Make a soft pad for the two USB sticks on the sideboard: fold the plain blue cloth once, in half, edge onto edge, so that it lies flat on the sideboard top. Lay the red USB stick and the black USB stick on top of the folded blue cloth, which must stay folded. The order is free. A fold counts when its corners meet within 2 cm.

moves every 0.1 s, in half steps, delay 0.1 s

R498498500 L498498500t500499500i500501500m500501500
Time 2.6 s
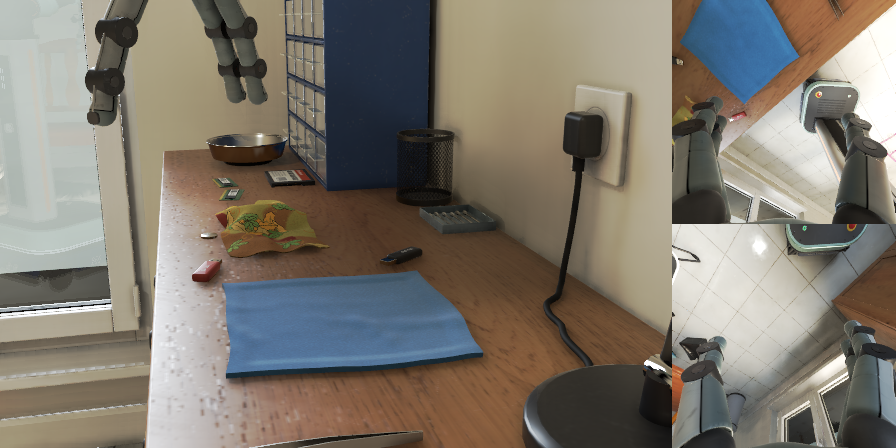C515 R405527248500600500555500584126t500425646i512574647m488574647e340485290 L472512392500600500445500416126t500575645i512426647m488426647e427447458

L517498506500510500500t500491500i500509500m500509500
L546500517500526500500t500488500i500512500m500512500
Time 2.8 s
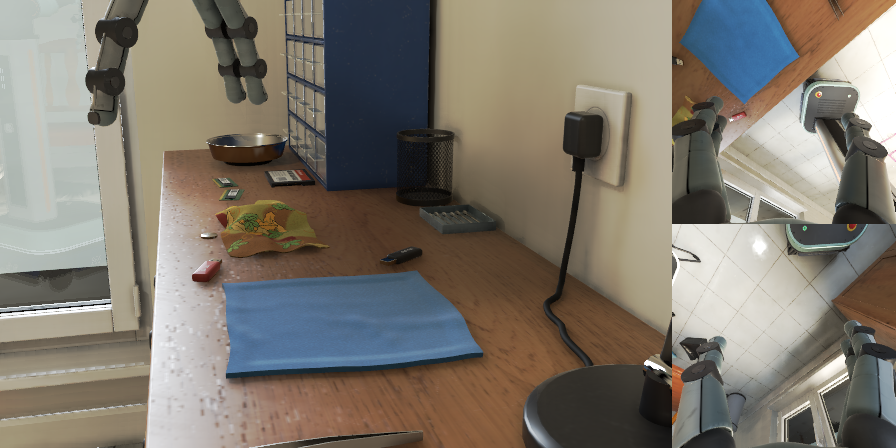C515 R405527248500600500555500584126t500425646i512574647m488574647e340485290 L473512393500600500443500418126t500573646i512428647m488428647e427447458

R498500500 L574502525500538500500t500489500i500511500m500511500
L589504530500546500500t500491500i500511500m500511500
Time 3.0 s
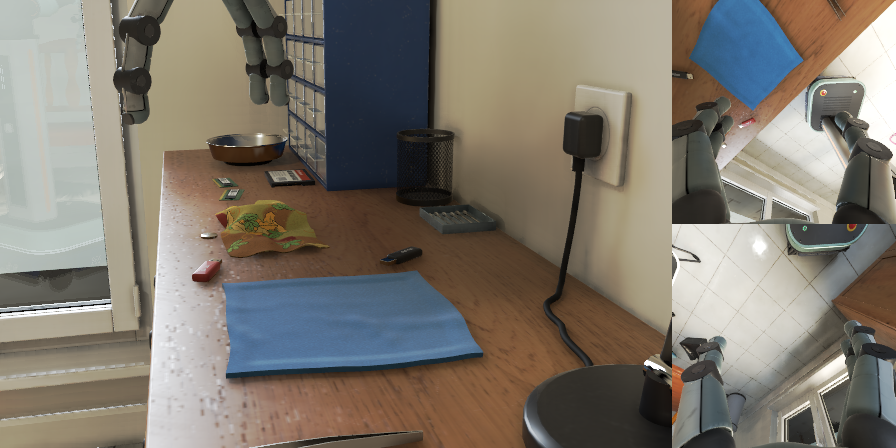C515 R405527248500600500555500584126t500425646i512574647m488574647e340485290 L481512396499600500432500427109t500564646i512437647m488437647e429448456

L593504531500548498500t500493500i500511500m500511500
L591502531500550498500t500494500i500511500m500511500
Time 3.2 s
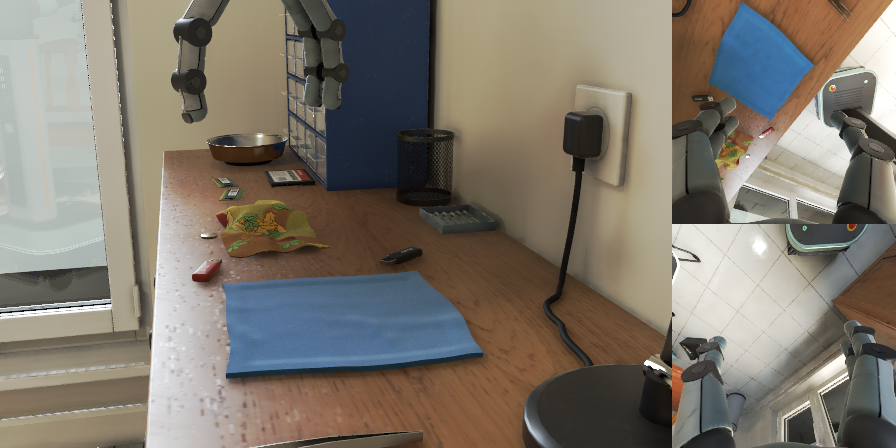C515 R405527248500600500555500584126t500425646i512574647m488574647e340485290 L492513399499600500420499440099t500559646i512443647m488443647e432451452

L591502531500550498500t500494500i500511500m500511500
L593502531500550498500t500494500i500511500m500511500
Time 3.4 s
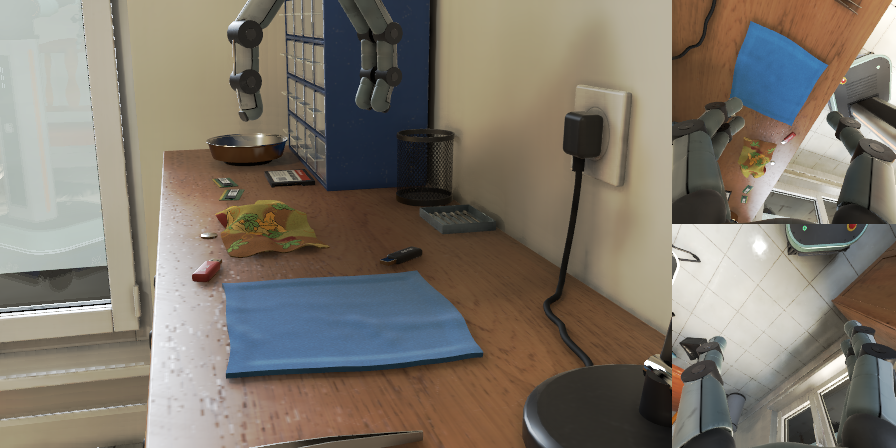C515 R405527248500600500555500584126t500425646i512574647m488574647e340485290 L502513402499600499410499456089t500556646i512450647m488450647e436454446

L589502530502546498500t500493500i500511500m500511500
L581502528502542496500t500492500i500511500m500511500
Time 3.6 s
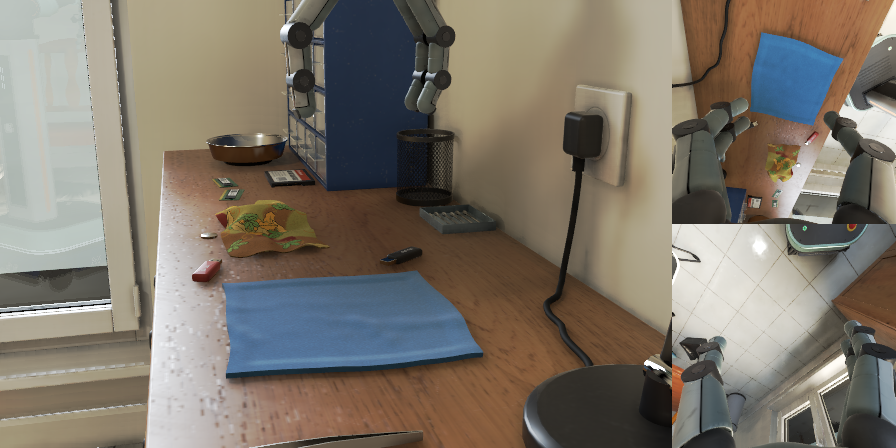C515 R405527248500600500555500584126t500425646i512574647m488574647e340485290 L512514406499600499404499472079t500552646i512456647m488456647e440457439

L552500518500530496500t500491500i500512500m500512500
L521498508t500491500i500512500m500512500
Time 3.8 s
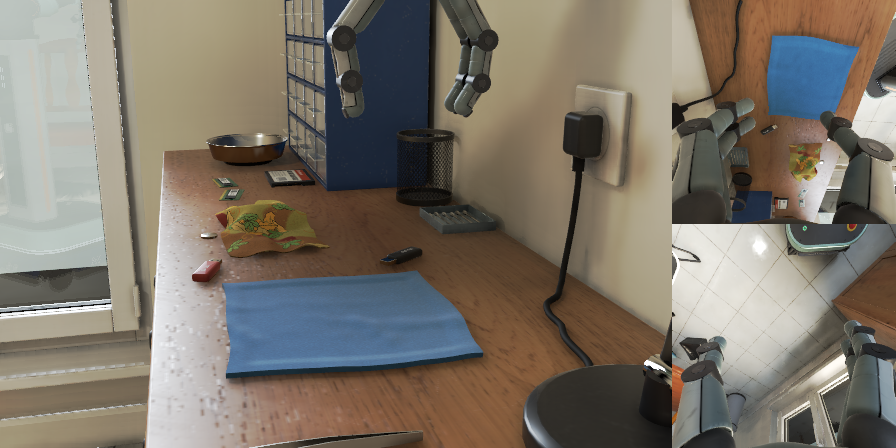C515 R405527248500600500555500584126t500425646i512574647m488574647e340485290 L519514408499600499401499484067t500547646i512463647m488463647e444457435

L502496502502504498500t500491500i500512500m500512500
Lt500491500i500513500m500513500
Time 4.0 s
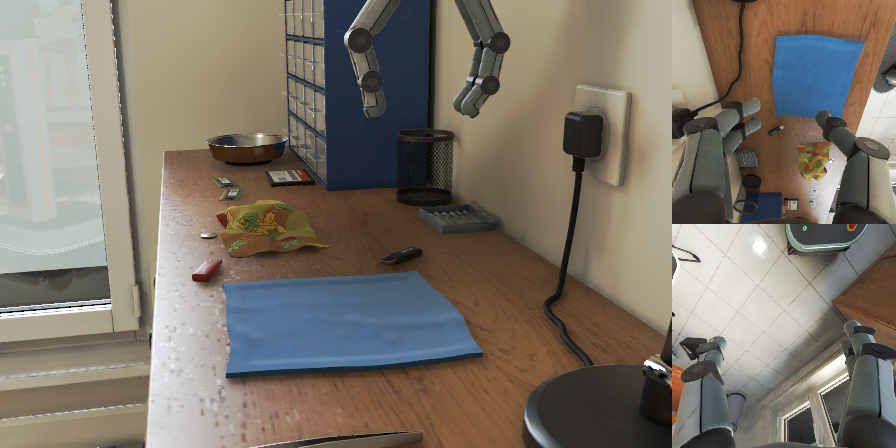C515 R405527248500600500555500584126t500425646i512574647m488574647e340485290 L520514408500600500401500486055t500542646i512470647m488470647e444457434

Lt500489500i500511500m500511500
Lt500488500i500506500m500506500
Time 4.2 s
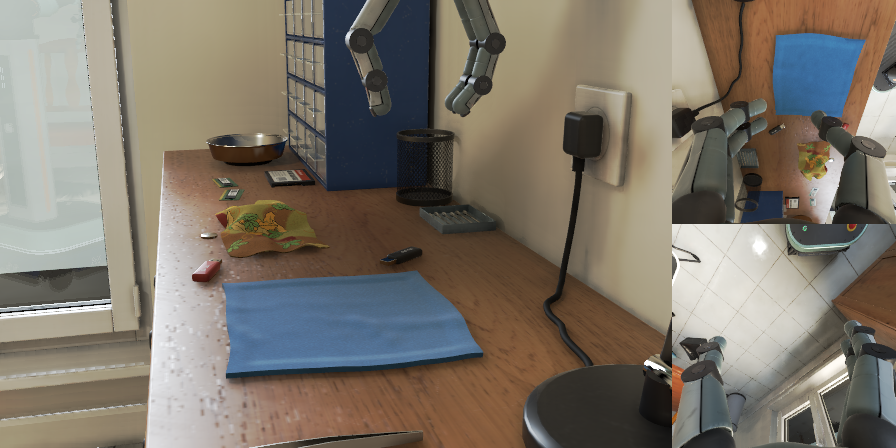C515 R405527248500600500555500584126t500425646i512574647m488574647e340485290 L519514408500600500401500486042t500536646i512477647m488477647e444457434

Lt500487500i500504500m500504500
L496498500t500493499
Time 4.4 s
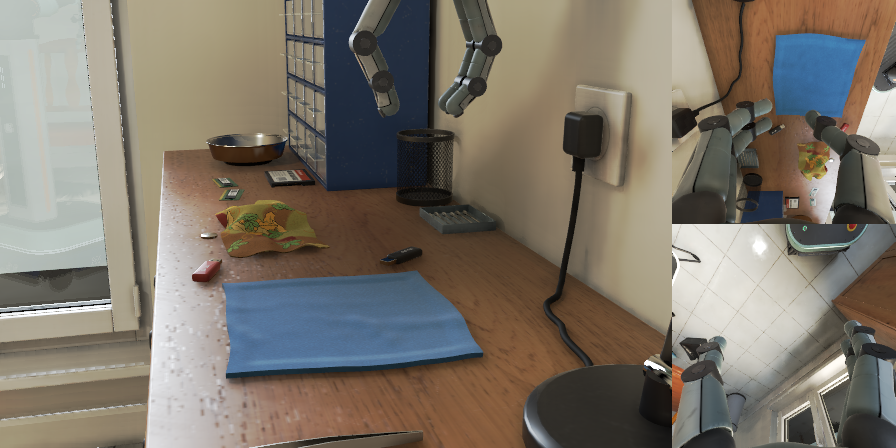C515 R405527248500600500555500584126t500425646i512574647m488574647e340485290 L520514408500600500401500486032t500529646i512479647m488479647e444457434

L494496499t500491497i500508497m500508497
L494494499t500495500i500501500m500501500
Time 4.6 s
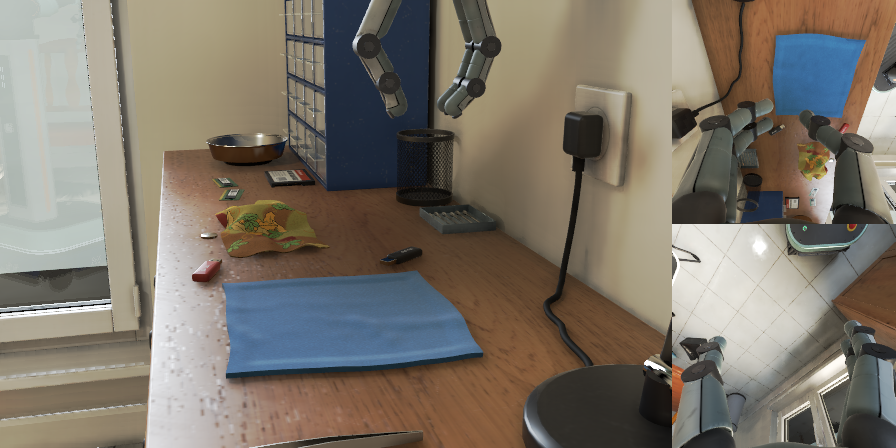C515 R405527248500600500555500584126t500425646i512574647m488574647e340485290 L519514408500600500401500486026t500524645i512481647m488481647e444457435

Lt500492498i500505498m500505498
Lt500486496i500509497m500509497
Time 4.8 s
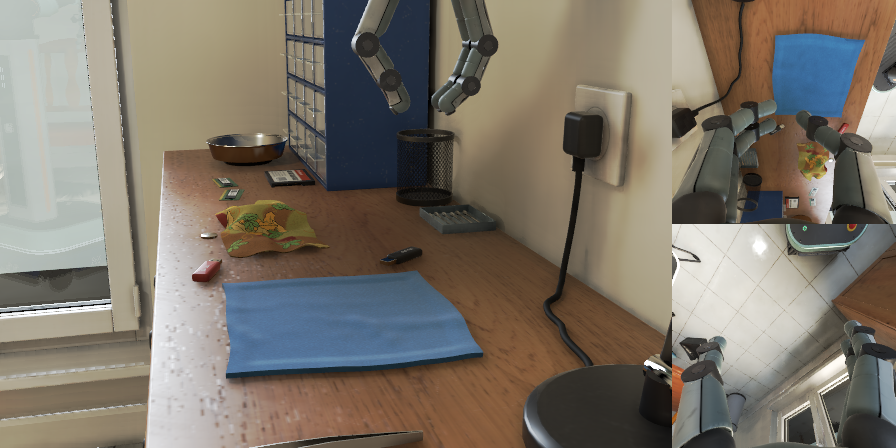C515 R405527248500600500555500584126t500425646i512574647m488574647e340485290 L519514408500600500401500486020t500520645i512483646m488483646e444457435

Lt500499500i500500499m500500499
R498500500 L498498500t500504502i500495502m500495502
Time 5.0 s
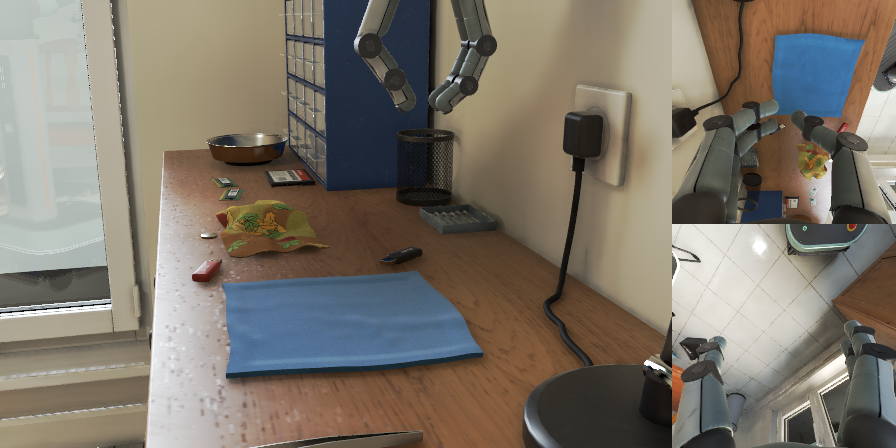C515 R405527248500600500555500584126t500425646i512574647m488574647e340485290 L519514408500600500401500486007t500513642i512488644m488488644e444457435

R498508500e500510498 L498508500e500512498
R496524500e500526498 L496524500e500528498
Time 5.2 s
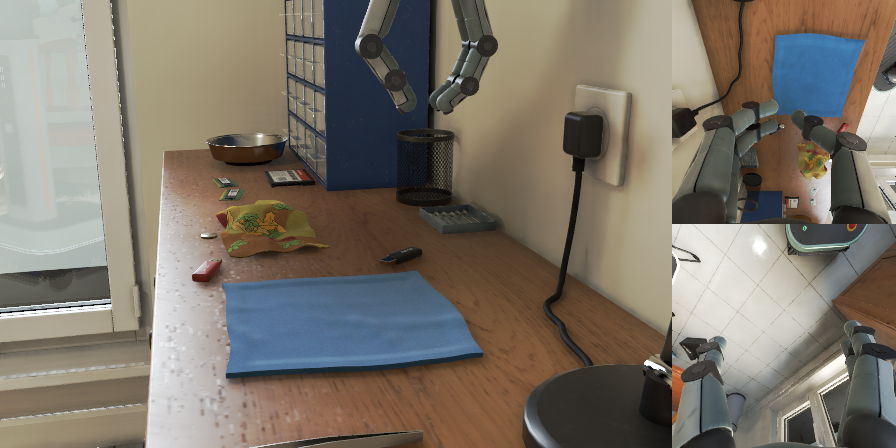C515 R405527248500600500555500584126t500425646i512574647m488574647e340486290 L519515408500600500401500486019t500519645i512483646m488483646e444458435

R496540500e500538500 L496538500e500540498
R498550500e500542500 L498546500i500499500m500499500e500544496
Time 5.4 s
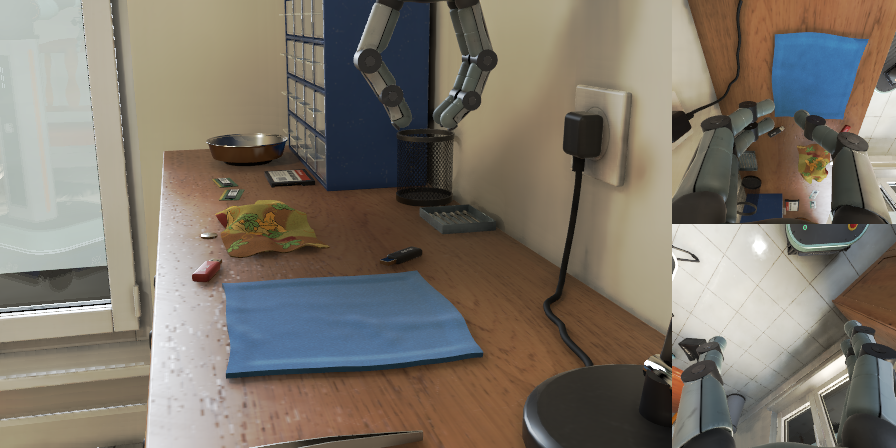C515 R405532248500600500555500584126t500425646i512574647m488574647e340490290 L519519408500600500401500486022t500520645i512481647m488481647e444462435

R498552500e500542500 L498548500e501546494
R498544500e500542500 L498544500e500544496
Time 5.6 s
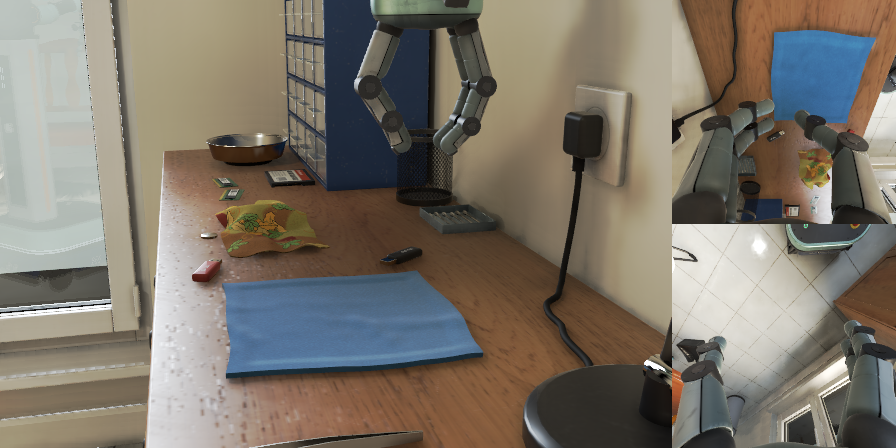C515 R405538248500600500555500584126t500425646i512574647m488574647e340495291 L519525408500600500401500486022t500520645i512481647m488481647e444467434

R498536500e500540498 L498536500e500540498
R498534500e502540498 L496534500e500540500
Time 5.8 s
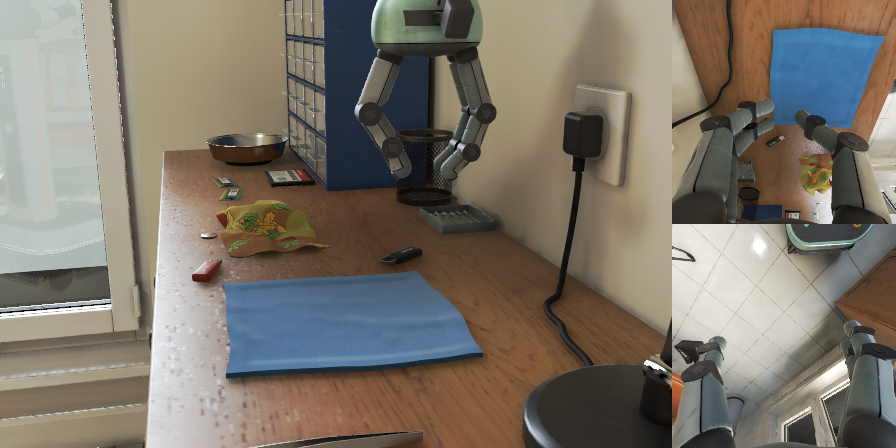C515 R405542248500600500555500584126t500425646i512574647m488574647e340499291 L519530408500600500401500486022t500520645i512481647m488481647e444471434

R498530500e502540498 L496528500e502538502
R498518500e502532496 L498516500e502528502
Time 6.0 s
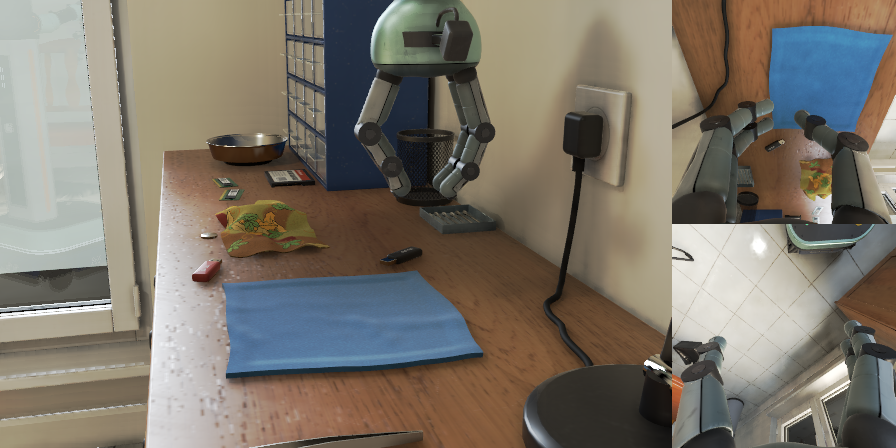C515 R405546248500600500555500584126t500425646i512574647m488574647e340504291 L519533408500600500401500486022t500520646i512481647m488481647e444475434

hold
hold
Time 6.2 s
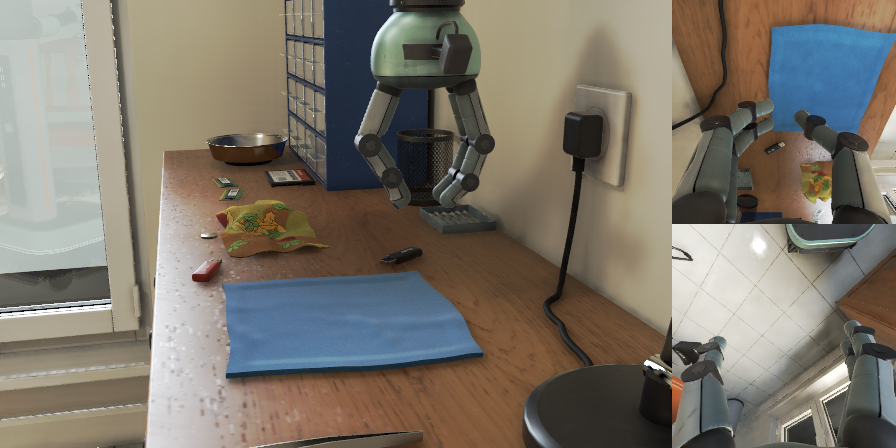C515 R405547248500600500555500584126t500425646i512574647m488574647e340505290 L519534408500600500401500486022t500520645i512481647m488481647e444477435

hold
hold
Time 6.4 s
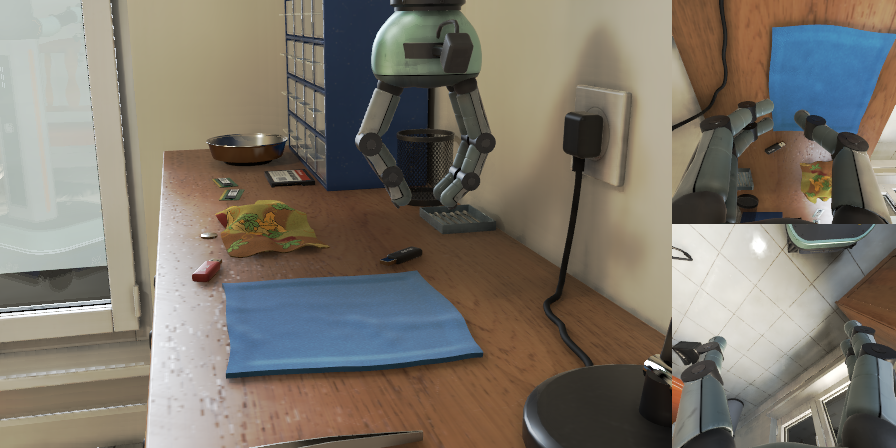C515 R405546248500600500555500584126t500425646i512574647m488574647e340505290 L519534408500600500401500486022t500520645i512481647m488481647e444477435

L496504500
L500524498
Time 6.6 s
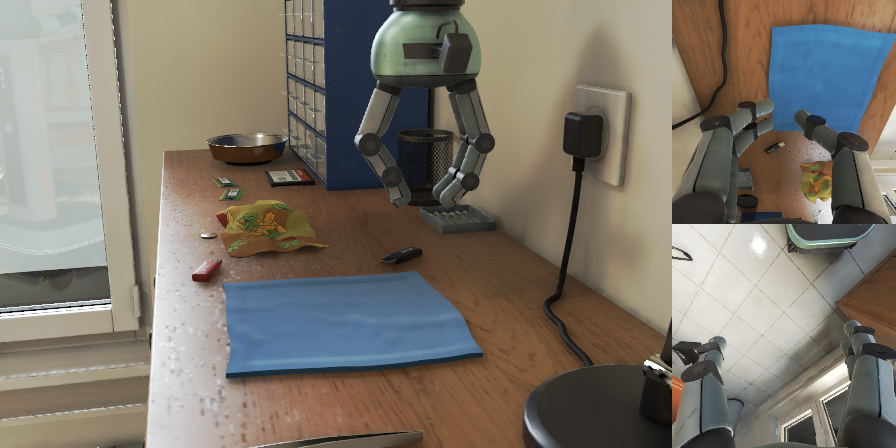C515 R405547248500600500555500584126t500425646i512574647m488574647e340505290 L519534408500600500401500486022t500520645i512481647m488481647e444477435

L502548498
L506566499
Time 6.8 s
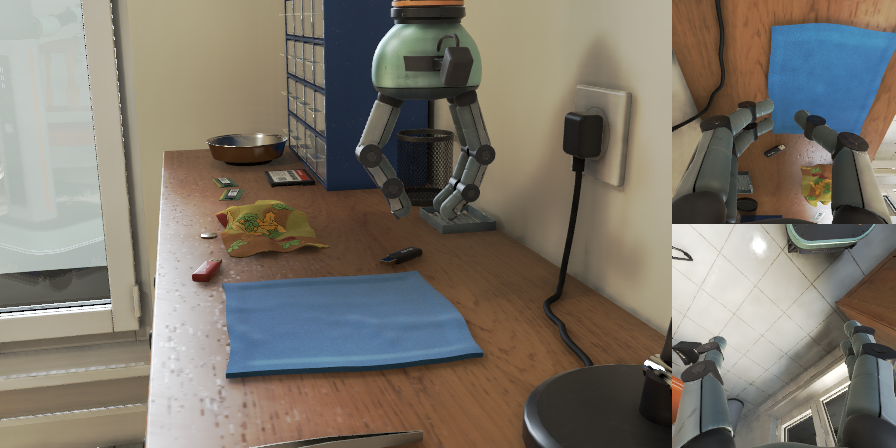C515 R405547248500600500555500584126t500425646i512574647m488574647e340505291 L520539408500600500401500486022t500520646i512481647m488481647e444479432

L506572499500498500500
L504560496
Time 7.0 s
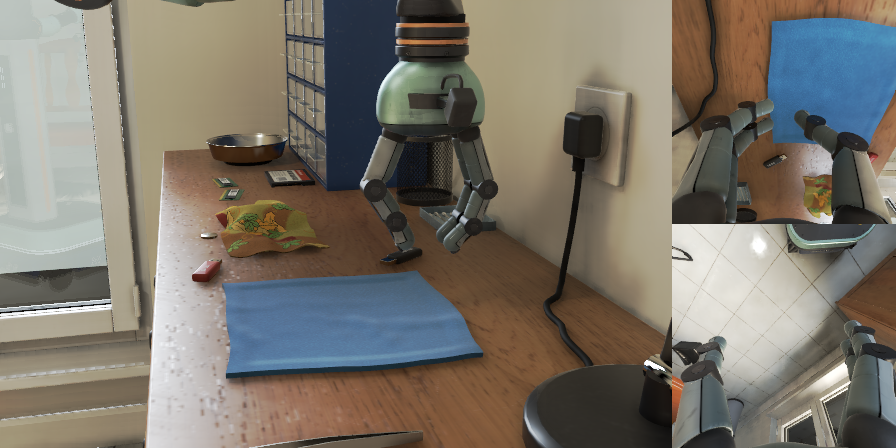C515 R405547248500600500555500584126t500425646i512574647m488574647e340505291 L521548408499600500401499485022t500520646i512481647m488481647e444481428

L500544498
L498532500
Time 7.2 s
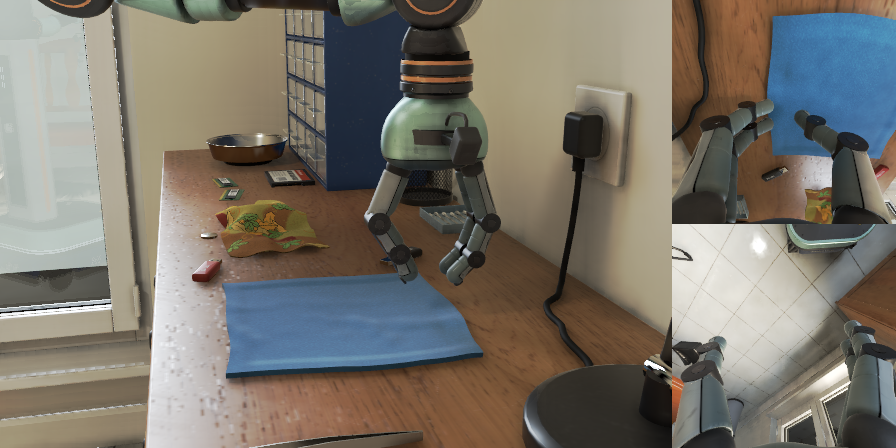C515 R405547248500600500555500584126t500425646i512574647m488574647e340505291 L521553408499600500401499485022t500520646i512481647m488481647e444482425

L498524500
L498522500
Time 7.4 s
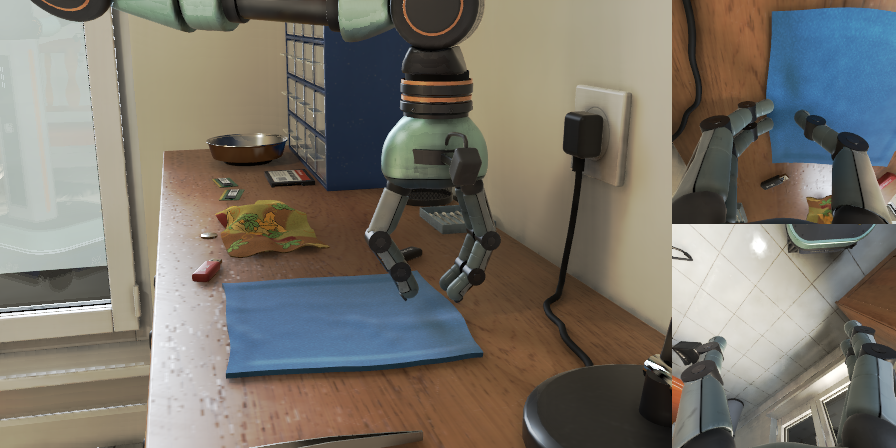C515 R405547248500600500555500584126t500425646i512574647m488574647e340505291 L521556408499600500401499485022t500520646i512481647m488481647e444483423

L498522500
L498514500
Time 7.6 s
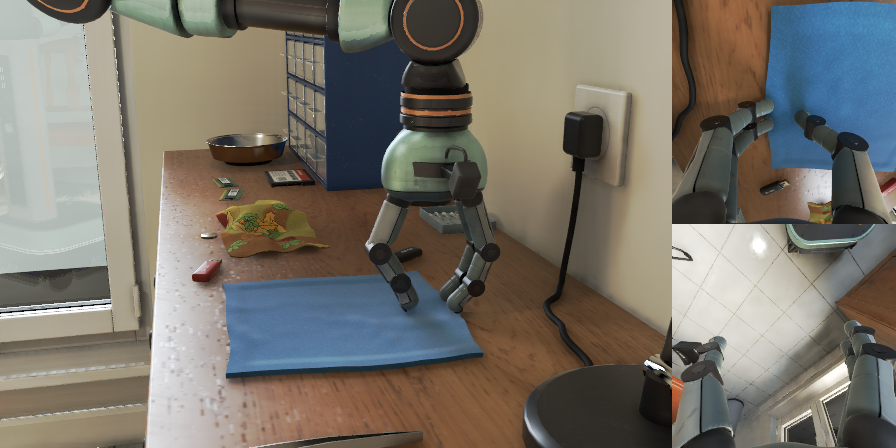C515 R405547248500600500555500584126t500425646i512574647m488574647e340505291 L521558408500600500401500485022t500521646i512481646m488481646e445483422

L496508500
hold
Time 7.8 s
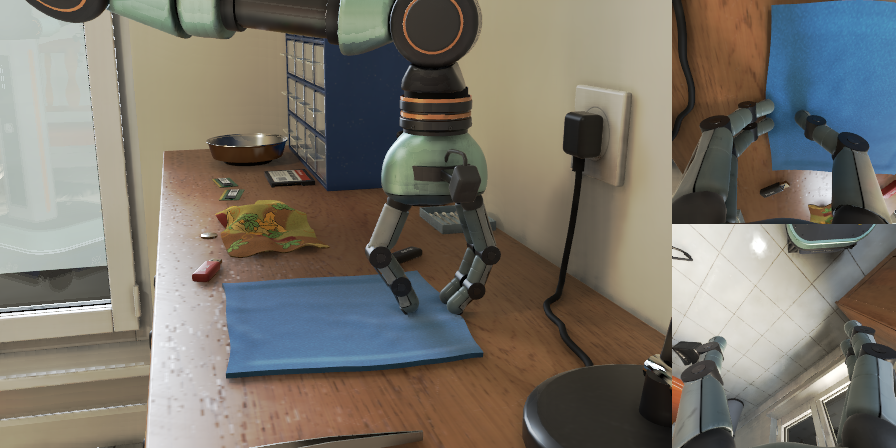C515 R405547248500600500555500584126t500425646i512574647m488574647e340505291 L521558408500600500401500485022t500521645i512481646m488481646e445483422

hold
Lt500495500i500504500m500504500
hold
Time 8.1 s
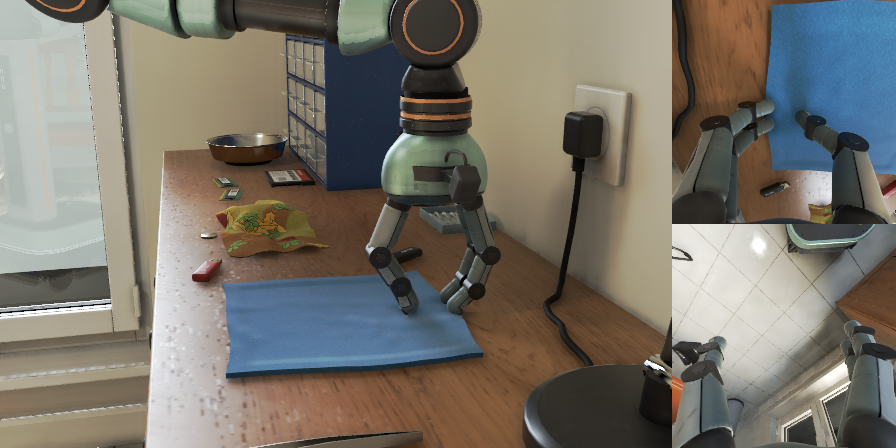C515 R405547248500600500555500584126t500425646i512574647m488574647e340505291 L521558408500600500401500485022t500521645i512481646m488481646e445483422

Lm500504500
Lt500495500i500504500m500504500
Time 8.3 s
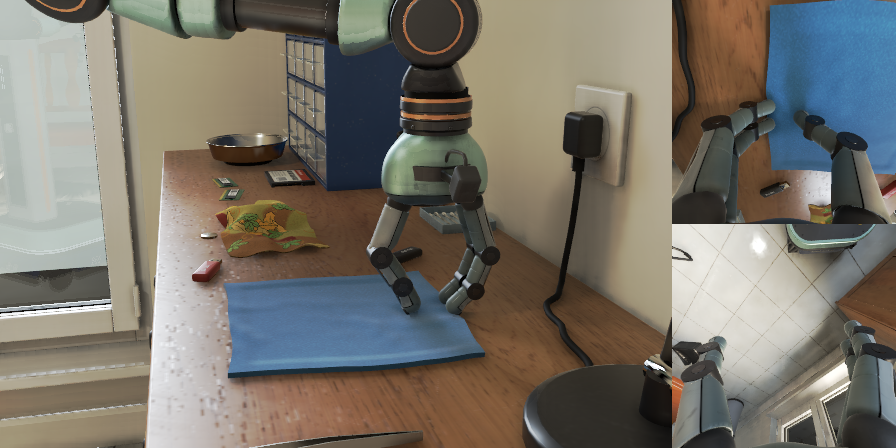C515 R405547248500600500555500584126t500425646i512574647m488574647e340505290 L521558407500600500401500485016t500517645i512484646m488484646e445483422

Li500504500m500504500
Lt500496500
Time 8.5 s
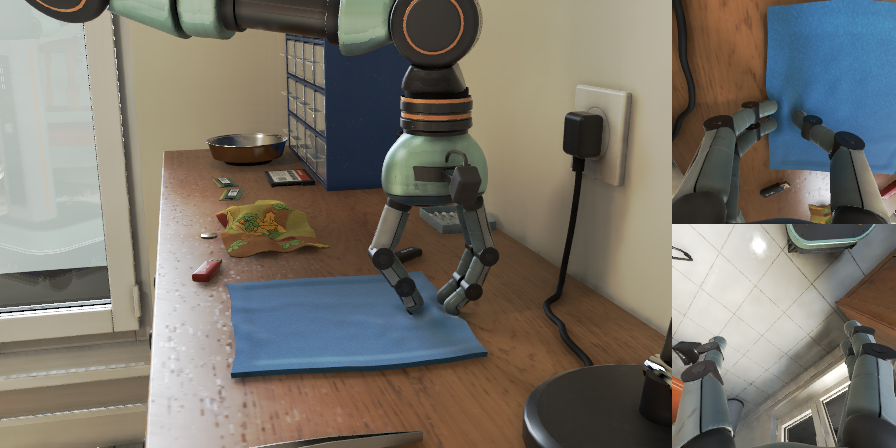C515 R405547248500600500555500584126t500425646i512574647m488574647e340505290 L521558407500600500401500485013t500516645i512486646m488486646e445483422

Lt500496500i500504500m500504500
Lt500496501m500504501
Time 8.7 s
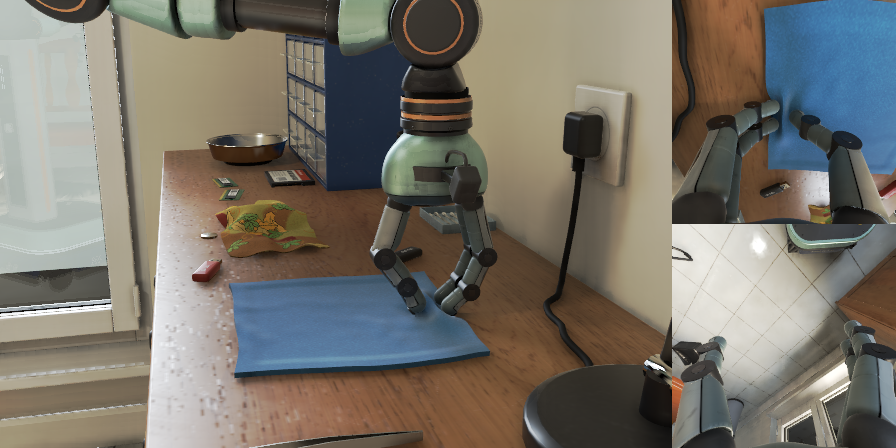C515 R405547248500600500555500584126t500425646i512574647m488574647e340505290 L521558407500600500401500485009t500514645i512488646m488488646e445483422

Lt500496501i500503501
Lt500496500i500503500m500504500
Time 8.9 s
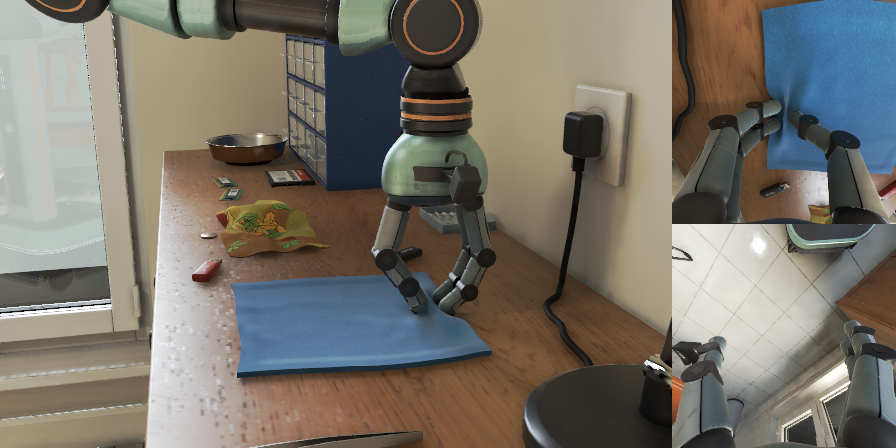C515 R405547248500600500555500584126t500425646i512574647m488574647e340505290 L521558407500600500401500485005t500512645i512490646m488490646e445483422

Lt500501500i500504501m500505500
Li500505500m500505500
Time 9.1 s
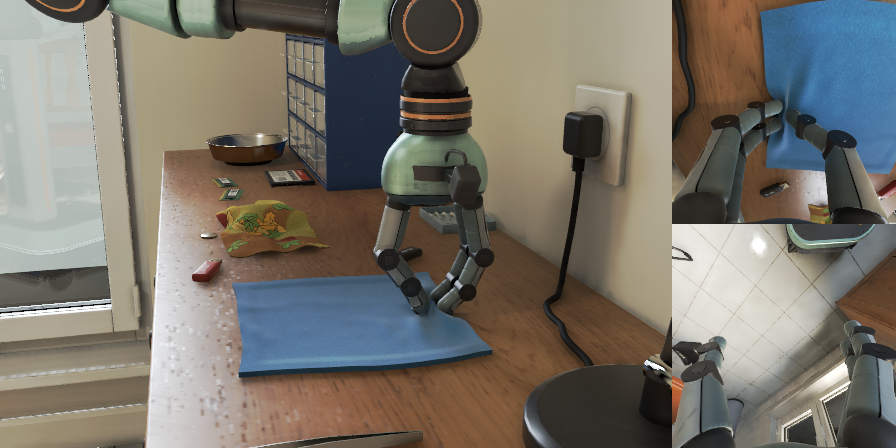C515 R405547248500600500555500584126t500425646i512574647m488574647e340505290 L521558407500600500401500485002t500510646i512491646m488491647e445483422

Lm500505500
Li500505500m500505500
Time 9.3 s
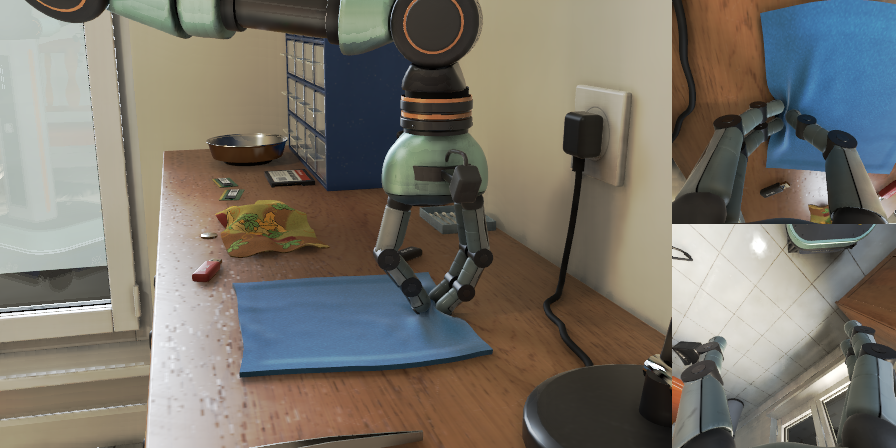C515 R405547248500600500555500584126t500425646i512574647m488574647e340505290 L522558407500600500401500485001t500512646i512493647m488493647e445483422

Li500505500m500506500
Li500505500
Lt500497499i500502499m500502499
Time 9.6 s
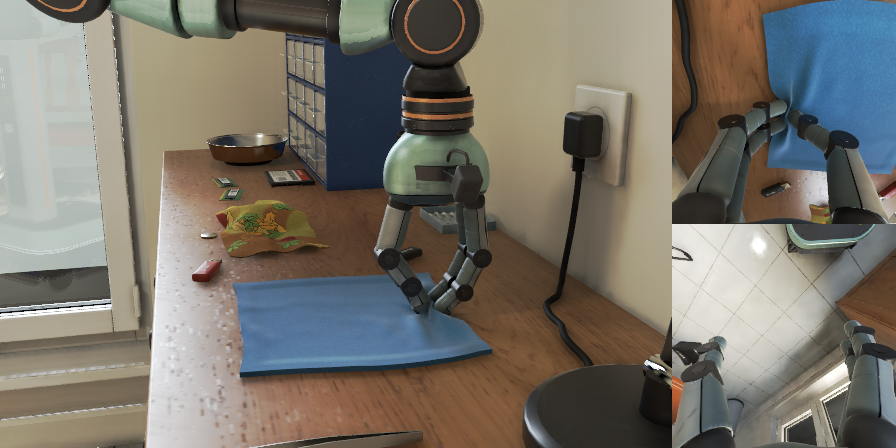C515 R405547248500600500555500584126t500425646i512574647m488574647e340505291 L522558407500600500401500485000t500512646i512496647m488496647e445483422

Lt500493498i500504498m500505498
Lt500489496i500506496m500507496
Lt500489496i500507497
L490496501
L484472500
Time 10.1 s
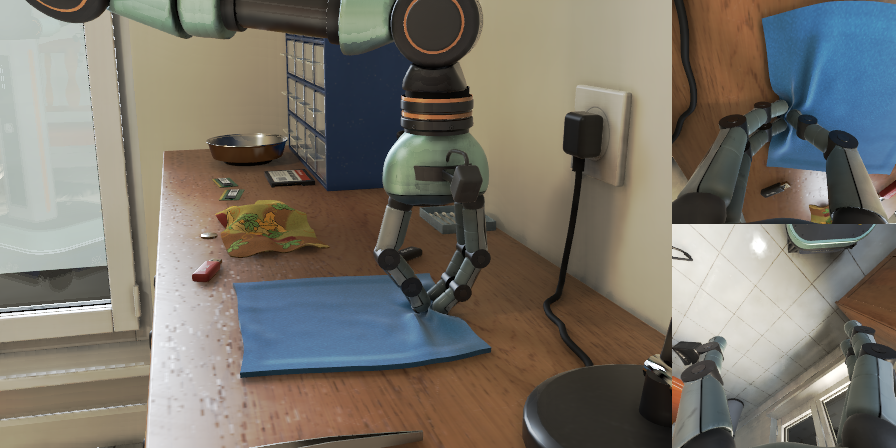C515 R405547248500600500555500584126t500425646i512574647m488574647e340505291 L521558407500600500401500485000t500511646i512496647m488496647e444483422

L478450499
R496498500 L472436497
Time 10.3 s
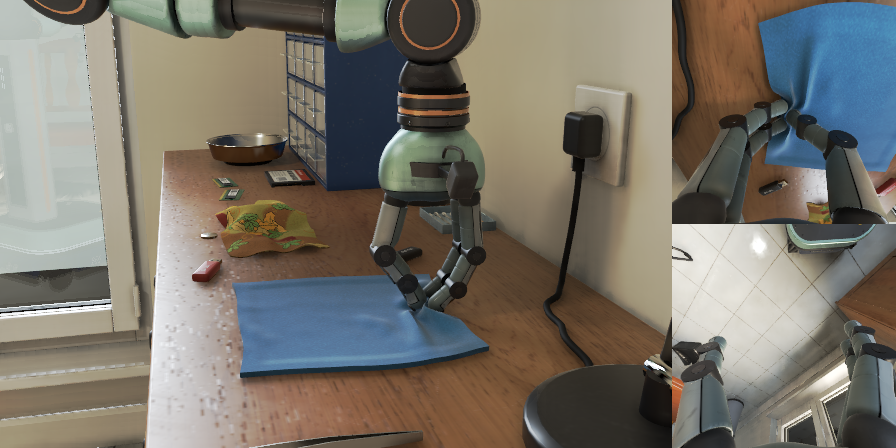C515 R405547248500600500555500584126t500425646i512574647m488574647e340505290 L520555407500600500401500485000t500511646i512496647m488496647e442483427

L464438496
L451446492
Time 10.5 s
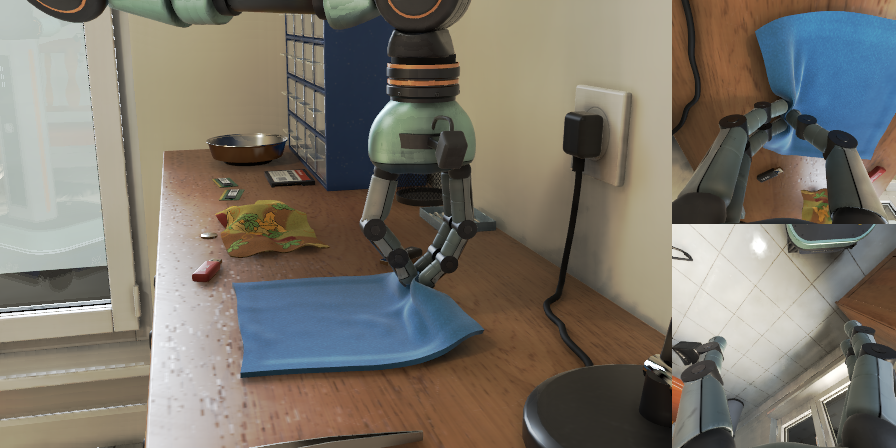C515 R405547248500600500555500584126t500425646i512574647m488574647e340505290 L517548407500600500401500485000t500511646i512496647m488496647e440482432

L435466490
L425486489
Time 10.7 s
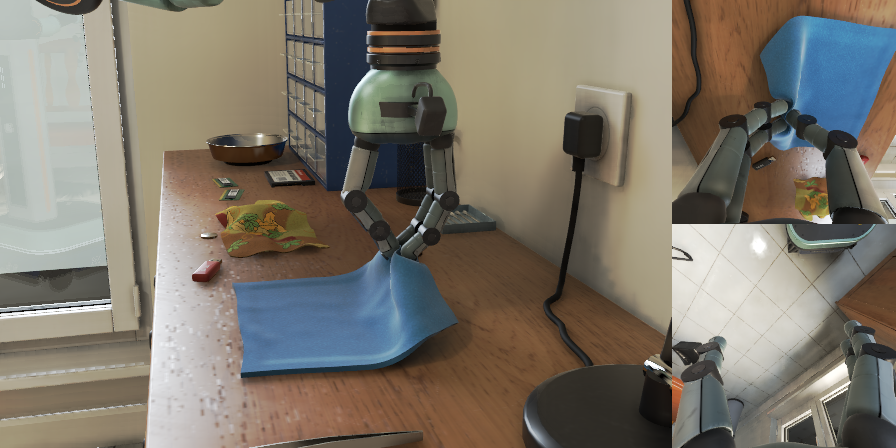C515 R405547248500600500555500584126t500425646i512574647m488574647e340505290 L511543406500600500401500485000t500511646i512496647m488496647e437480439

L427508490
L437528491
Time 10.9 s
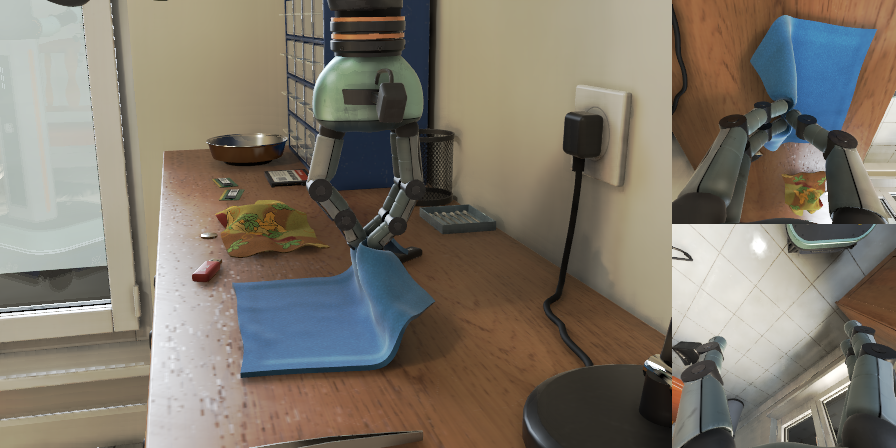C515 R405547248500600500555500584126t500425646i512574647m488574647e340505290 L503542405500600500401500485000t500511646i512496647m488496647e433478445

L447540492
L457542493
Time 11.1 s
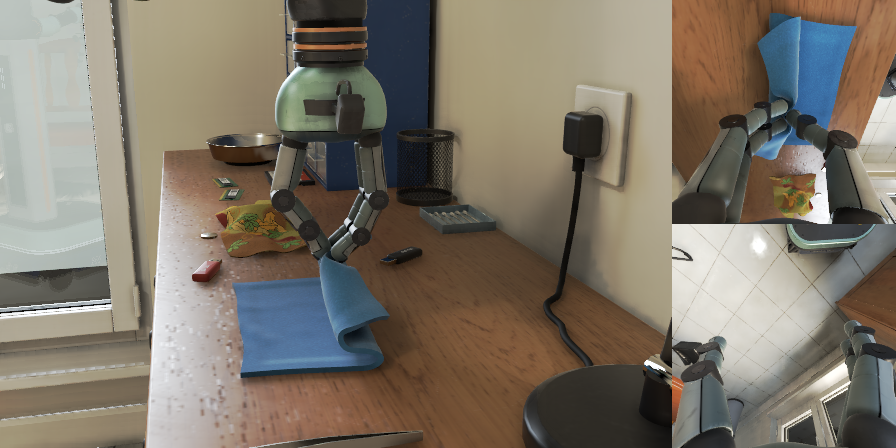C515 R405547248500600500555500584126t500425646i512574647m488574647e340505290 L497546404500600500401500485000t500511646i512496647m488497647e429479446

L468532494
L484516498
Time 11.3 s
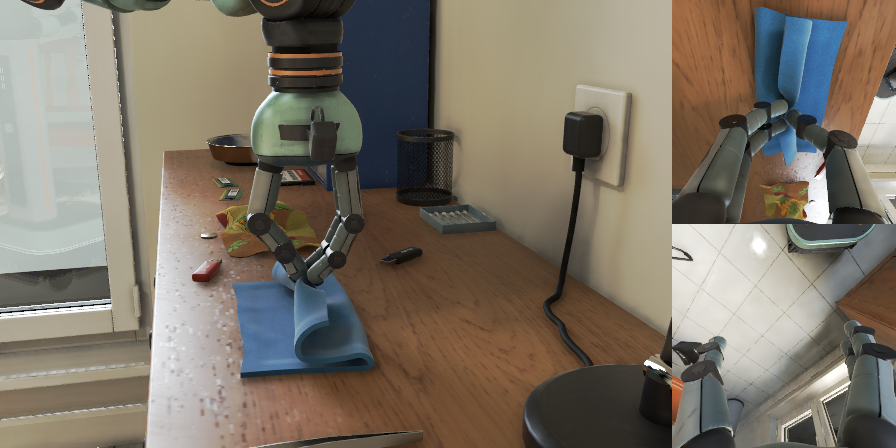C515 R405547248500600500555500584126t500425646i512574647m488574647e340505290 L493551403500600500401500485000t500511646i512496647m488497647e426481446

hold
hold
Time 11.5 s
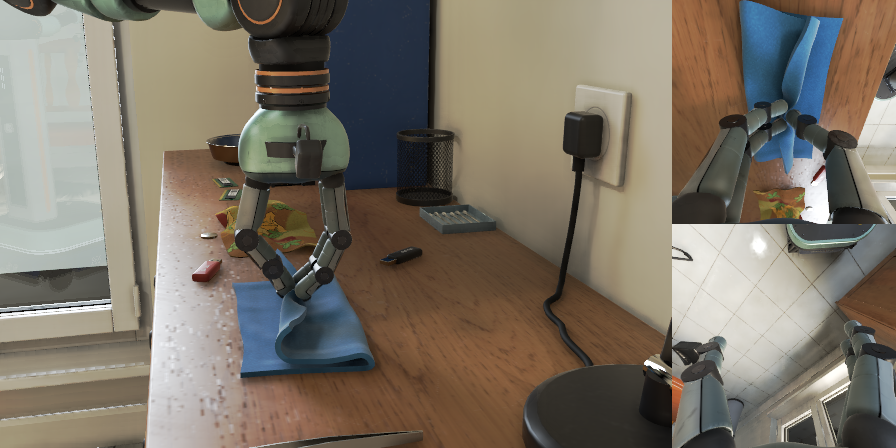C515 R405547248500600500555500584126t500425646i512574647m488574647e340505290 L492552403500600500401500485000t500511646i512496647m488497647e426481446

hold
hold
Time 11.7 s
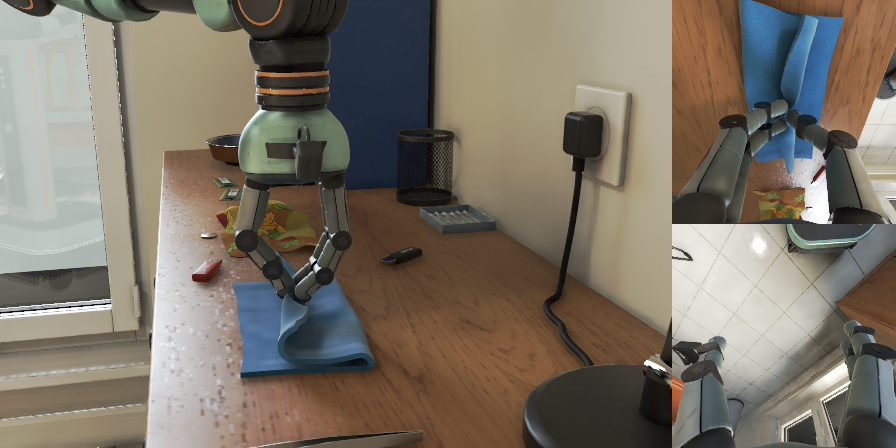C515 R405547248500600500555500584126t500425646i512574647m488574647e340505290 L492552403500600500401500485000t500511646i512496647m488497647e426481446

hold
hold
L482502496
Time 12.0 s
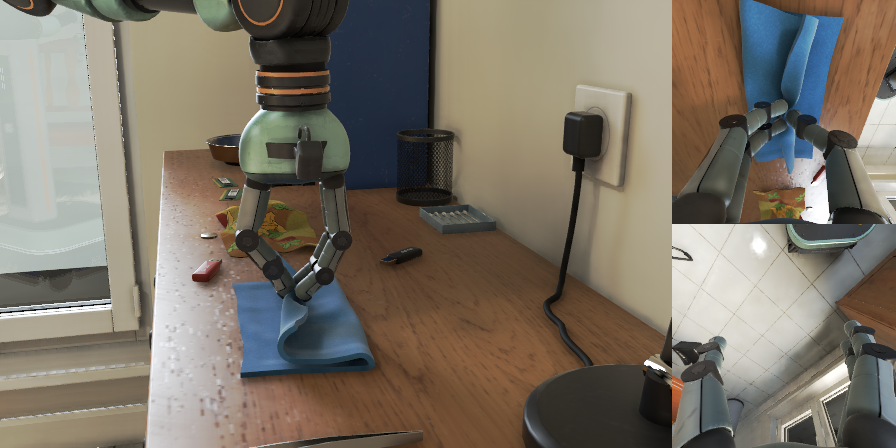C515 R405547248500600500555500584126t500425646i512574647m488574647e340505290 L492552403500600500401500485000t500511646i512496647m488497647e426481446

L468508494
L462510494
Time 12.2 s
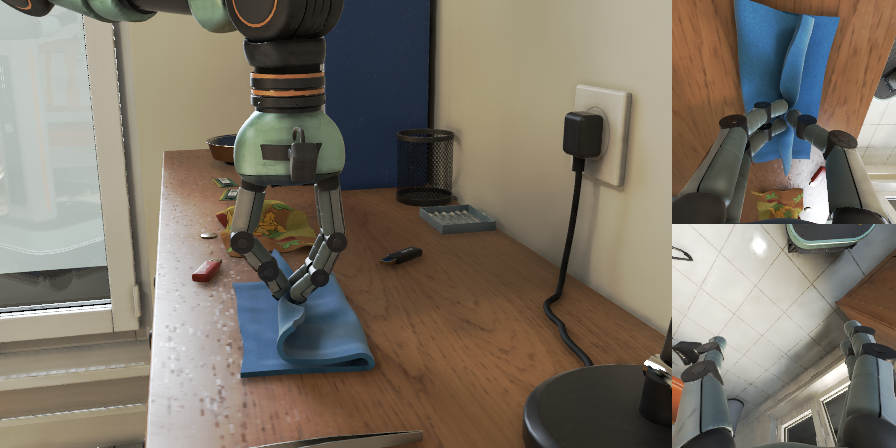C515 R405547248500600500555500584126t500425646i512574647m488574647e340505290 L489553403500600500401500485000t500511646i512496647m488497647e424482447

L466508496
L476504497
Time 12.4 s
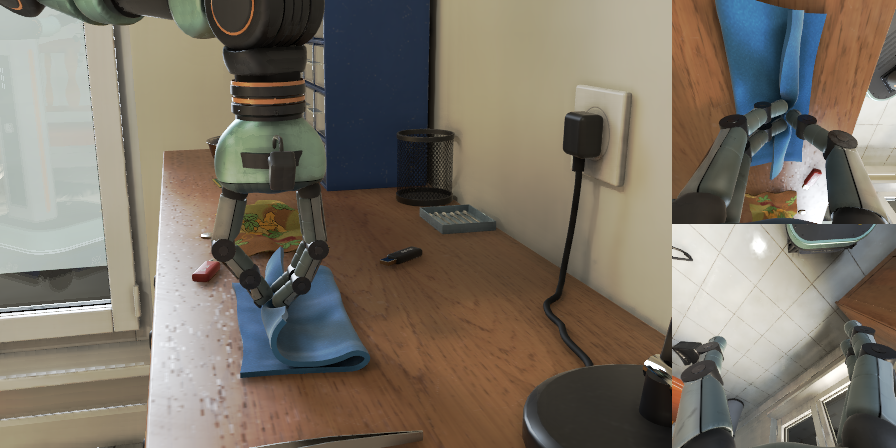C515 R405547248500600500555500584126t500425646i512574647m488574647e340505290 L485555402500600500401500485000t500511646i512496647m488496647e422482448

L490500499
hold
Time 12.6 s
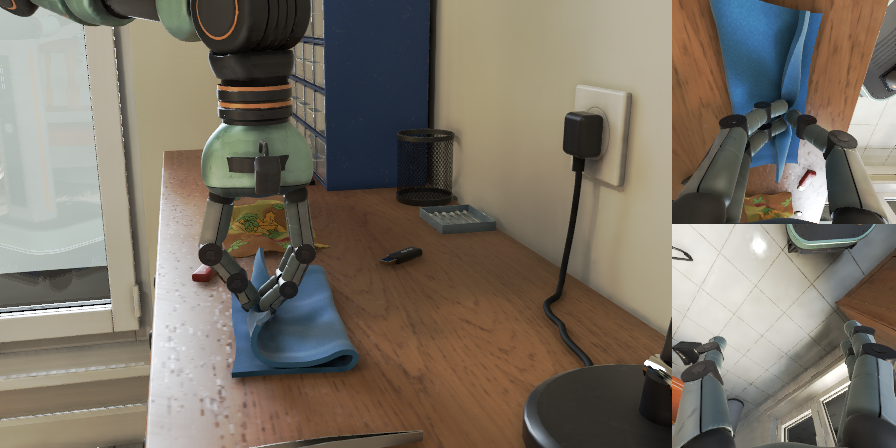C515 R405547248500600500555500584126t500425646i512574647m488574647e340505290 L484555402500600500401500485000t500511646i512496647m488497647e421481448

hold
hold
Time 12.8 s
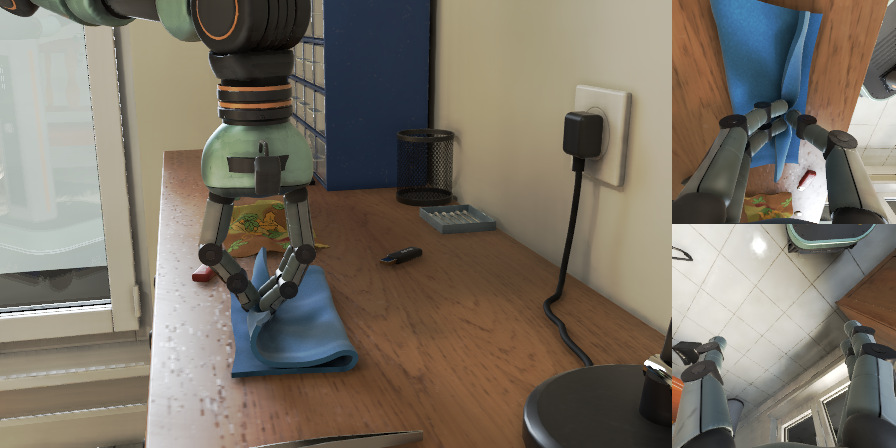C515 R405547248500600500555500584126t500425646i512574647m488574647e340505290 L484555402500600500401500485000t500511646i512496647m488497647e421481448

Lt500491496
L498496500t500496497i500501498m500501498
Lt500506499i500489500m500489500
Lt500513500i500481500m500481500
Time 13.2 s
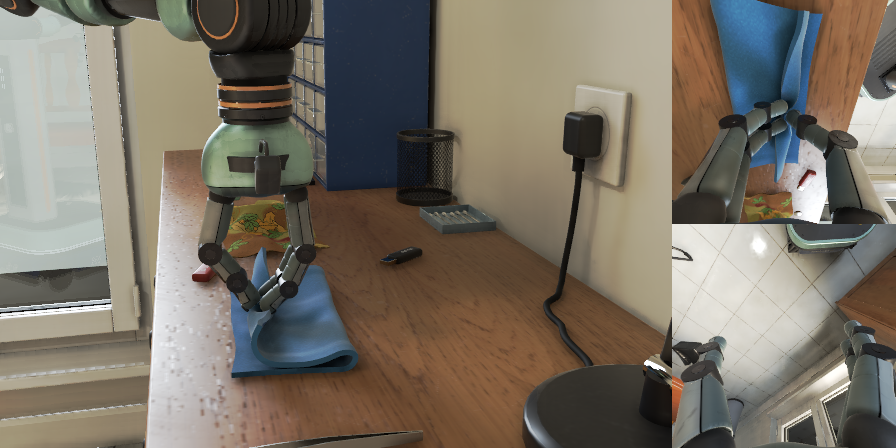C515 R405547248500600500555500584126t500425646i512574647m488574647e340505290 L484555402500600500401500485000t500512645i512494646m488495646e421481448

Lt500515501i500480501m500480501
Lt500510500i500487500m500487500
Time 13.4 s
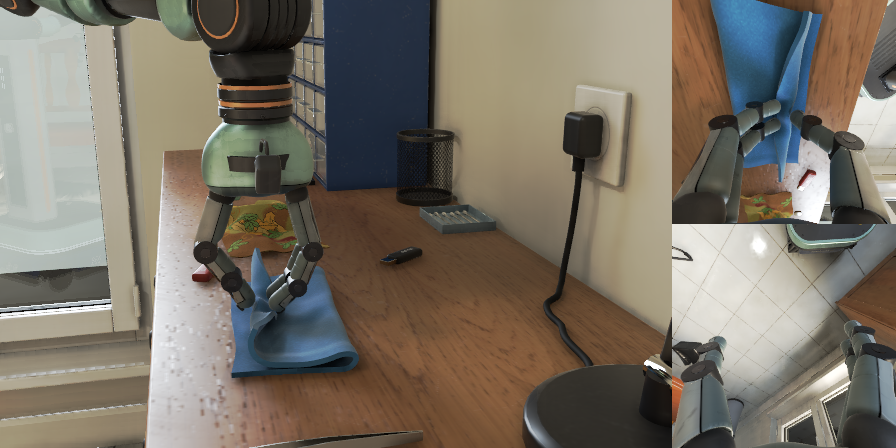C515 R405547248500600500555500584126t500425646i512574647m488574647e340505290 L484555402500600500401500485022t500521645i512481647m488482647e421481448

Lt500504500i500495500m500494500
hold
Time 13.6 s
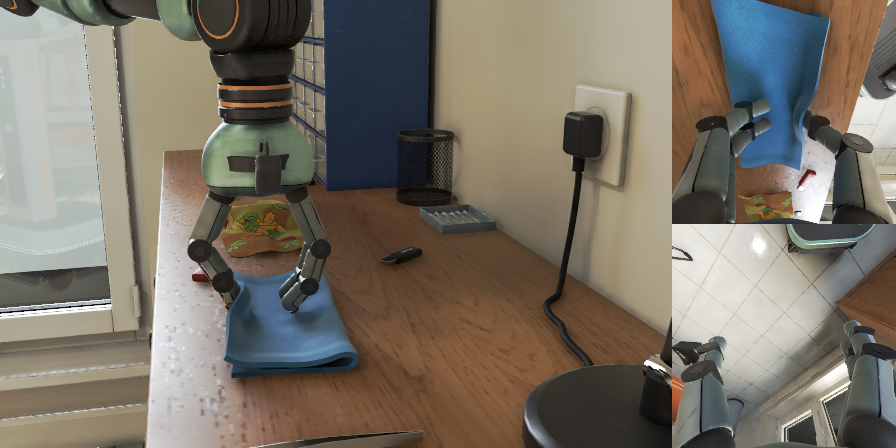C515 R405547248500600500555500584126t500425646i512574647m488574647e340505290 L484555402500600500401500485032t500525645i512476647m488476647e421481448

hold
L498496500
hold
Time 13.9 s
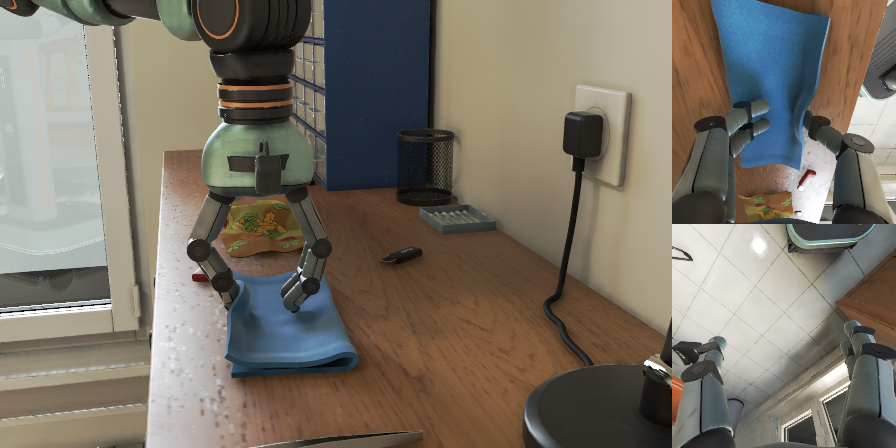C515 R405547248500600500555500584126t500425646i512574647m488574647e340505290 L484555402500600500401500485032t500525645i512476647m488476647e421481448

L498494500
L498492500
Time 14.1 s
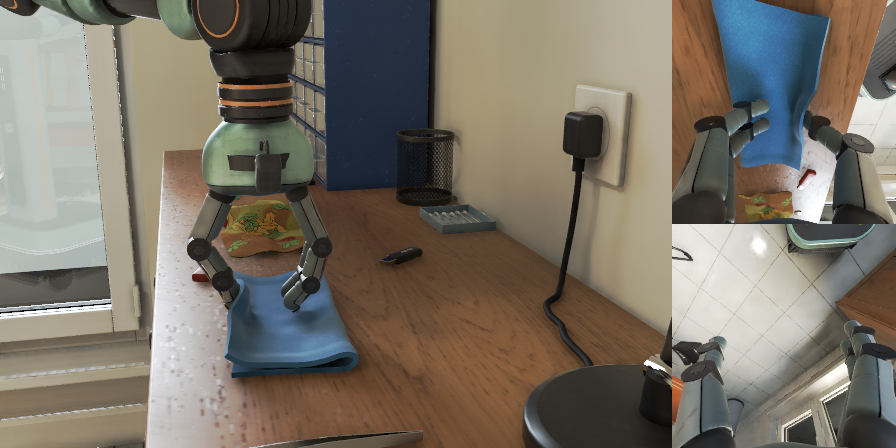C515 R405547248500600500555500584126t500425646i512574647m488574647e340505290 L484554402500600500401500485032t500525645i512476647m488476647e422481449

L502472500
L508450501
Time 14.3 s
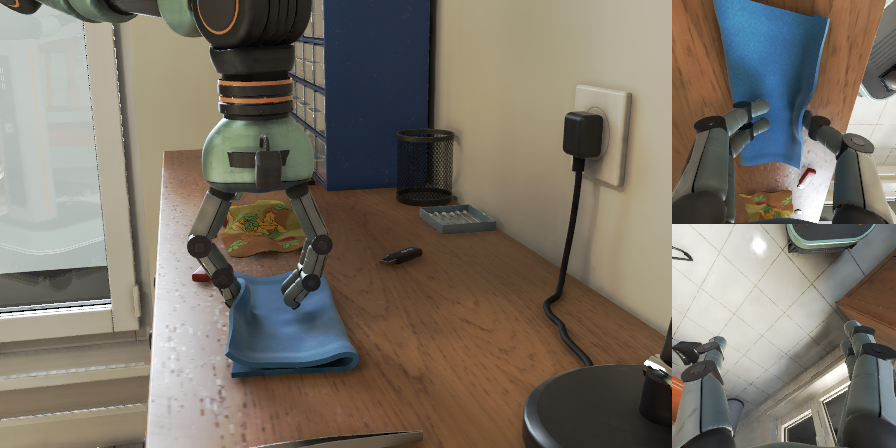C515 R405547248500600500555500584126t500425646i512574647m488574647e340505290 L485552402500600500401500485032t500525645i512476647m488476647e423480450

L514434504
L516428504
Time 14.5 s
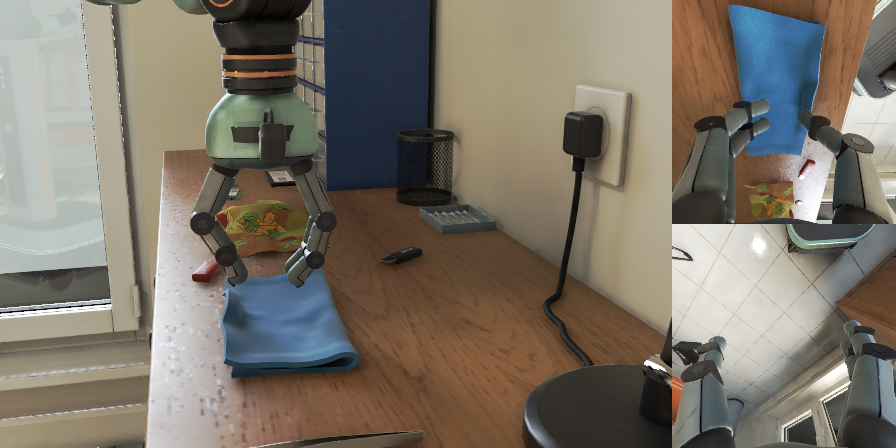C515 R405547248500600500555500584126t500425646i512574647m488574647e340505290 L486545402500600500401500485032t500525645i512476647m488476647e426474453

L514432502
L510442501
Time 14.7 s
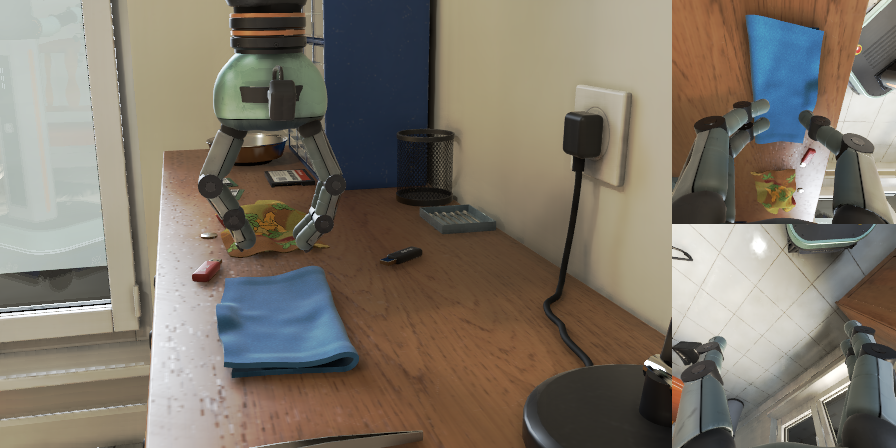C515 R405547248500600500555500584126t500425646i512574647m488574647e340505290 L488538403500600500401500485032t500525645i512476647m488476647e430468456

L504464500
L500486500
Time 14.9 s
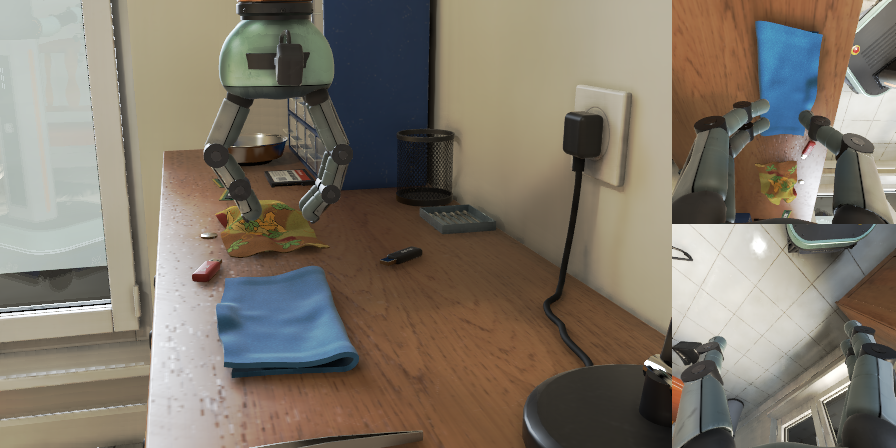C515 R405547248500600500555500584126t500425646i512574647m488574647e340505290 L489534403500600500401500485032t500525645i512476647m488476647e432464457

hold
hold
hold
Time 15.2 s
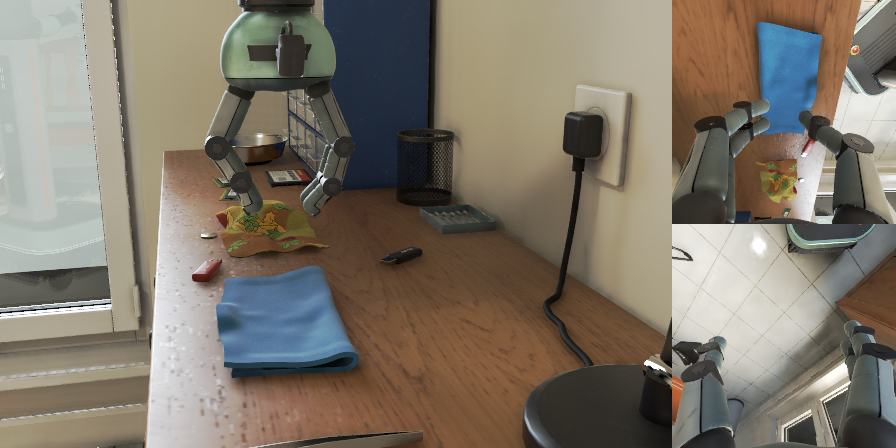C515 R405547248500600500555500584126t500425646i512574647m488574647e340505290 L489534403500600500401500485032t500525645i512476647m488476647e432464457

Lt500507502i500493502m500493502
Lt500523505i500477504m500477504
Lt500538503i500462502m500462502
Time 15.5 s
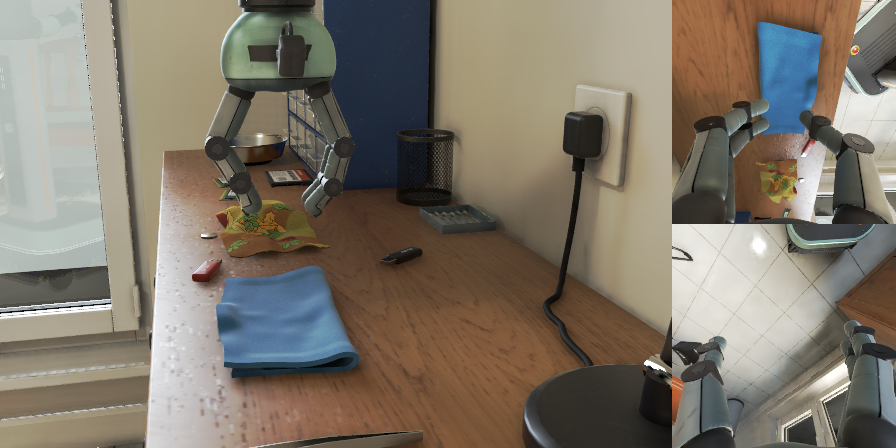C515 R405547248500600500555500584126t500425646i512574647m488574647e340505290 L489534403500600500401500485046t500532648i512469649m488469649e432464457

Lt500541498i500461499m500461499
Lt500530496i500472497m500472497
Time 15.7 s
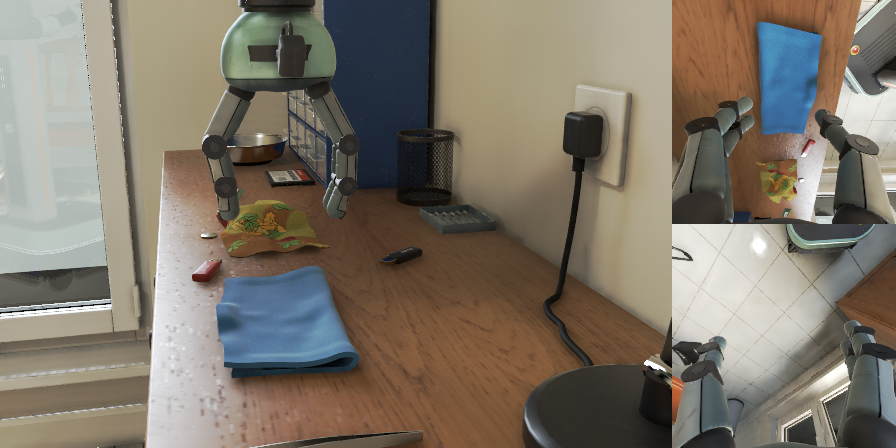C515 R405547248500600500555500584126t500425646i512574647m488574647e340505290 L489534403500600500401500485098t500559650i512443650m488443650e432464457

Lt500516496i500483496m500483496
hold
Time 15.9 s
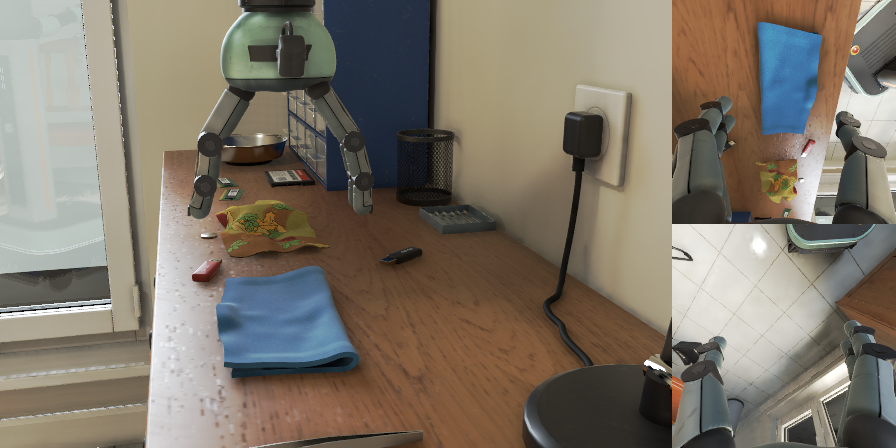C515 R405547248500600500555500584126t500425646i512574647m488574647e340505290 L489534403500600500401500485126t500573646i512430648m488430648e432464457

Lt500502499
L501498506500504500500t500497500i500503500m500503500
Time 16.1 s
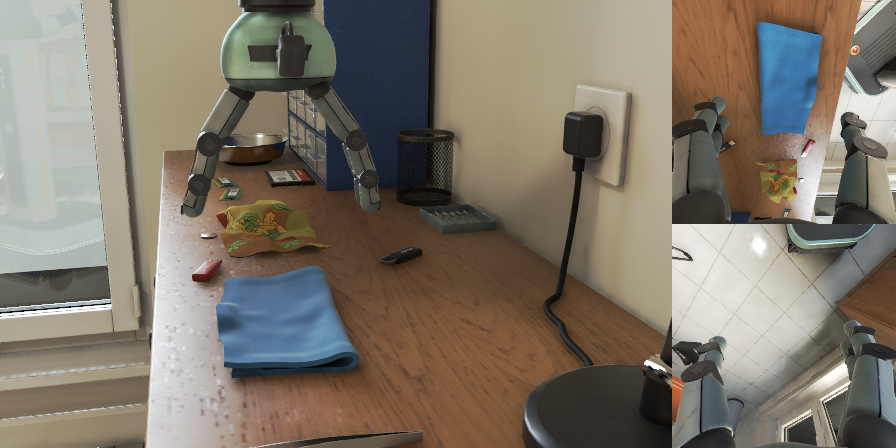C515 R405547248500600500555500584126t500425646i512574647m488574647e340505290 L489534403500600500401500485126t500575646i512427647m488427647e432464457

L519506530500518500500t500488500i500512500m500512500
L538514559500532498500i500512500m500512500
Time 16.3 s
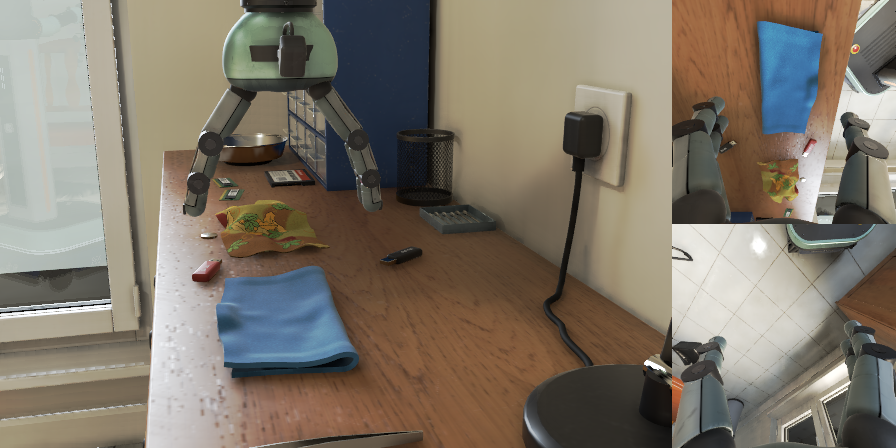C515 R405547248500600500555500584126t500425646i512574647m488574647e340505290 L491534405500600500400500491121t500570646i512432647m488432647e433462458

L549520578500542498500t500490499i500511499m500511499
L554520587500548500500t500493499i500510499m500511499
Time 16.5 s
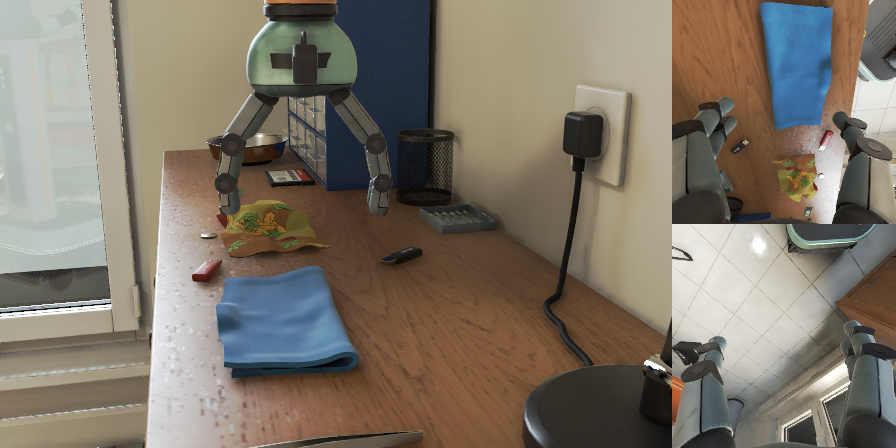C515 R405547248500600500555500584126t500425646i512574647m488574647e340505290 L496537414500600500400500506106t500563646i512440647m488440647e434459459

L558520589500550500500t500494500i500511500m500512500
L558522587500550498500t500494500i500512500m500513500
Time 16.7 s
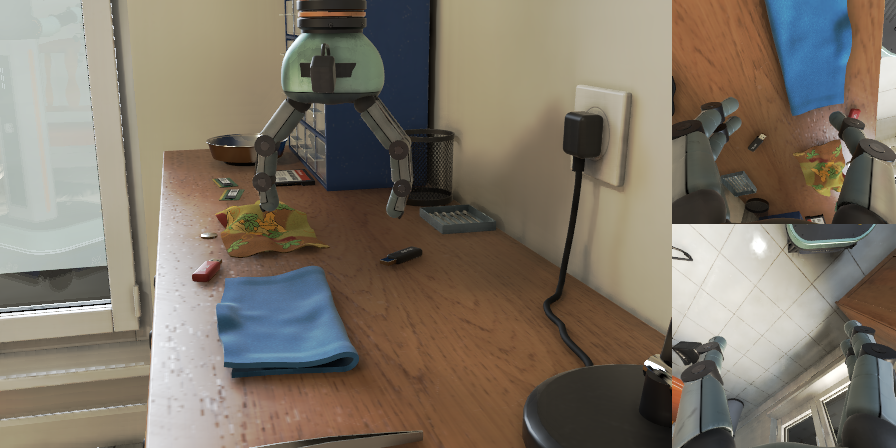C515 R405547248500600500555500584126t500425646i512574647m488574647e340505290 L503539423499600500403499524095t500559646i512446646m488447646e435459458

L558522587500550498500t500494500i500513497m500513496
L554522587500550498500t500492500i500512493m500512492
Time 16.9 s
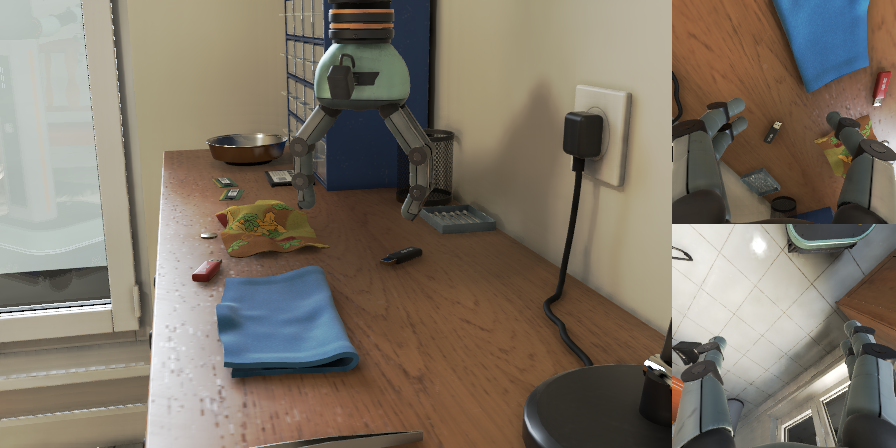C515 R405547248500600500555500584126t500425646i512574647m488574647e340505290 L510542433500600499409500541084t500555646i512454646m488455646e436462455

L553520583502548498500t500492500i500513486m500513485
L544518570502542498500t500491499i500512487m500511488
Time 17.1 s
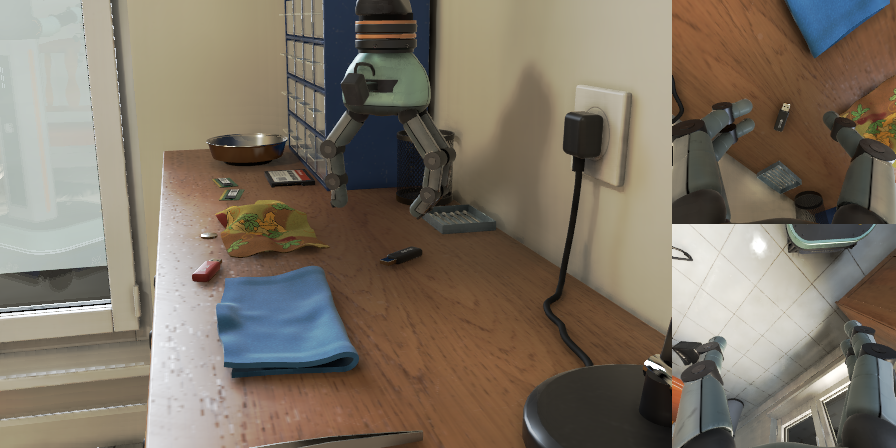C515 R405547248500600500555500584126t500425646i512574647m488574647e340505290 L516544442500600499418500557070t500551646i512462640m488463639e439466451

L524510539502524498500t500491495i500511491m500510492
L505502511502508498500t500490491i500509496m500509497
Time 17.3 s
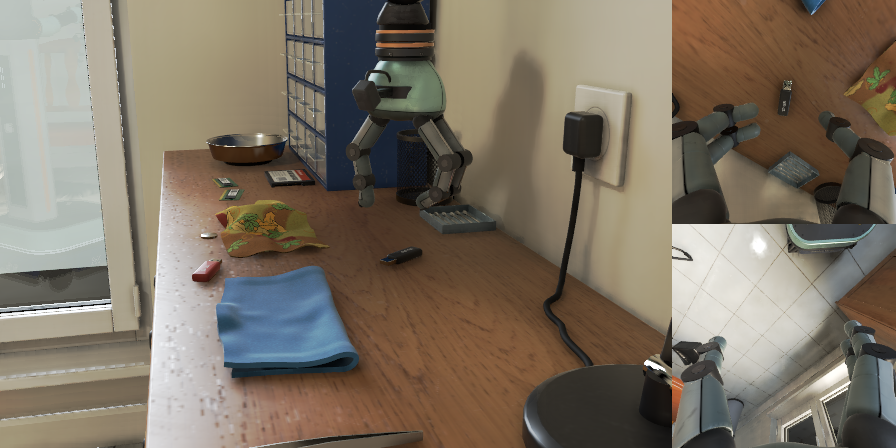C515 R405547248500600500555500584126t500425646i512574647m488574647e340505290 L519546447500600499424500565058t500545644i512470632m488470632e442467447

Lt500490488i500502499m500503499
Lt500488488i500504500m500504500
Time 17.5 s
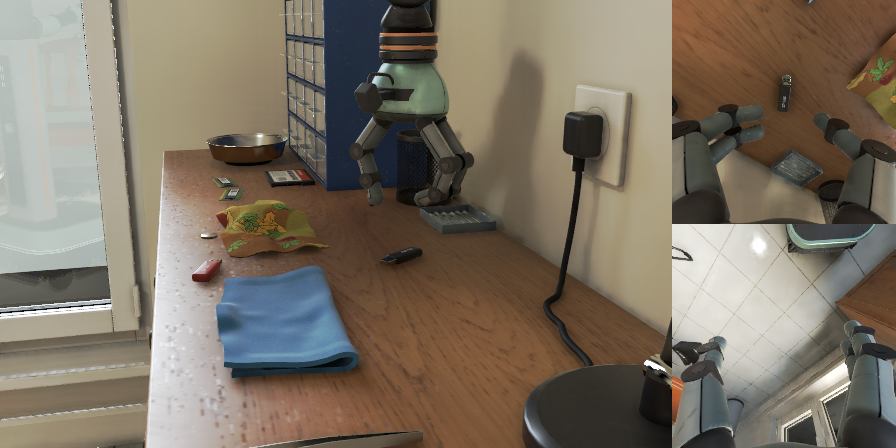C515 R405547248500600500555500584126t500425646i512574647m488574647e340505290 L519546447500600500425500566047t500538638i512474631m488474631e442467447

Lt500490492m500502500
Lt500492496i500503500
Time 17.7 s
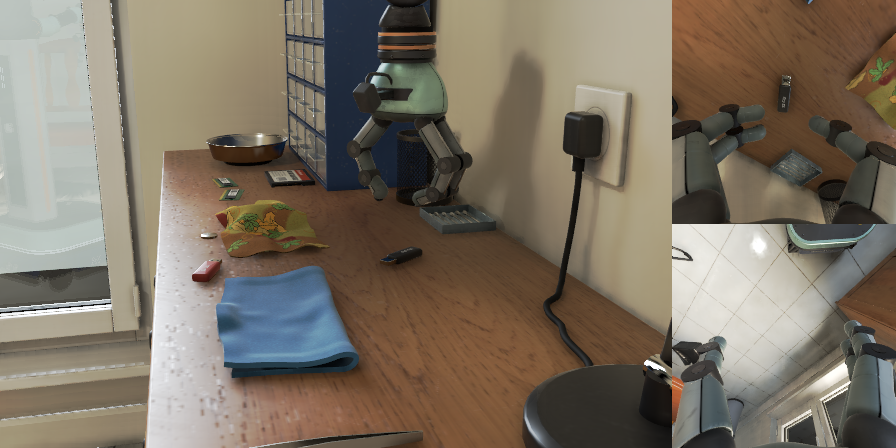C515 R405547248500600500555500584126t500425646i512574647m488574647e340505290 L519546447500600500425500566039t500531631i512475631m488475631e442467447

Lt500494499
Lt500505503i500502499m500502499
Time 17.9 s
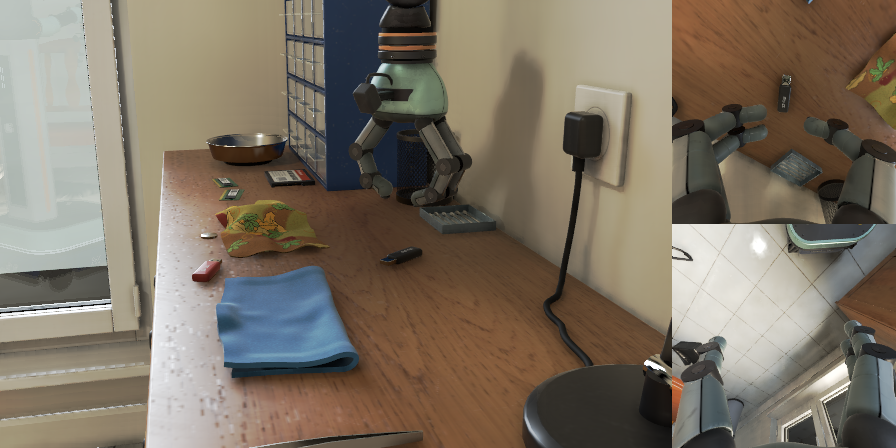C515 R405547248500600500555500584126t500425646i512574647m488574647e340505290 L519546447500600500425500566034t500527629i512476631m488476631e442467447

L498496500t500498500i500500499m500501500
L498510500500502500500
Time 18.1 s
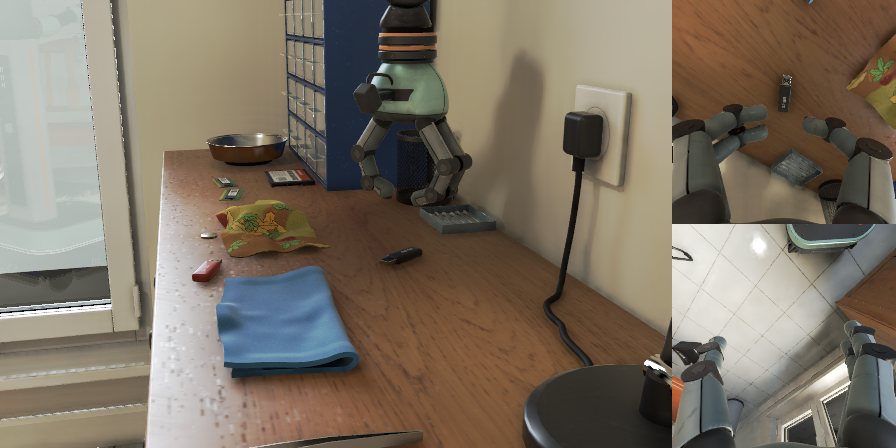C515 R405547248500600500555500584126t500425646i512574647m488574647e340505290 L519546447500600500425500566035t500529631i512477630m488477630e442467447

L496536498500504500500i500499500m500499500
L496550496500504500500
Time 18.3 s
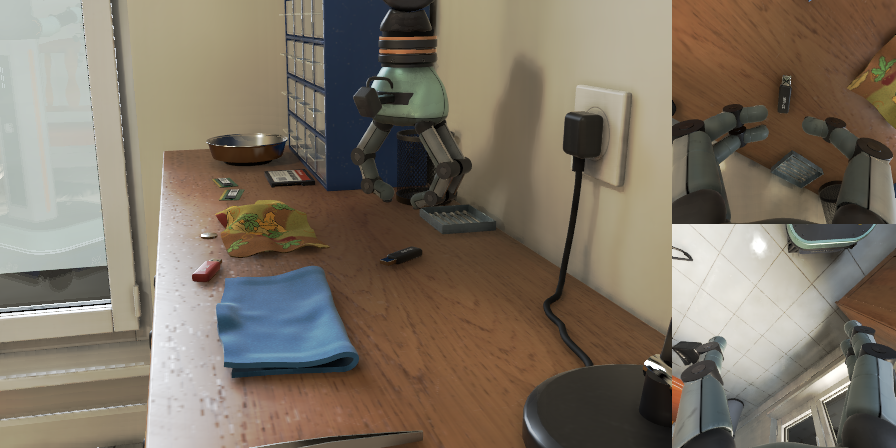C515 R405547248500600500555500584126t500425646i512574647m488574647e340505290 L519550447500600500425500567032t500526630i512476630m488477631e442470445

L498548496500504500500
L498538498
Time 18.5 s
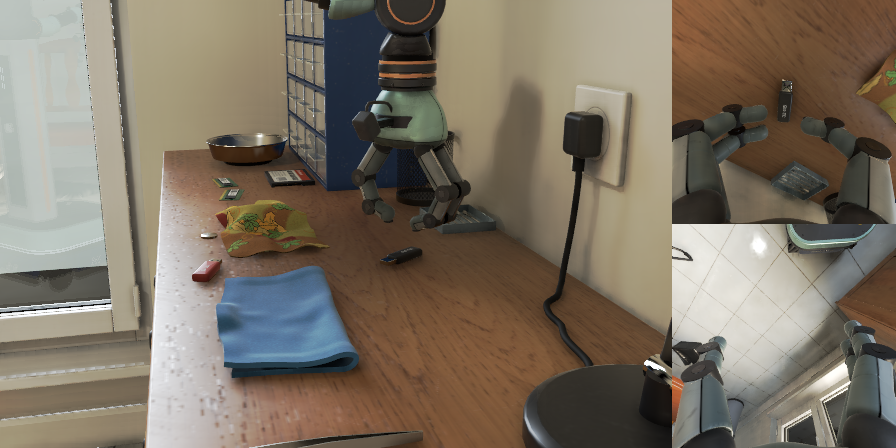C515 R405547248500600500555500584126t500425646i512574647m488574647e340505290 L519556447500600499426500568032t500525630i512476630m488476630e444472440

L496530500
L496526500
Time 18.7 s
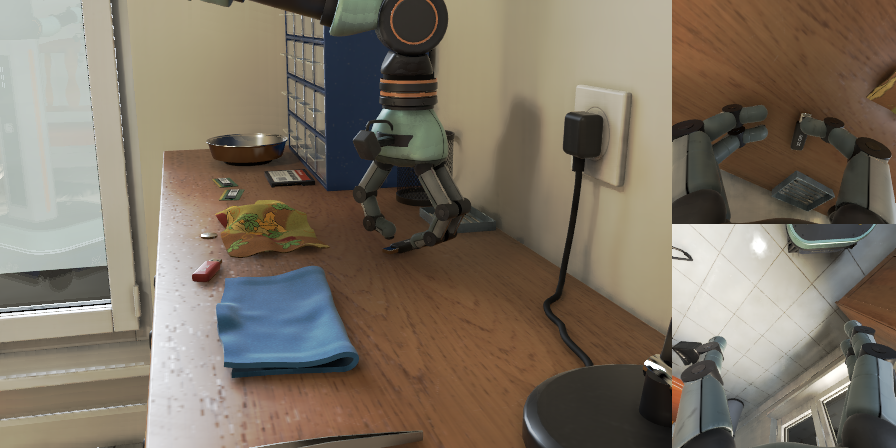C515 R405547248500600500555500584126t500425646i512574647m488574647e340505290 L519559447500600499427500568032t500525630i512476630m488476630e445473438

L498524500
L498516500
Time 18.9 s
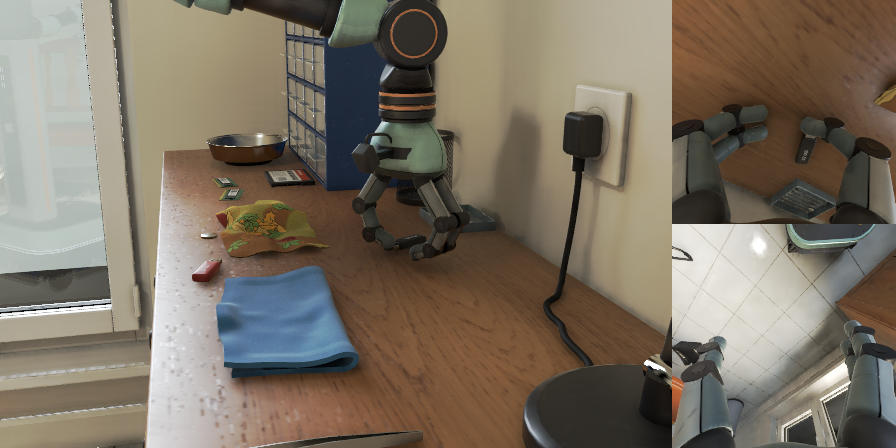C515 R405547248500600500555500584126t500425646i512574647m488574647e340505290 L519562447500600499427500568032t500525630i512476630m488476630e446474435

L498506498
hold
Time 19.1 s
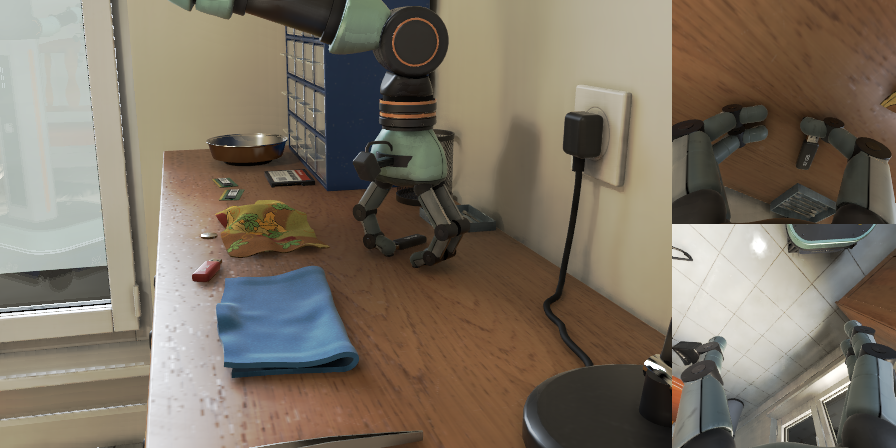C515 R405547248500600500555500584126t500425646i512574647m488574647e340505290 L519563447500600500427500568032t500525629i512476630m488476630e446474434

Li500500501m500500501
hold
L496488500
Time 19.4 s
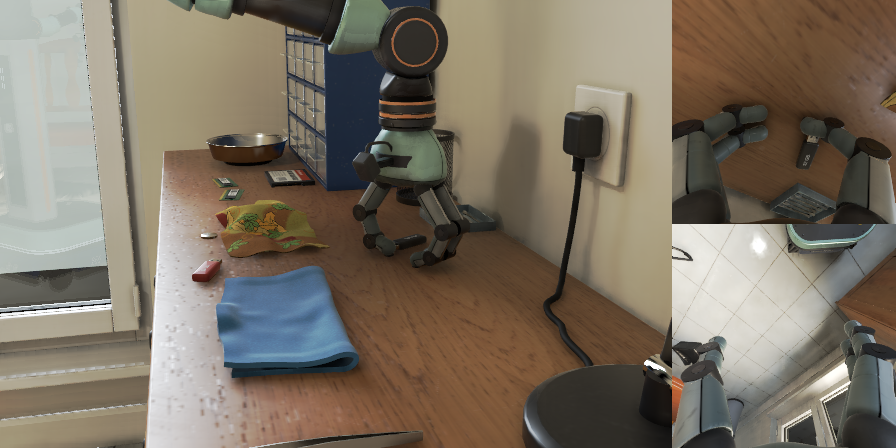C515 R405547248500600500555500584126t500425646i512574647m488574647e340505290 L519563447500600500427500568032t500525629i512476630m488476630e446474434

L496462500
L499440512500504498500
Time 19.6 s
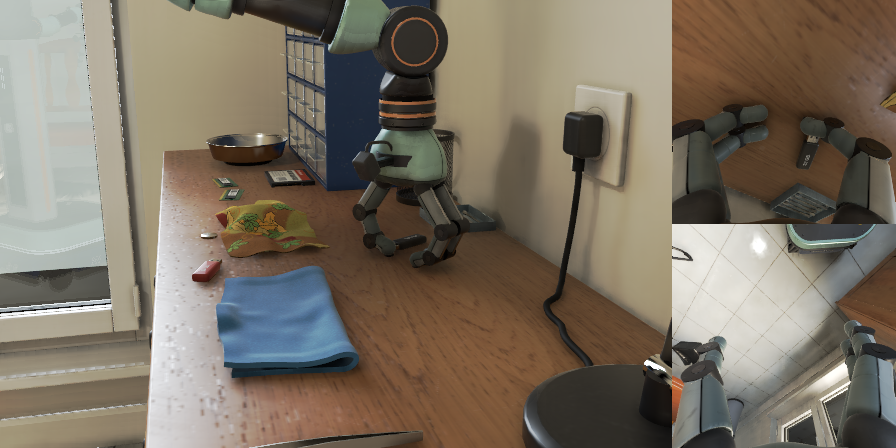C515 R405547248500600500555500584126t500425646i512574647m488574647e340505290 L519562446500600500427500568032t500525629i512476631m488476631e445474437

L501434530500508498500
L505448547502514498500
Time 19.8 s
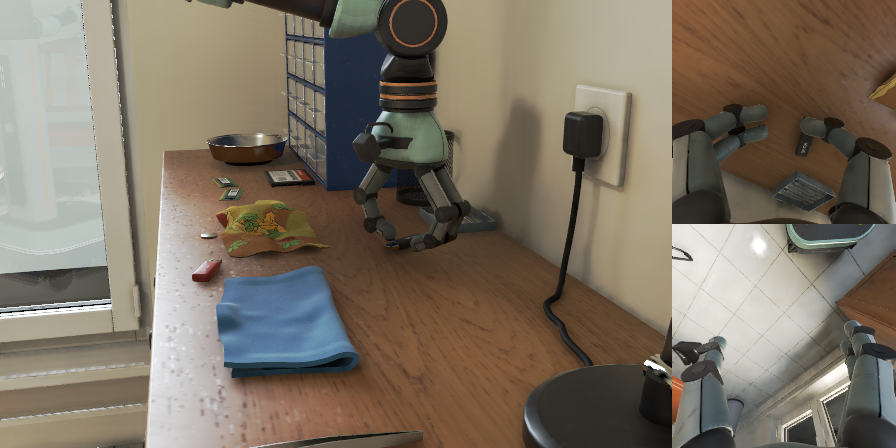C515 R405547248500600500555500584126t500425646i512574647m488574647e340505290 L519555448501600500428501569032t500525629i512476631m488476631e443471443

L509468561502518498500
L506486551500514498500
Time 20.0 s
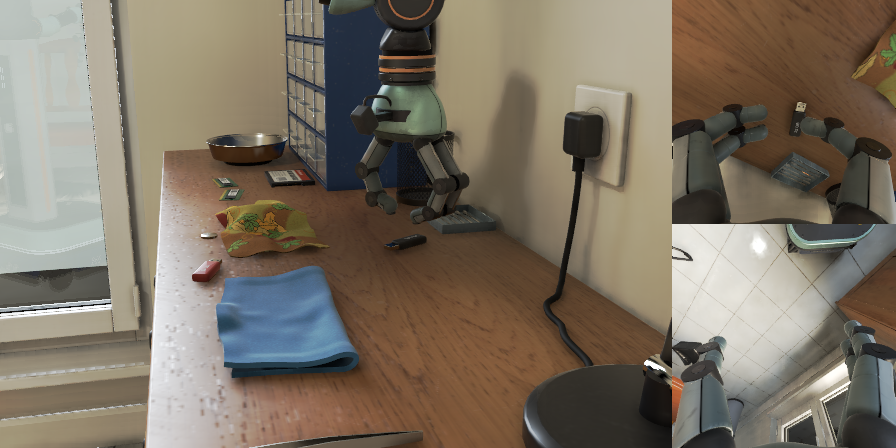C515 R405547248500600500555500584126t500425646i512574647m488574647e340505290 L520550454501600501432500574032t500525629i512476631m488476631e445468444

L501496524500506498500
hold
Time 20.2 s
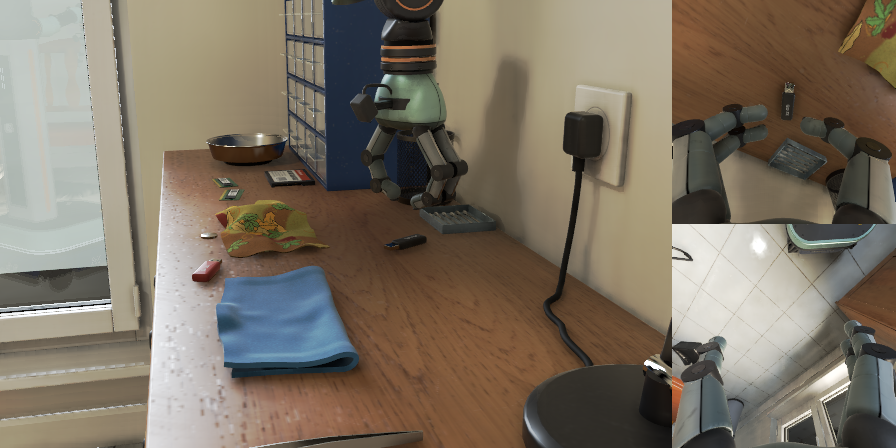C515 R405547248500600500555500584126t500425646i512574647m488574647e340505290 L521550459502600500436501576032t500525629i512476631m488476631e445467444

hold
hold
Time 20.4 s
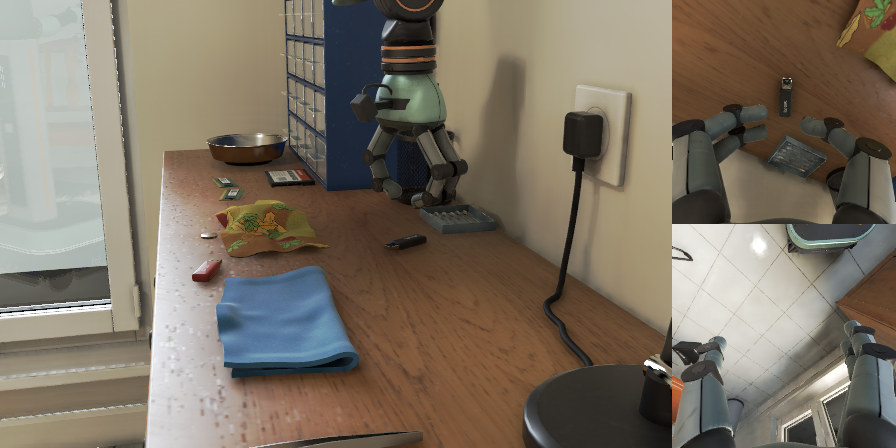C515 R405547248500600500555500584126t500425646i512574647m488574647e340505290 L521550459502600501436501577032t500525629i512476631m488476631e445467444

hold
L498518500505498493500
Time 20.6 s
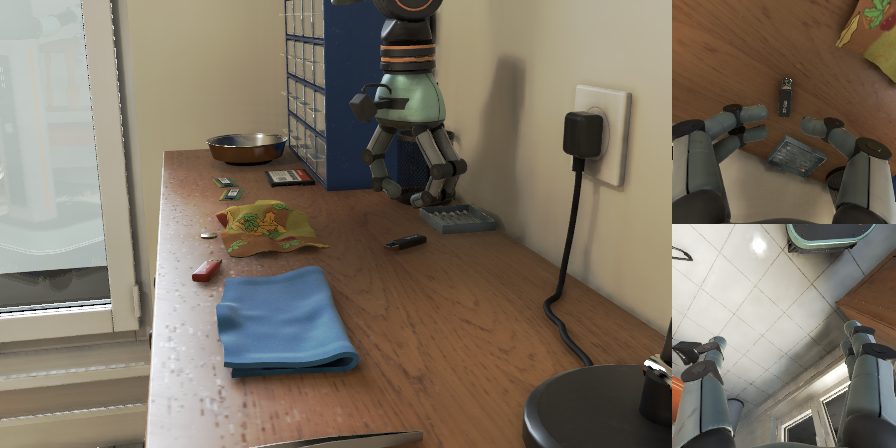C515 R405547248500600500555500584126t500425646i512574647m488574647e340505290 L521550459502600501436501577032t500525629i512476631m488476631e445467444

L498538500508496485500
L494540499506496487500
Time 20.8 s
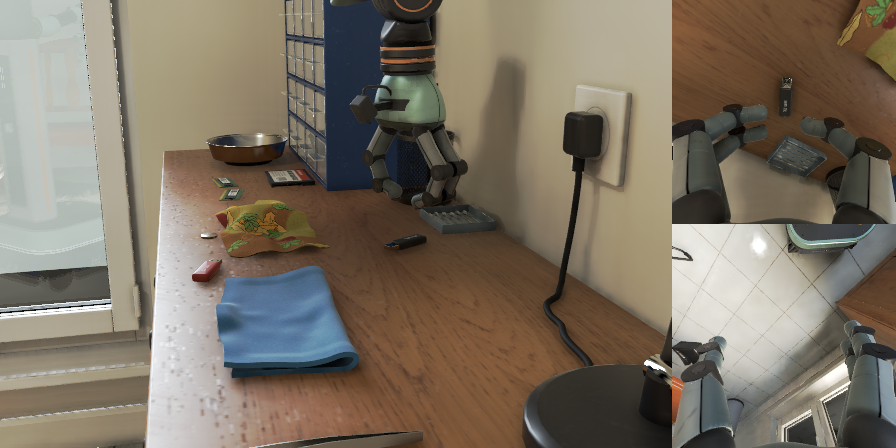C515 R405547248500600500555500584126t500425646i512574647m488574647e340505290 L521553459506600503435501576032t500525629i512476631m488476631e443469445

L496532500503496490500
L498526500
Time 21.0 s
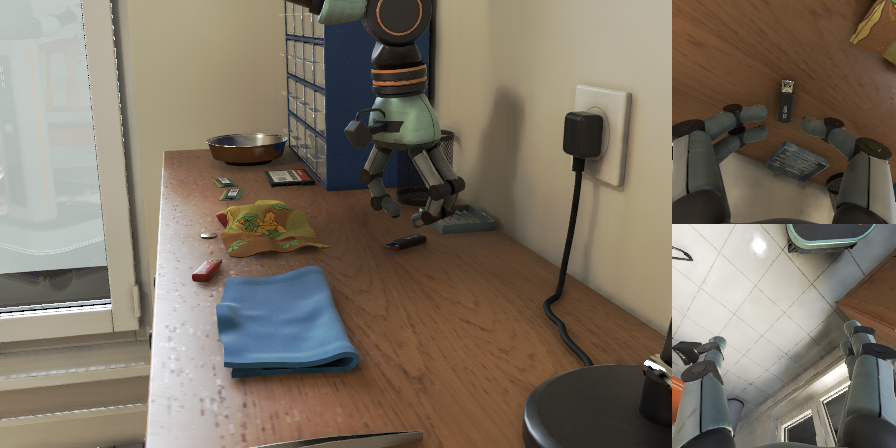C515 R405547248500600500555500584126t500425646i512574647m488574647e340505290 L521557460510599505434503575032t500525629i512476631m488476631e442471444

L498524498
L498522498
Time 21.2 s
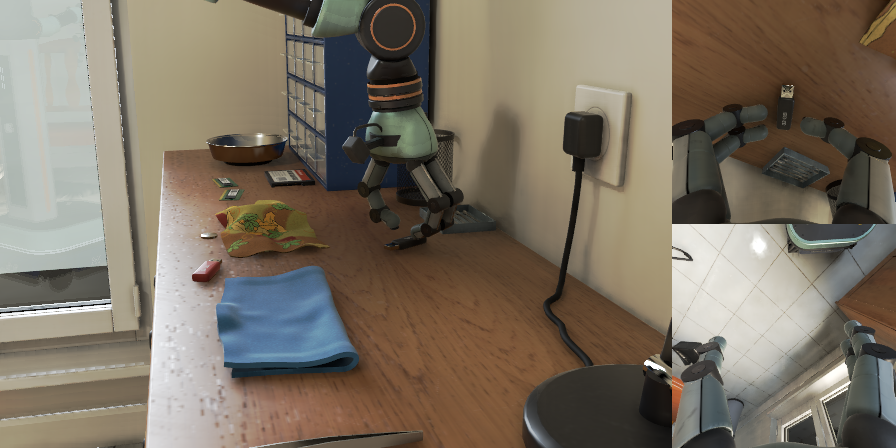C515 R405547248500600500555500584126t500425646i512574647m488574647e340505290 L521560460511599505433504574032t500525629i512476631m488476631e442472442

L496520500
L496510500
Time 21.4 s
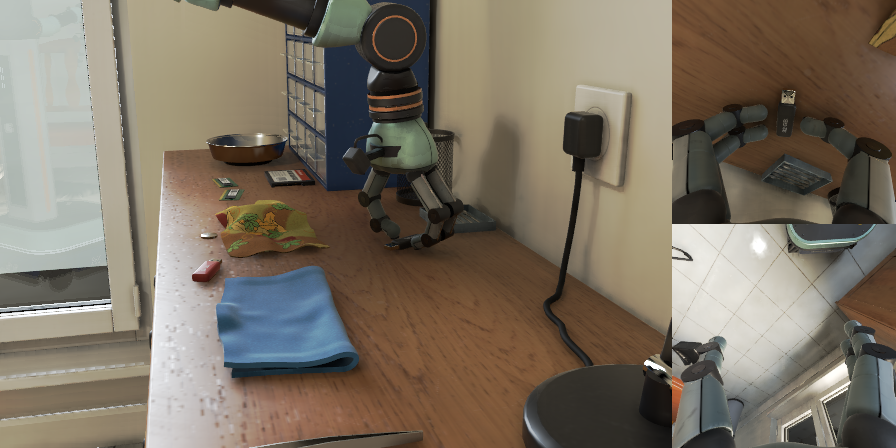C515 R405547248500600500555500584126t500425646i512574647m488574647e340505290 L522563459511599505433504574032t500525629i512476631m488476631e444473440

hold
hold
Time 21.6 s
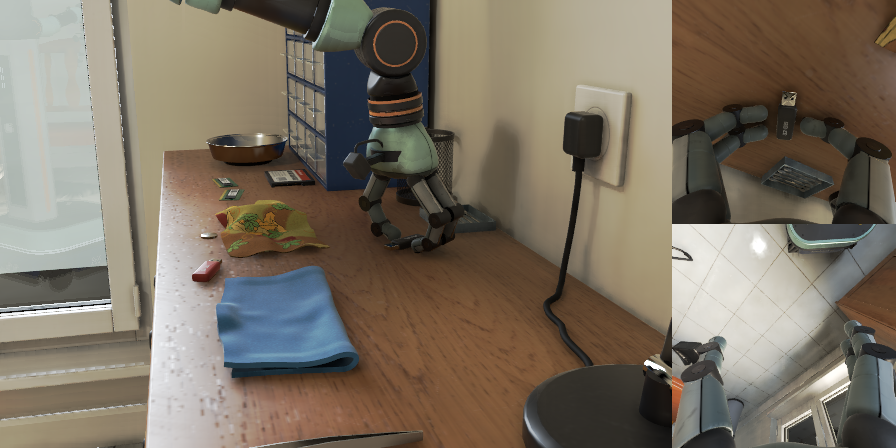C515 R405547248500600500555500584126t500425646i512574647m488574647e340505290 L522563459512599505433504575031t500525629i512476630m488476631e444473440

hold
Lt500496501i500504501m500505500
hold
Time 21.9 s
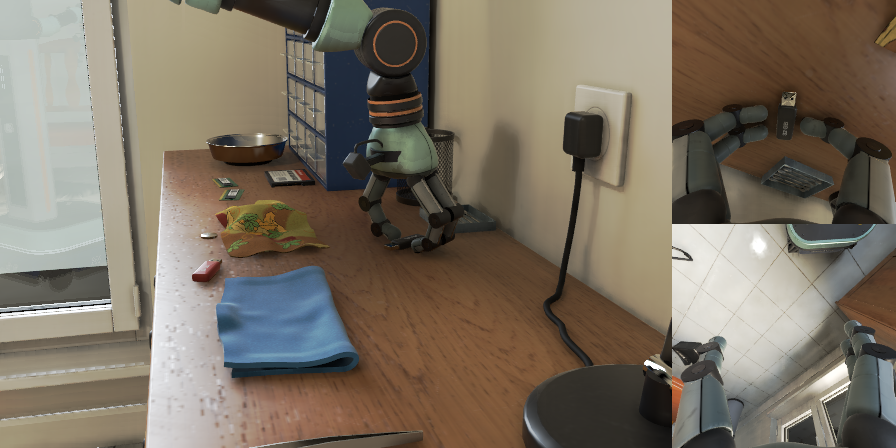C515 R405547248500600500555500584126t500425646i512574647m488574647e340505290 L522563459512599505433504574031t500525629i512476630m488476631e444473440

Lm500505500
Lt500497501i500504501m500505500
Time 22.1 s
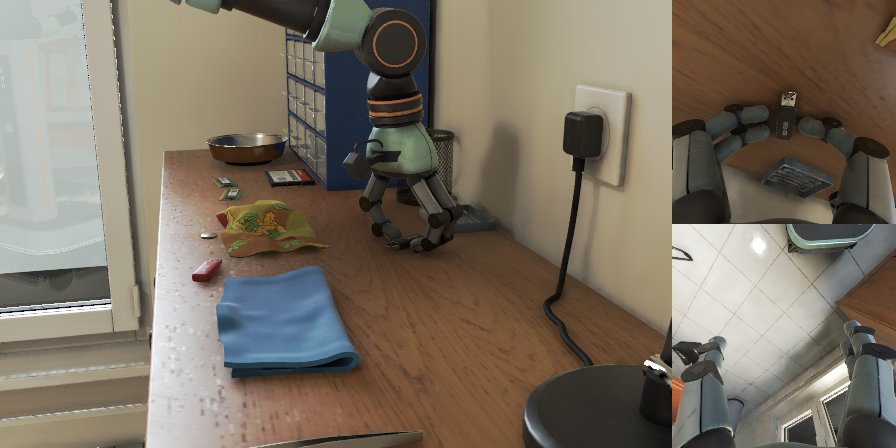C515 R405547248500600500555500584126t500425646i512574647m488574647e340505290 L522563459512599505433504574025t500522629i512479630m488480631e444473440

Li500504501m500505500
Li500504501m500505500
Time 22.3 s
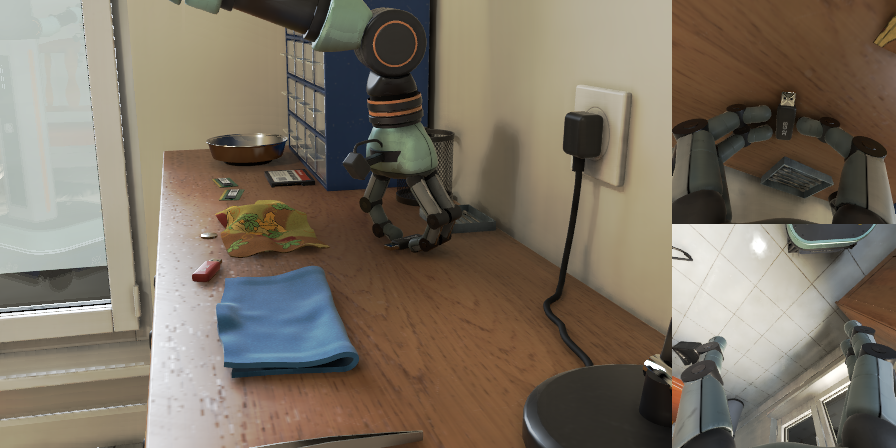C515 R405547248500600500555500584126t500425646i512574647m488574647e340505290 L521563460512599506433504574022t500521629i512480630m488482631e444473440

Lt500497500i500504501m500505500
Lt500497500i500504501m500505500
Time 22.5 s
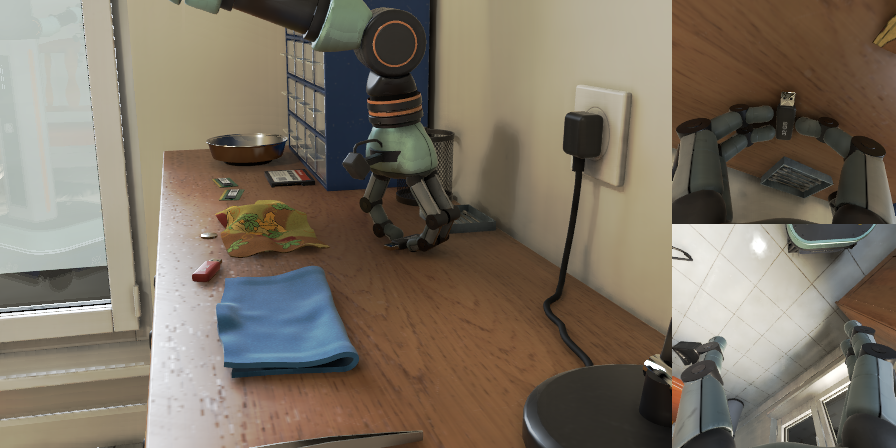C515 R405547248500600500555500584126t500425646i512574647m488574647e340505290 L521563460512599506433504574019t500520629i512483630m488485631e444473440

Lt500496501i500504501m500506500
Lt500502500i500504501m500500499
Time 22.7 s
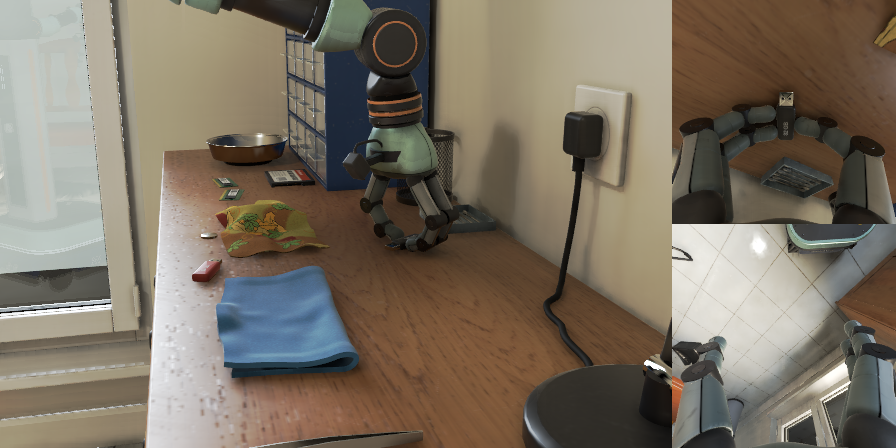C515 R405547248500600500555500584126t500425646i512574647m488574647e340505290 L522563459512599506433504575015t500519629i512485630m488487631e444473440

Lt500500499i500500501m500502499
Lt500498499i500501500m500503498
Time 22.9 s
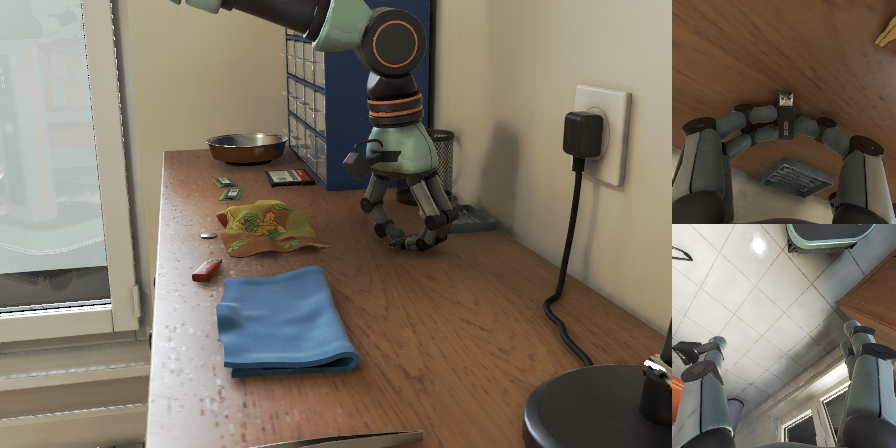C515 R405547248500600500555500584126t500425646i512574647m488574647e340505290 L522563459512599505433504575015t500519629i512486630m488487631e444473439

L494496501t500496499m500504498
L494480501500500502500
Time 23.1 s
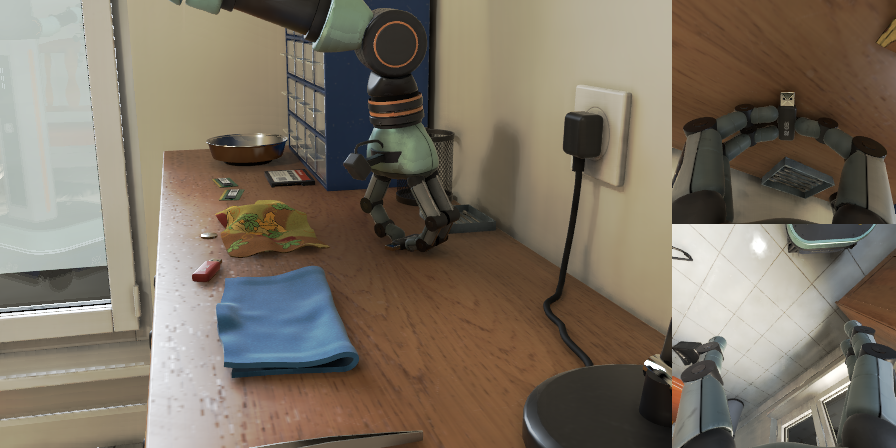C515 R405547248500600500555500584126t500425646i512574647m488574647e340505290 L522563459512599505433504574015t500519629i512486629m488488631e443473440

L498464500t500496499i500502500
L498454500500500502500
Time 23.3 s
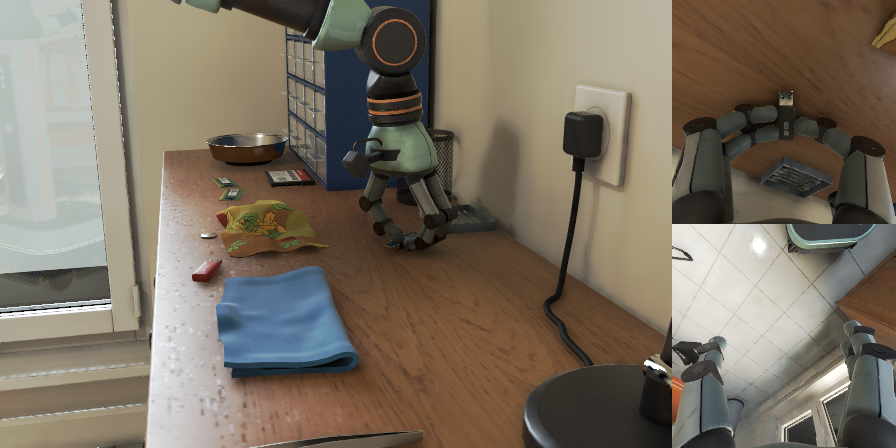C515 R405547248500600500555500584126t500425646i512574647m488574647e340505290 L521561460511599505433503574014t500518629i512485630m488488631e442471443

L496454500498500504500
L498456500498500504500
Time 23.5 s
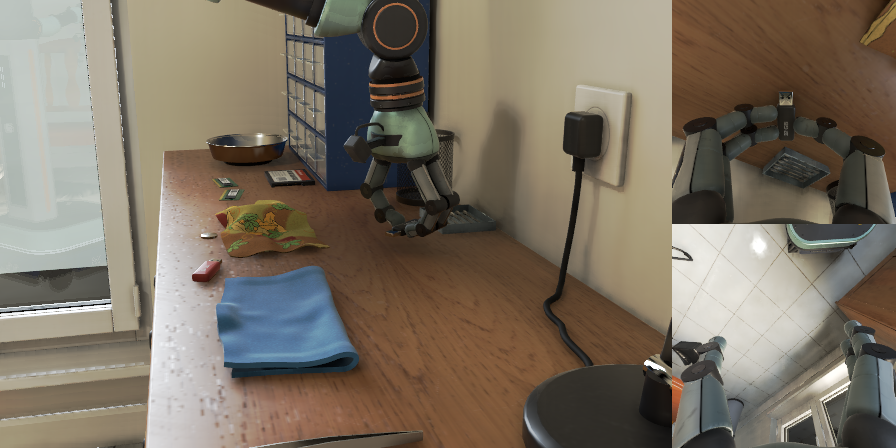C515 R405547248500600500555500584126t500425646i512574647m488574647e340505290 L521556459510599505433503574014t500518629i512486631m488488631e442469445

L498466500
hold
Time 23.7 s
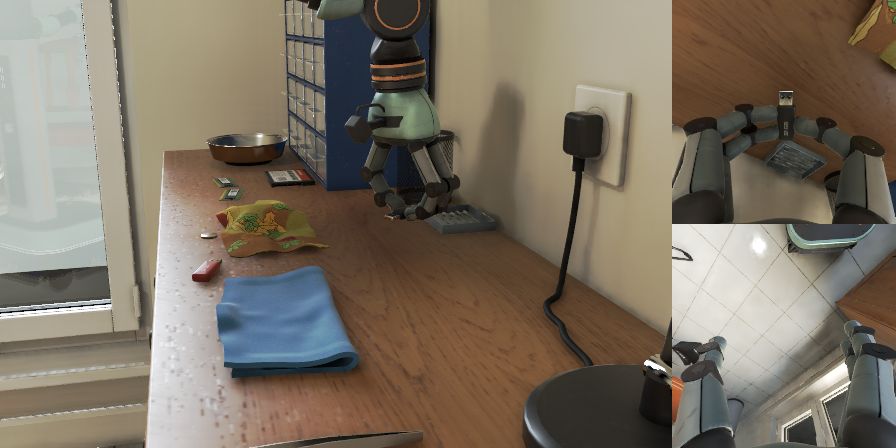C515 R405547248500600500555500584126t500425646i512574647m488574647e340505290 L521552460509600504433502574014t500518629i512486631m488488631e441467447

hold
hold
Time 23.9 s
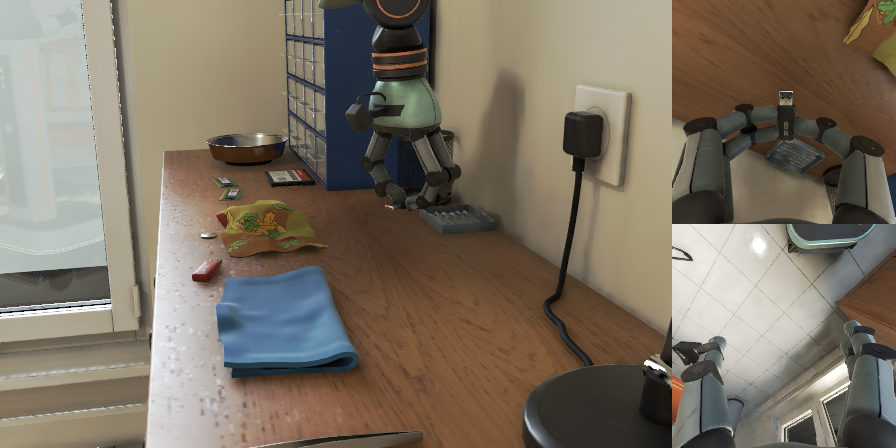C515 R405547248500600500555500584126t500425646i512574647m488574647e340505290 L521551460508600504433502574014t500518629i512486631m488488631e441467448

hold
L479496471500510500500
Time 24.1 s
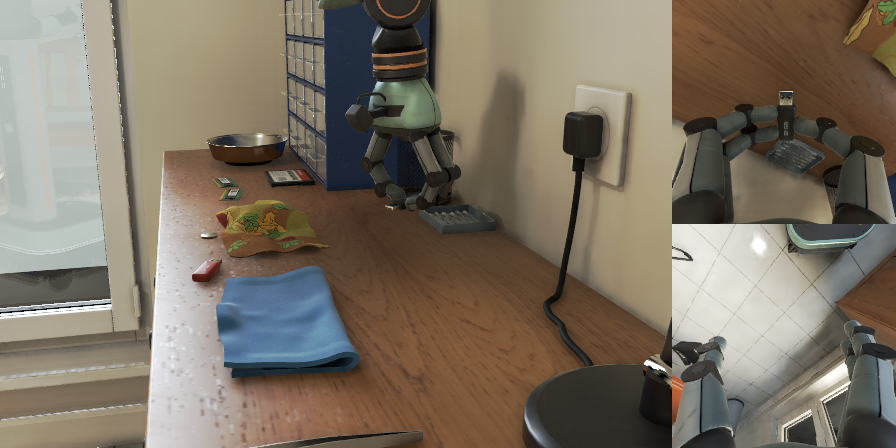C515 R405547248500600500555500584126t500425646i512574647m488574647e340505290 L521551460508600504433503574014t500518629i512486631m488488631e441467447

L458494443500520500500
L444494425500526498500i500503498m500504499
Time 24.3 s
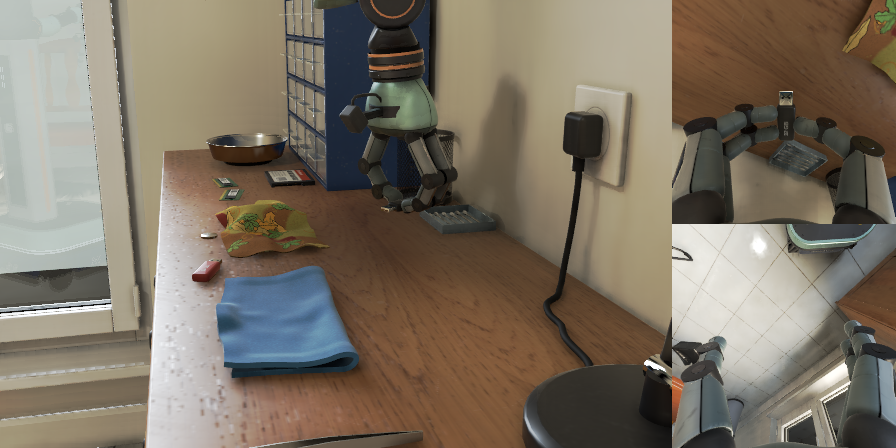C515 R405547248500600500555500584126t500425646i512574647m488574647e340505290 L518551454509600504439502579014t500518629i512486631m488488631e437466452

L441496419498530498500
L437496414498530500500
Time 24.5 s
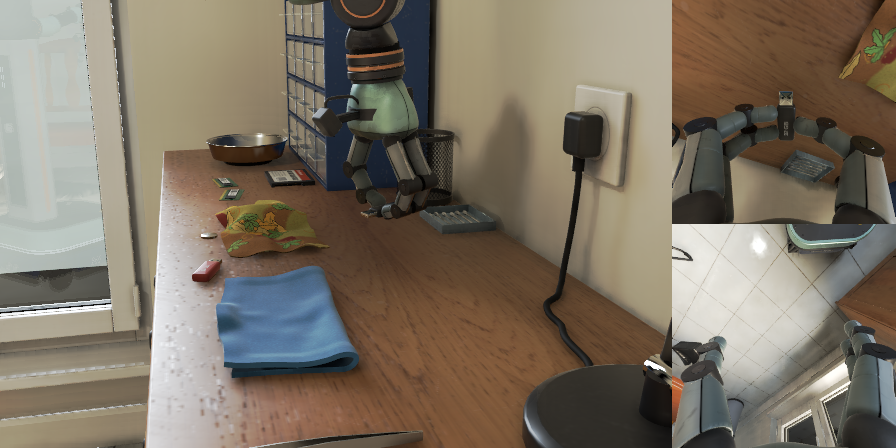C515 R405547248500600500555500584126t500425646i512574647m488574647e340505290 L511551445510599503448503585014t500518629i512486630m488488631e433462457

L439496416498530500500
L439496414498530498500
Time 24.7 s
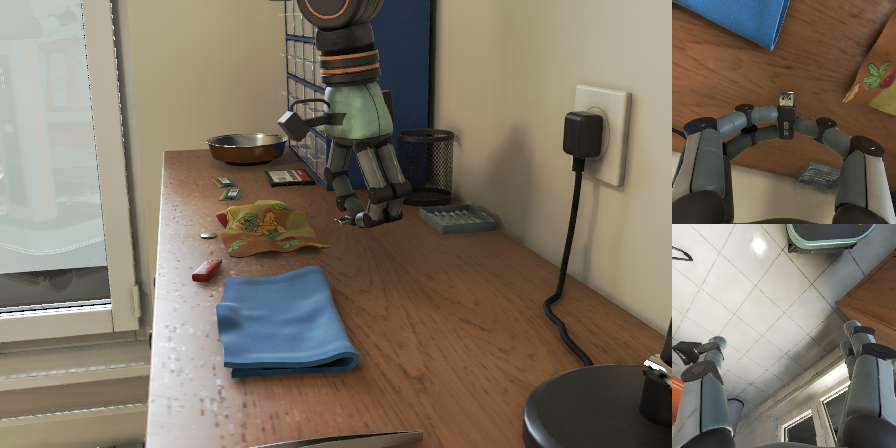C515 R405547248500600500555500584126t500425646i512574647m488574647e340505290 L505550436511599502458503591014t500518629i512486630m488488632e431459461

L439496414498530498500
L441496417500530498500
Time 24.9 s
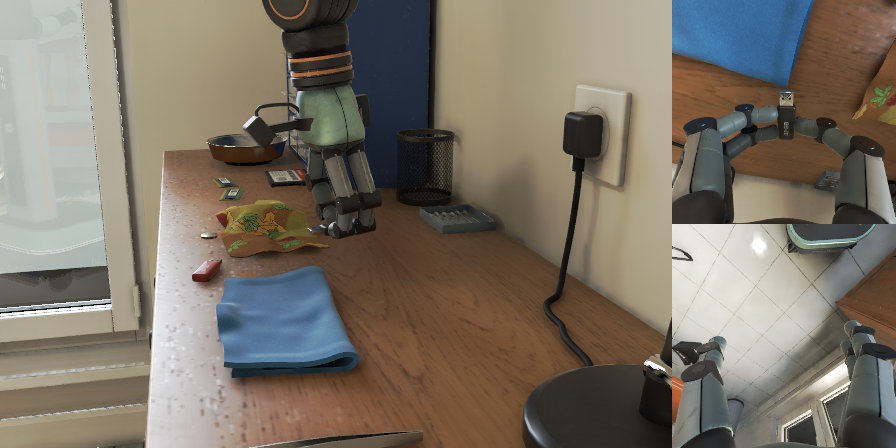C515 R405547248500600500555500584126t500425646i512574647m488574647e340505290 L499550427512599500468504595014t500518629i512486630m488488632e430457462

L443498421500528498500
L455506436500522498500
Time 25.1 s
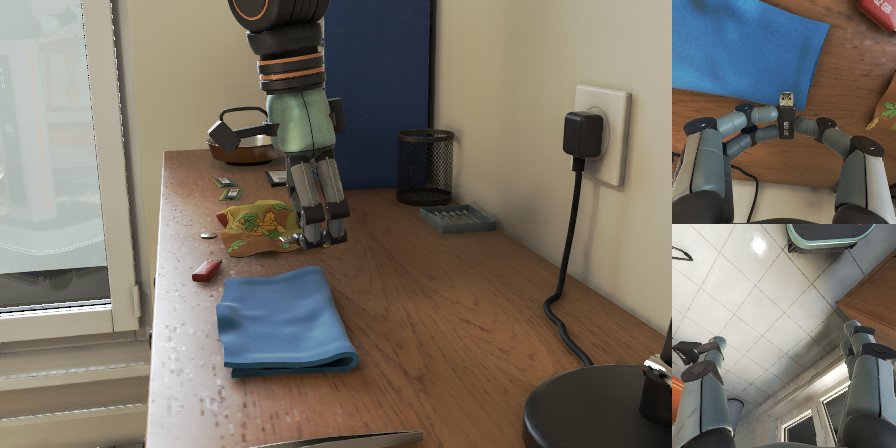C515 R405547248500600500555500584126t500425646i512574647m488574647e340505290 L493550418513599499478503598014t500518629i512486630m488488632e427459462

L468516460500514500500
L484524478498508500500
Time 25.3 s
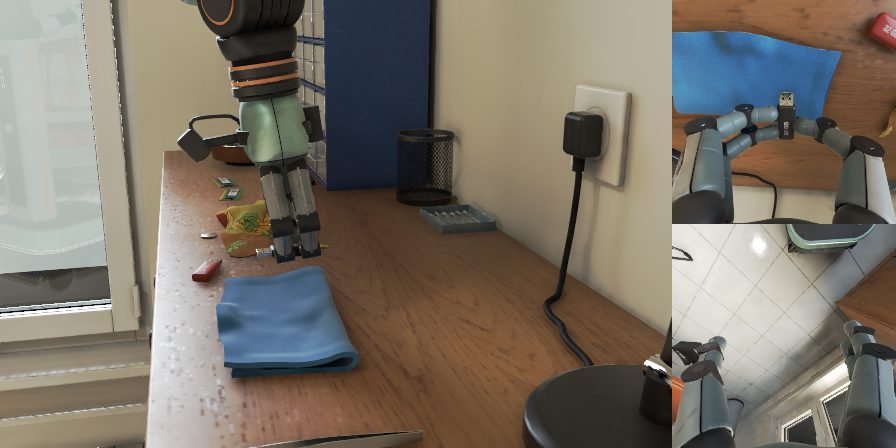C515 R405547248500600500555500584126t500425646i512574647m488574647e340505290 L489552413513599499484503599014t500518629i512486630m488488632e424465461

L495530493
L496532500
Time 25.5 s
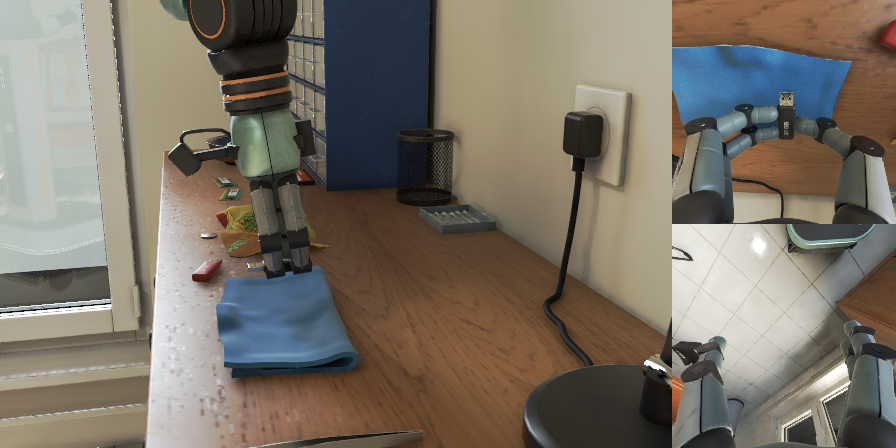C515 R405547248500600500555500584126t500425646i512574647m488574647e340505290 L489556412513599498486504599014t500518629i512486630m488488632e422469459

L496528500
L498516500
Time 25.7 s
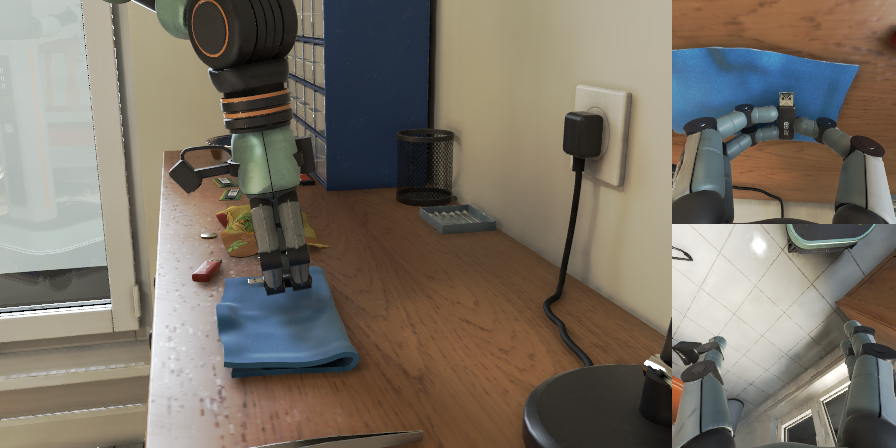C515 R405547248500600500555500584126t500425646i512574647m488574647e340505290 L489559412513599498486504599014t500518629i512486630m488488632e420473457

hold
hold
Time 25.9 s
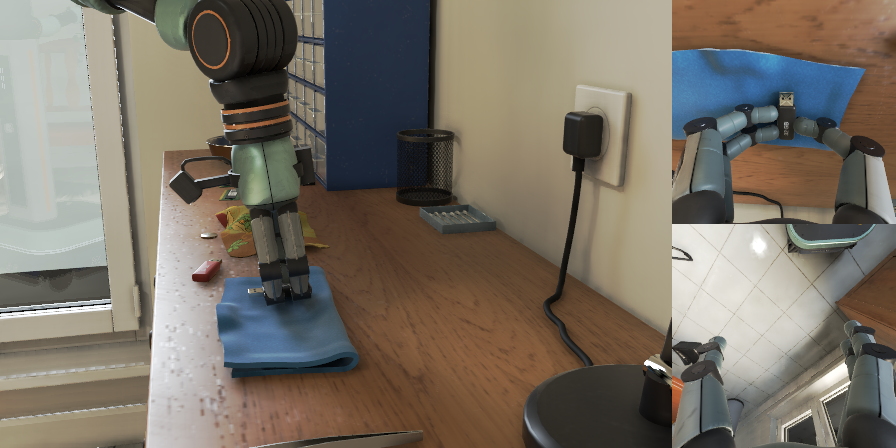C515 R405547248500600500555500584126t500425646i512574647m488574647e340505290 L489560412513599498486504599014t500518629i512486630m488488632e420474456

hold
Lt500498499i500501499m500502499
Lt500501500i500501500m500501500
Lt500502500i500498500m500498500
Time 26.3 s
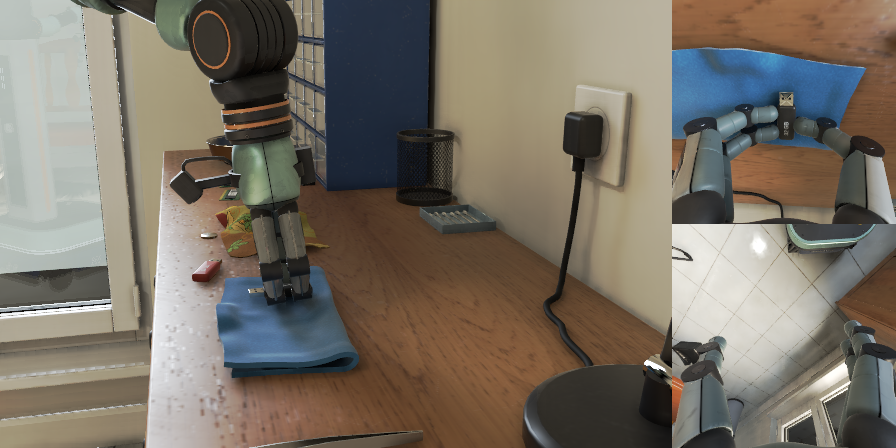C515 R405547248500600500555500584126t500425646i512574647m488574647e340505290 L489560412513599498486504599015t500519629i512486630m488488632e420474456

Lt500503500i500497500m500497500
Lt500504500i500495500m500495500
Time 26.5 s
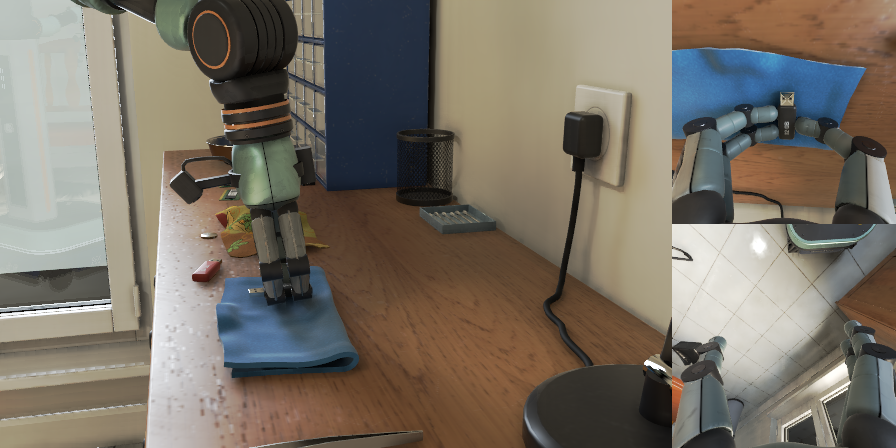C515 R405547248500600500555500584126t500425646i512574647m488574647e340505290 L489560412513599498486504599018t500520629i512485630m488486632e420474456

Lt500507500i500492500m500489499
Lt500504500
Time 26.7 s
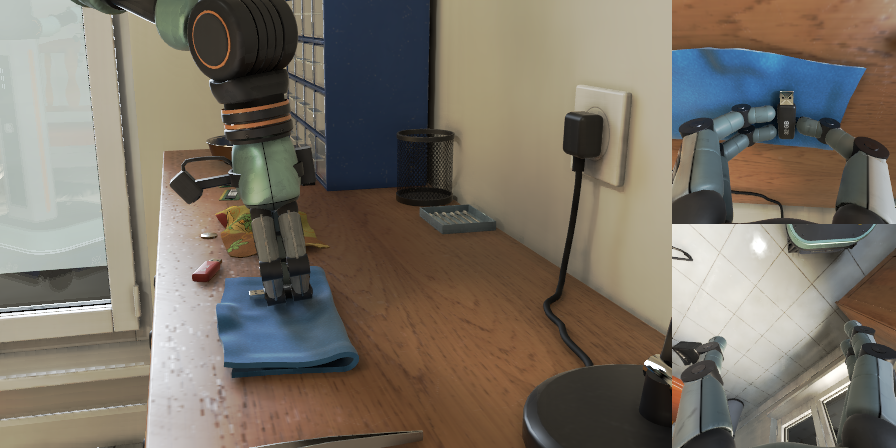C515 R405547248500600500555500584126t500425646i512574647m488574647e340505290 L489560412513599498486504599024t500523629i512481630m488483632e420474456

Lm500493499
hold
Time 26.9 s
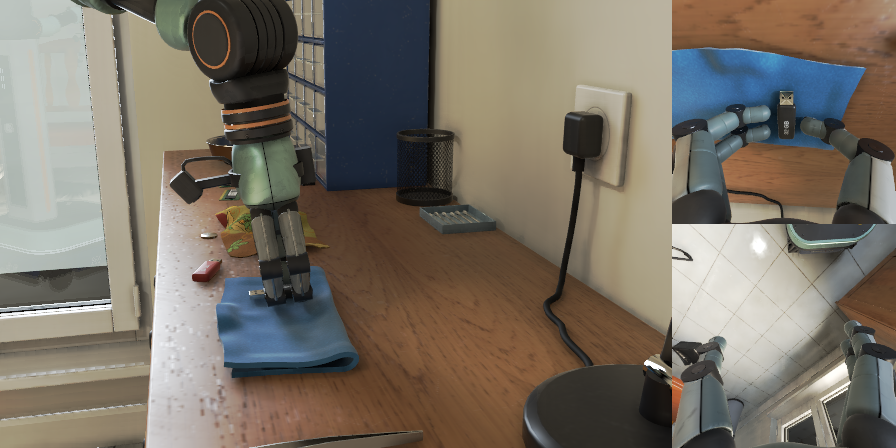C515 R405547248500600500555500584126t500425646i512574647m488574647e340505290 L489560412513599498486504599031t500526629i512478630m488477631e420474456

hold
hold
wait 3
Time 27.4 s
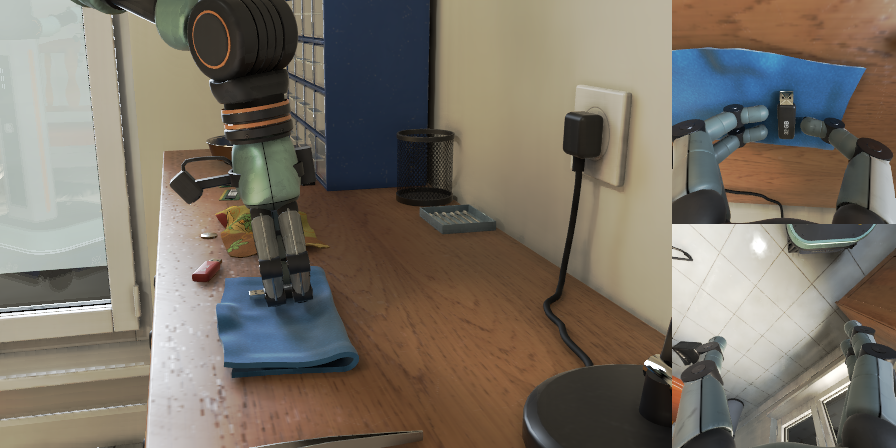C515 R405547248500600500555500584126t500425646i512574647m488574647e340505290 L489560412513599498485504599032t500525629i512477630m488476631e420474456

R498494500 L498494500
R498482500e500484500 L498482500e500488498
R498466500e500466500 L496466500e498470496
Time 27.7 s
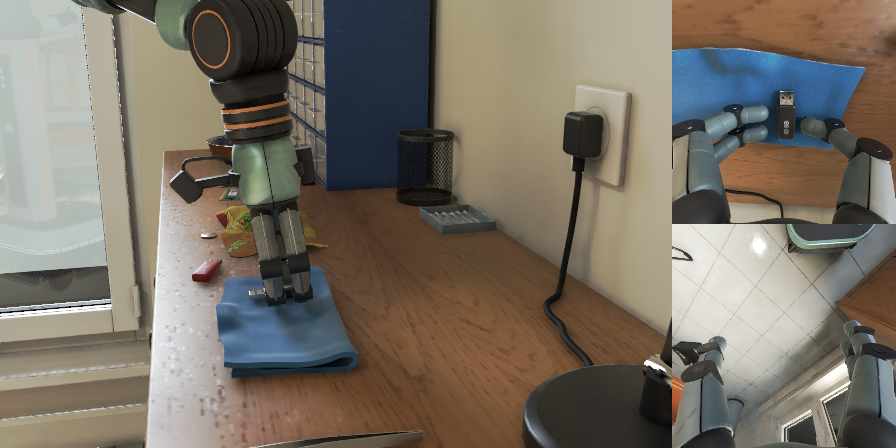C515 R405546248500600500555500584126t500425646i512574647m488574647e340504290 L489559412513599498485504599032t500525629i512477630m488476631e420472456

R498452500e500454500 L496450500e500456498
R496446500e502454498 L496444500e504450502
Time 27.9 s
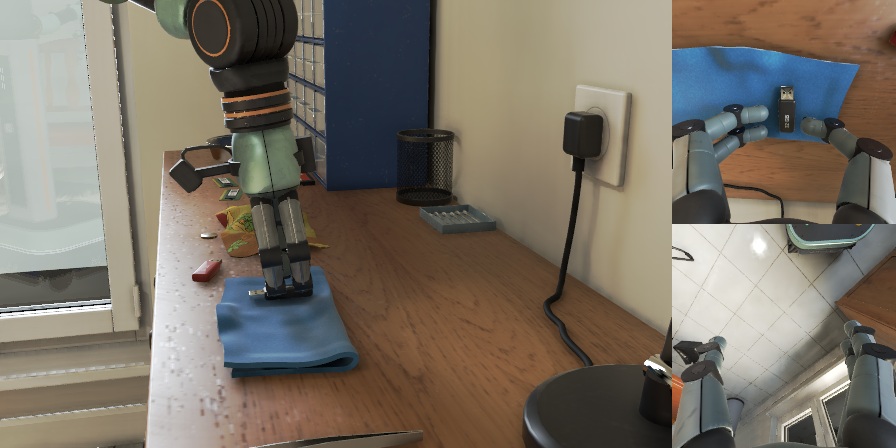C515 R405541248500600500555500584126t500425646i512574647m488574647e340499290 L489555412513599498486504599032t500525629i512477630m488476631e420467457

R498446500e502456498 L498444500e504450502
R498454500e502458498 L498452500e502456500
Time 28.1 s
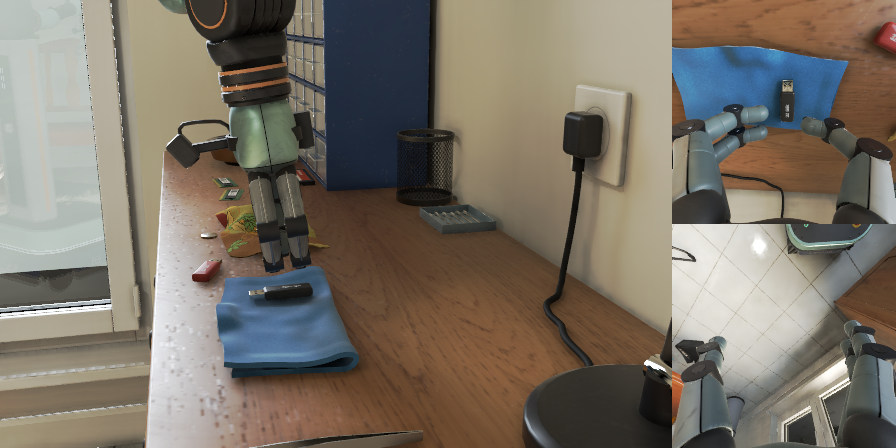C515 R405535248500600500555500584126t500425646i512574647m488574647e340494290 L489549412513599498486504599032t500525629i512477630m488476631e421461457

R498458500e500460500 L498456500e500462498
R498464500e500460500 L498462500e499468494
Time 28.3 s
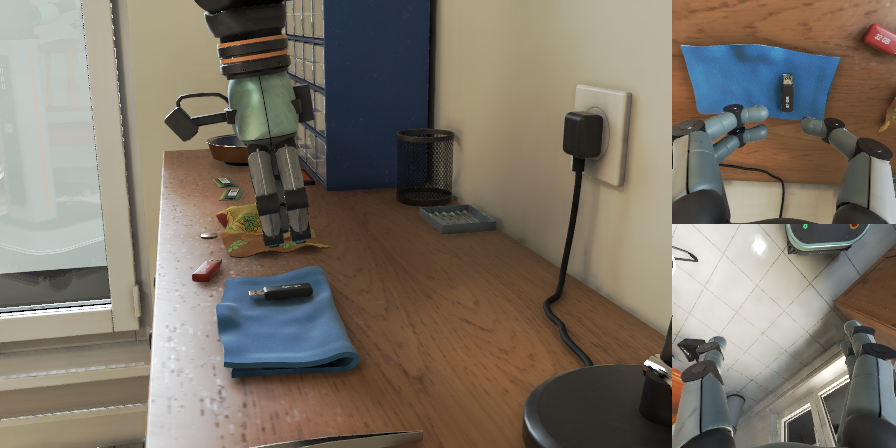C515 R405531248500600500555500584126t500425646i512574647m488574647e340490290 L489544412513599498485504599032t500525629i512477630m488476631e421457457

R498474500e498464500 L498474500e493478489
hold
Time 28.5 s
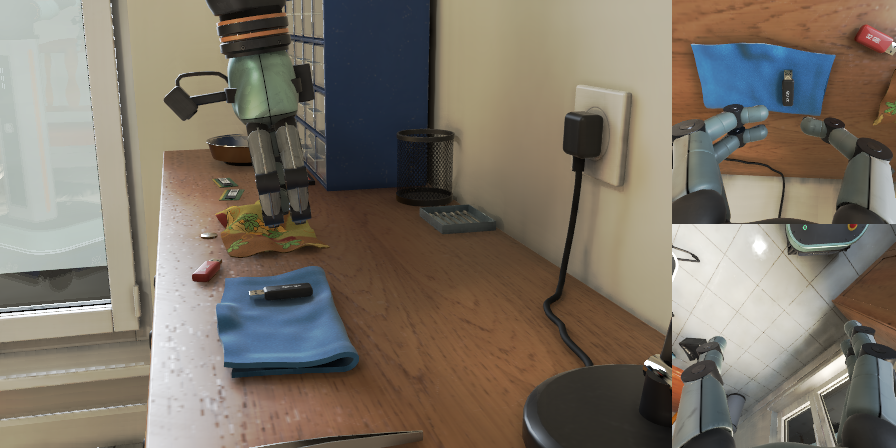C515 R405527248500600500555500584126t500425646i512574647m488574647e340486290 L489540412513599498486504599032t500525629i512477630m488476631e420454456

L498496500
hold
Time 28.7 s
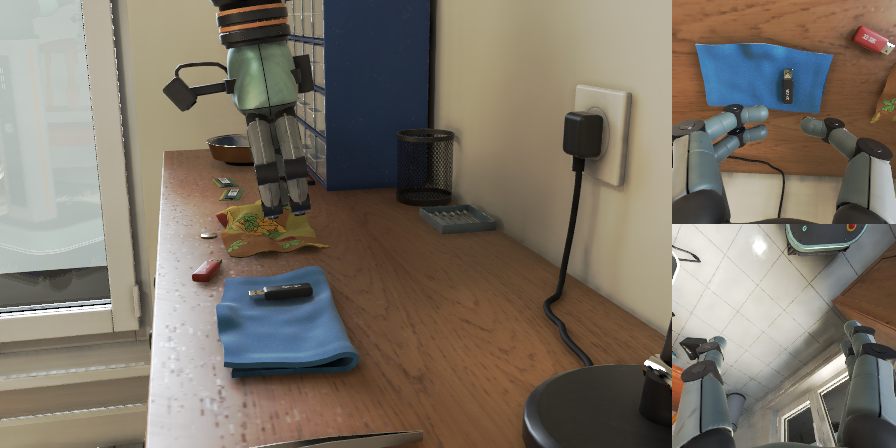C515 R405527248500600500555500584126t500425646i512574647m488574647e340485290 L489540412513599498485504599032t500525629i512477630m488476631e420454456

hold
hold
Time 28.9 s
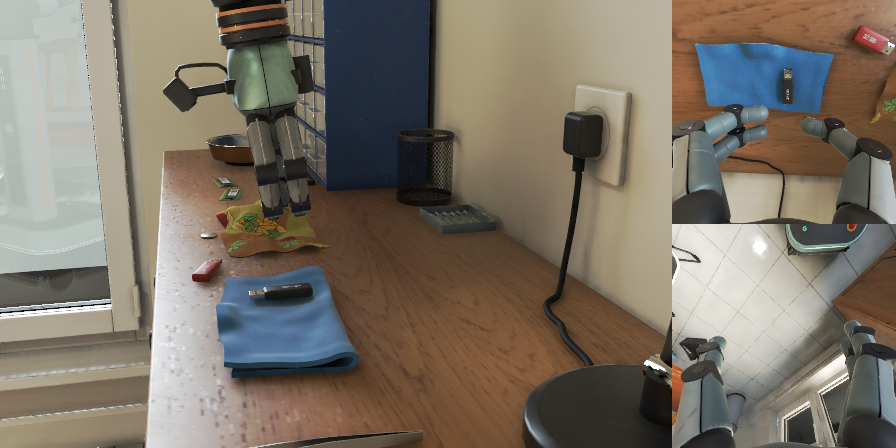C515 R405527248500600500555500584126t500425646i512574647m488574647e340485290 L489540412513599498485504599032t500525629i512477630m488476631e420454456

L482500514498476504500
L468504531495452506500
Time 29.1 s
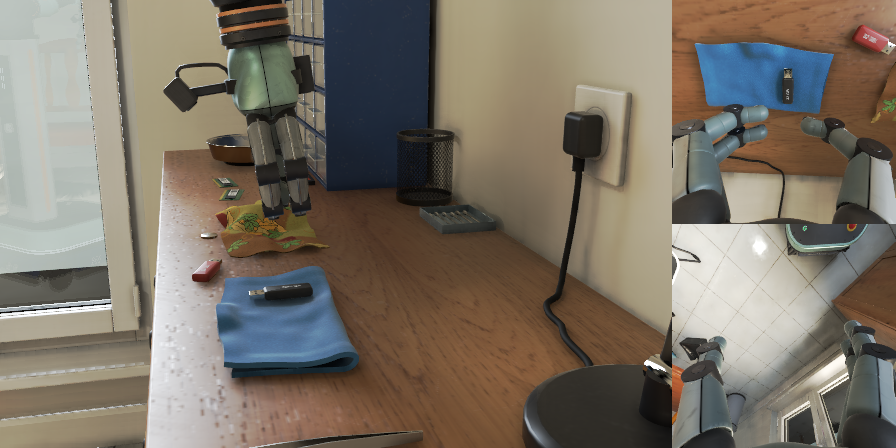C515 R405527248500600500555500584126t500425646i512574647m488574647e340485290 L489540413513599498483504599032t500525629i512477630m488476631e420453457

L459506540495438507500
L455508543495430507500
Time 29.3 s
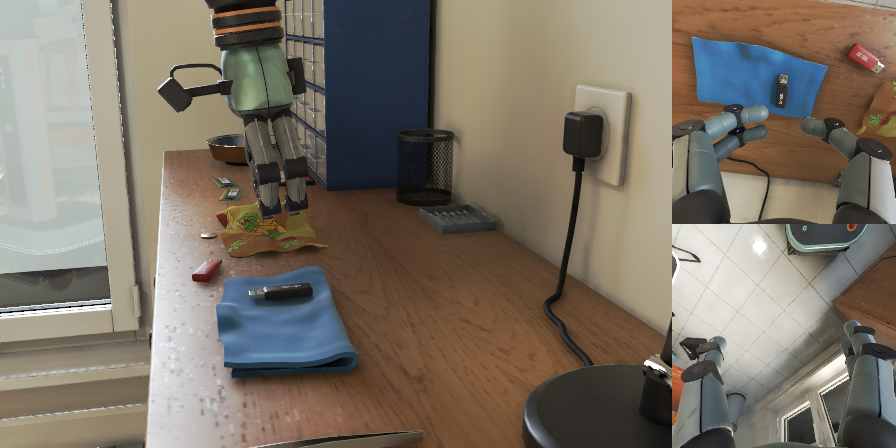C515 R405527248500600500555500584126t500425646i512574647m488574647e340485290 L485541417511599499463505593032t500525629i512477630m488476631e420448461

L452510547495426507500
L455510545495426507500
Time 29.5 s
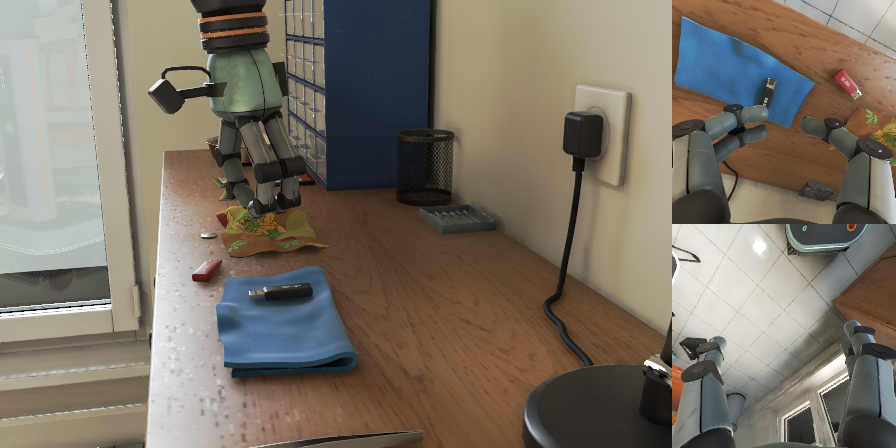C515 R405527248500600500555500584126t500425646i512574647m488574647e340485290 L480542422508600499439505579032t500525629i512477630m488476631e420442464

L455508545497426508500
L455508543499428508500
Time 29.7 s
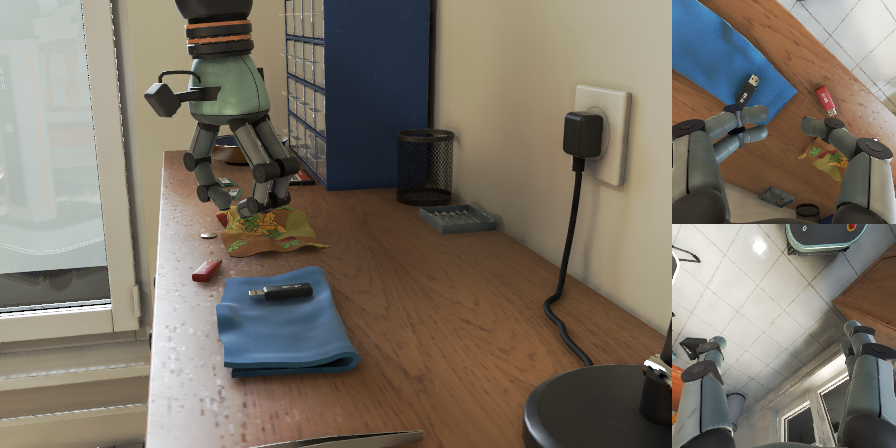C515 R405527248500600500555500584126t500425646i512574647m488574647e340485290 L475544427505600499420505559032t500525629i512477630m488476631e421437466

L457508539499434508500
L464506536499442506500
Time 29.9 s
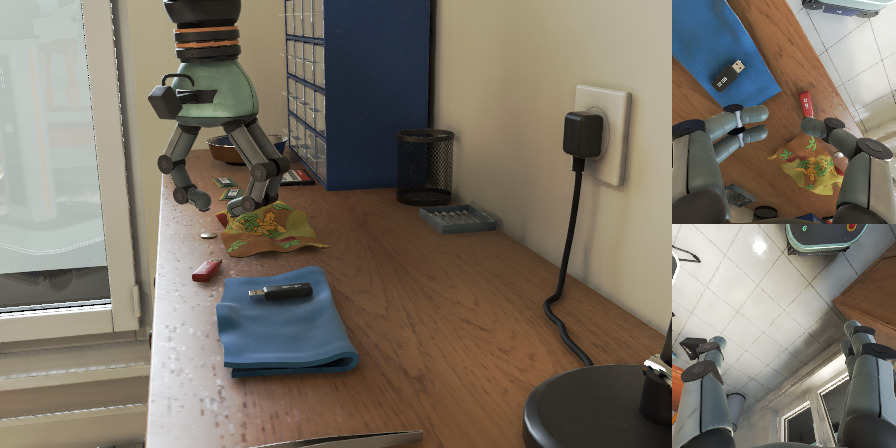C515 R405527248500600500555500584126t500425646i512574647m488574647e340485290 L470545431502600500407502536032t500525629i512477630m488476631e422432468

L477502522500466504500
hold
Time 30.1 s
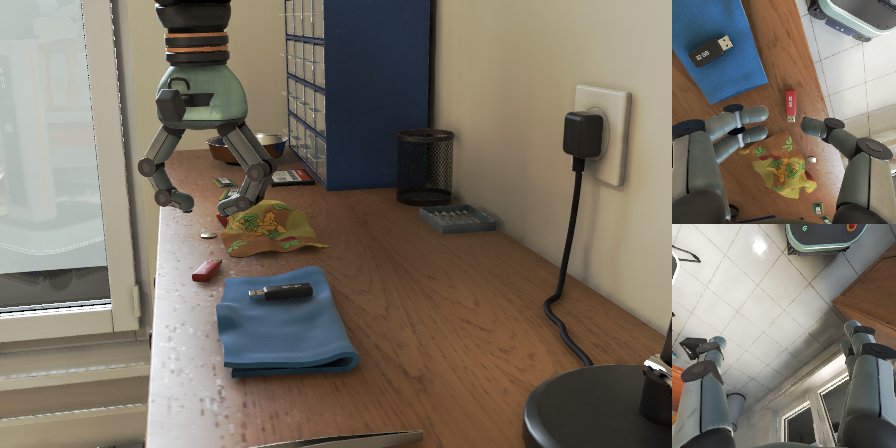C515 R405527248500600500555500584126t500425646i512574647m488574647e340485290 L467546435501600500402500518032t500525629i512477630m488476631e424429468

hold
hold
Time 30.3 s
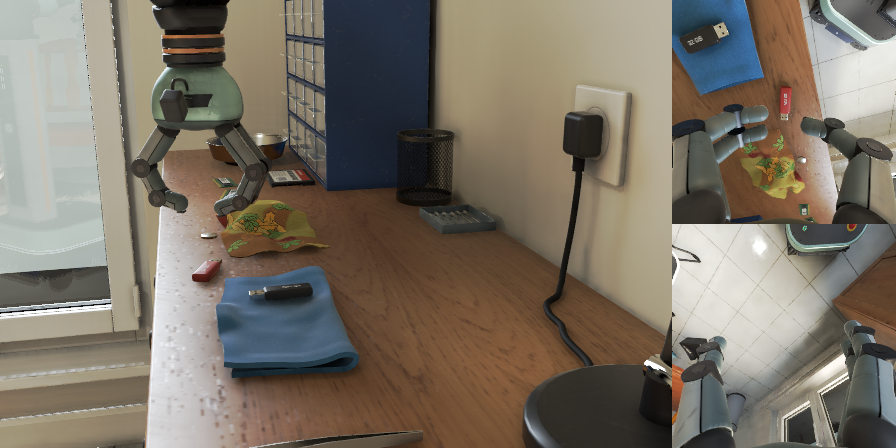C515 R405527248500600500555500584126t500425646i512574647m488574647e340485290 L467546435500600500401500516032t500525629i512477630m488476631e424429468

L496522504
L495548506
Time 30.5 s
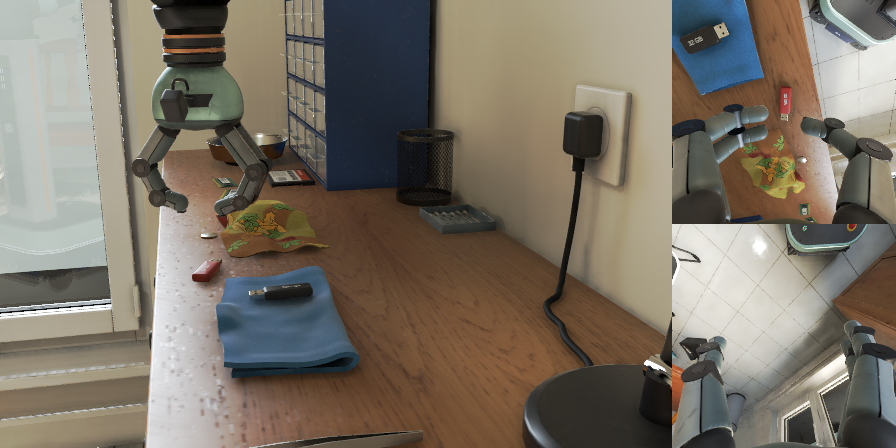C515 R405527248500600500555500584126t500425646i512574647m488574647e340485290 L467546435500600500401500517032t500525629i512477630m488476631e421433468

L494554501500502500500
L494546501
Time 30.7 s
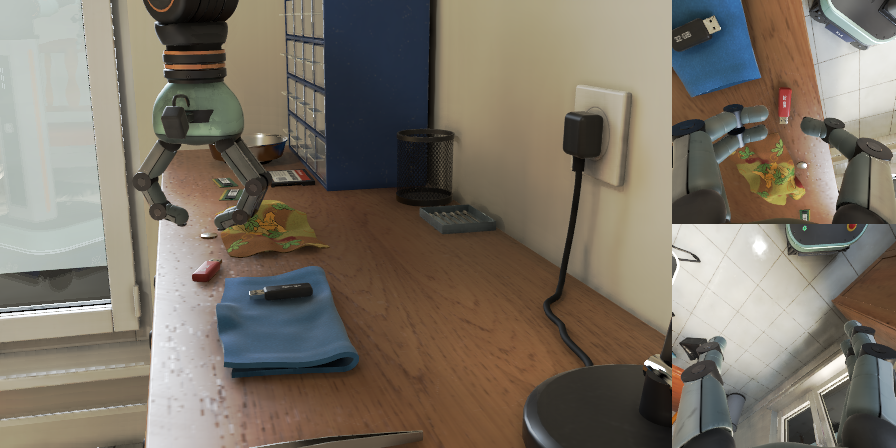C515 R405527248500600500555500584126t500425646i512574647m488574647e340485290 L466553436499600500401500516032t500525629i512477630m488476631e414443465

L496536500
L498528500
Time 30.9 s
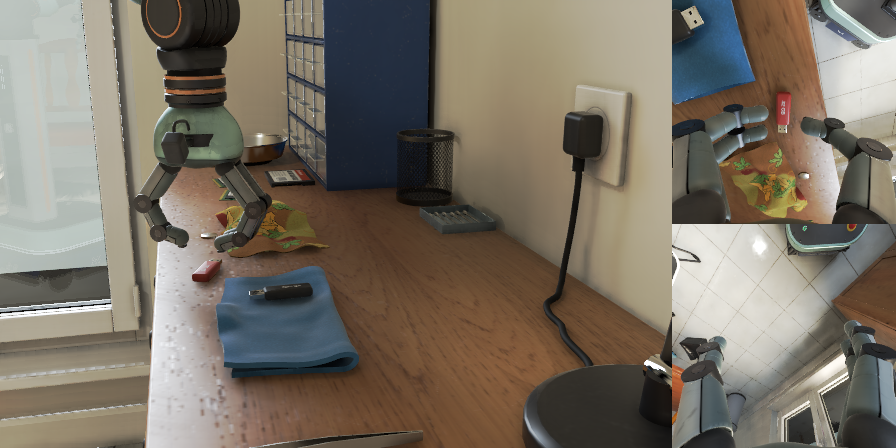C515 R405527248500600500555500584126t500425646i512574647m488574647e340485290 L466558436499600500402499517032t500525629i512477630m488476631e411449463

L498524500
L496524500
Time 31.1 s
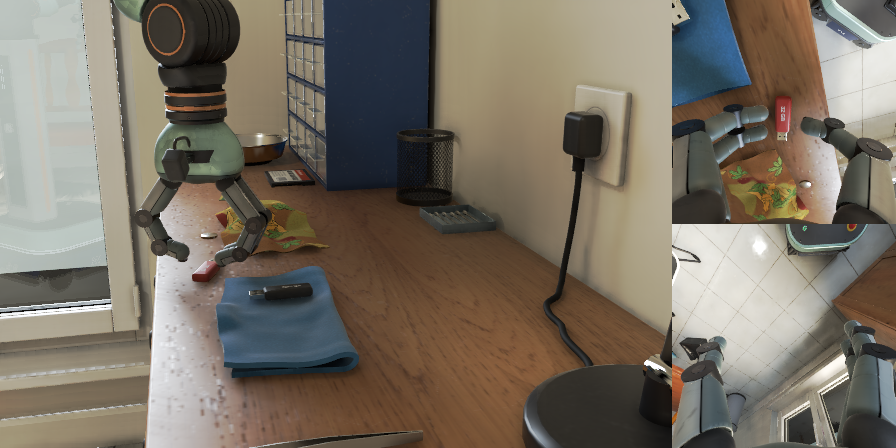C515 R405527248500600500555500584126t500425646i512574647m488574647e340485290 L466561436499600500402499517032t500525629i512477630m488476631e410452461

L496514500
hold
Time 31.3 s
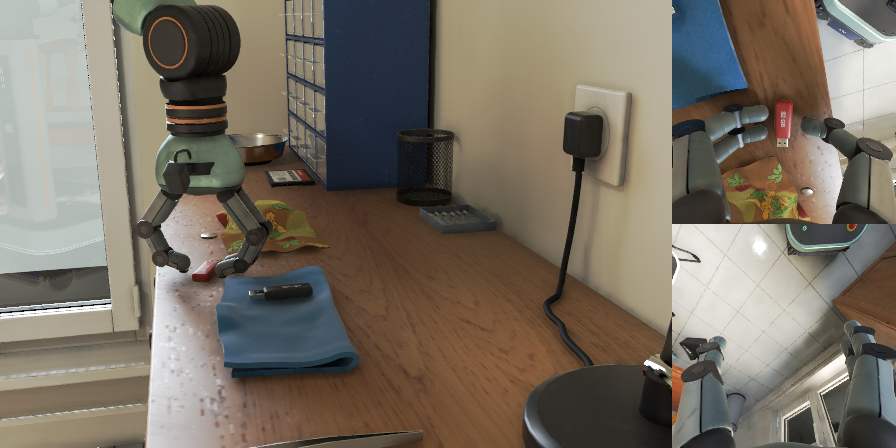C515 R405527248500600500555500584126t500425646i512574647m488574647e340485290 L466563436499600500402499517032t500525629i512477630m488476630e409454459

L498500500i500499501m500500501
hold
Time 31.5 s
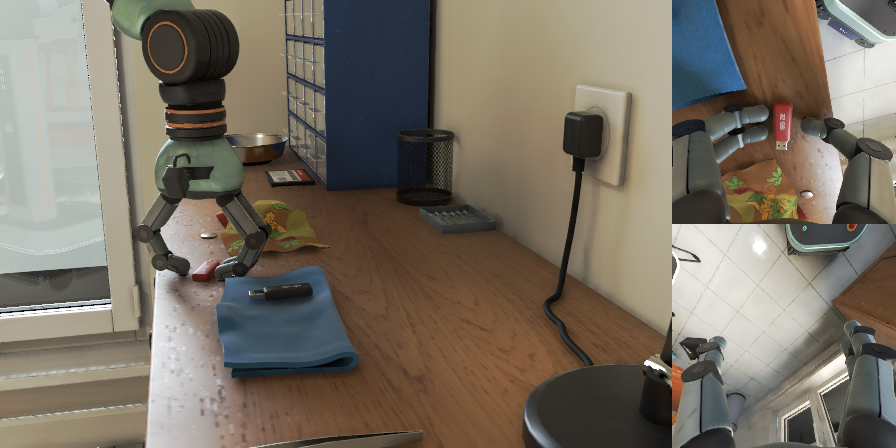C515 R405527248500600500555500584126t500425646i512574647m488574647e340485290 L466563436500600500402500517032t500525629i512477630m488476630e409454459

Lt500495501i500503501m500504501
Li500504501
Lt500495500i500504500m500505500
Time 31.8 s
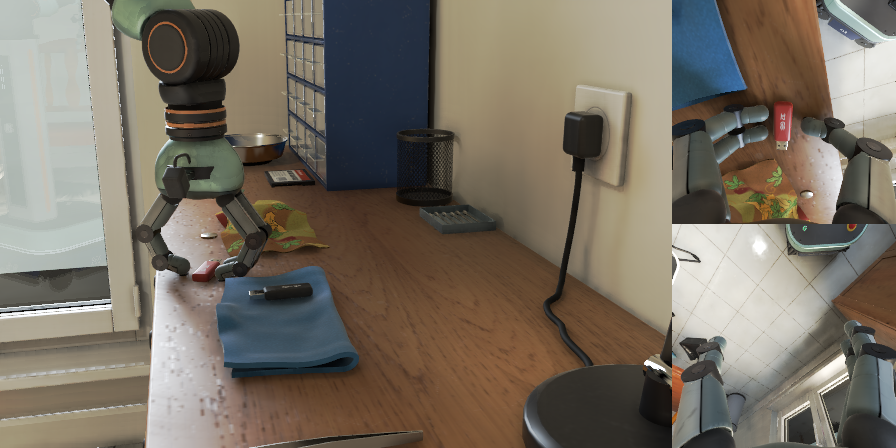C515 R405527248500600500555500584126t500425646i512574647m488574647e340485290 L466563436500600500402500517028t500523630i512478630m488477630e409454459

Lt500497500i500505500m500505500
Lt500498500i500505500m500505500
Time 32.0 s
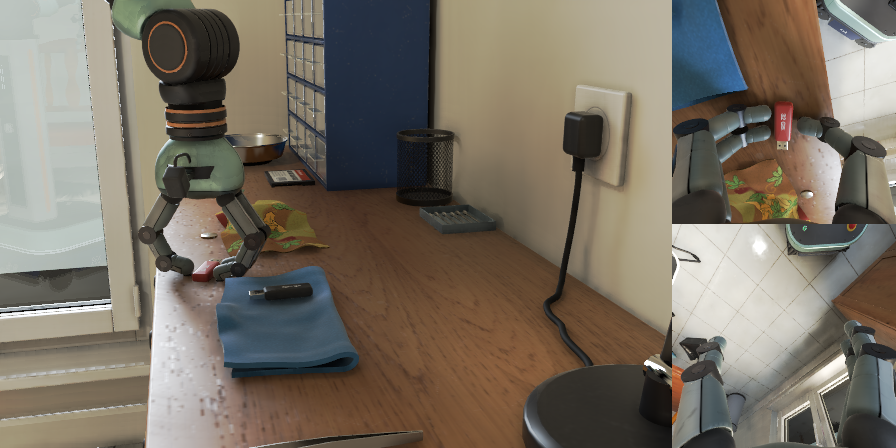C515 R405527248500600500555500584126t500425646i512574647m488574647e340485290 L466563436500600500402500517023t500521629i512481630m488480630e409454459

Lt500498500m500505500
Lt500497500i500504500m500505500
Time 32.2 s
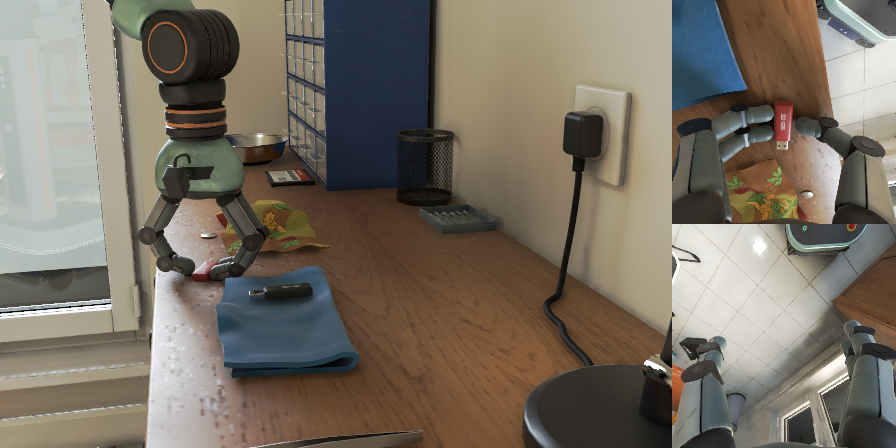C515 R405527248500600500555500584126t500425646i512574647m488574647e340485290 L466563436500600500402500517019t500520629i512483630m488483630e409454459

Lt500497500i500504500m500505500
Lt500501500i500504500m500505500
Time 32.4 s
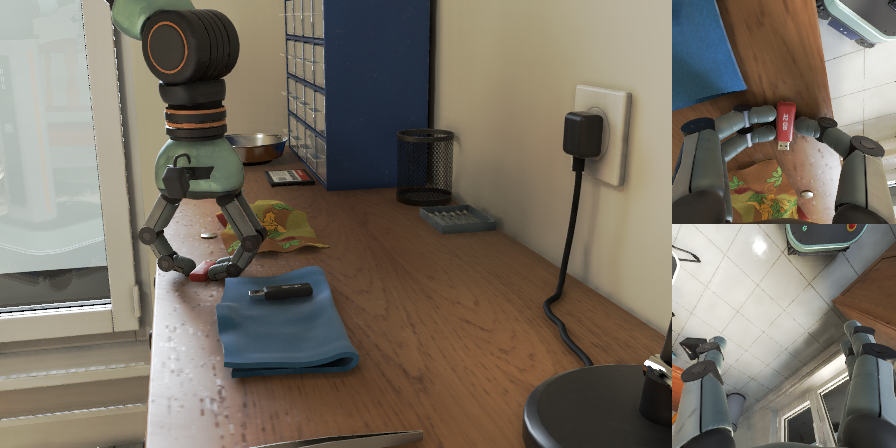C515 R405527248500600500555500584126t500425646i512574647m488574647e340485290 L466563436500600500402500517016t500519629i512485630m488485630e409454459

Lt500500499i500500501m500500499
Lt500498498i500501499m500501499
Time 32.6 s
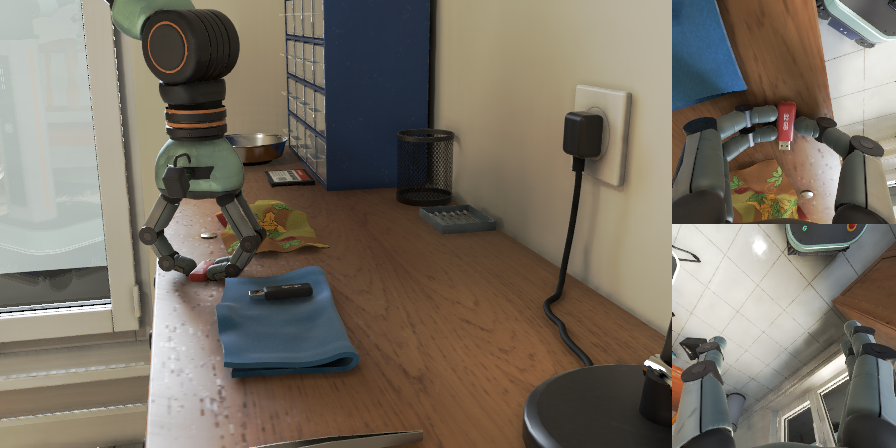C515 R405527248500600500555500584126t500425646i512574647m488574647e340485290 L466563436500600500402500517015t500519629i512486630m488487631e409454459

Lt500496498
L496498502t500496499i500501500m500502500
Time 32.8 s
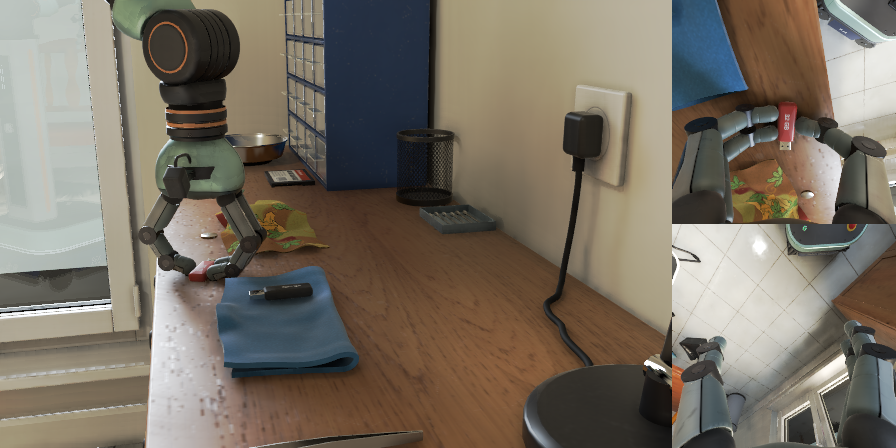C515 R405527248500600500555500584126t500425646i512574647m488574647e340485290 L466563436500600500402500517015t500519629i512486630m488486630e409454459

L496482502i500502500
L498468500
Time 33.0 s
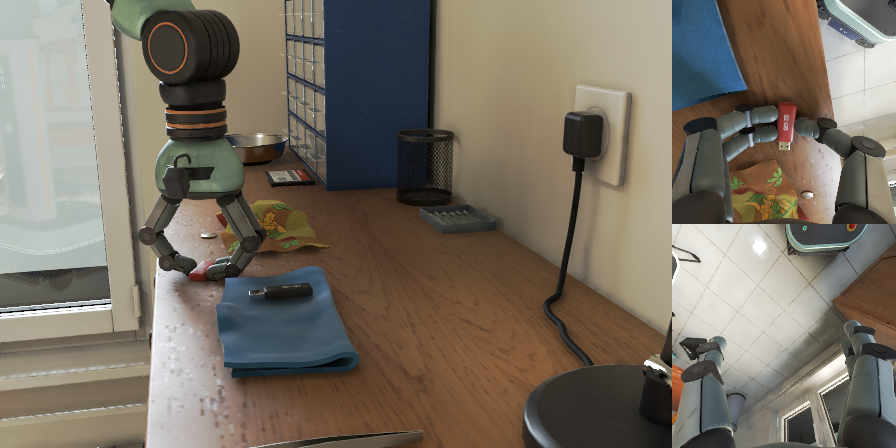C515 R405527248500600500555500584126t500425646i512574647m488574647e340485290 L466563436500600500401500517015t500518629i512486630m488486630e409453460

L500458500i500503499m500503499
L498456500t500497499m500504498
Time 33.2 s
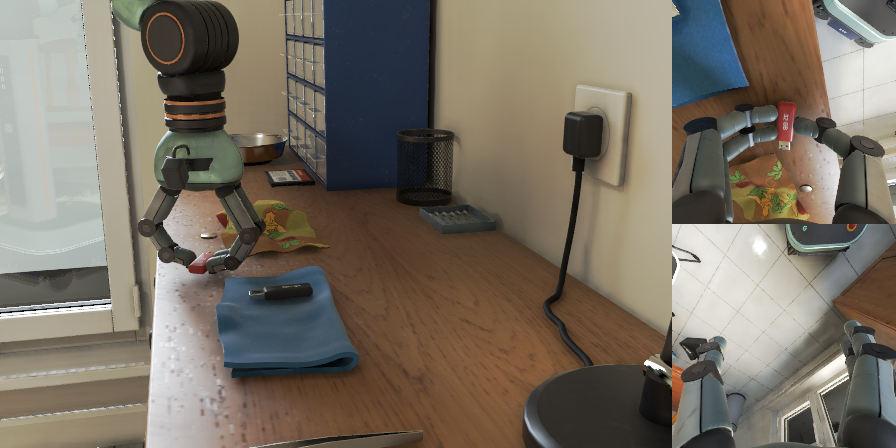C515 R405527248500600500555500584126t500425646i512574647m488574647e340485290 L466559436500600500402500517014t500518629i512486631m488486631e411448463

L496456500
L498462498
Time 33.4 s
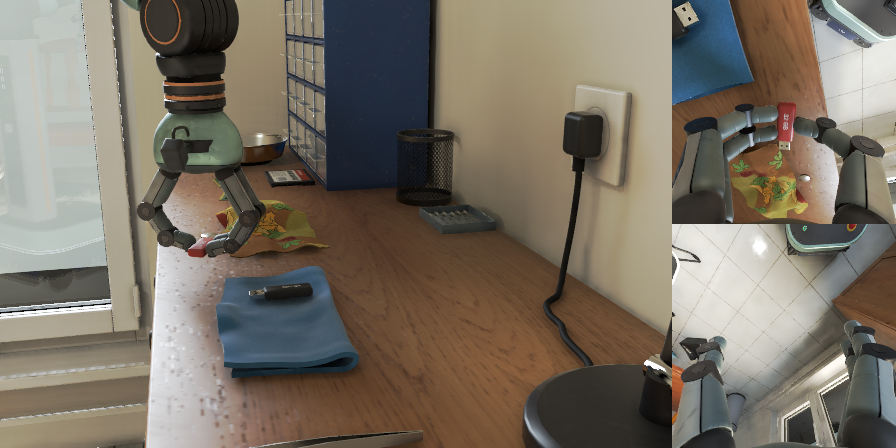C515 R405527248500600500555500584126t500425646i512574647m488574647e340485290 L466554436500600500402500517014t500518629i512486630m488487631e415442466

L498476498
hold
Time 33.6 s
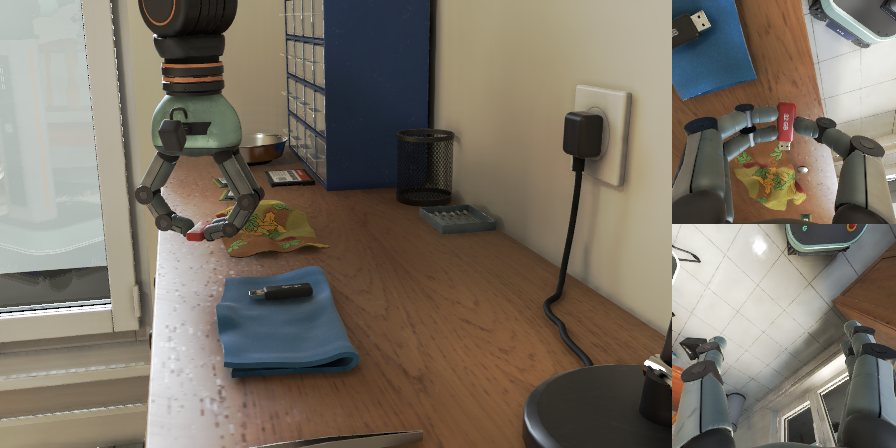C515 R405527248500600500555500584126t500425646i512574647m488574647e340485290 L466551436500600501402500517014t500518629i512486630m488487630e417438467

hold
hold
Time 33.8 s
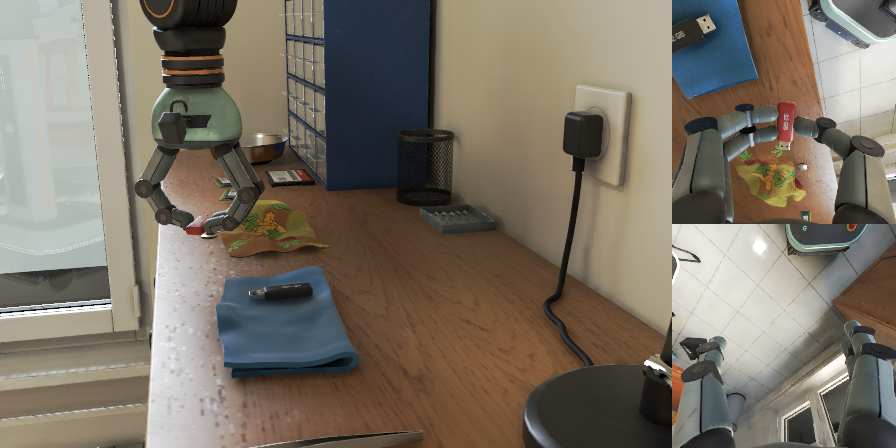C515 R405527248500600500555500584126t500425646i512574647m488574647e340485290 L466551436500600500402500517014t500518629i512486630m488487630e417438467

L514496469500494500500
L532496435500488500500
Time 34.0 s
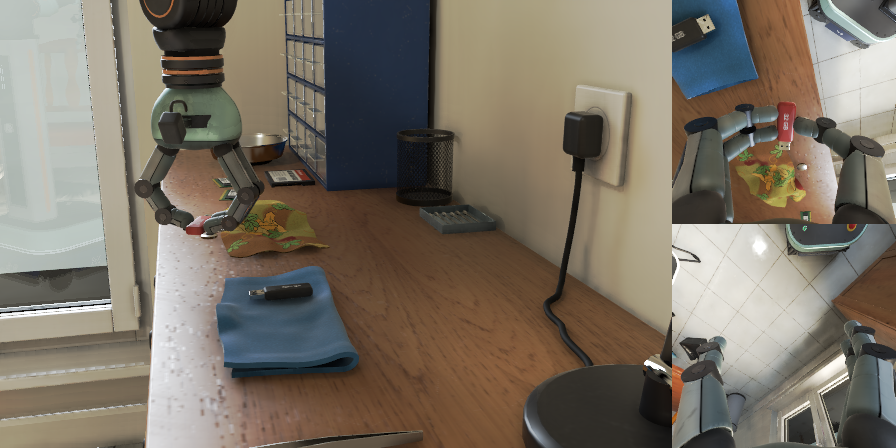C515 R405527248500600500555500584126t500425646i512574647m488574647e340485290 L467551433500600500401499516014t500518629i512486630m488487630e416440466

L544496414500482498500
L549498409502480498500
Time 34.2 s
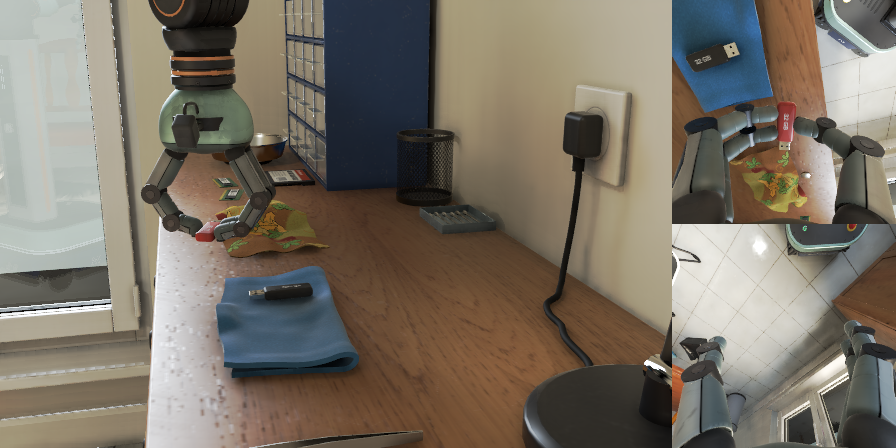C515 R405527248500600500555500584126t500425646i512574647m488574647e340485290 L472550425500600500400500509014t500518629i512486630m488487630e415450461

L551496403500480500500
L549496403500480500500
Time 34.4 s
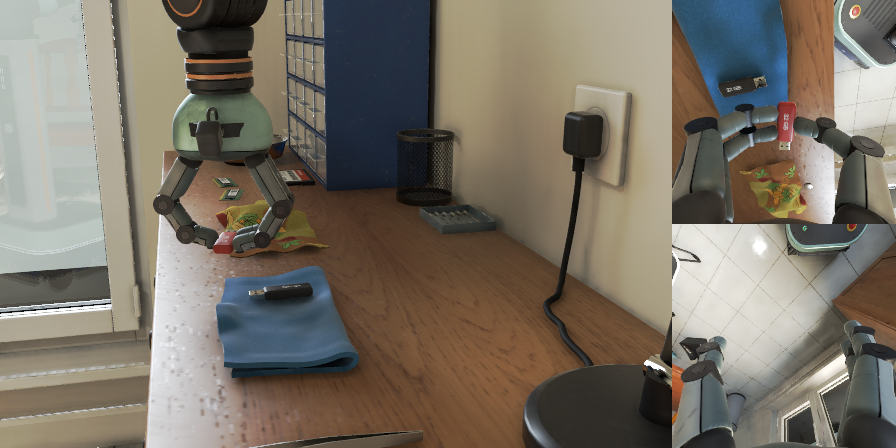C515 R405527248500600500555500584126t500425646i512574647m488574647e340485290 L478550414499600500400499502014t500518629i512486630m488487630e415461452

L549496405500480498500
L547498411500480498500
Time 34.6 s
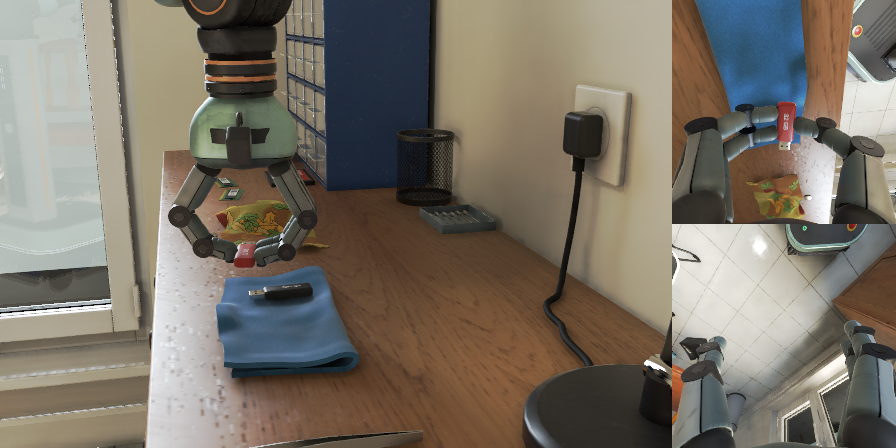C515 R405527248500600500555500584126t500425646i512574647m488574647e340485290 L483550404500600500400500494014t500518629i512486630m488487630e417469441

L537506428500484498500
L524516452502490500500
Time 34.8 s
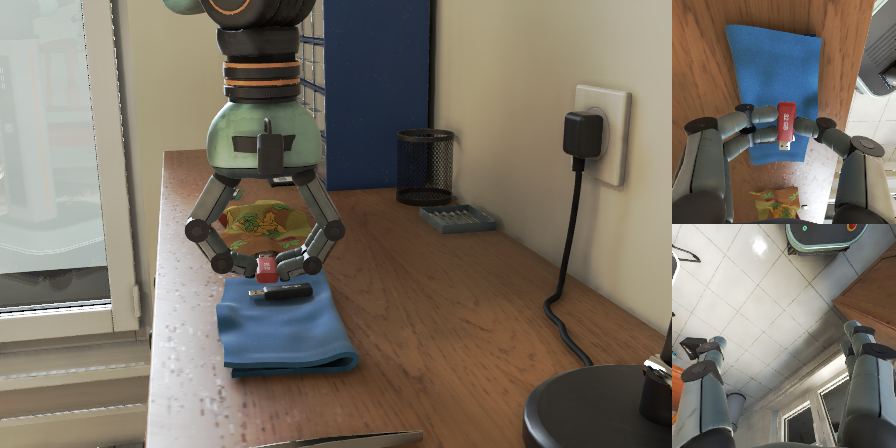C515 R405527248500600500555500584126t500425646i512574647m488574647e340485291 L488551396500600500401500488014t500518629i512486630m488487630e419474432

L511526473
L503530490
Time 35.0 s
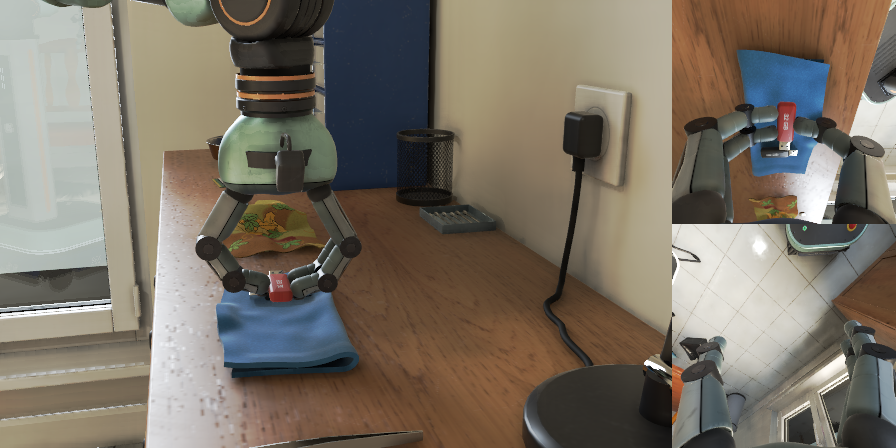C515 R405527248500600500555500584126t500425646i512574647m488574647e340485291 L490554392499600501401499486014t500518629i512486630m488487630e421476426

L498532500
L498530502
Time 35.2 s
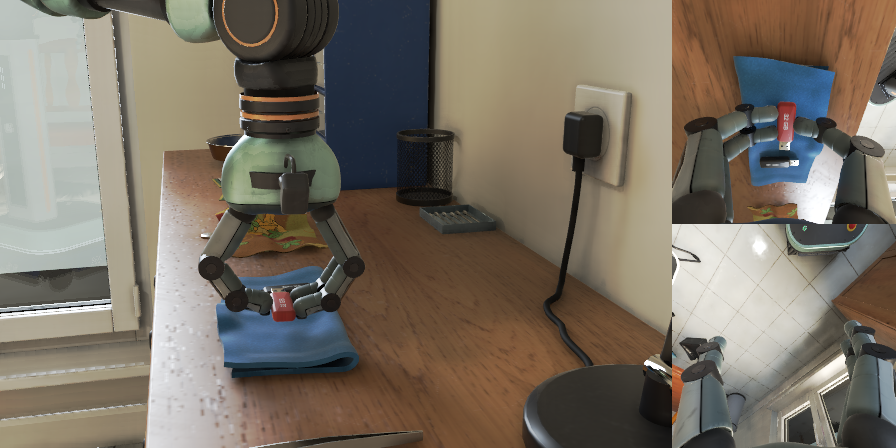C515 R405527248500600500555500584126t500425646i512574647m488574647e340485291 L490558392499600501401499486014t500518629i512486630m488487630e421477424

L498518500
hold
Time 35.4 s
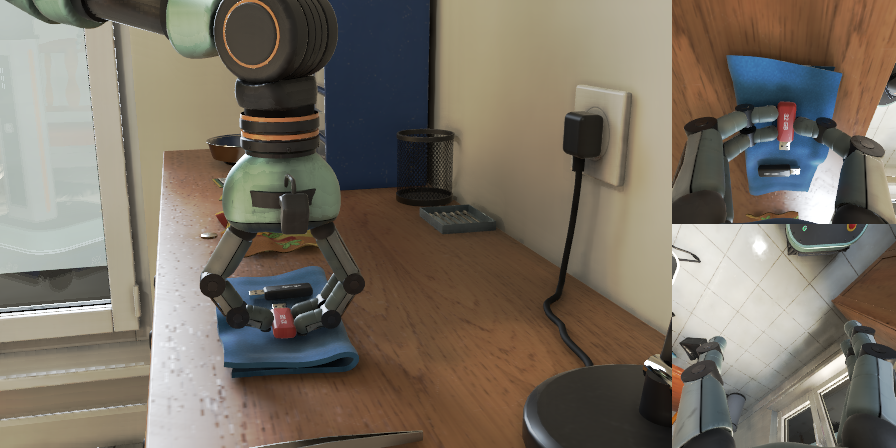C515 R405527248500600500555500584126t500425646i512574647m488574647e340485291 L490560392499600501401499486014t500518629i512486630m488487630e421478423

L498498500
hold
hold
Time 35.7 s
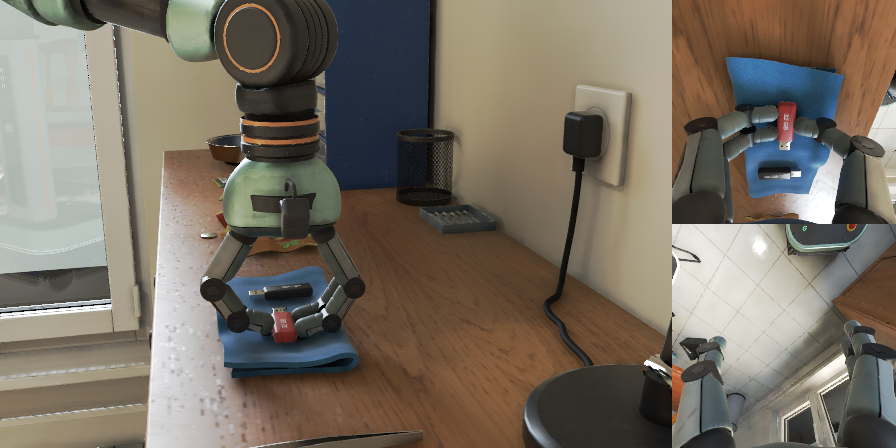C515 R405527248500600500555500584126t500425646i512574647m488574647e340485291 L490560392500600501401500486014t500518629i512486630m488487630e420478423

hold
Li500502499m500502499
Lt500501500i500497500m500497500
Lt500506501i500492500m500491500
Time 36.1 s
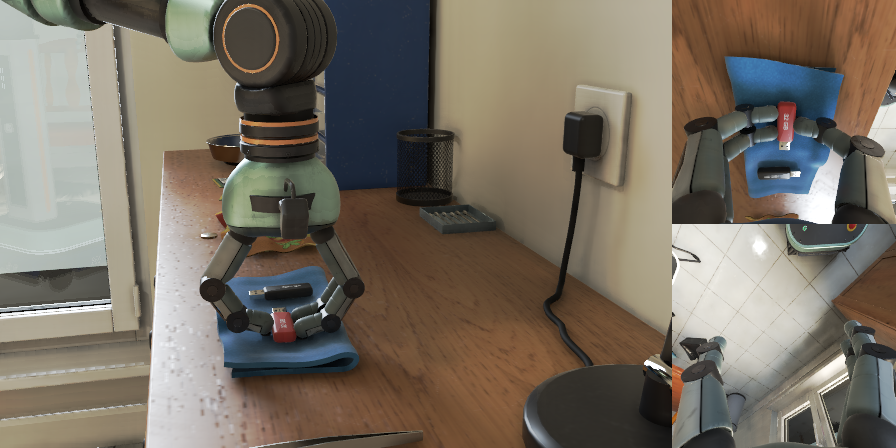C515 R405527248500600500555500584126t500425646i512574647m488574647e340485291 L490560392500600501401500486015t500518629i512486631m488486631e420478423

Lt500507502i500490500m500490500
Lt500506500
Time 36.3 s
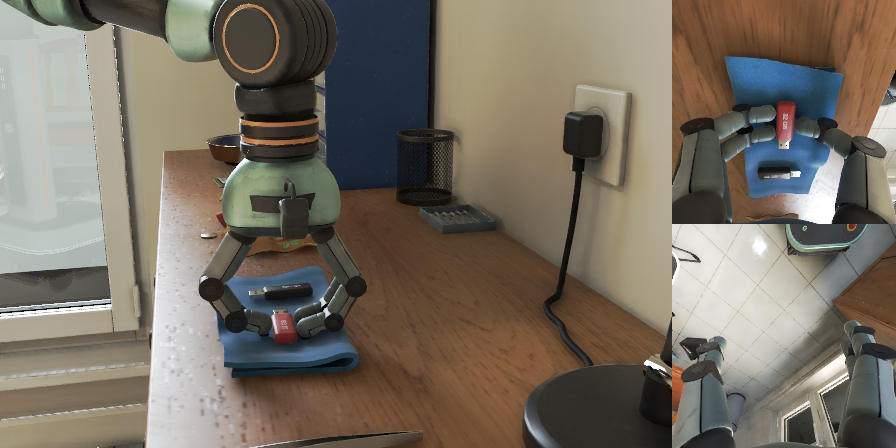C515 R405527248500600500555500584126t500425646i512574647m488574647e340485291 L490560392500600501401500486024t500522630i512480631m488480630e420478423

hold
hold
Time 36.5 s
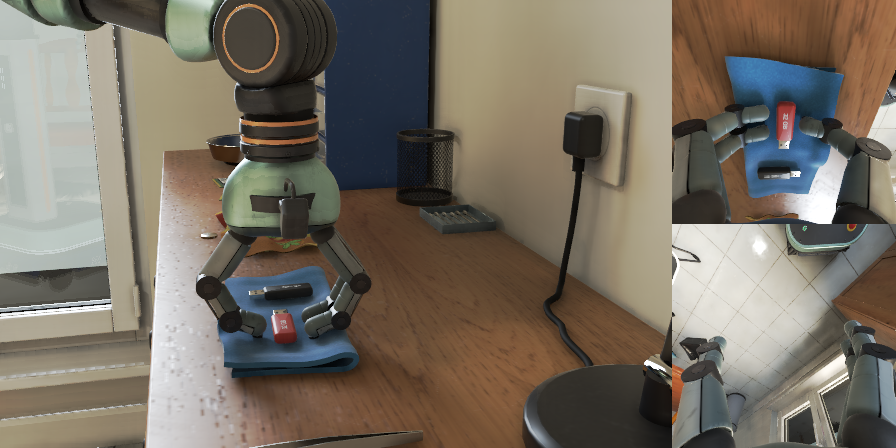C515 R405527248500600500555500584126t500425646i512574647m488574647e340485291 L490560392500600501401500486031t500525629i512476631m488476631e420478423

hold
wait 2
L498482500
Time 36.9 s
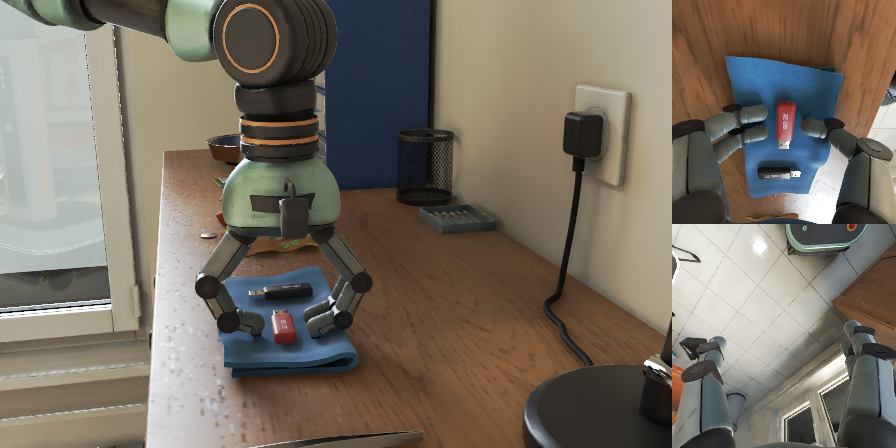C515 R405527248500600500555500584126t500425646i512574647m488574647e340485291 L490560392500600501401500486032t500525629i512476631m488476631e420478423

L498456500
L498452500
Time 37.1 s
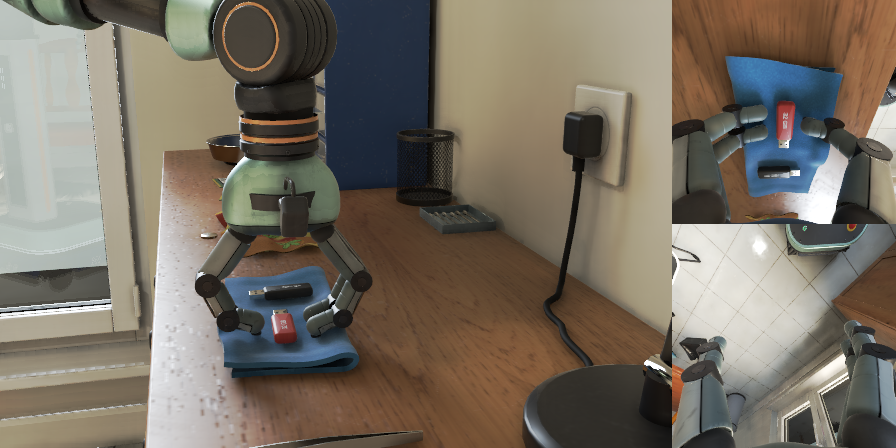C515 R405527248500600500555500584126t500425646i512574647m488574647e340485291 L490558392500600501401500486032t500525629i512476631m488476631e420477425

L498474500
hold
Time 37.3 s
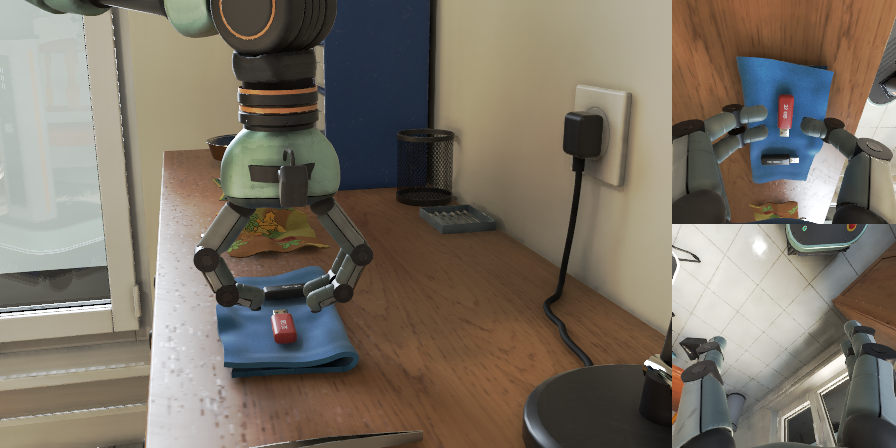C515 R405527248500600500555500584126t500425646i512574647m488574647e340485291 L490553392500600501401500486032t500525629i512476631m488476631e420476426

L498498500
hold
L498486500t500508500i500492500m500492500
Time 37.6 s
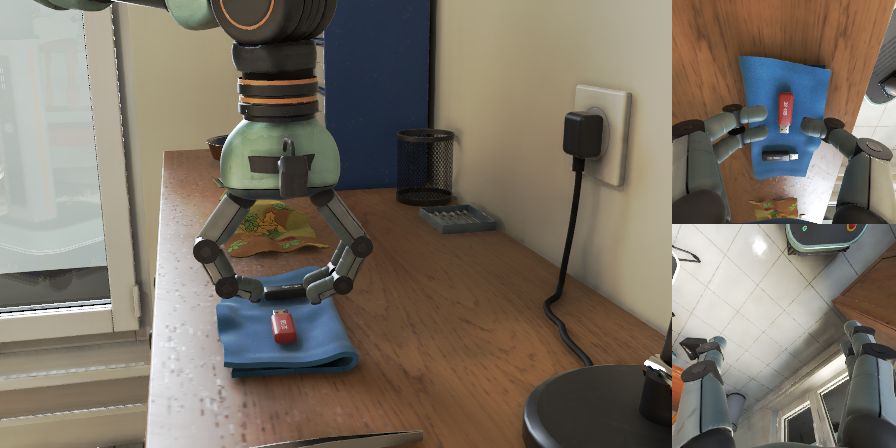C515 R405527248500600500555500584126t500425646i512574647m488574647e340485291 L490553392500600501401500486032t500525629i512476631m488476631e420476426

L496466502t500511506i500484511m500484511
L497446506t500514512i500487511m500487511
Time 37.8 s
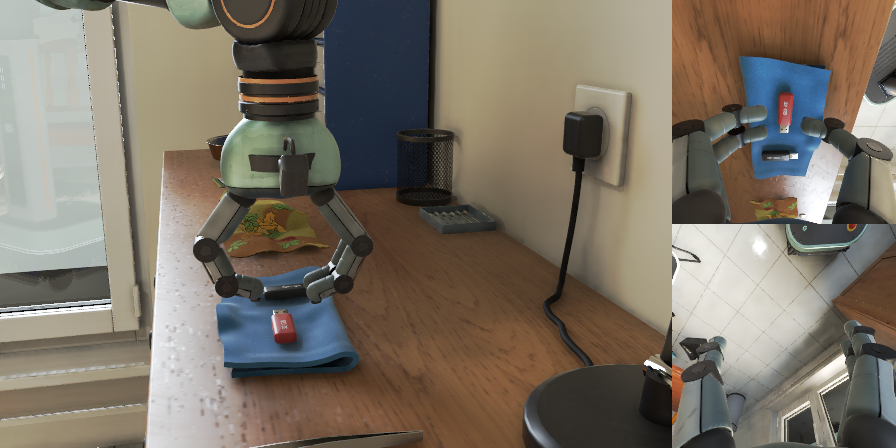C515 R405527248500600500555500584126t500425646i512574647m488574647e340485291 L490551392499600501401500486039t500529629i512473631m488473631e421475428

L499432512t500511511m500492508
L496426516i500496504m500496504
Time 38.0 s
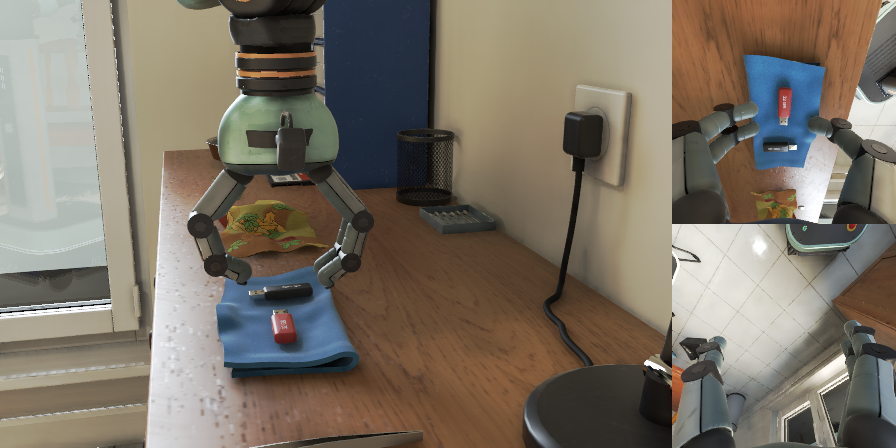C515 R405527248500600500555500584126t500425646i512574647m488574647e340485291 L490545393500600501401500486058t500538637i512462640m488462640e421473432

L496422518
L496424516t500502501i500498501
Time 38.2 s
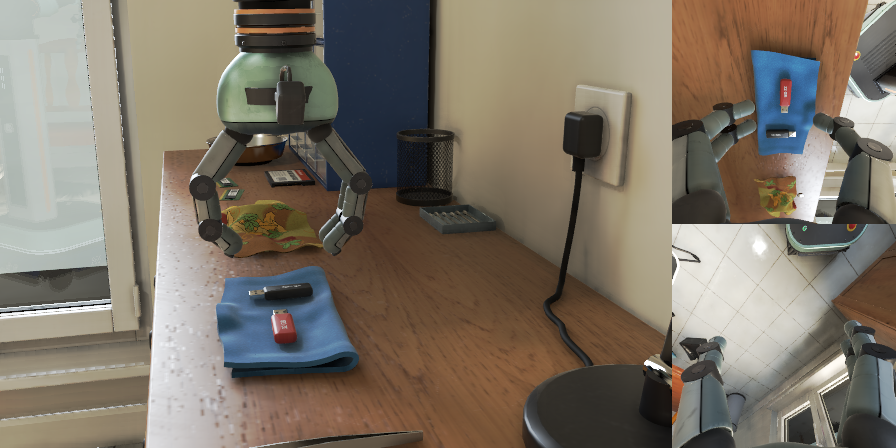C515 R405527248500600500555500584126t500425646i512574647m488574647e340485291 L489536395500600501401500486064t500542641i512460642m488460642e423469438

L496434516t500501500
L497454510t500500499
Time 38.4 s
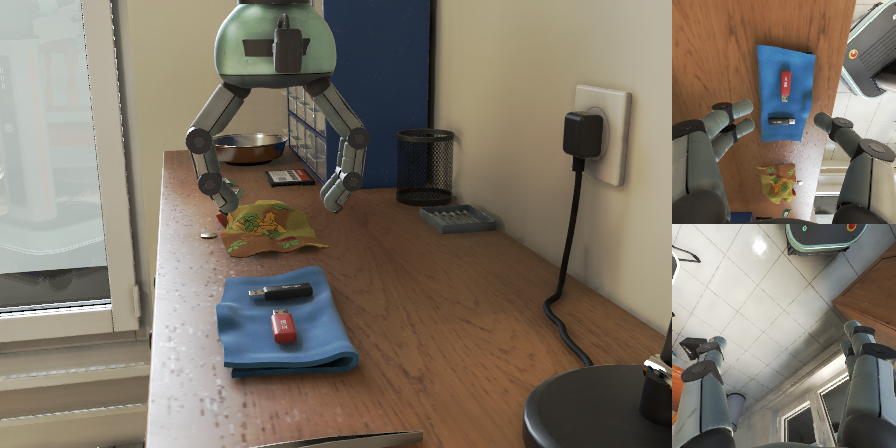C515 R405527248500600500555500584126t500425646i512574647m488574647e340485290 L489529396500600501401500486066t500543642i512459643m488459643e425464444

L497476506t500499500
Lt500499500
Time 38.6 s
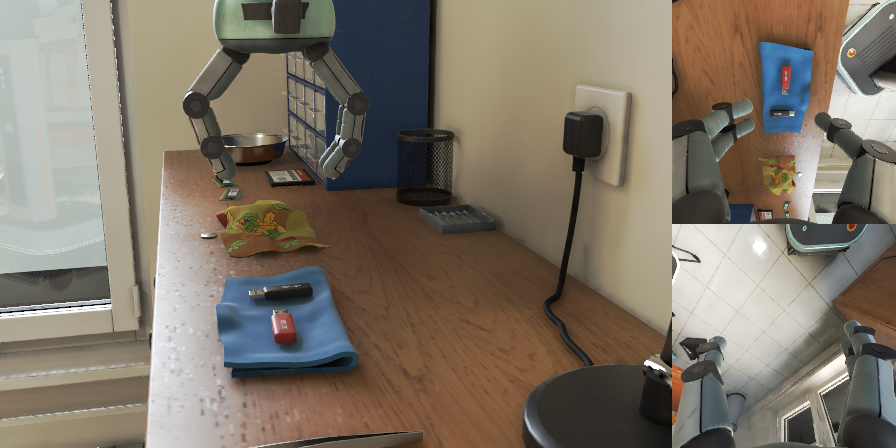C515 R405527248500600500555500584126t500425646i512574647m488574647e340485290 L489525397500600501401500486066t500543642i512459643m488459643e426461446

L498498500
hold
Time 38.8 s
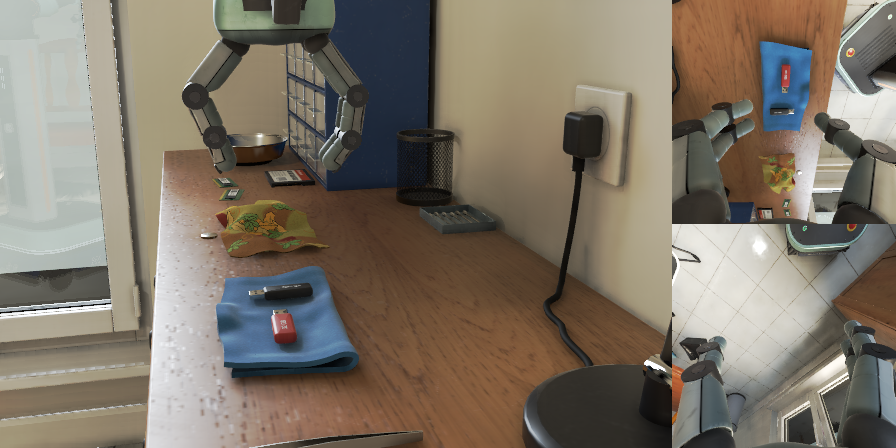C515 R405527248500600500555500584126t500425646i512574647m488574647e340485290 L489525397500600501401500486066t500542642i512459643m488459643e426461446

hold
hold
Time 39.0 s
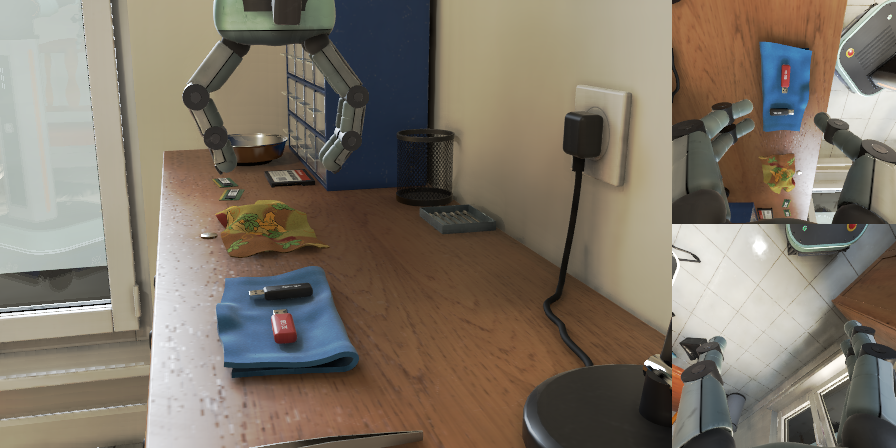C515 R405527248500600500555500584126t500425646i512574647m488574647e340485291 L489525397500600501401500486066t500542642i512459643m488459643e426461446

hold
hold
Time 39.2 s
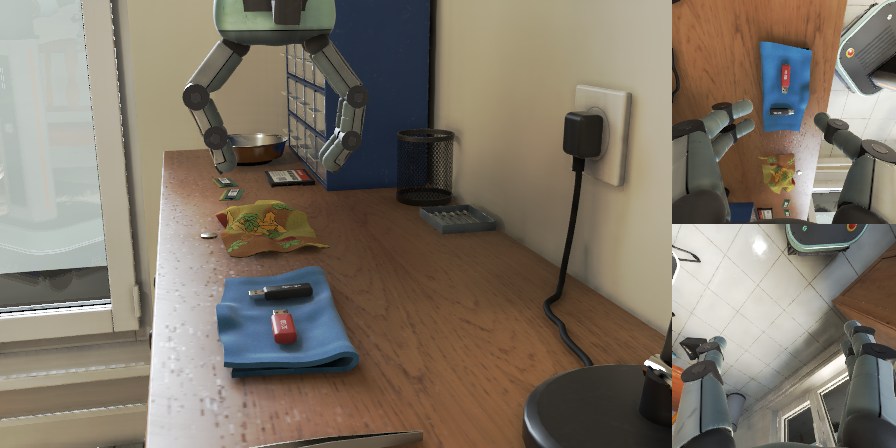C515 R405527248500600500555500584126t500425646i512574647m488574647e340485291 L489525397500600501401500486066t500542642i512459643m488459643e426461446

hold
hold
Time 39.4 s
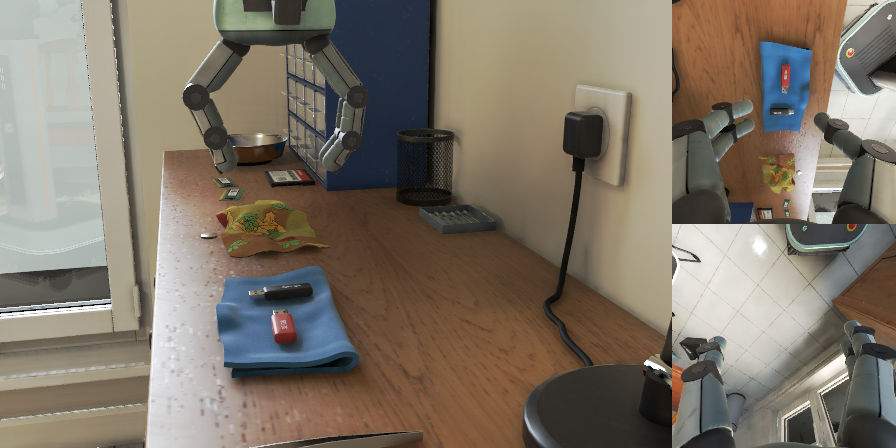C515 R405527248500600500555500584126t500425646i512574647m488574647e340485291 L489525397500600501401500486066t500542642i512459643m488459643e426461446

done
